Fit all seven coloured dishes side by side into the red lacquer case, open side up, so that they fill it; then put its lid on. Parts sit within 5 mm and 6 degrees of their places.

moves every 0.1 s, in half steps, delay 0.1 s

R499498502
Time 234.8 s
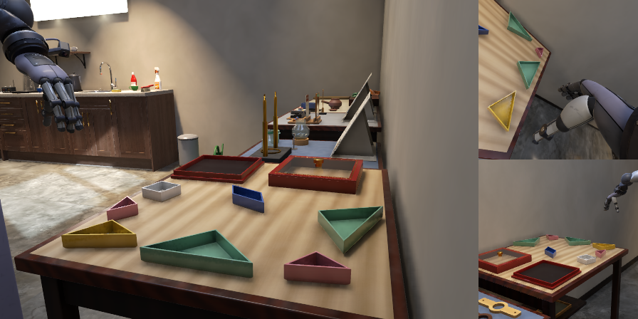C514 R432521400499600501575501433080t513490603i518589604m503589605r489590602e335459422

B501501505
B505503518
B509506535
R506502502 B513508550
B515510560
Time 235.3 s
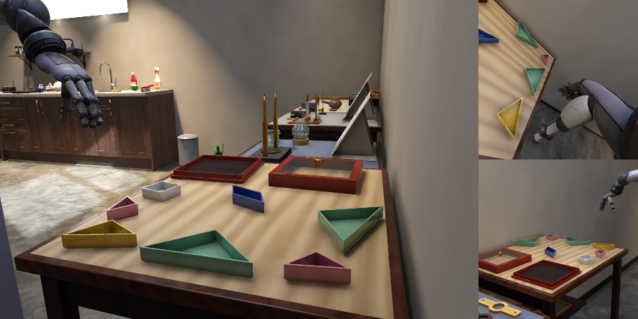C514 R443521411499600501581501441080t513490603i518589604m503589605r489590602e344459424

B517511565
B516511564
B514510557
B511508545
B508505530
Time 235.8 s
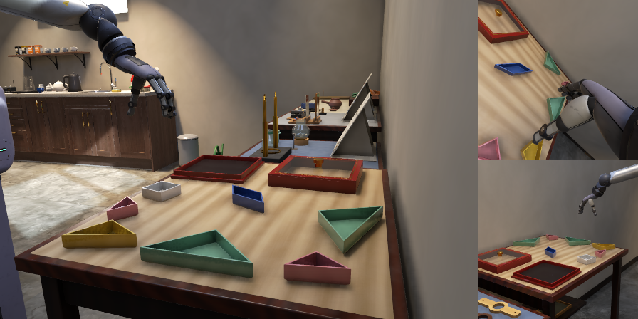C514 R464521441498600500591502460080t513490603i518589604m503589605r489590602e364459432

B504502513
hold
hold
hold
hold
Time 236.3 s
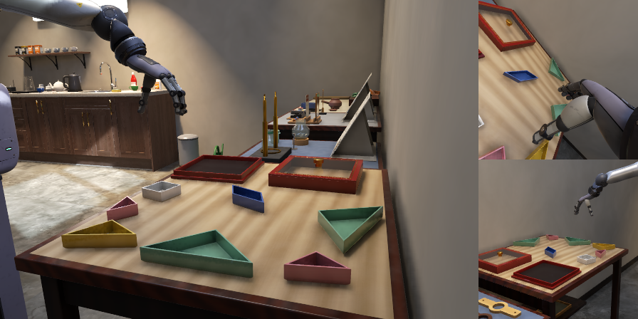C514 R465521444499600500592501462080t513490603i518589604m503589605r489590602e366459433

hold
hold
Ri501500500r500493501
Rm501500500r500468497
Ri502500500m502500500r501447476
Rr502453458
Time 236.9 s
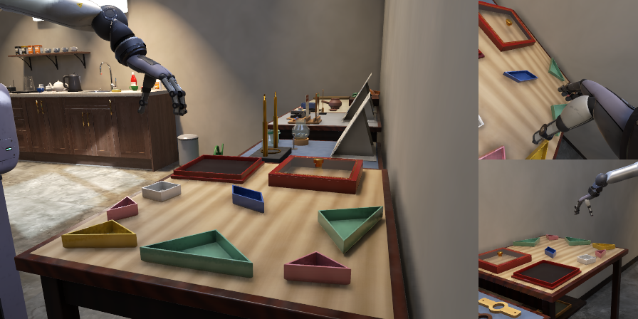C514 R465521444498600500592502462080t513490603i518589604m503589605r489580603e366459433

Rr502475461
Rr501494477
Rr501499492
Rr500500495
R494506501500494500500t500508501i500489501m500492500r500501496
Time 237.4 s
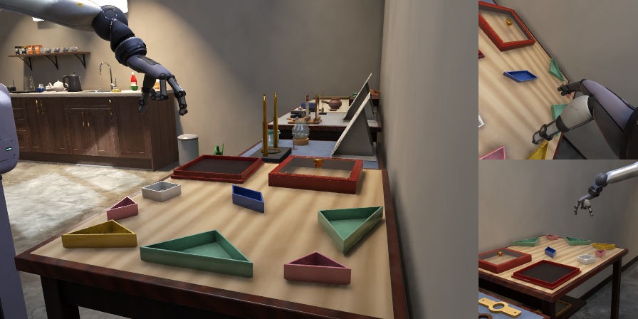C514 R465521444498600500592501462080t513489603i520589604m505589605r492533559e366459433

R486516502498486499500t500512501i500485501m500488500
R476534503500472497500t500512501i500487500m500488500r500500499
R464554506499454494500t500512500i500489500m500488500
R454574509499438494500t500512500i500488500m500488500
R446588511500428493500t500513500i500488500m500488500
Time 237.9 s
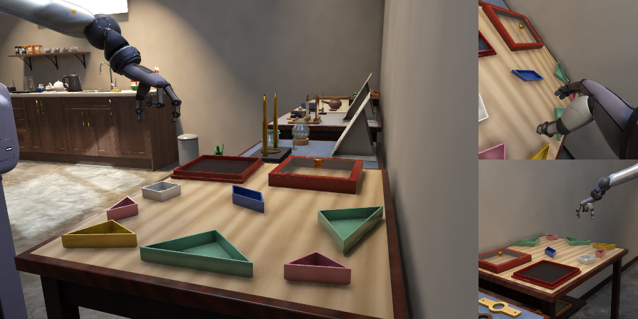C514 R461526445500600499597500477059t513502605i520573605m505576605r492534556e364458429

R440596512502422494500t500512500i500488500m500488500
R437600509503420492500t500511500i500489500m500488500
R441600507503426492500t500510500i500495500m500489500
R448602507503438495500t500508500i500495500m500495500
R463592508502456497500t500504500m500496500
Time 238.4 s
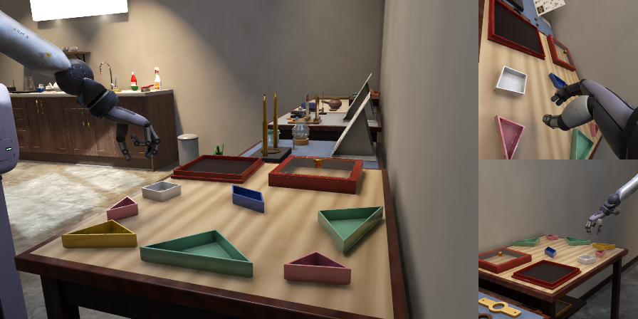C514 R445549450506600502592493539023t513521605i520556605m505556605r492534556e365466403

R477572505501476498500t500502499m500498499
R488546504500490500500t501510497i499494498m500493498r500500498
R495522504t500501500i500499500m500499500r500500499
Ri500501500
R500500500500500500500r500500501
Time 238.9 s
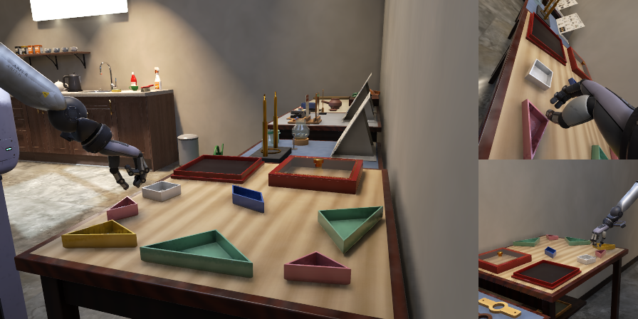C514 R441562451507600504585492552010t513529603i519551605m505551604r492534555e369471400

hold
hold
R499510502
R500522500
R501538498
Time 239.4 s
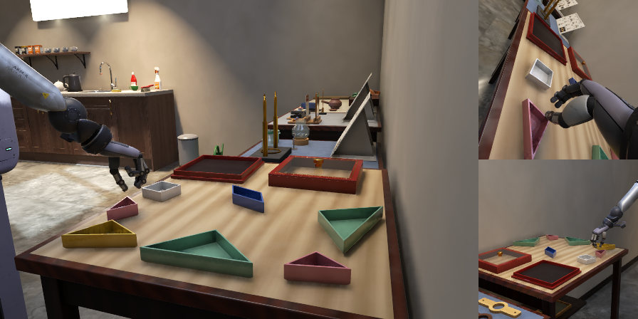C514 R441563451507600504585492552016t513525604i520554605m505553605r492534556e370471401

R504546498t500504500i500496500m500496500
R502544497t500505500i500495500m500495500
R501534498t500505500m500495500
Rt500505500i500495500m500495500
Rt500505500i500495500m500495500
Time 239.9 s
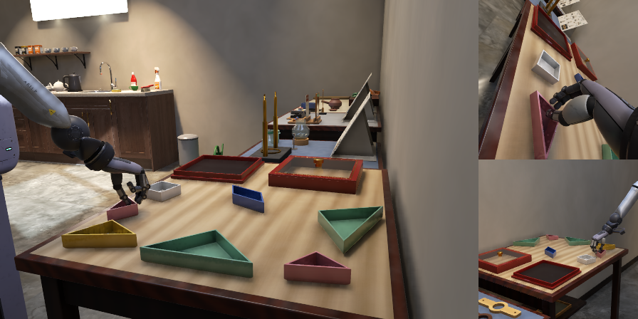C514 R441571450506600504585492552008t513529605i520550605m505549605r492534556e375473404

R499502502t500505500i500495500m500495500
R499500502500498500500t500505500i500494500m500495500
Rt501508497i499496498m500496497
Rt503523488i497489494m499489493r500500498
Rt506536477i495483490m498483488
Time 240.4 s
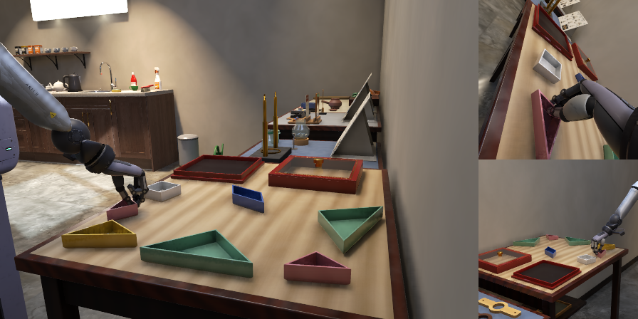C514 R441572450507600504584492553000t513533605i520545606m505545606r492534556e376474404

Rt506538474i496481489m498482488r500500497
Rm498481487
Rt506536475r500500498
R499498504i496480489r500500498
Rr500500498
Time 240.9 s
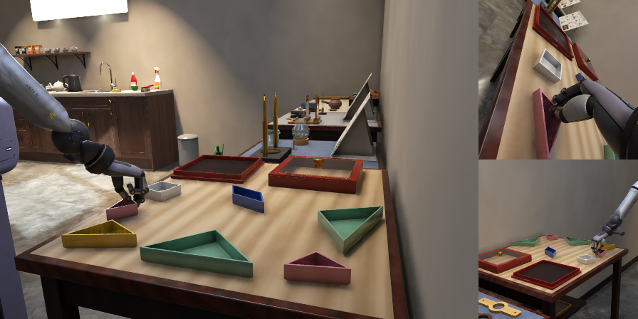C514 R441572450506600504584492553000t513536604i519545605m505544605r492534552e376474404

hold
R499498502t506535476r500500498
hold
hold
R499486502r500501498
R500470503
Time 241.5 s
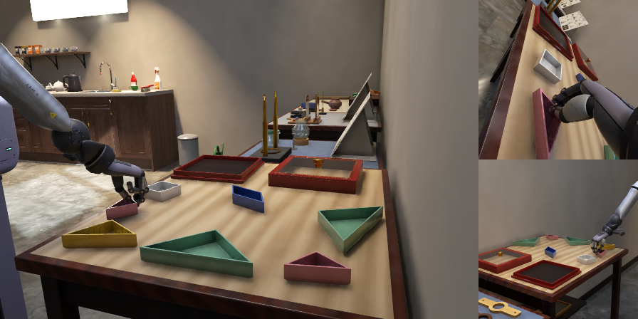C514 R441572450506600504584492553000t513535604i519545605m505544605r492534549e375473404

R500446503
R500430503
R500420503r500501499
R499422504
R499434504e469500468
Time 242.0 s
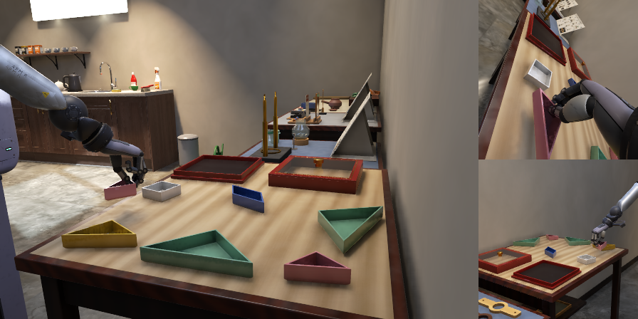C514 R441559450507600504584492553000t513535604i519545605m505544605r492535547e369472398

R498454503e477502477
R499474502e488502486
Re495500494
hold
R500498503
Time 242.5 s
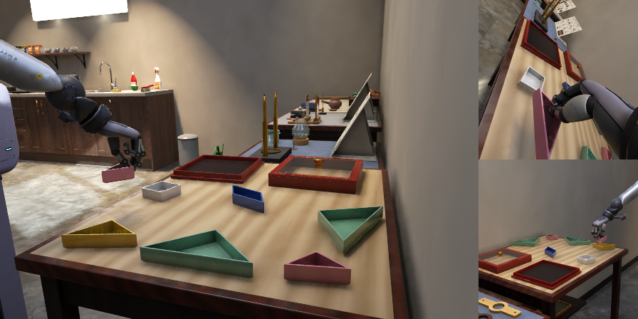C514 R441552451506600504584492553000t513536604i519545605m505544605r492536547e364472393

hold
B500500501
B500501506
B501503516
B502506527
B503508538
B503509548
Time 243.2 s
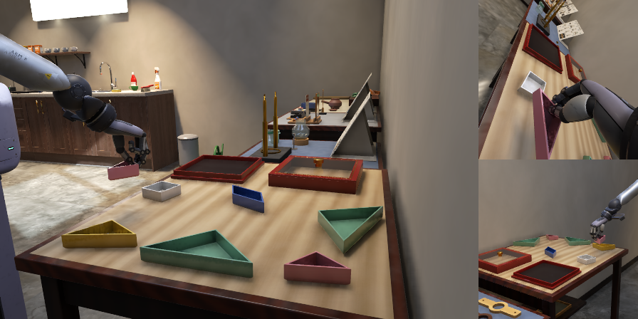C514 R443551459506600505581492558000t513536604i519545605m505544605r492536547e372472398

B504511557
B504513565
B505514571
B505515575
B505515577
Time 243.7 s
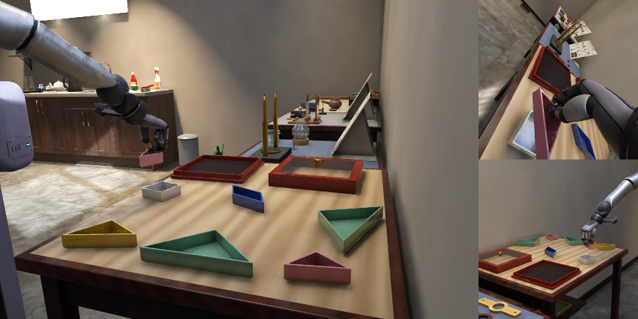C514 R448551493505600506565492576000t513536604i519545605m505544605r492536547e394472418

B504515578
B505515578
B505515575
B504514570
Rt505535477m499481488r500501500 B504513565
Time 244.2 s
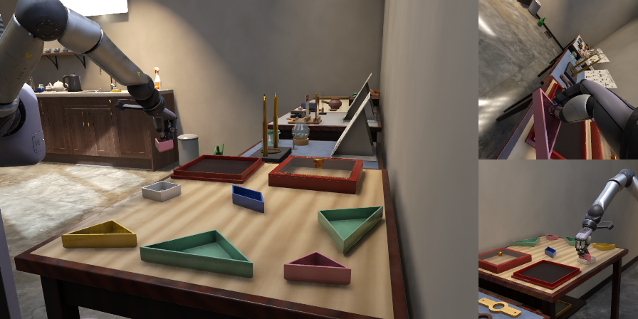C514 R443552534503600507541492591000t513536604i519545605m505544605r492536547e412472446

B504511558
B503509548
B502508538
B502506528
B502503517
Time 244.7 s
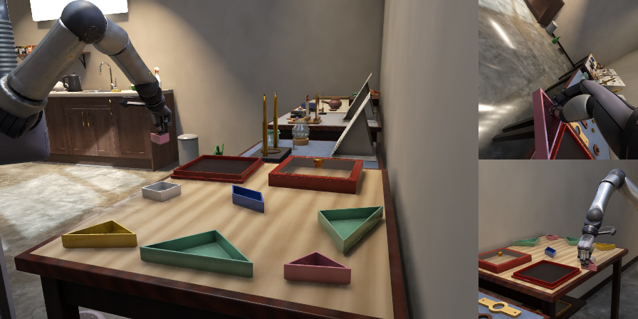C514 R433552557502600507524493597000t513535604i519545605m505544605r492537547e418472463

hold
hold
hold
hold
hold
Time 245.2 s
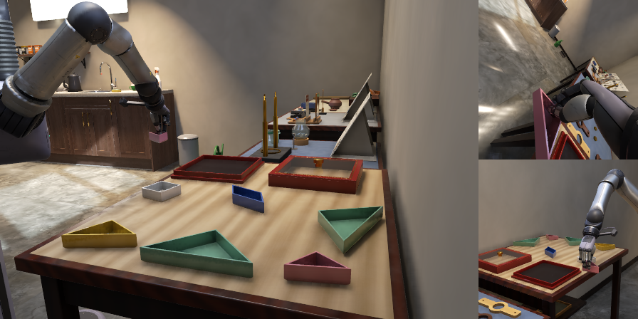C514 R431551561502600508521492597000t513535604i519545605m505544605r492537547e419472466

hold
R508500486500494500500
R521500471500486500500
R543500447500476500500
R560502425500466500500
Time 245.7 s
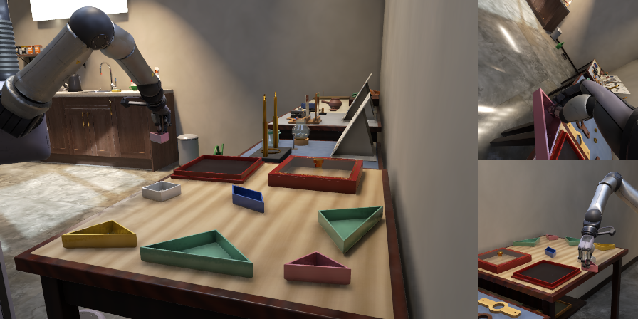C514 R434551556501600508514492599000t513535604i519545605m505544605r492537547e424479458

R574506406500458500500
R581508393500452500500
R585510387500450500500
R584512388500450500500
R577526402500454500500
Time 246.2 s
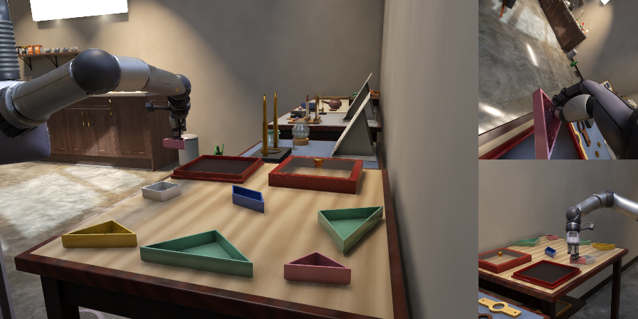C514 R449553534498600508483492598000t513535604i519545605m505544605r492537547e429498441

R564540420498462499500
R541546449498474499500
R521540473498486499500
R506524492
hold
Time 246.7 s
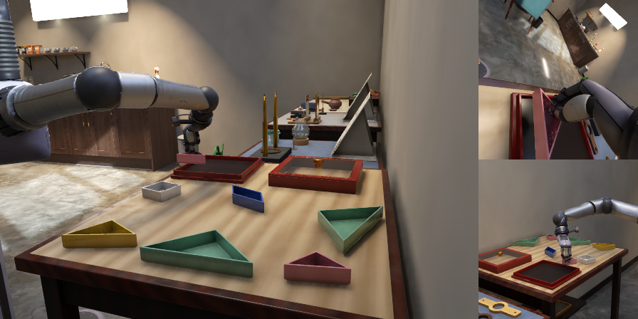C514 R460562519497600507461492592000t513535604i519545605m505544605r492537547e431507440

R499502502
Rt504535477
hold
hold
R497502500500498500500
R497506500502496501500
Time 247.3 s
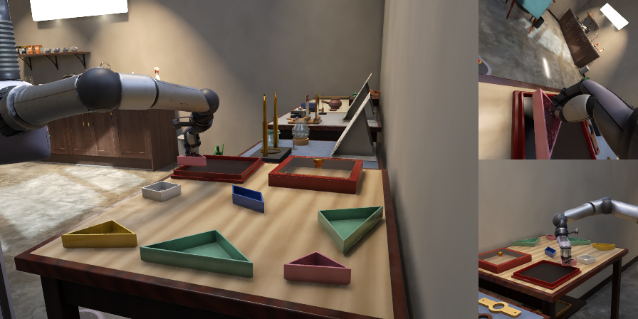C514 R460563519497600507461492592000t512535604i519545605m505544605r492537547e431507440

R497510500502494501500
R499512502
R499510502500496500500
R499510502
R497510500
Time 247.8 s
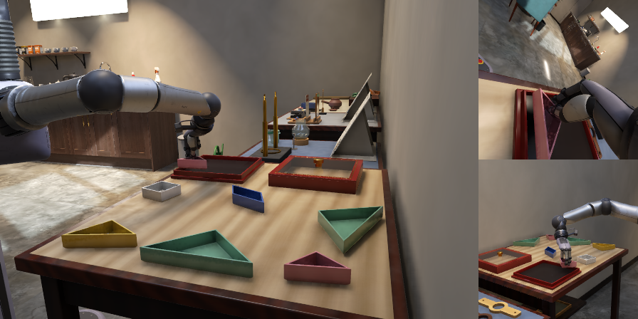C514 R460565519496600508458491591000t512535604i519545605m505544605r492537547e431508441

R497512500
R497512500
R497512500
R497510500
R496508499
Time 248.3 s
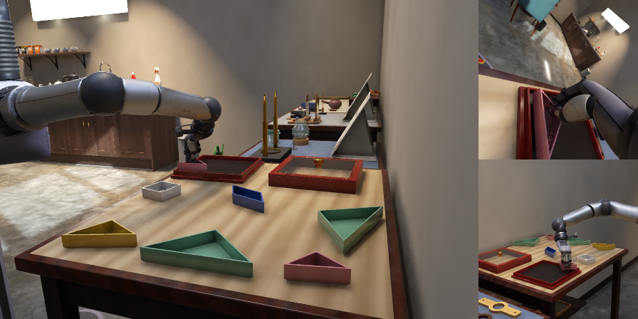C514 R460568519496600508458491590000t512535604i519545605m505544605r492537547e432509441

R492508497
R491506496
R492504497
hold
hold
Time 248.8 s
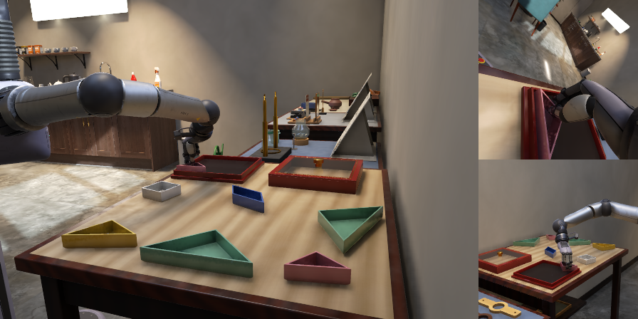C514 R459570518496600508458491590000t512536603i519545605m505544605r492537547e431510440

R498500499t503527485i497484492m499485491
Rt500510496i499494498m500495497
Rt500499500i500501500m500501500
R498500499t500498500i500502500m500502500
Rt500497500i500503500m500503500
Rt500497500i500504500m500504500
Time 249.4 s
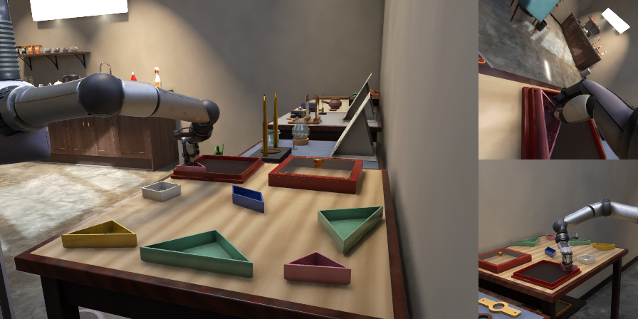C514 R459570518496600508458491590001t512533604i519546605m505546605r492537547e431510440

Rt500492500i500508500m499508500r500498504
Rt500494500i500505500m500506500r500497505
R499490502r500498506
R497476500i501501500r500499505
R497456500t501499501
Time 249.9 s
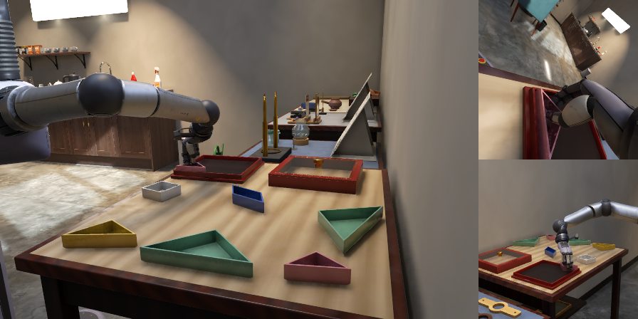C514 R459569518496600508458491590015t512526604i519553605m505554605r492534552e431509440

R496436502r500500502e495486494
R496430502r500500501
R497440500r500500501
R499458502
R499476502
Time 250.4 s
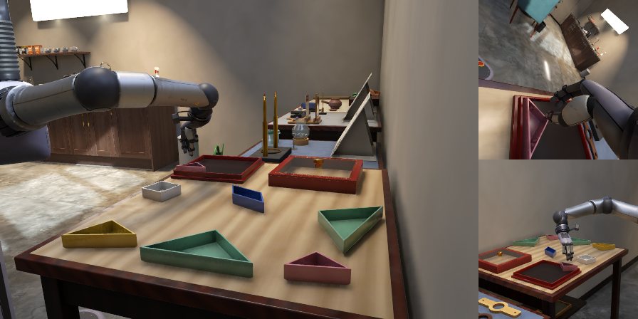C514 R459557518496600508458491590016t513525605i520554605m505554605r492534555e430506439

R499490502
hold
hold
hold
R499490502e500494500
R499476502e500478500
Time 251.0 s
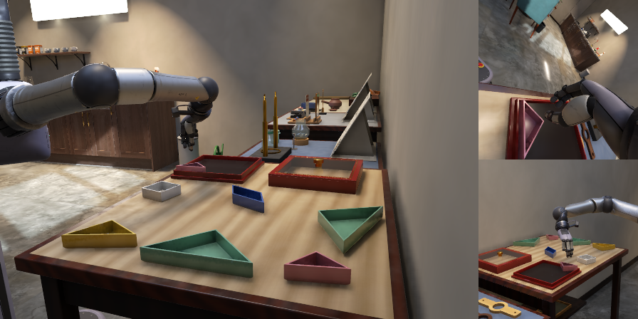C514 R459555518496600508458491590016t513525605i520554605m505554605r492534555e430505439

R499458502e500462500
R497442500e498450499
R497444500e498450499
R497450500e500454500
R497454500e500456500
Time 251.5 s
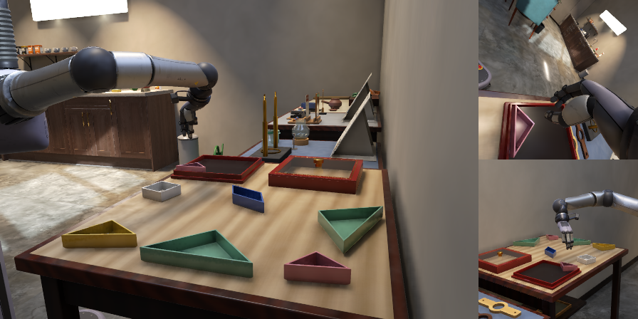C514 R459544518496600508458491590016t513525605i520554605m505554605r492534555e430495439

R499456502e500458500
R497456500e500458500
R497458500e500460500
R497464500e501462498
R499478502e503470500
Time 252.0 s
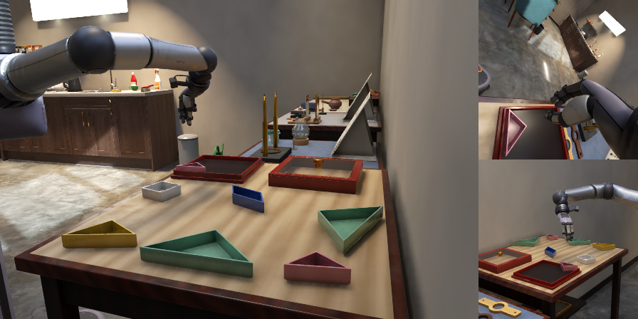C514 R459535518496600508458491590016t513525605i520554605m505554605r492534555e430488439

hold
hold
hold
hold
hold
R492500484500498500500
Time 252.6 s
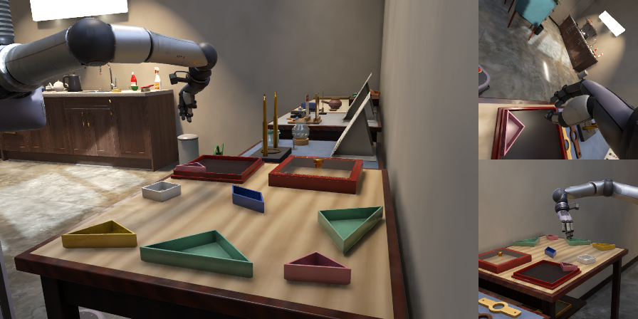C514 R459534518496600508458491590016t513525605i520554605m505554605r492534555e430484439

R485506462500496500500
R475512428500494500500
R467518398498492499500
R460520373498492499500
R455524360498490499500
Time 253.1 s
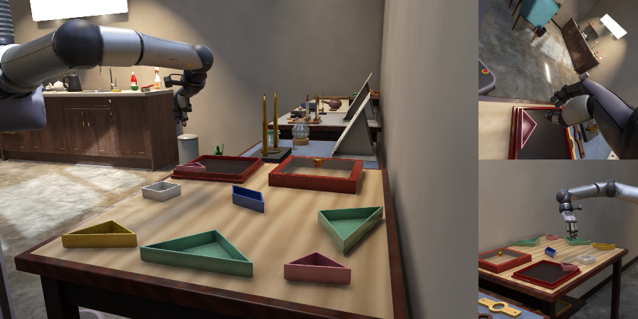C514 R454536504496600507455492589016t513525605i520554605m505554605r492534555e422487426

R453526356497488498500
R453528356496488499500
R454528357496488499500
R454528357497488500500
R450528359496488499500
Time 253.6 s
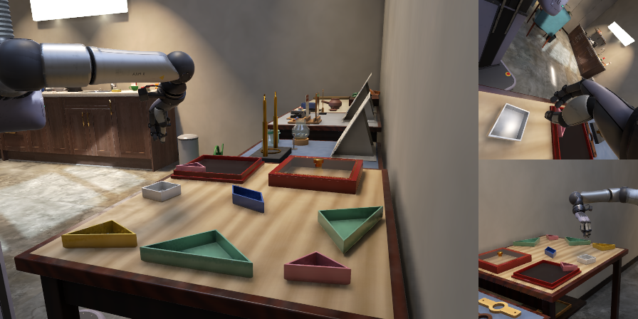C514 R444542471497600506447494585016t513525605i520554605m505554605r492534555e403499408

R449528361496490499500
R450528359496490499500
R454526354496488499500
R454524354496488499500e428518481
R454524357496488499500e438494483
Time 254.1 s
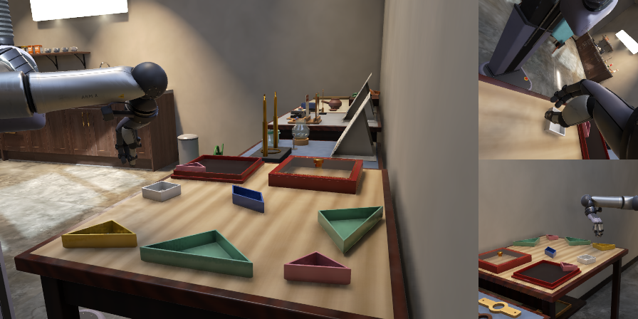C514 R434548442498600504441495581016t513525605i520554605m505554605r492534555e388508402

R457536374496490499500e452472485
R464548396497492500500e468462490
R477556432497494500500e482470494
R489550463
R498534486
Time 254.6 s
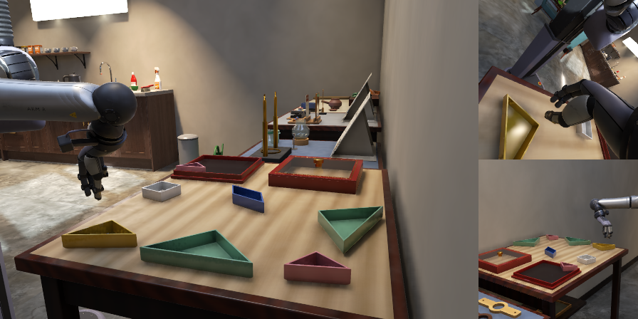C514 R425558416498600503436496577016t513525605i520554605m505554605r492534555e378504399

hold
R499502502498500499500
hold
hold
R502510501
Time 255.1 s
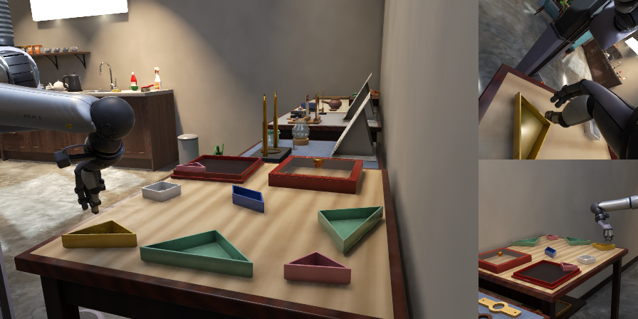C514 R425562414499600502435497576016t513525605i520554605m505554605r492534555e378504399

R503522500
R503538500
R502546501t500505500i500496500m500496500
R502544501t500506500i500495500m500495500
R500534500t500506500i500495500
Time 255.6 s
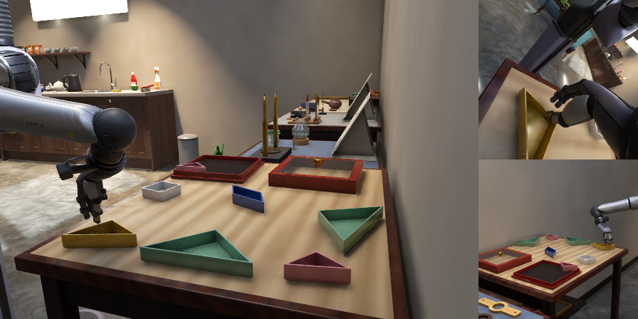C514 R425569413498600502435497576012t513527605i520552605m505552605r492534555e380504399

Rt500506500i500495500m500495500
R499506502t500506500i500495500m500495500
Ri500495500m500495500
Rt500500499i500494500m500495500
Rt501517493i498493497m500494496r500500499
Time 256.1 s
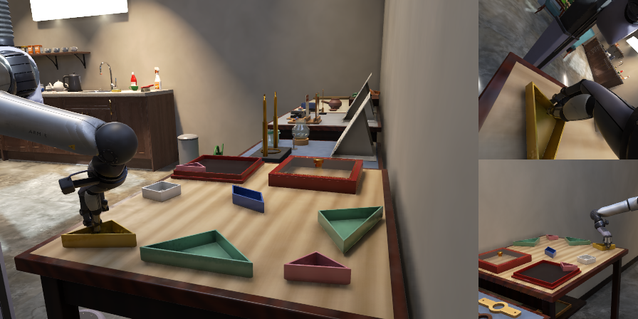C514 R426572413499600502435498576001t513533605i520546606m505546606r492534555e381504400

R502498501t504532483i496486493m499487492r500500497
R502482501t507542472i495482489m498483488
R502460504t507540473m498483488
R504426508500506500500i494481489m498482488r500500498
R512406518500514500500i495480489r500500498
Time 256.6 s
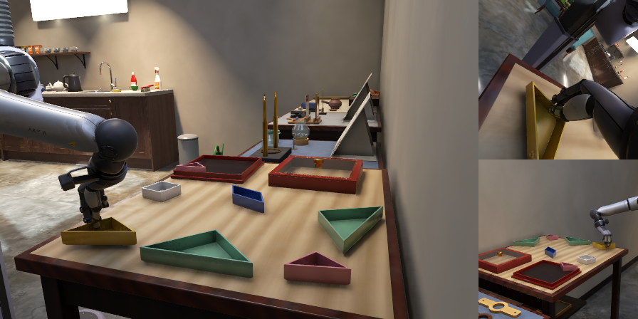C514 R426570413499600502435498576000t513536604i519545605m505545605r492534553e380504399

R534420546500538500500r500500498
R557452575500562500500
R572480595500578500500r500500498
R576492603500582500500
R577498606500584500500
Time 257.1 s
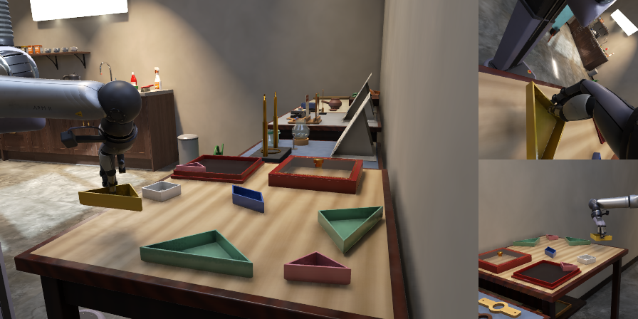C514 R437556428499600502469498595000t513536604i521545605m506545605r492534550e380504400

R576498608501584498500r500501498
R577500606501586498500
R578500604501586498500
R578500604501586498500
R580498606501584498500r500501499
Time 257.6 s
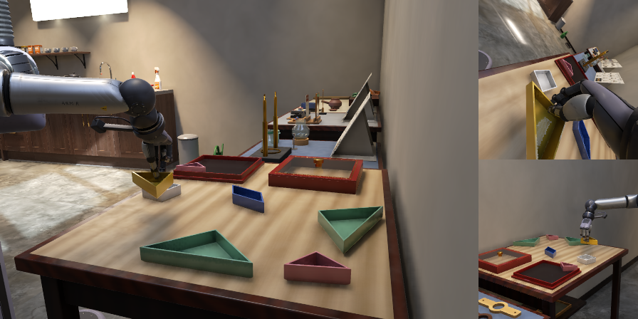C514 R454556451500600501527499596000t513536604i521545605m506545605r492535548e384503400

R580496606500584497500
R580498608500584497500
R580500608500584497500
R580500606502584497500
R578498604501584496500
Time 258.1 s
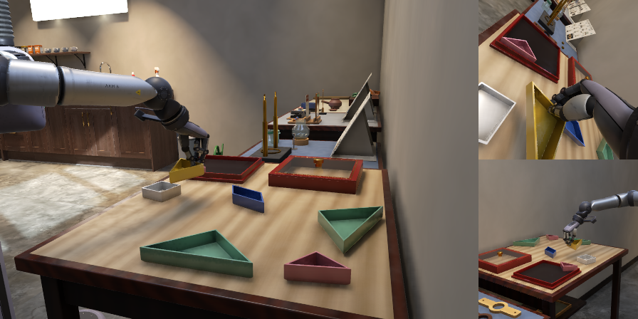C514 R478556476500600500584500555000t513536604i521545605m506545605r492536547e405499409

R577496606501586496500
R577494609498586496500
R578498607498584496500
R573504601498580496500e593502649
R564510590498572496500e571510646
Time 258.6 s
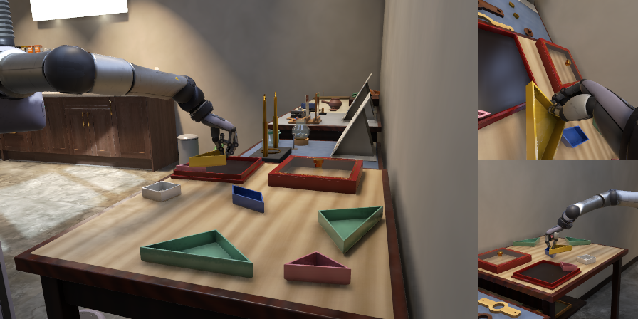C514 R496556496501600500600499499000t513536604i521545605m506545605r492536547e426497429

R544518566500552497500
R524524542500532497500
R509520519
R503510507498506499500
R499502502
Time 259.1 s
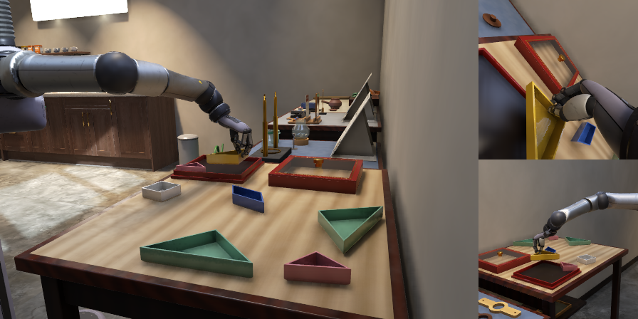C514 R507560507502600499593498463000t513536604i521545605m506545605r492536547e436499451

hold
hold
R497498500
R497500500502498504500
R497504500504498505500
R497506500505500506500
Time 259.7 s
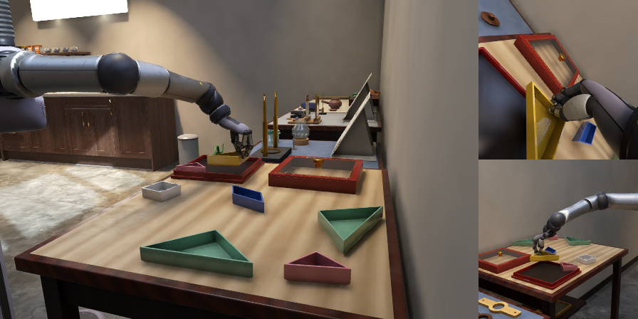C514 R507561508501600499593498463000t513536604i521545605m506545605r492536547e436500452

R496508502504500505500
R496508502
R496508502
R497510500
R496510499
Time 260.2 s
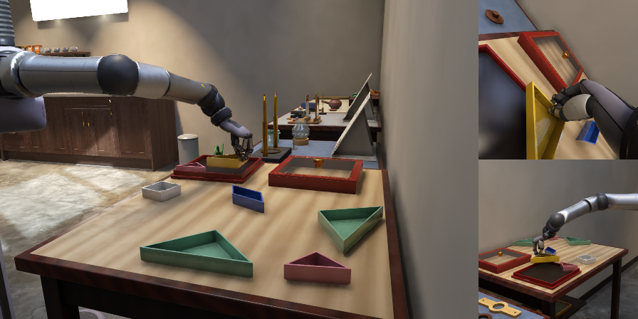C514 R507563508498600501593503463000t513536604i521545605m506545605r492536547e436500452

R496510499
R496510499
R496510499
R496510499
R497510500
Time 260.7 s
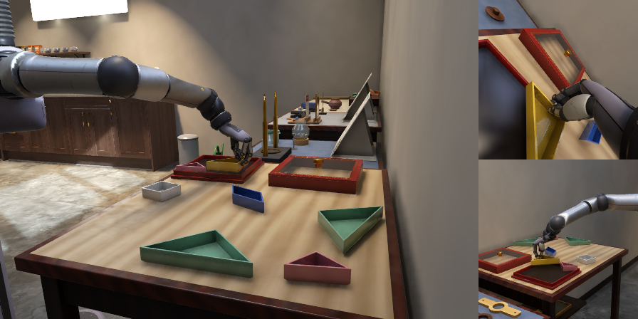C514 R506566507498600501593503463000t513536604i521545605m506545605r492536547e436502452

R498510499
R500510497
R501510496
R502506494
R502504494
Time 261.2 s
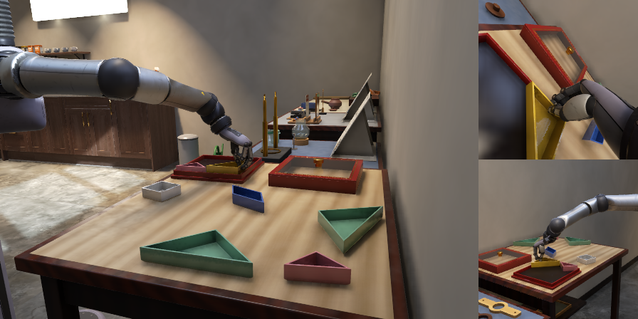C514 R506569507498600501593503463000t513536604i521545605m506545605r492536547e436503452

R499502494
hold
hold
hold
R498498499t505531482i495484492m498486492
Rt501511496i498495498m499495498
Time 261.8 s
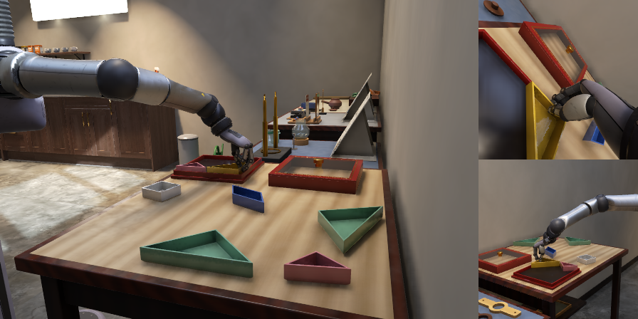C514 R507570506498600502593503463000t513536604i521545605m506545605r492536547e436503452

Rt500499500i500501500m500501500
Rt500498500i500502500m500502500
Rt500498500i500504500m500503500
Rt500497499i500505500m500504500
Rt500492499i500510500m500507500r500499504
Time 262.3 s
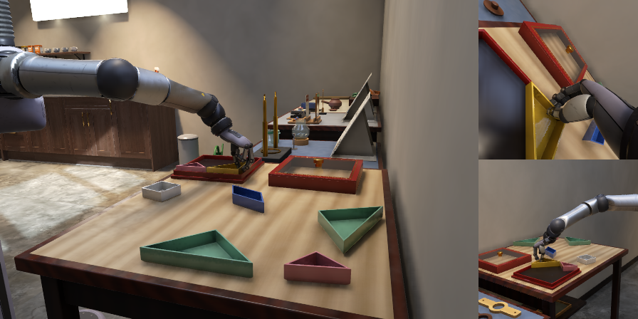C514 R507570506498600502593503463003t513531605i520546604m506548605r492536547e436503452

R499498502t499492499i501511500
Rt499495500i500510501m500506501r500499504
R498488503i499503501m500504501r500499505
R499470502i499498501m499504501
R500446490498492499500m500501500r500499504e495488477
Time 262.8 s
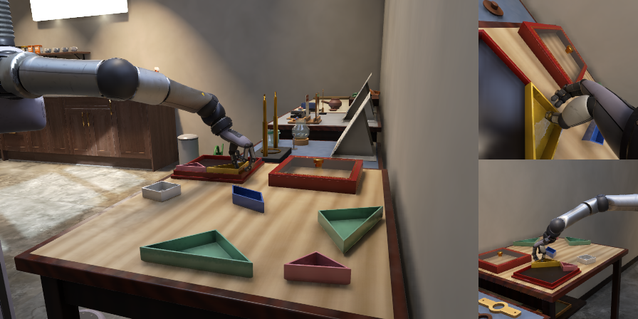C514 R507568506498600501593503463018t512525604i520557606m505555605r492534553e436502452

R504426471498480499500i500497500m500499500r500500502e488476452
R509430443500460497500e474478423
R514454414501440496500e461486399
R514480394501426496500
R513496384501420496500
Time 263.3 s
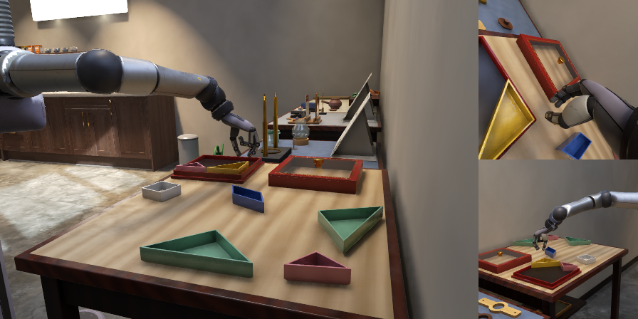C514 R508557493499600500600501496016t512525604i520554606m505554605r492534555e429498435

R511500385499420494500
R510500389499422494500
R511500395502426494500
R513510402502430494500
R513520413502438494500
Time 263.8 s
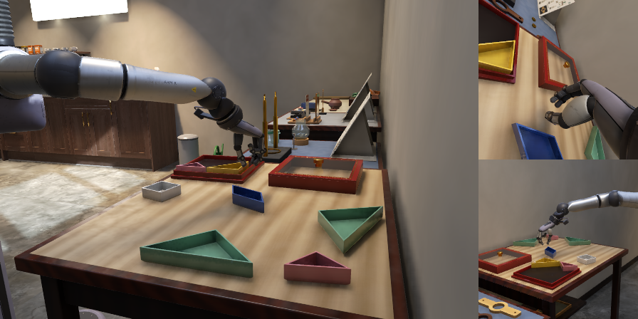C514 R509557470502600502586498552016t512525604i520554606m505554605r492534555e420500422

R507530441502456494500
R502530472502474497500
R499520492
hold
hold
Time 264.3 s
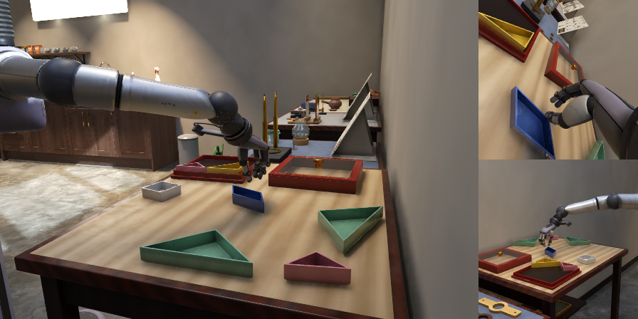C514 R509563462504600504573495568016t512525604i520554606m505554605r492534555e421503423

hold
R498510503
R498520503
R498534503
R497538500t500503500i500495500m500496500
R497538500t500504500i500494500m500495500
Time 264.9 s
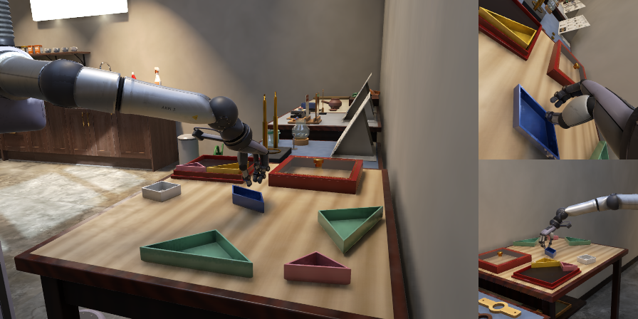C514 R509567463504600503573495568016t512525604i520554606m505554605r492534555e422504424

R497528500t500504500i500494500m500495500
R497516500t500504500i500493500m500495500
Rt500504500i500493500m500495500
R499500502t500504500m500495500
Rt500504500i500497499m500495500
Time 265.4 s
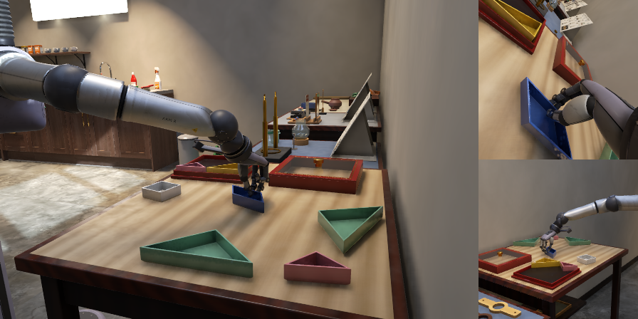C514 R509572462504600503573495568004t512530604i520546606m505547606r492534555e422506425

Rt500501500i499496499m500499500
R497496500t502516494i497490496m499493496r500500499
R497480500t504531483i495484492m498487491r500500497
R499460502t507539473i493479488m498482487
R499426512500502500500t507538475m498483488e494480488
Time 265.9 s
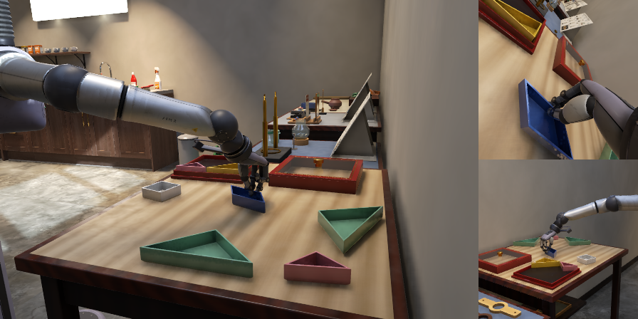C514 R509571462504600503573495568000t512532604i520542605m505543605r492534554e422505425

R498408528500510500500m497482488r500500498e487474484
R496420564497530500500r500500498e494474491
R495450600497548500500r500500498
R496476627500558500500
R499488636501564498500r500500498
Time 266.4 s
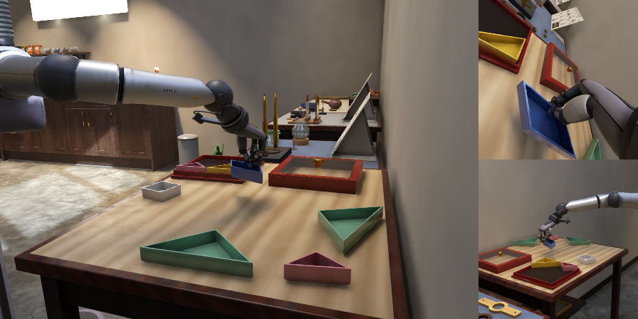C514 R509556474503600501585497552000t512533604i520541605m506543605r492534551e422499424

R498494641501566498500
R500494645500570497500
R499496649501572496500r500501498e559498621
R498496651501574496500e555506644
R496500644501570498500
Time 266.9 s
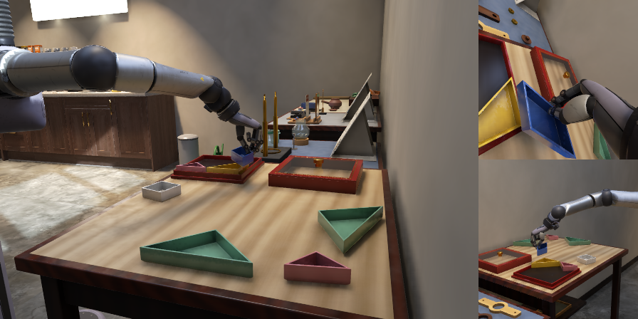C514 R512556505504600499600496504000t512533604i520541605m506543605r492534548e434497447

R495502634501566498500
R495512604501550498500t508537475r500501499
R496524568500532500500
R497524532500516500500
hold
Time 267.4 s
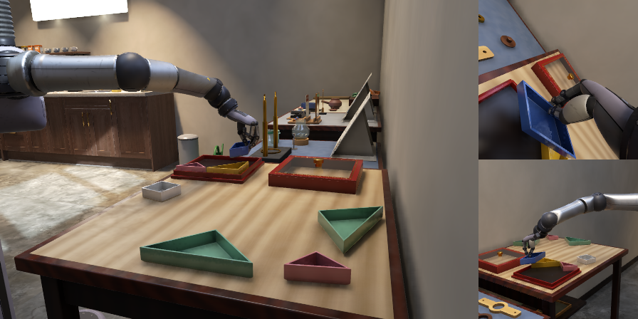C514 R513559527504600498593495464000t512533604i520541605m506543605r492536547e438500474

R498504503
hold
hold
hold
R497498500500504500500
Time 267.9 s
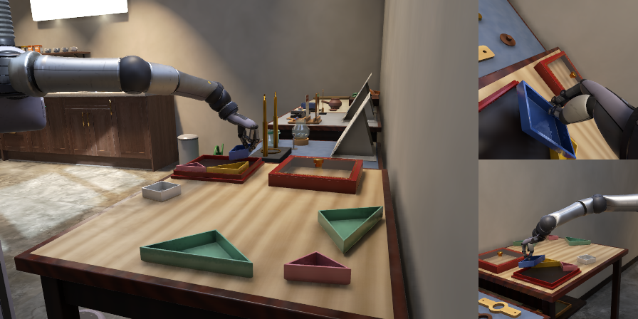C514 R513560528504600498593495463000t512533604i520541605m506543605r492536547e438500475

R497500500500510500500
R497502500500516500500
R497504500500518500500
R496506499502516501500
R497508498502510501500
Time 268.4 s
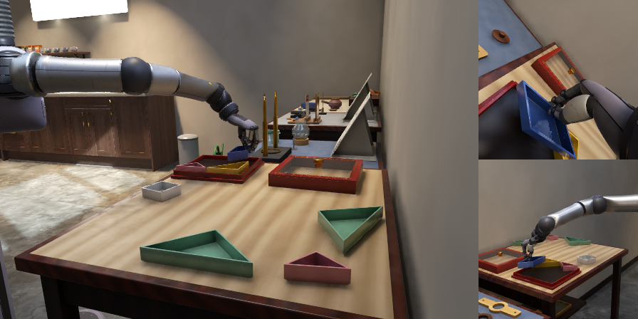C514 R513561527504600498589496455000t512533604i520541605m506543605r492536547e437501478

R498508499500506500500
R498508499
R498510499
R500510497
R500508497
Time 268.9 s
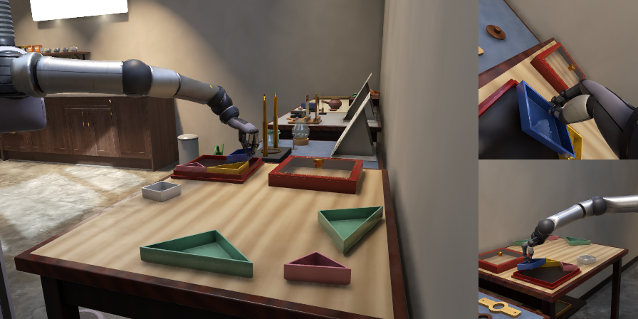C514 R513564527503600498587496451000t512533604i520541605m506543605r492536547e437503480

R500506497
R498508499
R497510500
R497510500
R499508502
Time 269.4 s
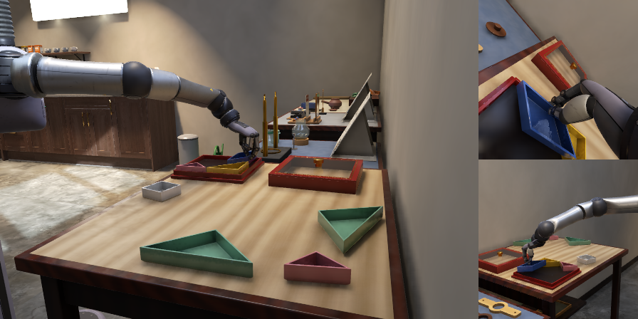C514 R514566526503600498587496451000t512533604i520541605m506543605r492536547e437504480

R500508500
R499510502
R502510501
R505508503
hold
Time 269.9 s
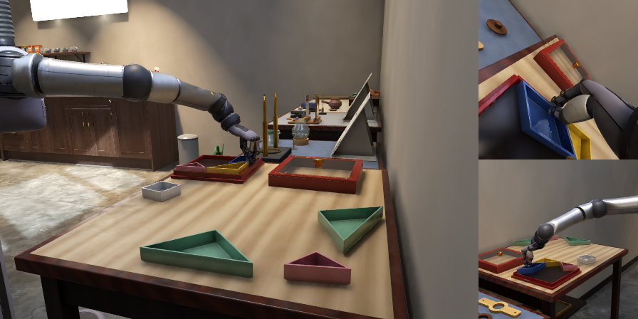C514 R515569526503600498587496451000t512533604i520541605m506543605r492536547e436505482

R502500501t509537474i493480489
hold
hold
hold
Rt506528485i495485493m498486492
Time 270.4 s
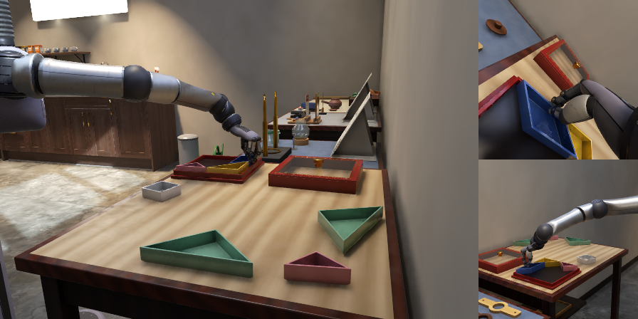C514 R515569526503600498587496451000t512534603i520542605m506543605r492536547e436506483

Rt502509497i499495498m499496498
R497498500t500499500i500501500m500501500
Rt500498500i500502500m500502500
Rt500498499i500504500m500503499
R499498502t500497500i500505500m500505500
Rt501492500i501514500m500508500r500499504
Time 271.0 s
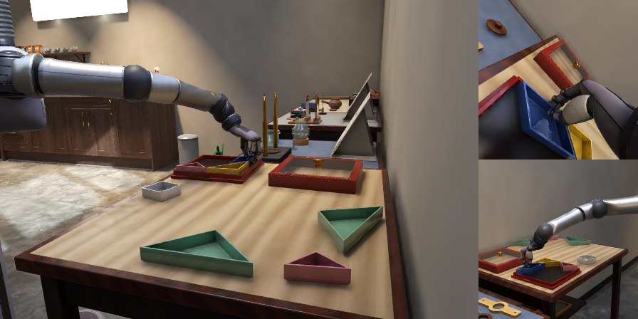C514 R515569526503600498587496451002t512530604i520544605m506546605r492536547e436506482

Ri499511500r500498506
Rt501496501i499506500r500498507
R497492500t500500501
R497476500r500500503e503498492
R492454494500496500500i500499500
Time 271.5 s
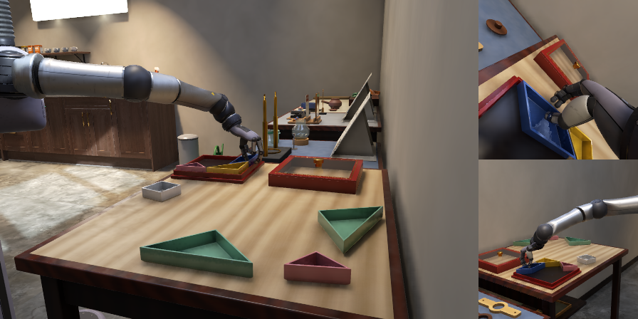C514 R515569527503600498587496451018t513524605i520555606m506553605r492533553e436505483

R475430480500484500500
R453422459500468500500r500500501
R426446438500448500500
R406476421500434503500e478472317
R393496409500424503500e453492307
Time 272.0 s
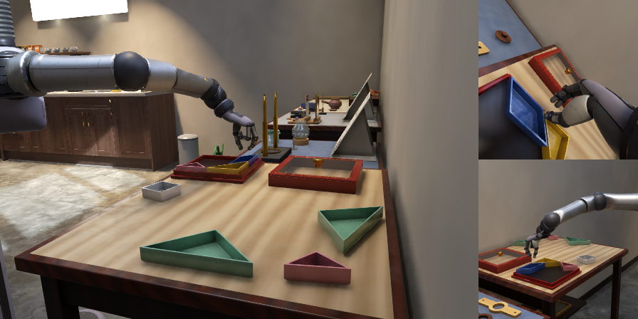C514 R506556520504600498596495472016t512525605i520554605m506554605r492534555e437496455

R387498403500418503500e428502311
R383496402500416503500
R380496403499414502500
R383498402499414502500
R387502403500414503500
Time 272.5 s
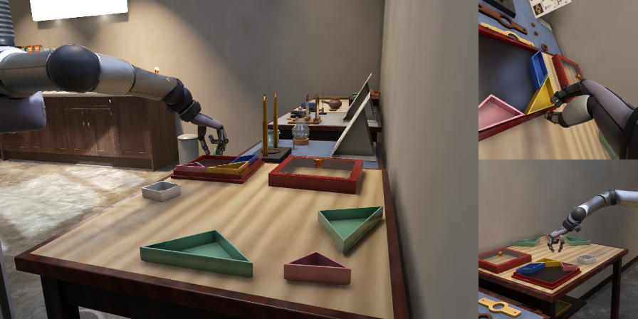C514 R482556503504600500596497528016t512525605i520554605m506554605r492534556e422497424

R394512410500420503500
R406522421502428501500
R433532445502448501500
R462538471502470501500
R485532490
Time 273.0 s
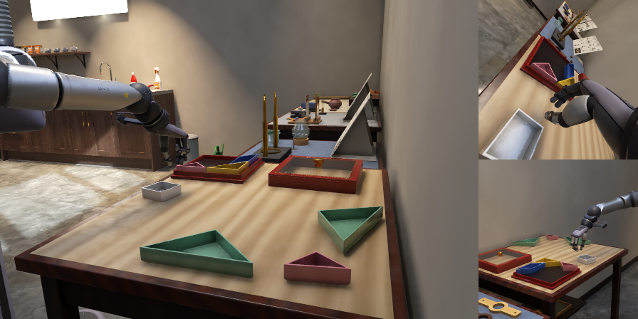C514 R457559485503600502566497575016t512525605i520554605m506554605r492534556e395502404

R495518497499496502500
hold
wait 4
R500500503
hold
R500500503
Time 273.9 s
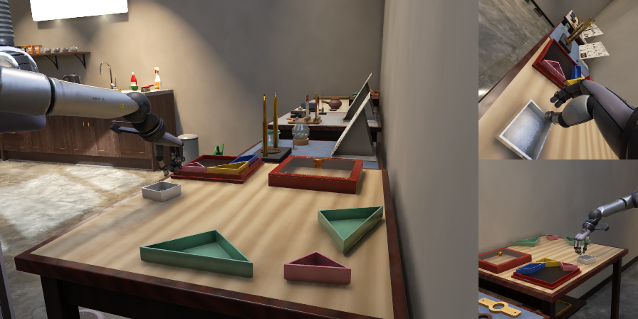C514 R455563483502600502561497579016t512525605i520554605m506554605r492534556e394502403

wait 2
R499510502
R496520502
R496534502
R498542503t500506500i500495500m500496500
R499540502t500507500m500495500
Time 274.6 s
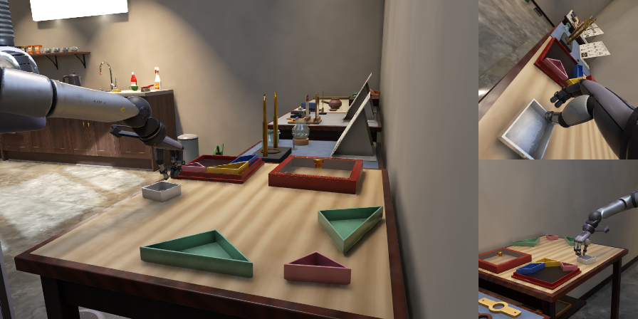C514 R455567483502600502561497579016t512525605i520554606m506554605r492534556e395502404

R499530502i500494500
R497516500t500507499i500494499m500495500
Rt500506500i500494500m500495500
Rt500501500i500494500m500495500
Ri499500500m500495500
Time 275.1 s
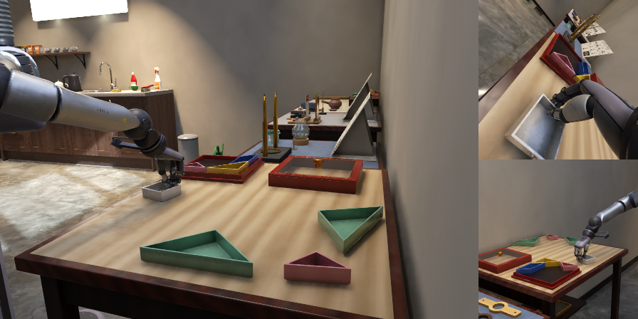C514 R454573483502600502561497579001t512533605i520546606m506546605r492534556e396502404

Rt502517493i498492496m499493496r500500499
R499498502t504532483i496485492m498488492r500500497
R499482502t507541472i495480488m498483488
R498460503501498498500t507539473
R500426510501494498500m496482488r500500498
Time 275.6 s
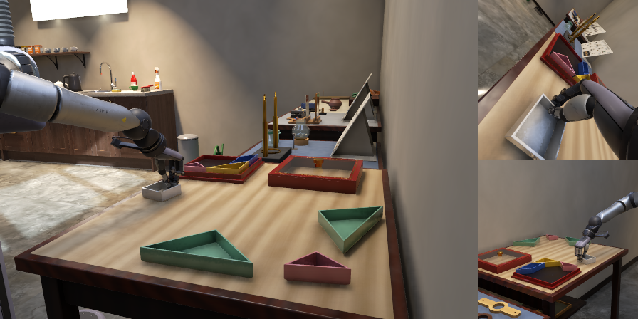C514 R454571483502600502561497579000t512535604i519544605m507545605r492534553e395502404

R507406522500486500500t507538474r500500498
R522418555500464500500m498481488r500500498
R540448592497442500500
R555478620497424500500r500500498
R559492631500418500500e641474615
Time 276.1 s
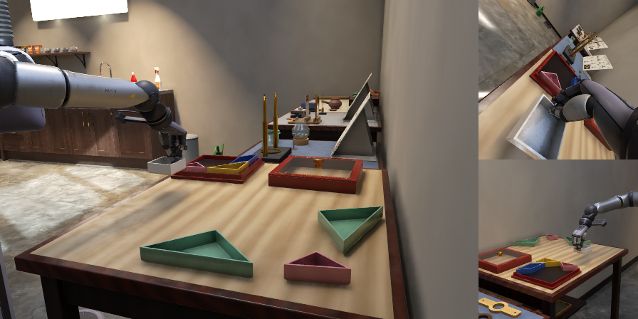C514 R457556491502600502545497589000t512535604i520544605m505545605r492534551e402500407

R557498634500418500500e630490634
R554498634501418498500r500501498
R551502629501422498500
R545508616503430500500
R531518584503450500500
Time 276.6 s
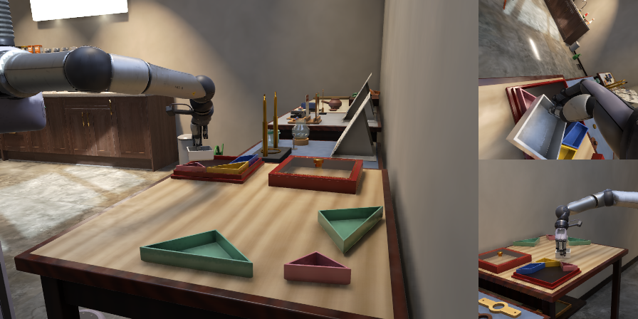C514 R469556520499600502478498598000t512535604i520544605m505545605r492535548e434498445

R517526549501472498500r499501499
R506520519500488497500
hold
hold
hold
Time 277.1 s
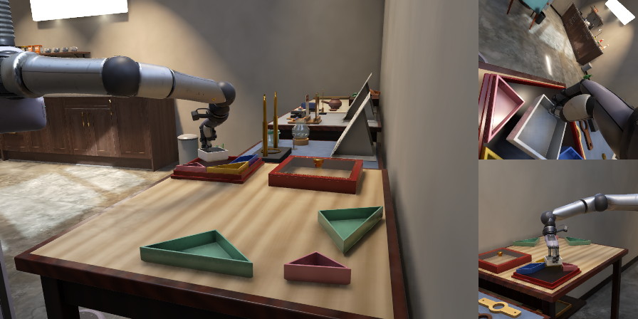C514 R472560528499600503461497592000t512535604i520544605m505545605r491536547e437501456

R497498500
hold
R497502498500506497500
R496506495500510497500
R496508495500510497500
R498508496500508497500
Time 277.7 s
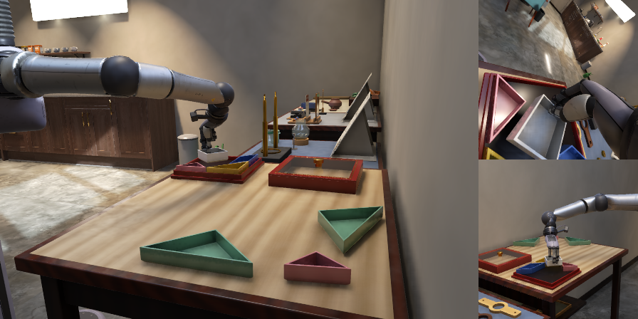C514 R472561527500600502464498593000t512535604i520544605m505545605r491536547e436501454

R497510498
R498510499
R498510499
R498510496
R499510494
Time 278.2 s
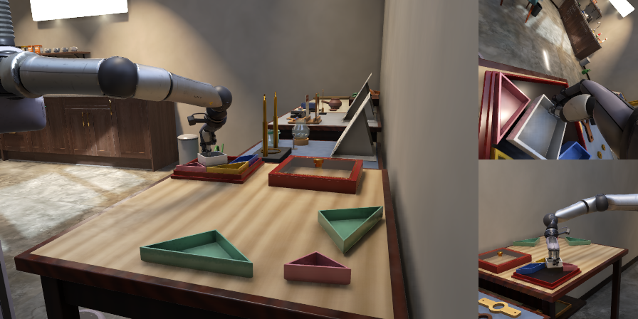C514 R472564527501600502467498594000t512535604i520544605m505545605r491536547e436502453

R500508493
R501508496
R500508497
R497510500
R497512500
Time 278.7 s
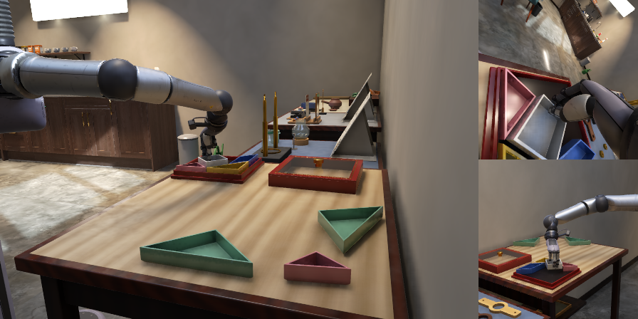C514 R472566526501600502467498594000t512535604i520544605m505545605r491536547e436503453

R497512498
R498512496
R499508494
R499506494
R498504496
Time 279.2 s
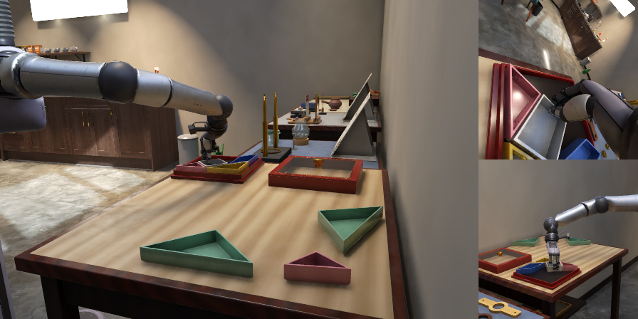C514 R472569525501600502467498594000t512535604i520544605m505545605r491536547e436504453

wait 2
R497498500t506530483i496484492m498485491
Rt502511496i499494498m499495498
Rt500499500i500501500m500501500
Rt500498500i500502500m500502500
Rt500497500i500503500m500503500
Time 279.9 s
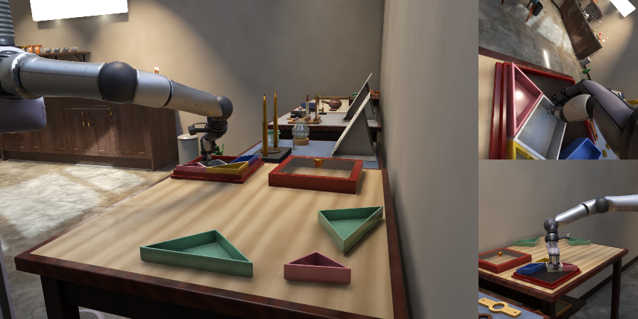C514 R472570524501600502467498594001t512533605i520546606m506547605r491536547e436504452

Rt500497500i500504500m500504500
Rt501492500i500508500m500508500r500499504
R499496502i500506500m500505500
Rt501495500r500500505
R499494502r501499505
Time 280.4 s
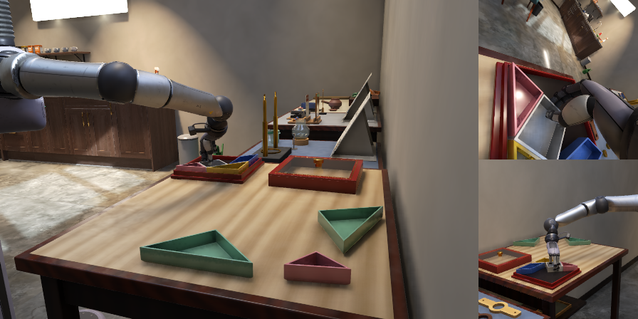C514 R472570524501600502467498594015t513525604i520553606m506554605r491535551e436504452

R499484502
R497468500r500499503
R498444499e500482490
R498428499r500500501e498476486
R500430500
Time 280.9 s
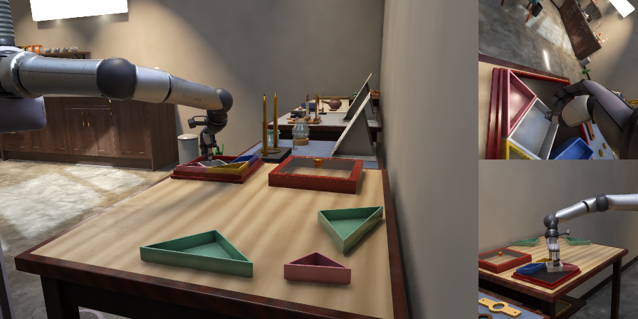C514 R472561524501600502467498594016t513525604i520553606m506554605r491534555e436501451

R499446502
R499468502
hold
R497494500
hold
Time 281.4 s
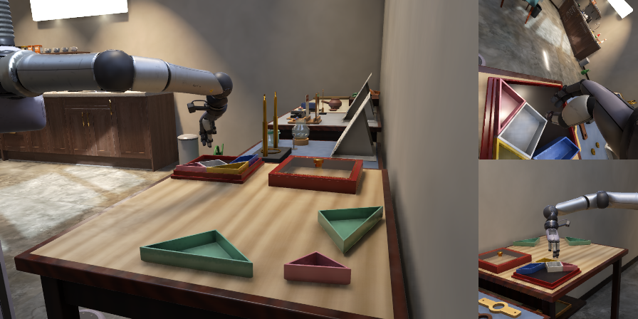C514 R473554524501600502467498594016t513525604i520553606m506554605r492534555e436498450

R497498500
hold
hold
hold
R496498499
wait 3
B501499500
B505495500
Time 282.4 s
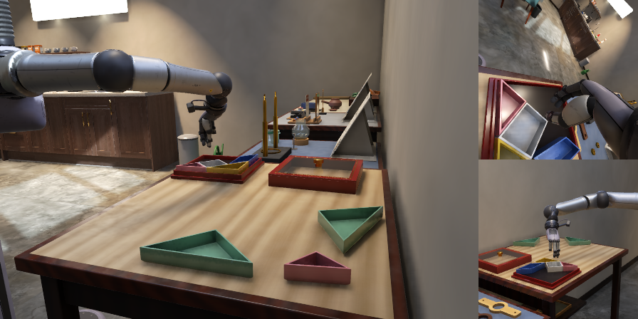C514 R472554524501600502467498594016t513525604i520553606m506554605r492534555e435498450

B514486500
B524476499
B532468498
B538462498
B542458499
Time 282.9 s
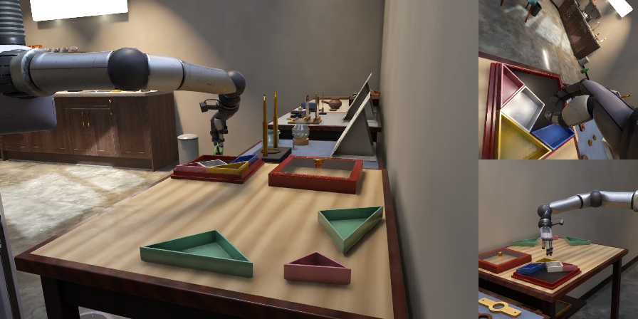C514 R484554519502600502467499594016t513525604i520553606m506554605r492534555e448498445

B543457499
B541458498
B537462498
B531468499
B523477499
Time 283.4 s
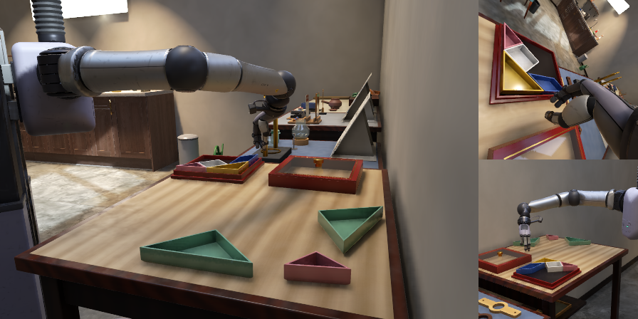C514 R517555507501600502467498595016t513525604i520553606m506554605r492534555e481498432

B513487499
hold
hold
hold
hold
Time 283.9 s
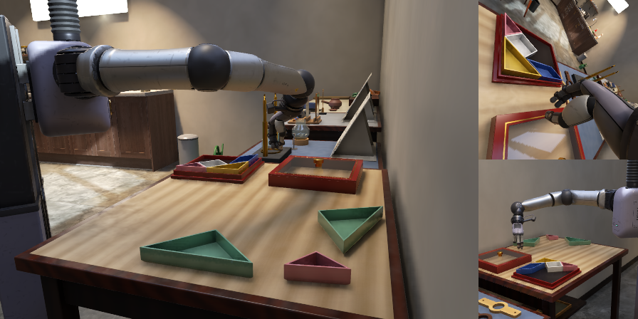C514 R523554505502600502468499595016t513525604i520553606m506554605r492534555e486498430

hold
hold
hold
R497498480500506500500
R498498457500514500500
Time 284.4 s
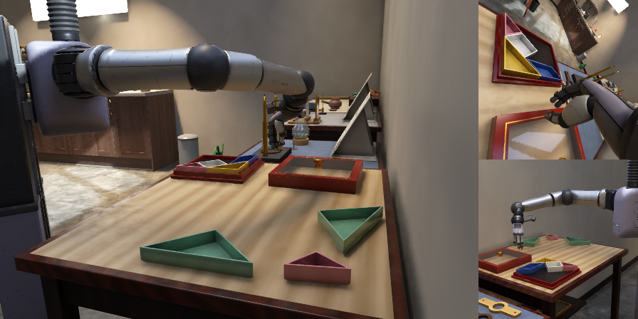C514 R523554504501600502468498595016t513525604i520553606m506554605r492534555e486498430

R503500419502524501500
R503502392502534501500
R503502367502540501500
R501498354502544501500
R503496347503546500500
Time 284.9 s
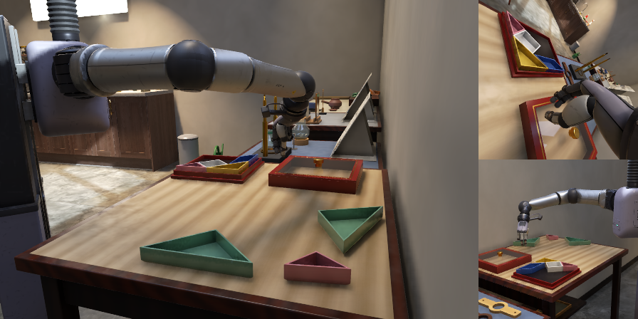C514 R525555484501600503490497599016t513525604i520553606m506554605r492534555e475497409

R504496346503548500500
R504500346502548501500
R503502347502548501500
R504504349502548501500
R505502351500548500500
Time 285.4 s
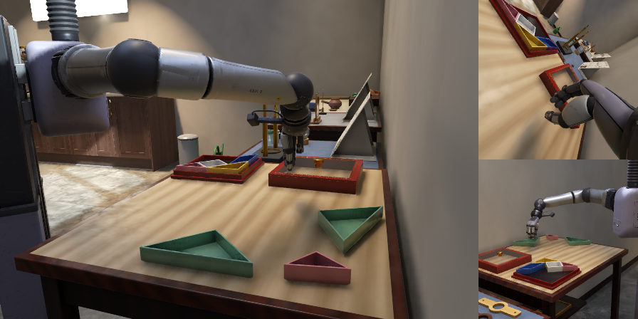C514 R527555450502600504527495596016t513525604i520553606m506554605r492534555e457499391

R506500350500548500500
R506496350500546500500
R504496349503546500500e450502474
R503498347503548500500
R504502346501548498500
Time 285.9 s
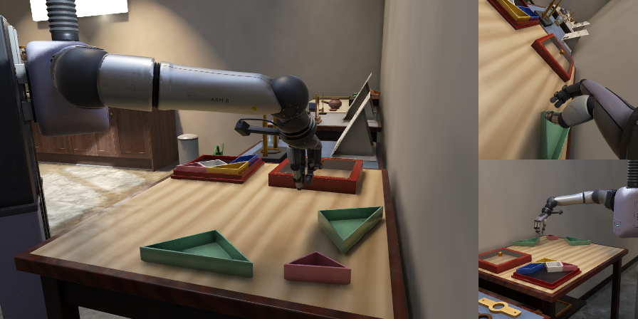C514 R530555417504600505560493580016t513525604i520553606m506554605r492534555e444500385

R507504348501548498500
R505516361500544500500
R503528382500538500500
R502538421498526499500
R503538458498514499500
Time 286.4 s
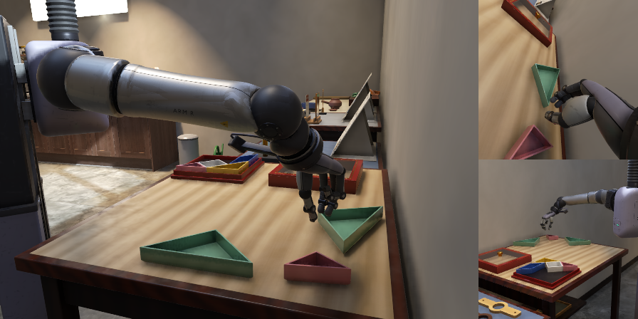C514 R533558385506600505583492555016t513525604i520553606m506554605r492534555e443501384

R503526485
R501512496
hold
hold
hold
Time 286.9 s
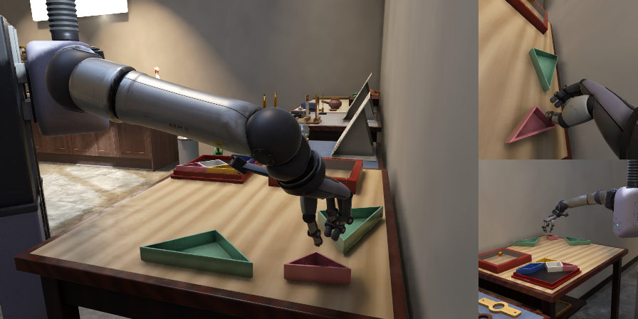C514 R533563381507600504585492552016t513525604i520553606m506554605r492534555e444502385

hold
hold
R501498506
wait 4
R500508500
R501518498500502500500
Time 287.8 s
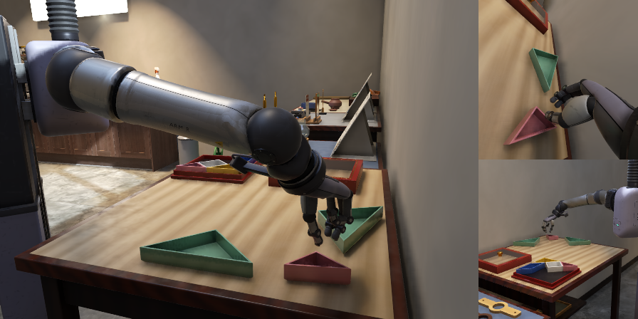C514 R534563382507600504585492552016t513525604i520553606m506554605r492534555e444501385

R501532498
R501542498t500504500i500495500m500496500
R501540498t500505500i500494500m500495500
R501530498t500505500i500494500m500495500
R498516499t500505500i500493500m500495500
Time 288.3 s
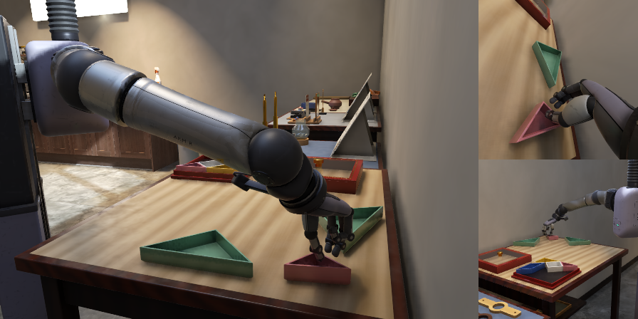C514 R534570381506600504585492552010t513527605i520550606m506551605r492534555e448502386

Rt500504500i500494500m500495500
Rt500505500i500495499m500494500
Rt500505500
Rt501515494i497491496m499494496r500500499
Rt504529484i495484493m498487491r500500498
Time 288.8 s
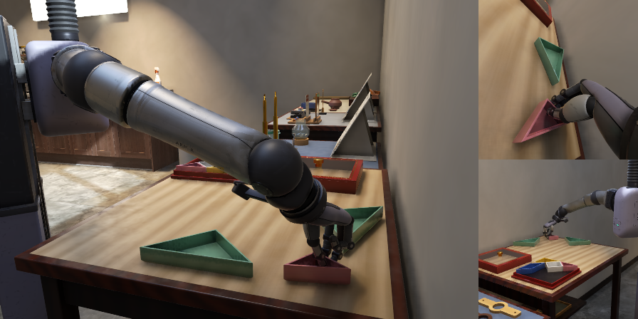C514 R534573381507600504585492551000t513532605i521544606m506544606r492534555e449502387

Rt506539473i493478489m498482487
R499488504t506537474i494478488r500500497
R499470504t506537475i493477488m497481488
R499442509r500500498
R497412515500496500500r500500498
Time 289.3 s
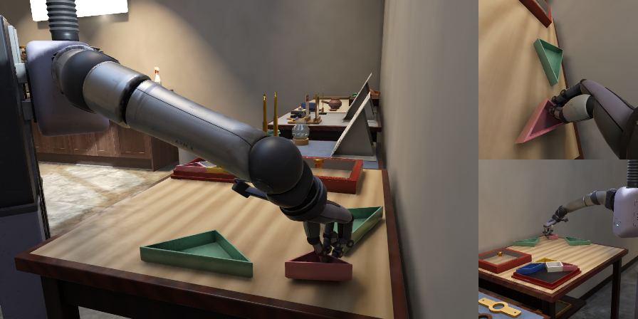C514 R534570381507600504585492551000t512535604i520543606m505544605r492534552e447502386

R488408541500490500500
R475430580500478500500t507537475i493479488m497481487r500500498
R464462617500470500500
R460484636500464500500r500501498
R457496644500462500500
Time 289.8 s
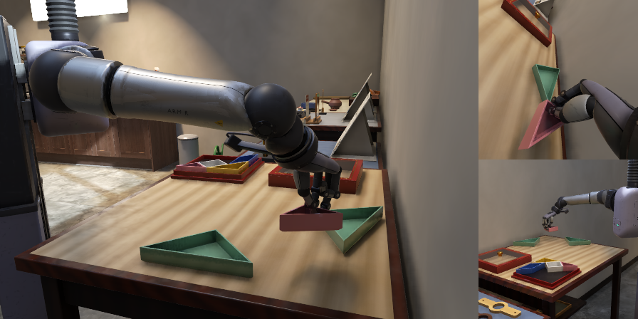C514 R529555396506600505578492563000t512534604i520542606m506544605r492534549e437502382

R456500648500460500500
R455500650502460501500
R456498648502462501500t508537475r500501499
R457498646502462501500
R457500646502462501500
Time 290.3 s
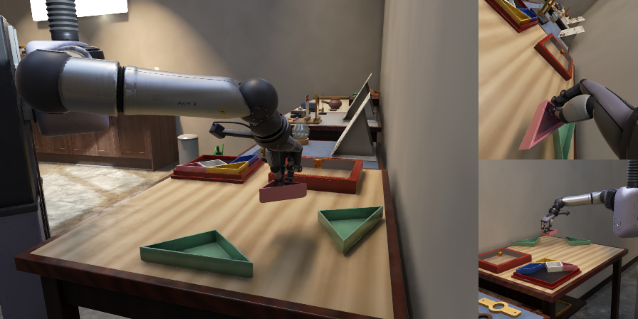C514 R520555425505600506558492581000t512534604i520542605m506544605r492535548e436501382

R460500646502460501500
R459500645500460500500
R460498646500462500500
R460498646500462500500t509537475i493480489m497480486
R460498646500462500500
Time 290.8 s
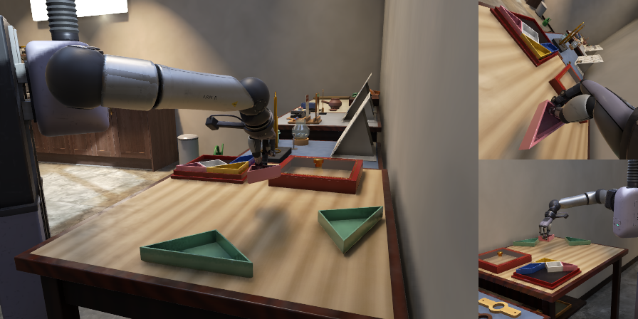C514 R508555460503600507529493595000t512534604i520542605m506544605r492536547e449500387

R460498646502462501500
R459498645502462501500
R460498646500462500500
R459498645500462500500
R459500645500462500500e585506597
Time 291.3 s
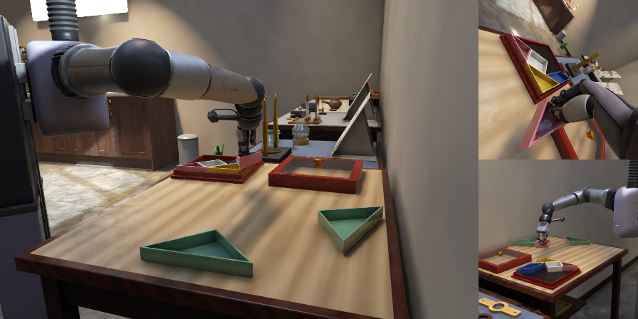C514 R499555492500600507499493600000t512534604i521542606m506544605r492536547e470497403

R457500644500462500500e577514606
R456502641500462500500e568514615
R459500638503464500500e556506621
R459506633503466500500e545508623
R465514608501474498500e531514608
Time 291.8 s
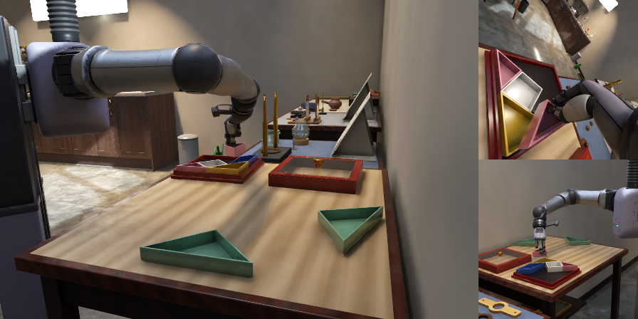C514 R489556522497600507471493595000t512534604i521542606m506544605r492536547e485499429

R477524570501484498500
R490524532501492498500
R496514509
hold
hold
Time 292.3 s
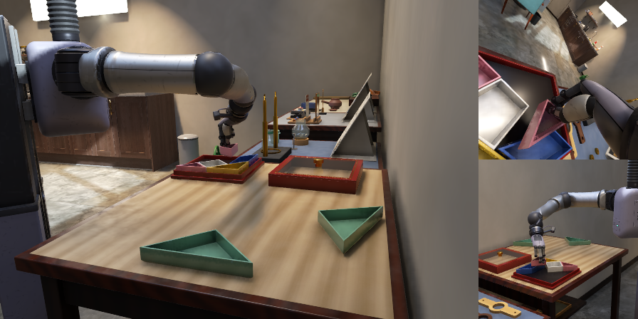C514 R485560534497600507461492592000t512534604i521542606m506544605r492536547e487502438

hold
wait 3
R498498499
hold
hold
R497498500
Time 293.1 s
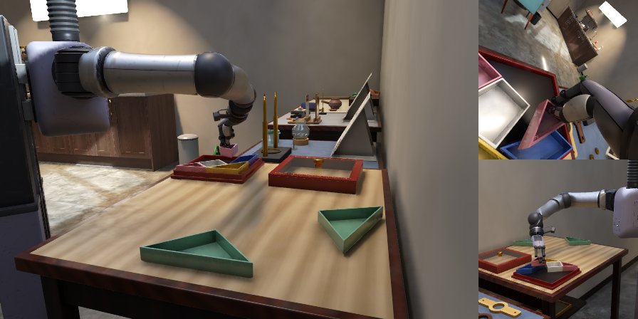C514 R485560534497600507461492592000t512534604i521542606m506544605r492536547e487502438

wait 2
R497500500500504503500
R497502500502508504500
R496506502504514505500t510537474m498479485
R496506502504516505500
R497508500504514505500
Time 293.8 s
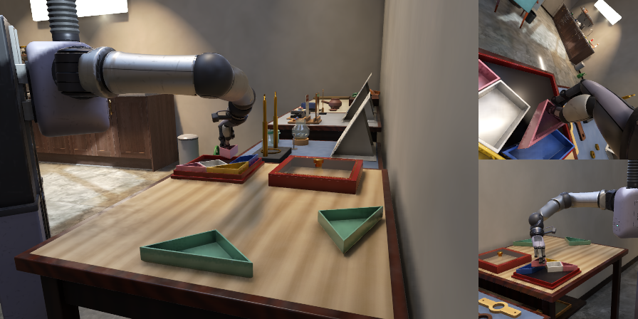C514 R485561534495599509468490594000t513534604i521542606m505544605r492536547e487502437

R497510500504512505500
R497510500502510504500
R497510500502506501500
R498510499
R498510496
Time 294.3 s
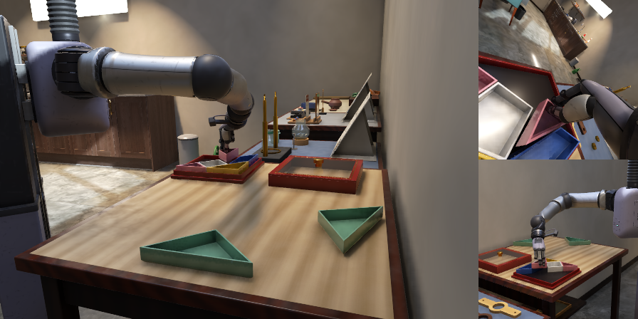C514 R485563534493599512474487596000t513534604i521543606m505544605r492536547e487503435

R497510493
R497508493
R499510494
R500510497
R500512497
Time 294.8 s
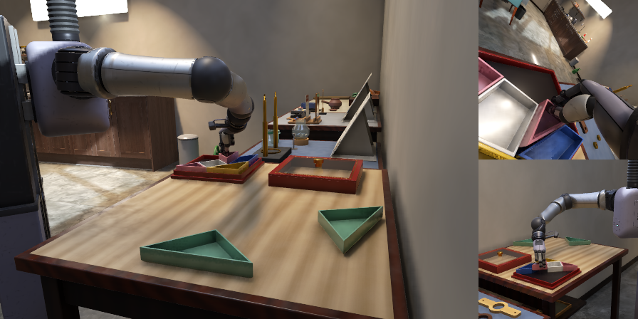C514 R485566533493599512474487596000t513534604i521542606m505544605r492536547e486504434

R498512499
R498512499
R497510500
R497510498t509537475i492478488
R498510496
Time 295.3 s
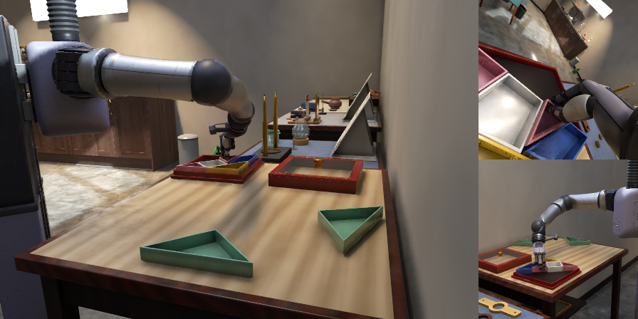C514 R485568532493599512474487596000t513534604i521542606m505544605r492536547e486505434

R499508494
R500504497
hold
hold
Rt505521490i496489495m499489493
Rt499500500i500499500m500499500
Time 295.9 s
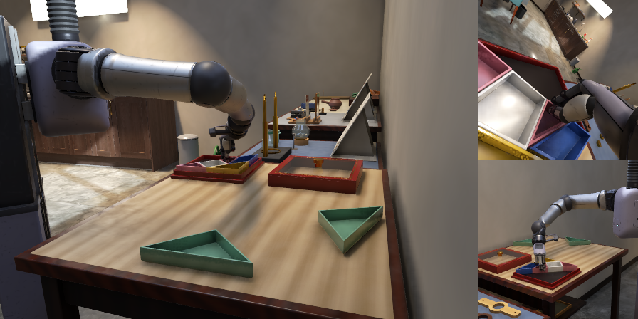C514 R485569532493599512474487596000t512534604i521542606m505544605r492536547e486506434

Rt500498500i500501500m500501500
Rt500497500i500502500m498502500
Rt500497499i500504500m499503499
R500498500t501493500i500510500m499508500r500499502
Rt501493500i500511499m500509499r500499504
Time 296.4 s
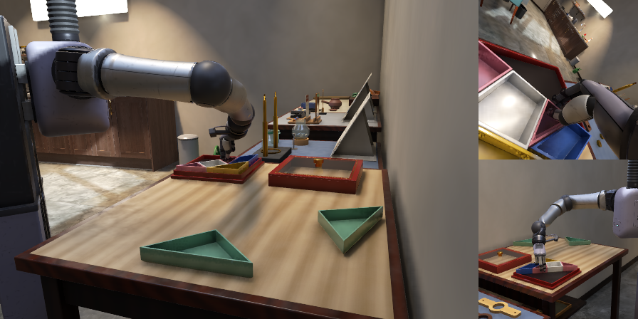C514 R485570532493599512474487596003t512531604i520546606m505548605r492536547e486506434

Rt500495500i499507499m500505500r500499504
Rt500498500r500499505
R498488503r500499504
R496470502i500499500r500499504
R496446488r500500502e496478478
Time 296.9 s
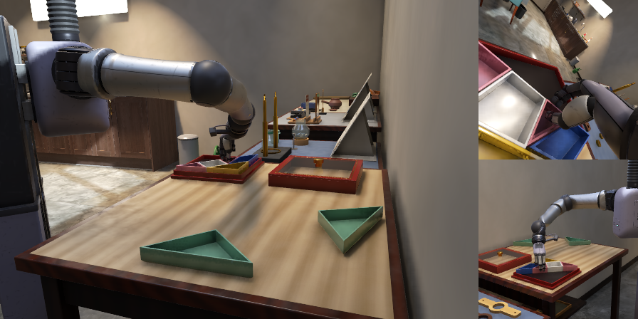C514 R486568532493599512474487596017t513525604i520554605m505554605r492534554e486505434

R493426461498498499500e490470456
R492430425496498499500e477470425
R488456389494496498500e461478399
R487482363492496497500e445492385
R486496350492494497500
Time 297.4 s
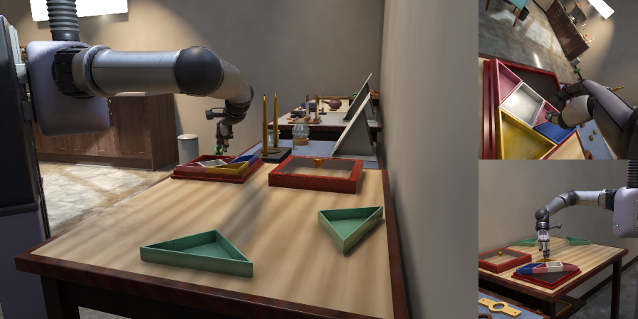C514 R484556517494599509473489596016t513525604i520554605m505554605r492534555e483500422

R486500350491494496500
R486500350491494496500
R484500349491494496500
R480502348492494497500
R478502347491494499500
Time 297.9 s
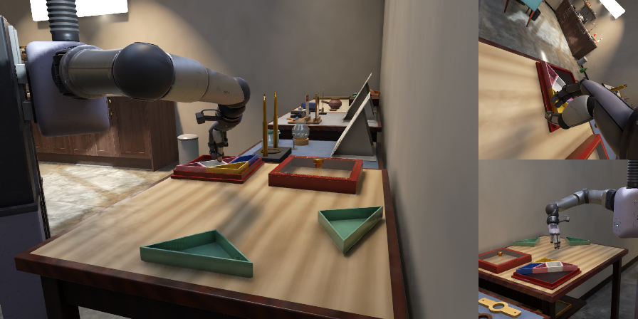C514 R481556479498600503469496595016t513525604i520553605m505554605r492534555e459499393

R481500344491494499500
R485498345491494496500e386500446
R486500343491494496500
R486500343491494496500
R486500343490494497500
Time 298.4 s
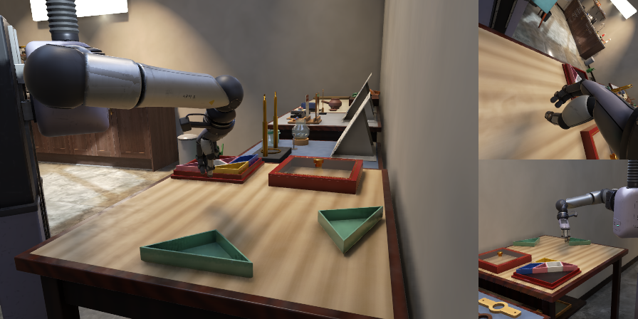C514 R477557444501600497465503594016t513525604i520553605m505554605r492534555e434500382

R488498344492494497500
R490498345492494497500
R489504350492494497500
R489516360491496496500
R490528390492496497500
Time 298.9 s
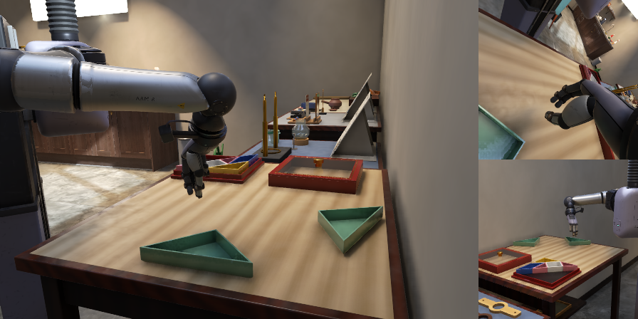C514 R475557413504600493461508592016t513525604i520553605m505554605r492534555e421500380

R493536431
R497534466
hold
R501508498497500500500
hold
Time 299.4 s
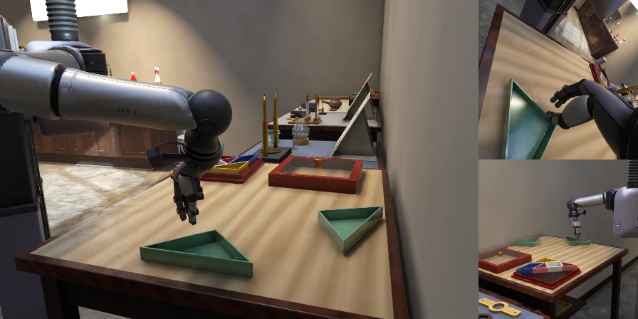C514 R474563400505599491460510591016t513525604i520553605m505554605r492534555e418500380

hold
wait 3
R502498504
hold
hold
hold
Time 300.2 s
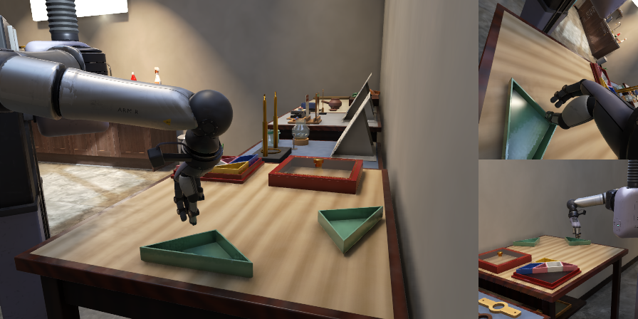C514 R474564400505599490460511591016t513525604i520553605m505554605r492534555e418500380

R500510503
R502520501
R500534500
R500542500t500503500i500497500m500496500
R500540500i500496500
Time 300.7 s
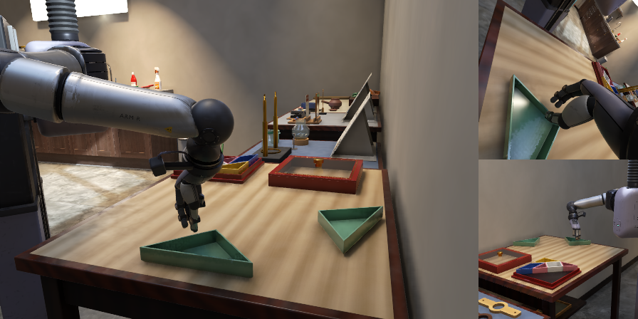C514 R474569400505599490460511591015t513525604i520553605m505553605r492534555e420501380

R500530500m500495500
R499516502t500503500i500496500m500495500
Ri500496500m500495500
R500502503t500503500i500496500m500495500
Rt500503500i500495500m500495500
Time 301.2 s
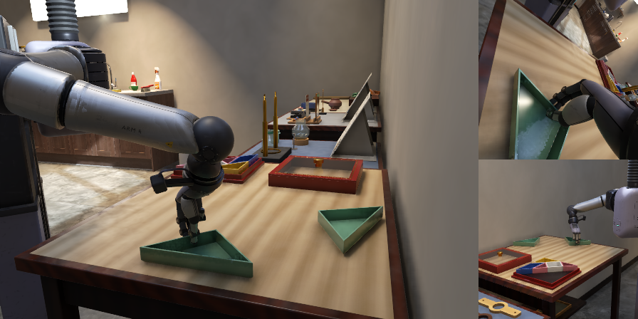C514 R474573400505599490460511591004t513529604i520547605m505546605r492534555e421501380

Rt500503500i500495500m500499500
Rt500503501m500501500
Rt500504499i499498499m500497498
Rt502519491i497491495m499489494r500500498
Rt505532481i495484491m498482490
Rt506536476i495481489m498481488r500500497
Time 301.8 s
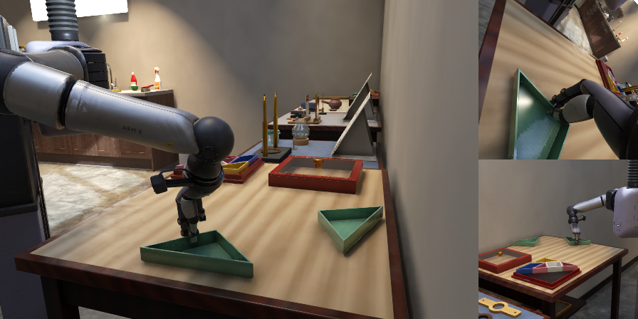C514 R474573400505599490460511591000t513532604i520544605m505544605r492534555e421501380

hold
R500490503t505536476m498482488r500500498
R500474503r500500498
R501450506r500500498
R505420511500504500500
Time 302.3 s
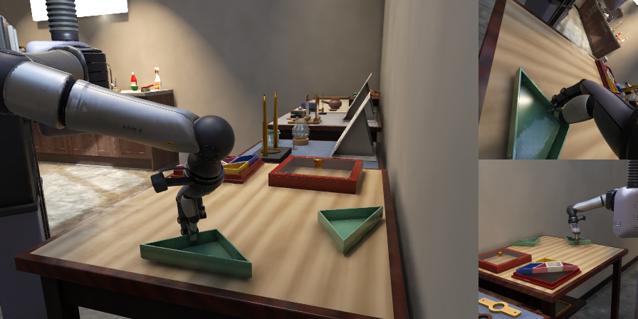C514 R474571400505599490460511591000t513533603i520543605m505542605r492534551e420501380

R514408529500512500500r500500498
R532426572500528500500
R549456611500544500500
R557480634500552500500r500501498
R555492640500552500500
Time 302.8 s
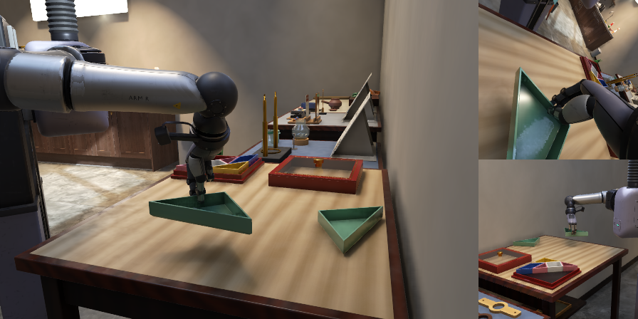C514 R480557411504599490474511596000t513533603i520543605m505542605r492534549e421500380

R549494645500550500500
R543496646500546500500
R537498649501544498500i495482490r500501499
R531500650501542498500
R523502651501540498500
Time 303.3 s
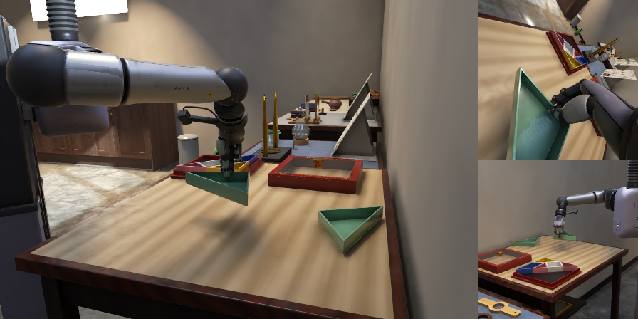C514 R492556444499599488511512599000t513533603i520543605m505542605r492535547e435499382

R513500651501538498500
R504498650501536498500
R497496650501536498500
R488498651501536498500
R481500651501536498500
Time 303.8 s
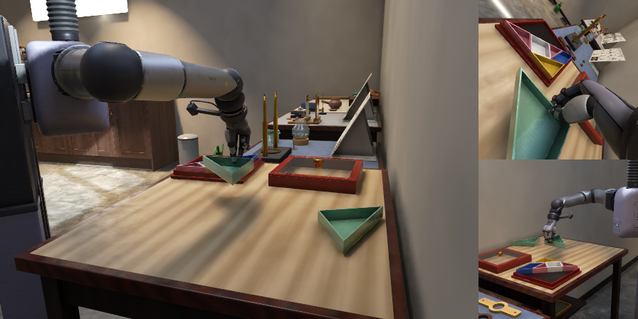C514 R496556477496599489539512591000t513533603i520543605m505542605r492536547e457499391

R472500650501538498500
R465500647501538498500
R459500645500540500500
R452498643500544500500
R446496641501548498500
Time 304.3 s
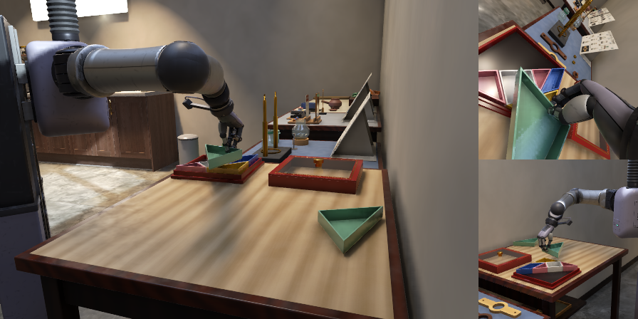C514 R492556510493599491564512576000t513533603i520543605m505542605r492536547e479498416

R443496636501552498500
R445500625501554498500
R453506604501548498500
R467518570500534500500
R482524536500520500500
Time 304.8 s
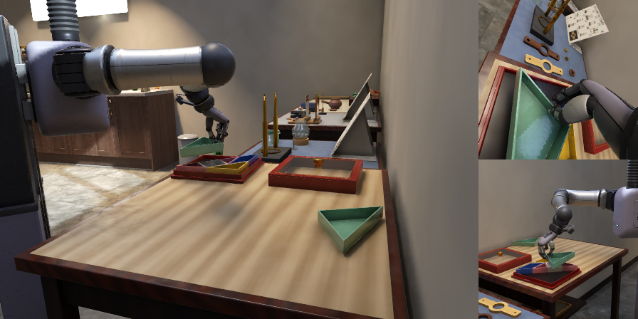C514 R483556539491599494588511547000t513533603i520543605m505542605r492536547e488497453

R494518513
Re498548499
hold
hold
hold
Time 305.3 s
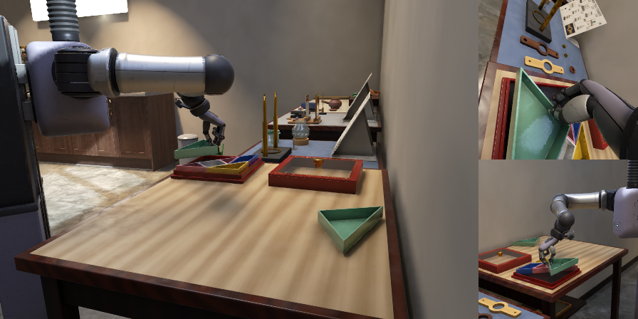C514 R481560544490599495592511539000t513533603i519543605m505542605r492536547e488504459

hold
R497498500
hold
R496498499
hold
R496498499
hold
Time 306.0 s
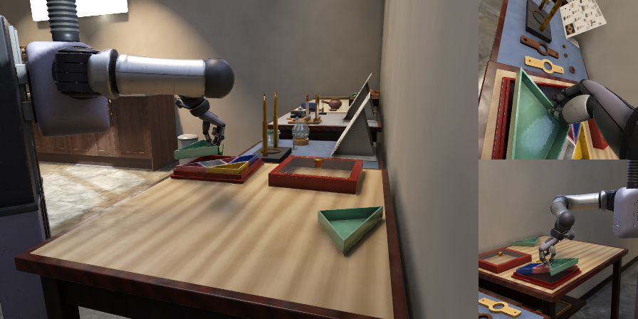C514 R481560544490599495591511539000t513533603i519543605m505542604r492536547e488504459

hold
R497500500
R497504500499498502500
R497510500499496502500
R499512502499494502500
R499510502499494502500
R499510502
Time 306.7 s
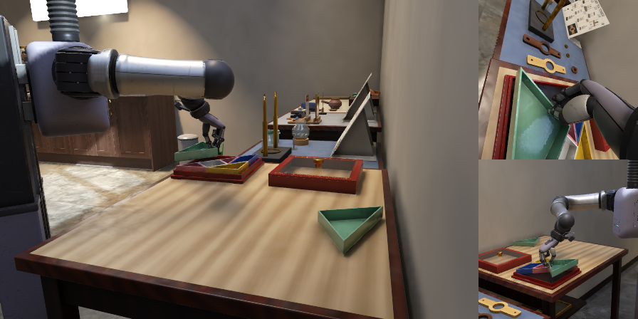C514 R480562544490599494590512541000t513533603i519543605m505542604r492536547e488504459

R499510502499496502500
R498510499
R498510499
R500510497
R500510497
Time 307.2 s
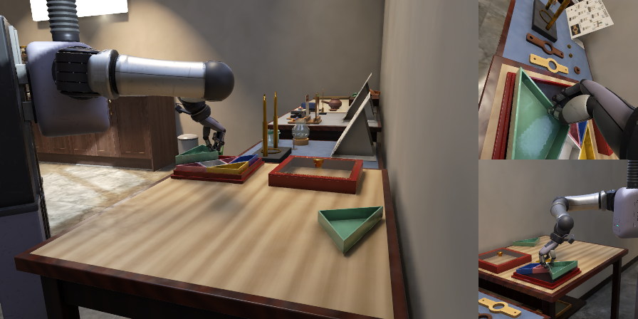C514 R480564544489599493589513543000t513533603i519543605m505542604r492536547e488505459

R501510496
R501510496
R501508496
R500508497
R498510499
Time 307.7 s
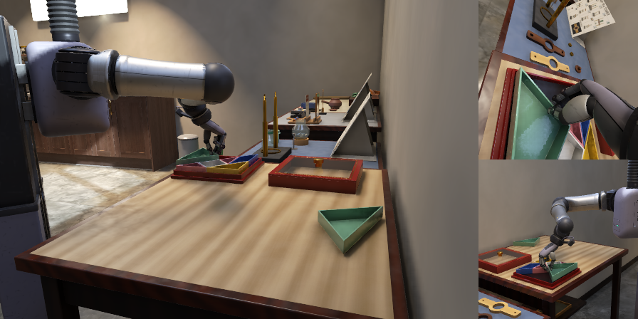C514 R481567543489599493589513543000t513533603i519543605m505542604r492536547e488506458

R497510500
R497510500t504536476i495483491
R497510500
R496510499
R494510501
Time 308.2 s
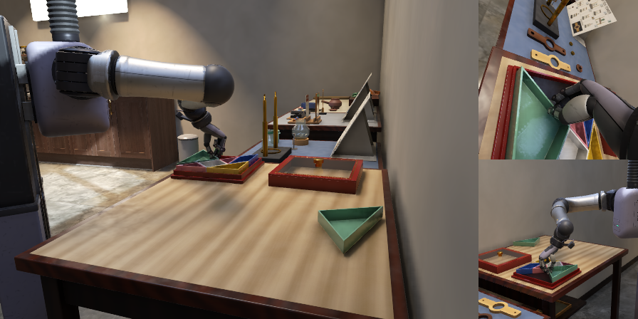C514 R481570543489599493589513543000t513533603i521543605m505542605r492536547e487507458

Re498512499
R497498500e500500500
hold
hold
hold
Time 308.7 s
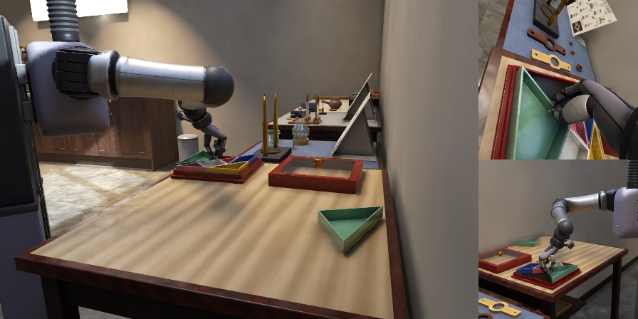C514 R481570543489599493589513543000t513533603i521543605m505542605r492536547e487507458

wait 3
R499500502t502528485i495487494m499486492
Rt500511496i498496498m500495498
R499498502t500499500i499501500m500501500
Rt500499500i498503500m500503500
Rt500498500i500503500m500504500
Rt500497499i500504500m500504500
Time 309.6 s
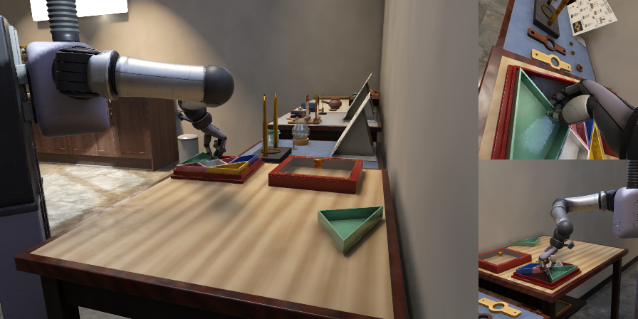C514 R481570543489599493589513543002t513530604i521545605m505545605r492536547e487507458

Rt499493500i500508500m500508500r500499504
Rt499494500i499507500m500507500r500498506
Rt500497500r500498507
Rt500500501
Rr500500503
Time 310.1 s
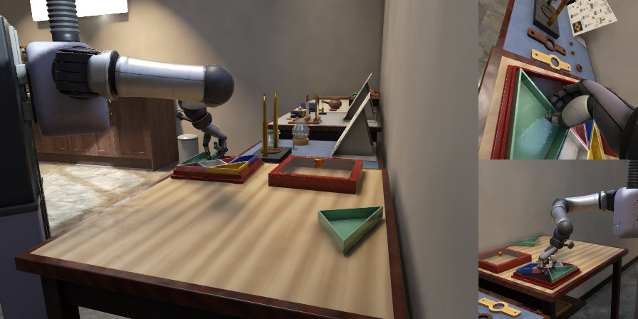C514 R481570543489599493589513543016t513525604i520553605m505553605r492534553e487507458

R500500500
hold
Rr500500501
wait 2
R499480502
R500460497501502498500
R509436480501506498500
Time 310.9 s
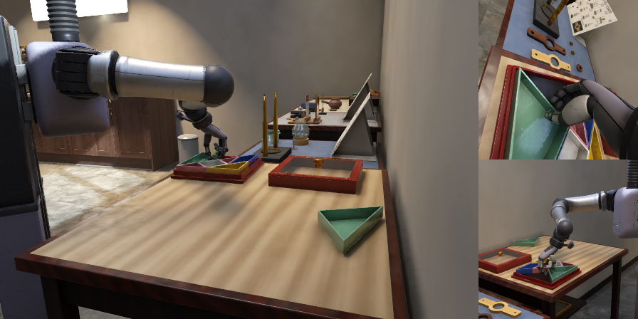C514 R481568543489599493589513543015t513525605i520553605m505553605r492534555e488506458

R524428456500512497500
R546444422500520497500e504472422
R561470394500528497500e499486391
R569490375501532498500e488498379
R571494372501534498500e479498375
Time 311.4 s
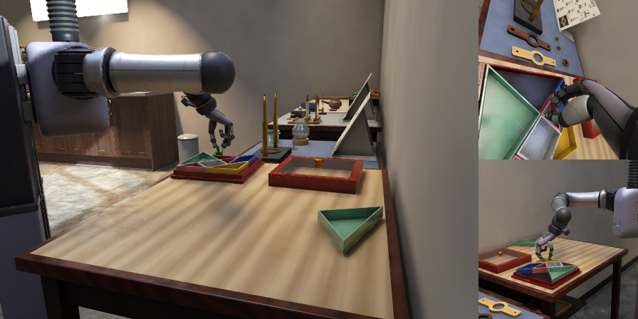C514 R489557531490599495594511533015t513525605i520553605m505553605r492534555e488501445

R571496372500534497500
R572496374500534497500
R574496376500532497500
R576496375500532497500
R576498375500534497500e447500416
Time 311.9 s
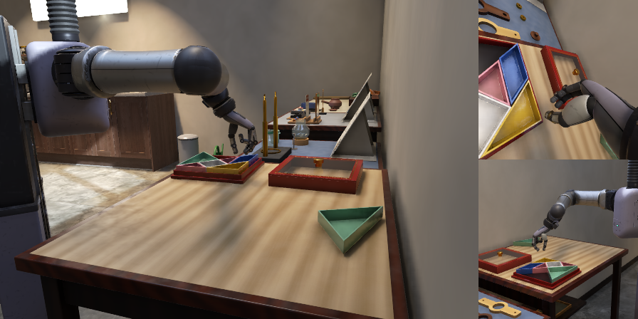C514 R507556501491600499599509508015t513525605i520553605m505553605r492534555e481499419

R578498374498534496500e447504426
R578502374498534496500e449506434
R576502372498534496500
R577502371500534497500
R575498370500534497500
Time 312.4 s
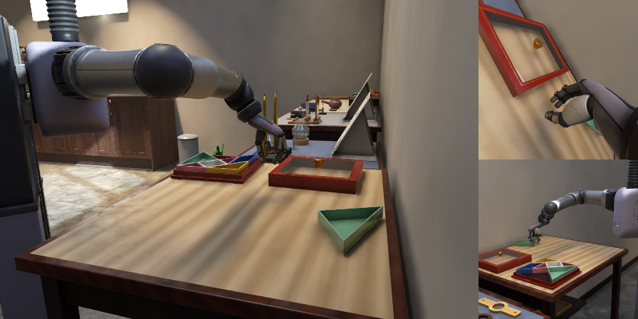C514 R527557469493600501598507479015t513525605i520553605m505553605r492534555e468499400

R575496370500534497500
R574496371498534496500
R575496374498534496500
R578496376498534496500
R580494377498534496500
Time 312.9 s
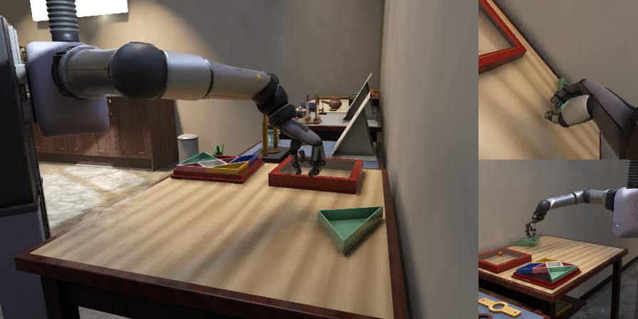C514 R543556441495600502590505457015t513525605i520553605m505553605r492534555e463499396

R578498376498532496500
R571508386498530496500
R562518402498526496500
R543528432498518496500
R524534463497510498500
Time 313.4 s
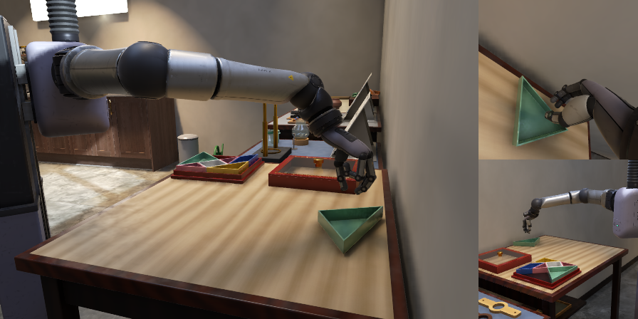C514 R560557413497600502577504436015t513525605i520553605m505553605r492534555e466499399

R509524487498504499500e507514510
R501512498
hold
hold
hold
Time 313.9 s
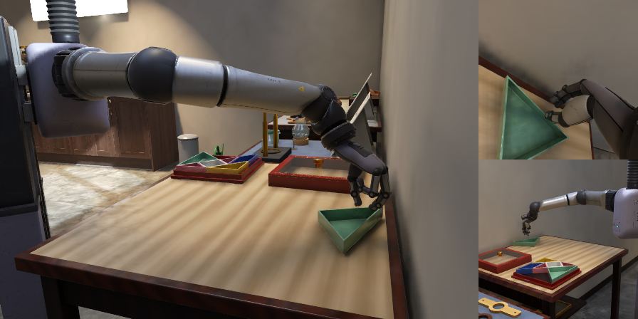C514 R563562408498600501574503433015t513525605i520553605m505553605r492534555e468501401

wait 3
R498496503
hold
hold
R499498502
hold
R499500502
R499510502
R499522502
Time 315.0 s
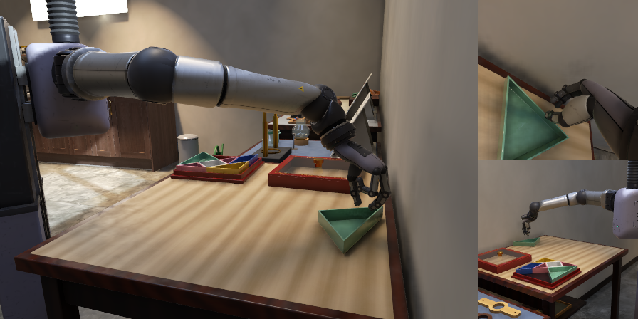C514 R563563408498600501574503433015t513525605i520553605m505553605r492534555e468501401

R500538500
R500546500t500506499i500497500m500496500
R497544500
R496532502t500506499i500496500m500495500
R496518502t500504500i500496500m500495500
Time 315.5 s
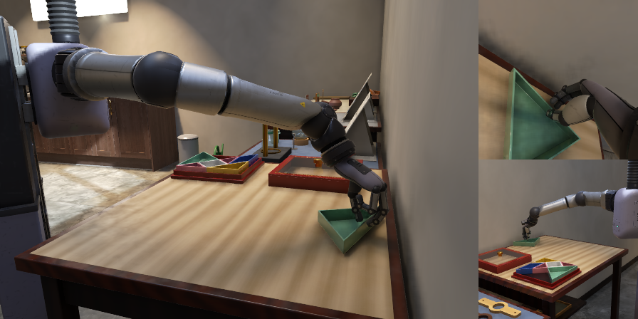C514 R563572408498600501574503433007t513530604i520550605m505549605r492534555e470503403

Ri500496500m500495500
Rt500503500i500496500m500495500
Rt500504500i500496500m500501500
Rt500501500i500496500
R499496502i499500500m500498499
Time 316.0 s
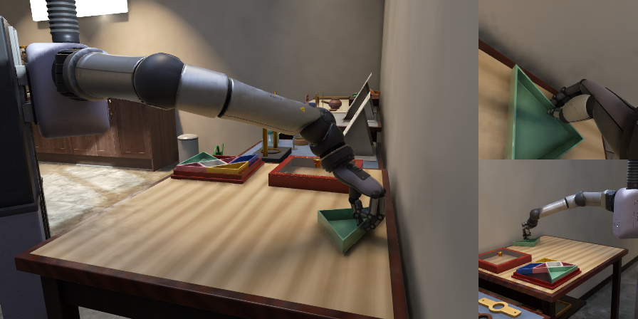C514 R563573408498600501574502433001t513533605i521546606m505547605r492534555e470503403

R497482500t502516494i498493497m499490496r500500499
R497460500t504530483i496486492m498483491r500500497
R496424502t506538474i496481489m498480488
R493400510500496500500
R479402544500484500500i497481490r500500498
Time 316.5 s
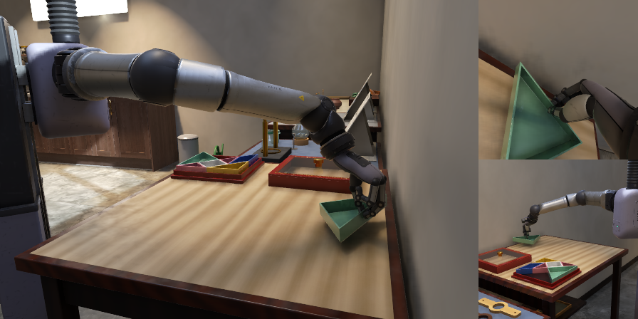C514 R563564408498600501574502433000t513535604i518545604m506544605r492534553e469501401

R464426582500468500500r500500498
R448456615500456500500m498481488r500500498
R440480629500450500500
R436494639499448502500r500500498
R434500642499448502500
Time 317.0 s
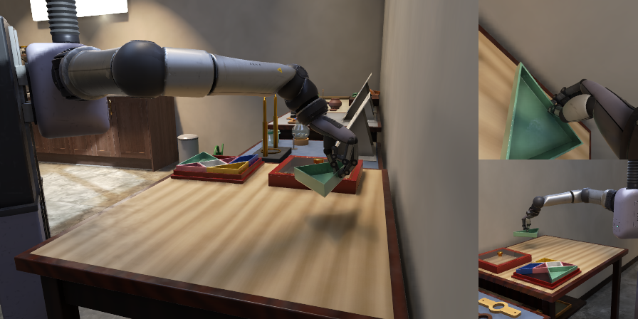C514 R554552430498600500590502456000t513535604i520545605m505544605r492534550e464498397

R433500643502446501500
R433500643502446501500r500501498
R433498639502446501500
R433498639500448503500
R436498639500448503500
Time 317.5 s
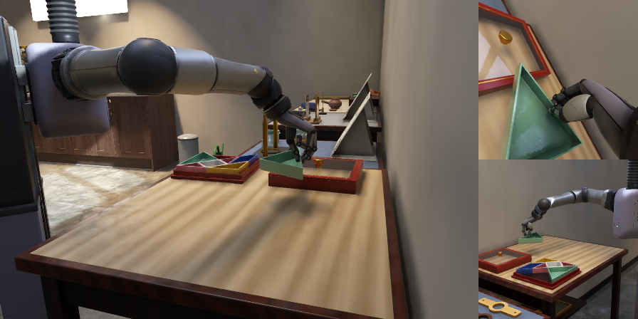C514 R538552463498600499600502495000t514535604i520545605m505544605r492535548e466497398

R438500640500448500500t504536476r499501499
R439500638500446500500e544516548
R437498637500446500500e547520555
R437498637502448501500e545516564
R436496639502448501500e546502574
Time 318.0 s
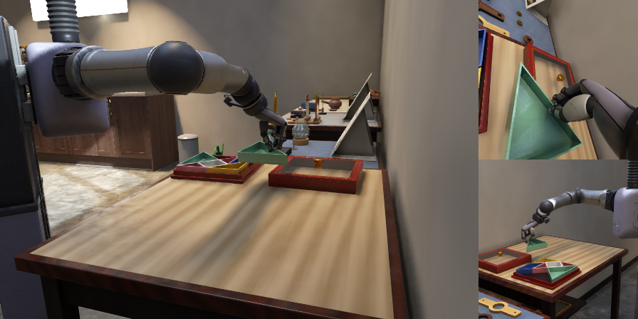C514 R523553495498600498593503535000t513535604i520545605m505544605r491536547e475498408

R436496639502448501500e544500583
R436494639500448500500e541500591
R434496637500448500500e538500595
R433500639500448500500e532502604
R434502637500448500500e525500606
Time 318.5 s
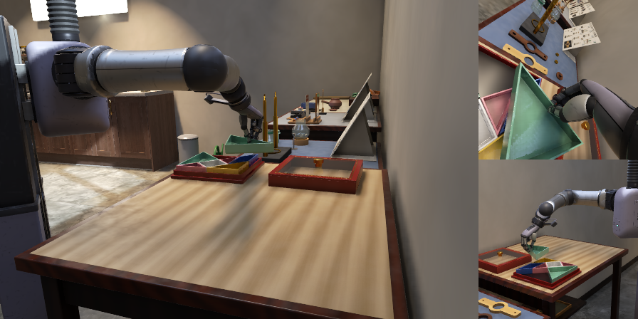C514 R508552526499600497572503569000t513535604i520545605m505544605r491536547e485498427

R436502636500448500500e517502610
R442510626502452501500e508508609
R450522612502458501500e501518599
R466532576500472500500
R479534539501484498500
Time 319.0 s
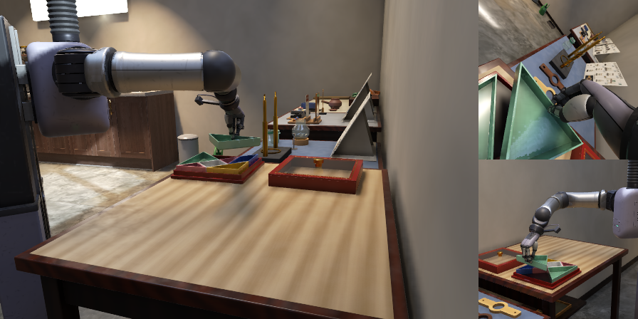C514 R494555554499600497542503591000t513535604i520545605m505544605r491536547e488500452

R491524513
hold
hold
R498500499t503535476i496481490
hold
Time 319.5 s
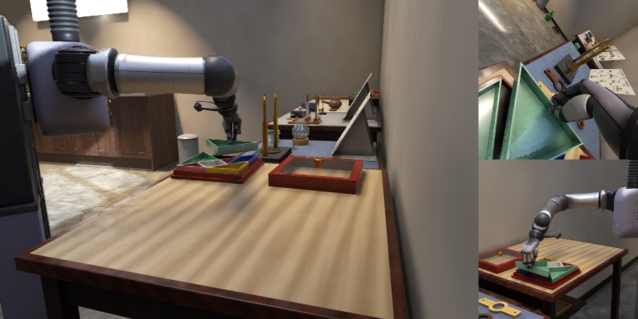C514 R492560557500600497538502593000t513535604i519545605m505544605r491536547e488502457

R498498499499498502500
R496502499497494500500
R494506498494490501500
R494510498493488500500
R494510498493488500500
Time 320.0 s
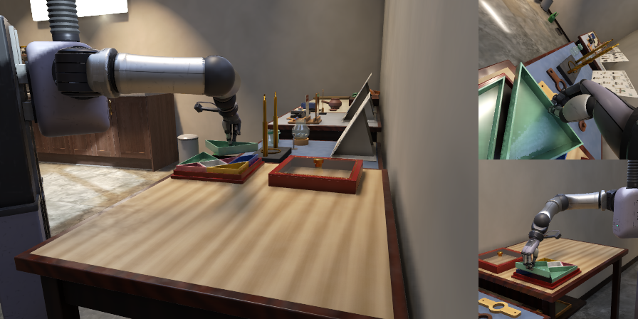C514 R491561557500600495534504594000t513535604i519545605m505544605r491536547e488502457

R494512498494492501500
R497512498
R497512498497498500500
R498510496
R496508495
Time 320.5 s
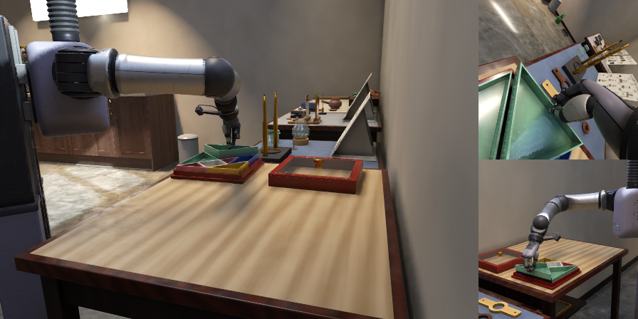C514 R490564556499600492529508595000t513535604i519545605m505544605r491536547e488503458

R497506493
R496508492
R496510495
R495512497
R496512499e499514502
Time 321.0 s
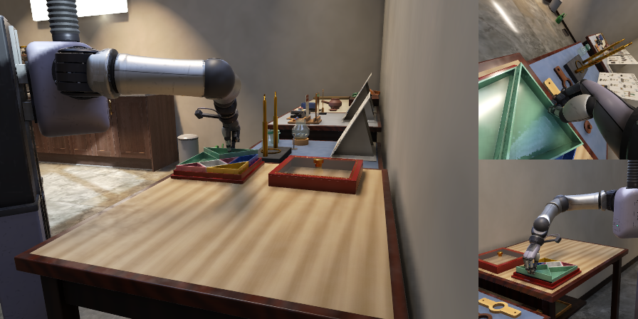C514 R490567554500600492529508595000t513535604i519545605m505544605r491536547e488504457

R497512500
R497510500
R499510502
R498508503
R498506503
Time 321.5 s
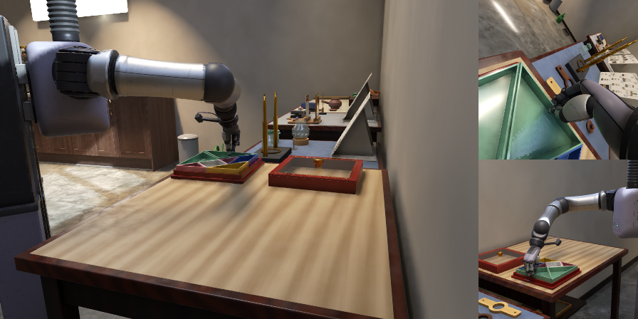C514 R490570554499600492529508595000t513535604i519545605m505544605r491536547e488506457

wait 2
Rt500520490i499491496m499490494
R498500499t500501500i500500501m500499500
Rt500499500i500502500m500502500
Rt500498500i500503500m501503500
Rt500498499i500505499m500504499
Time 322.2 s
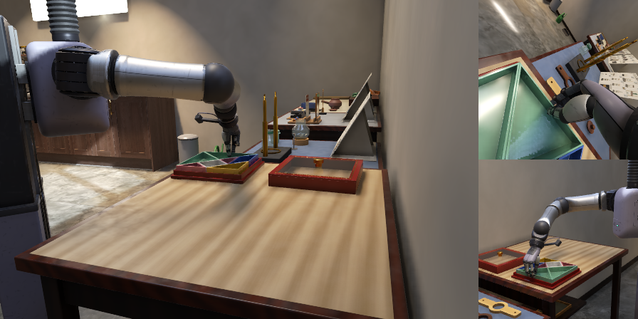C514 R490570554500600492529508595000t513532605i519545605m505545605r491536547e488506457

R499500502t500493499i500509500m500508500r500499502
Rt500492500i500511501r500499504
Rt500495500i501512501m500507501r500500505
R499494502t500498501i501510502r501499505
R498478499i501500500m500504501r501499504
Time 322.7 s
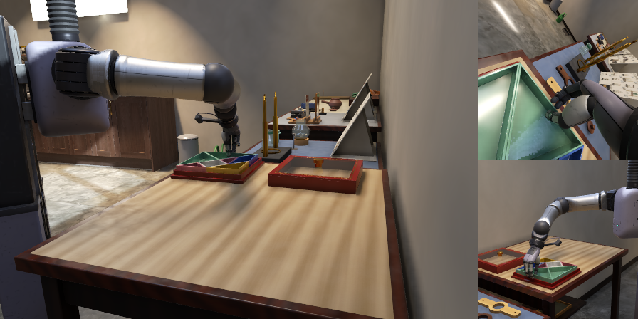C514 R490570554500600492529508595016t513525604i519555605m505552604r491535550e488506457

R505454493501502498500t500492500i500504500m500510500r500499504
R518430486501508498500t500487500i500508500m500513500
R541428470503518500500e504468466
R571450445502530501500e503478443
R595476425503540500500
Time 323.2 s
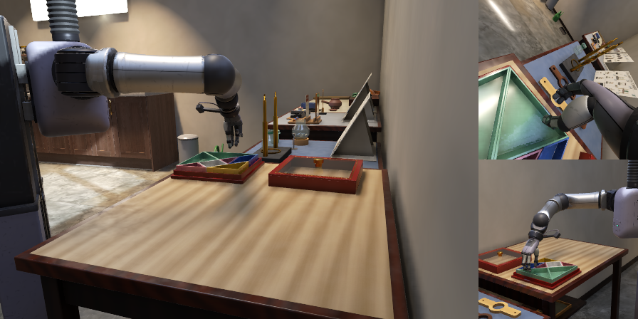C514 R495558551499600493536507593040t513514605i520566605m505566605r491534555e488500451

R608492417503546500500
R612496415503548500500
R612498415501550498500
R610500414502550497500
R607502414502548497500
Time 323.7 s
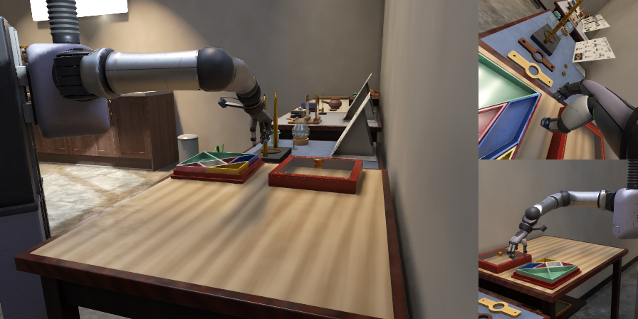C514 R521557533497600496566505575043t513512605i520567605m505567605r491534555e488498439

R607502414502548497500
R608498417502548497500
R606496420502546497500
R594496427501542498500
R576500438500536497500
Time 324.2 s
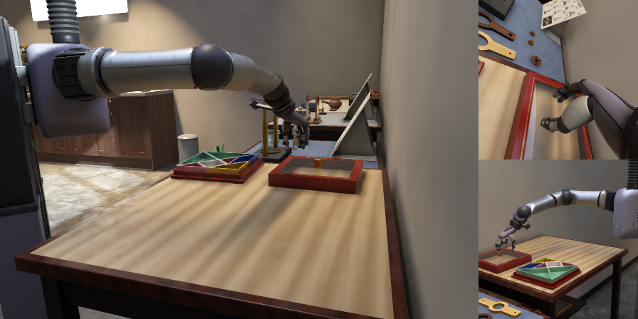C514 R547557514498600499589502546043t513512605i520567605m505567605r491534555e487498434

R556502456500526497500
R533504474500516497500
R515502489
hold
hold
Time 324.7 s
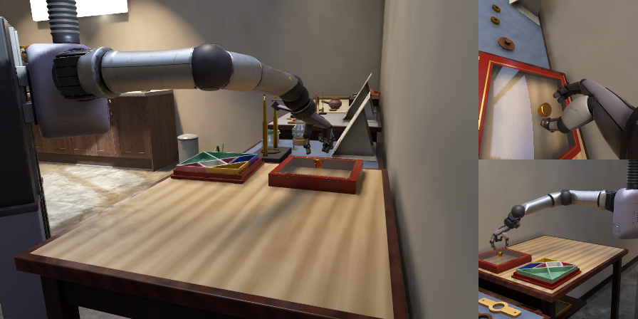C514 R558558506499600499595502531043t513512605i520567605m505567605r491534555e487498435

hold
R498508503
R499518504t500505500i500496500m500496500
R499532504t500506500i500495500m500495500
R502540504i500495500
R500538503t500505500i500495500m500495500
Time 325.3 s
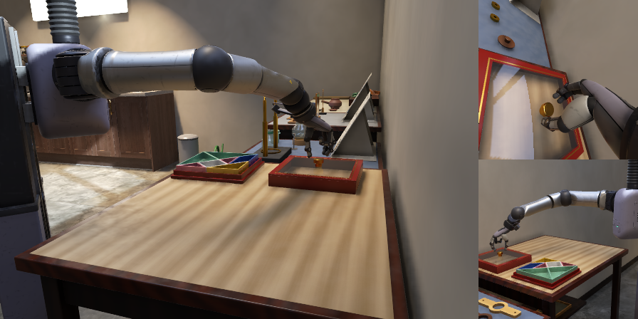C514 R558561506499600499595501531037t513515605i520564605m505564605r491534555e487499436

R500530500t500504500i500495500m500495500
R497516500t500504500i500494500m500495500
R497506500t500504500i500494500m500495500
Rt500505500i500494500m500495500
Ri500494500m500495500
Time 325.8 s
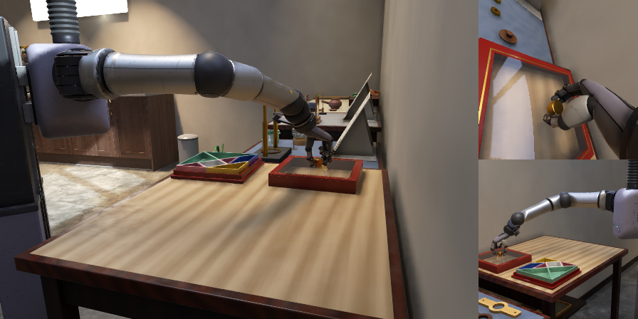C514 R559567506499600499595501531023t513521605i520556606m505557605r491534555e487501438

Rt500505500i500496500m501500500
R499498502t500506499i499497499m500498499
R499486502t501515495i499493497m500494497r500500498
R499468502t502522492i498489496m499489496
R498438503t502522492m499489495r500500497
R489416505i498488496m499489495e498472486
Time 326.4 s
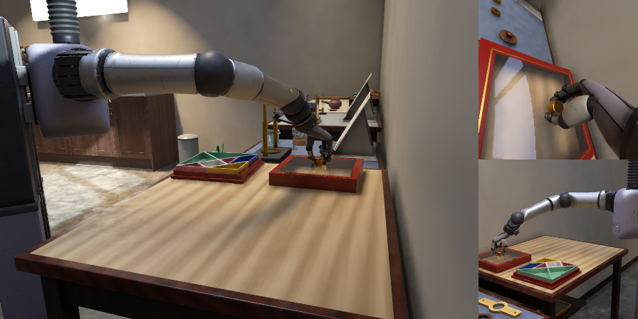C514 R559565506499600499595502531017t513524604i520553605m505555605r491534554e487500438

R457420516r500500498
R421442528498498499500i498488496m500490496r500500498
R395466538t502521492r500500498
R384484543498498499500
R380490545497498500500r500501498
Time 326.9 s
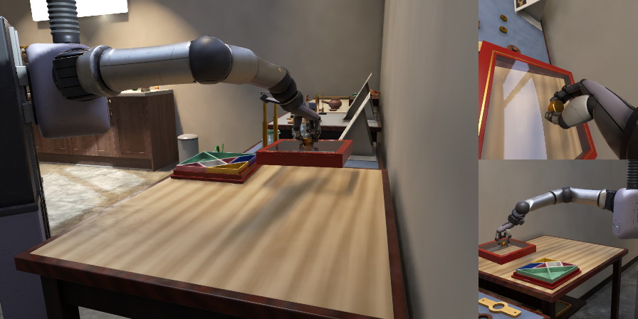C514 R545552511500600498595501532015t513525604i520553605m505554605r491534551e486493432

R378494544497496500500e499490502
R378496544497496500500e501496508
R379496542498496499500r500501498e504498515
R380496545
R379498546496498499500
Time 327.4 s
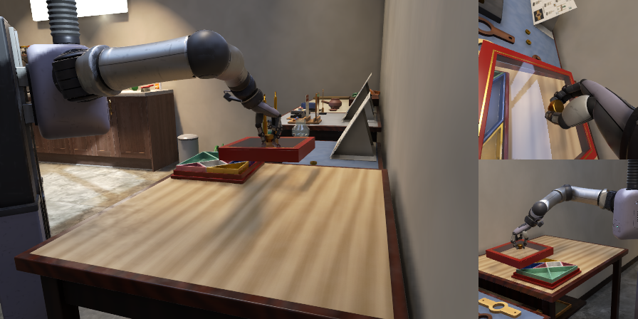C514 R519551521500600497594501534015t513525604i520553605m505554605r491535548e486491434

R378498548496496499500
R380500545
R391502540e505502562
R406504536498498499500
R433512526
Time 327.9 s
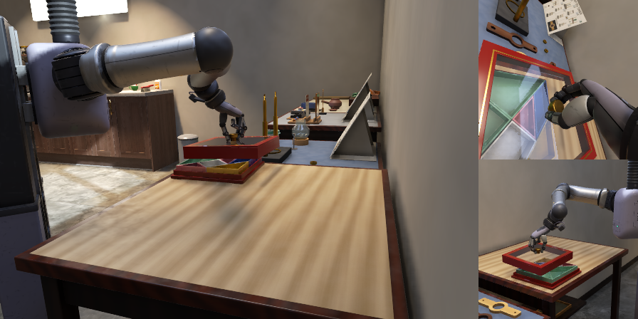C514 R493552531501600495593501536015t513525604i520553605m505554605r491536547e488490447

R460518515
R481514506
hold
hold
R497498500
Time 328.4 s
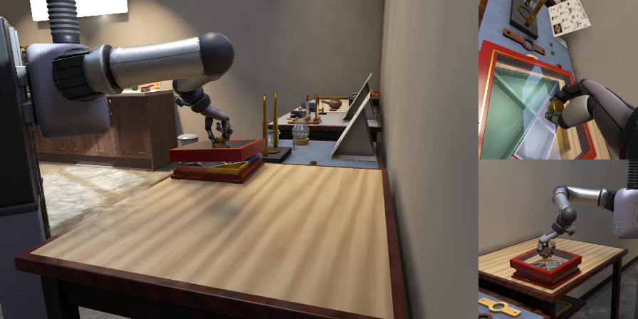C514 R486554534501600494593501537015t513525604i520553605m505554605r491536547e488491452

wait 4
R498498499
hold
hold
hold
R497500500500498500500
R496502502502498501500
R496506502
R496508502503498502500
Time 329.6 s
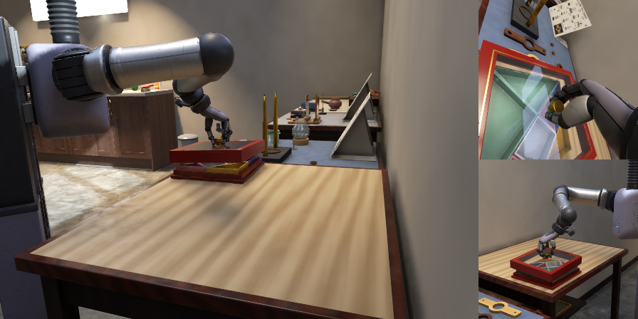C514 R486555533501600495593501538015t513525604i520553605m505554605r491536547e488492451

R497508500
R496508499503498502500
R496508499
R496510499
R497510500
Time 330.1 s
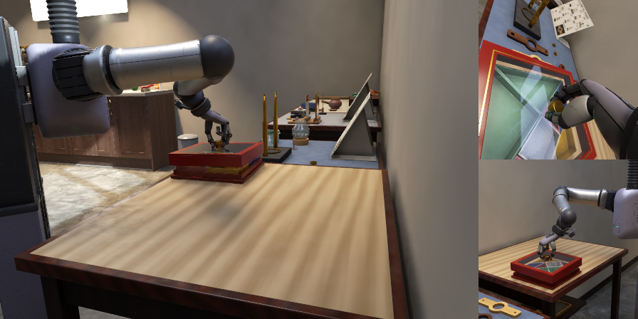C514 R486558534499600497592502539015t513525604i520553605m505554605r491536547e488493450

R497510500
R498508499
R501504496
R503500492
R504498491
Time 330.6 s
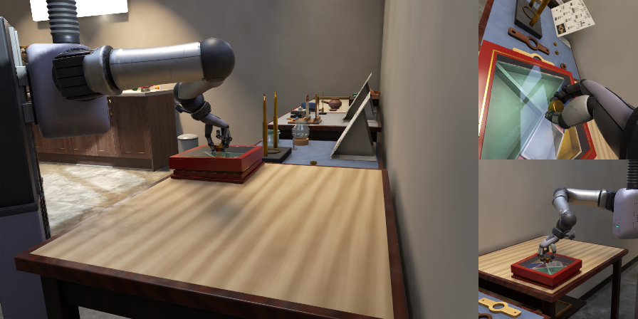C514 R486560533499600497592502539015t513525604i520553605m505554605r491536547e488494450

R504500491501498498500t501520493i498487496r500501499
R503504492503500500500
R502506494504500501500
R502508494505500503500
R501510496505500503500
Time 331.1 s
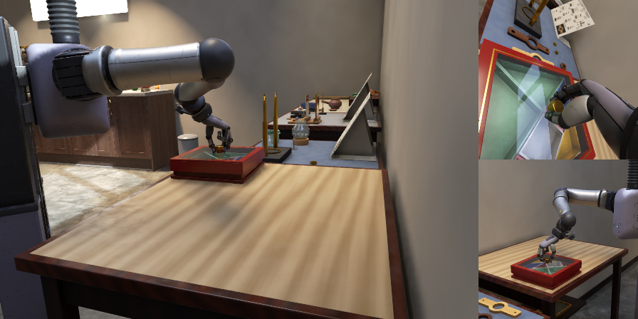C514 R486561532499600499592501539015t513525604i520552605m505553605r491537547e488494448

R498512499
R497512500502500501500
R498512503502500501500
R498508503
hold
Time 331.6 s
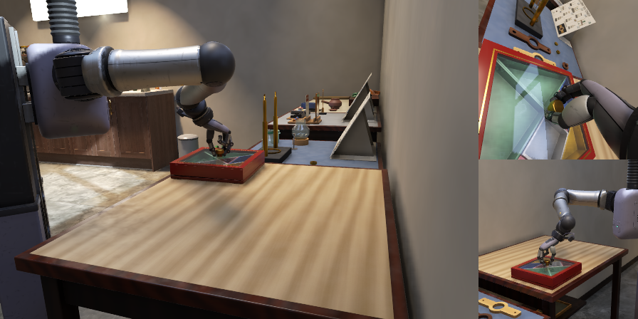C514 R487564532497600502592502539015t513525604i520552605m505553605r491537547e488496447

R497502500
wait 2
Rt500512497i499493498m500495498
Rt500501500i500499500m500499500
Rt500499500i500501500m500501500
R499500502t500497500i500503500m500503500
R499498502t500496500i500504500m500504500
R499494502t500493500i500509500m500508500r500499502
R499478502t500486500i500516500m501515500r500499504e500496493
R497458498t500490500i500513500m501514500r500499504
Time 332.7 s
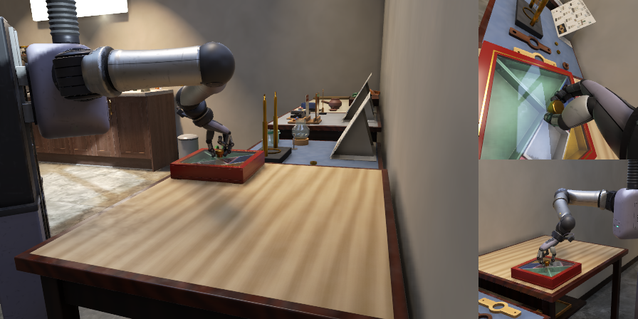C514 R486564532497600502592502539024t512520604i520557605m504558605r491536547e488496447

R490430490t500494500i500506500m501506500r500499505
R481408482t500499500r500499504
R467398467m500498500r500499504
R458404455i500499500e486456461
R461426458m500499500
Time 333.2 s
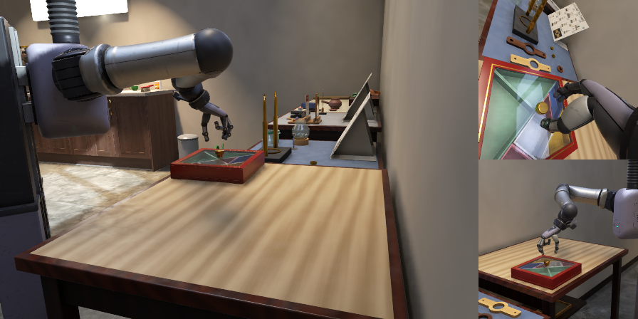C514 R483546528497600502592502539044t512511604i520568606m505568605r491534554e487487440

R470448466
R483472483
hold
R497496500
Rr500499501
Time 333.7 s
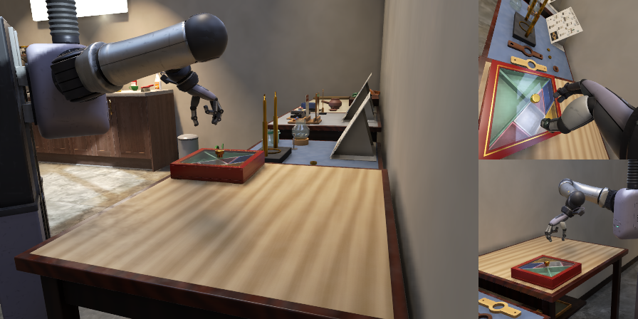C514 R478537522497600502592502539044t512511604i520567606m505567605r491534555e485484436

hold
hold
hold
hold
hold
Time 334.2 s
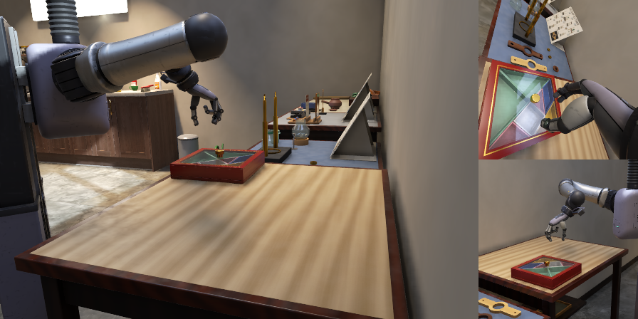C514 R478537522497600502592502539044t512511604i520567606m505567605r491533556e485484436

hold
hold
hold
hold
hold
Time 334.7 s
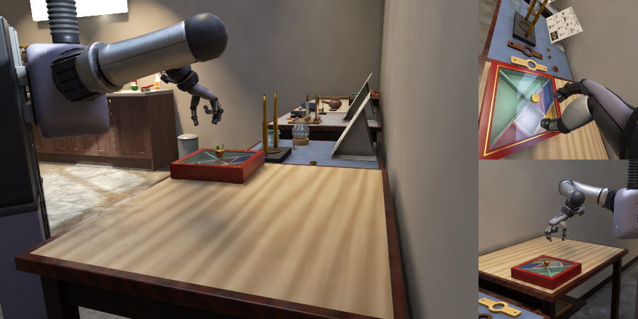C514 R478537522497600502592502539044t512511604i520567606m505567605r491533556e485484436

done
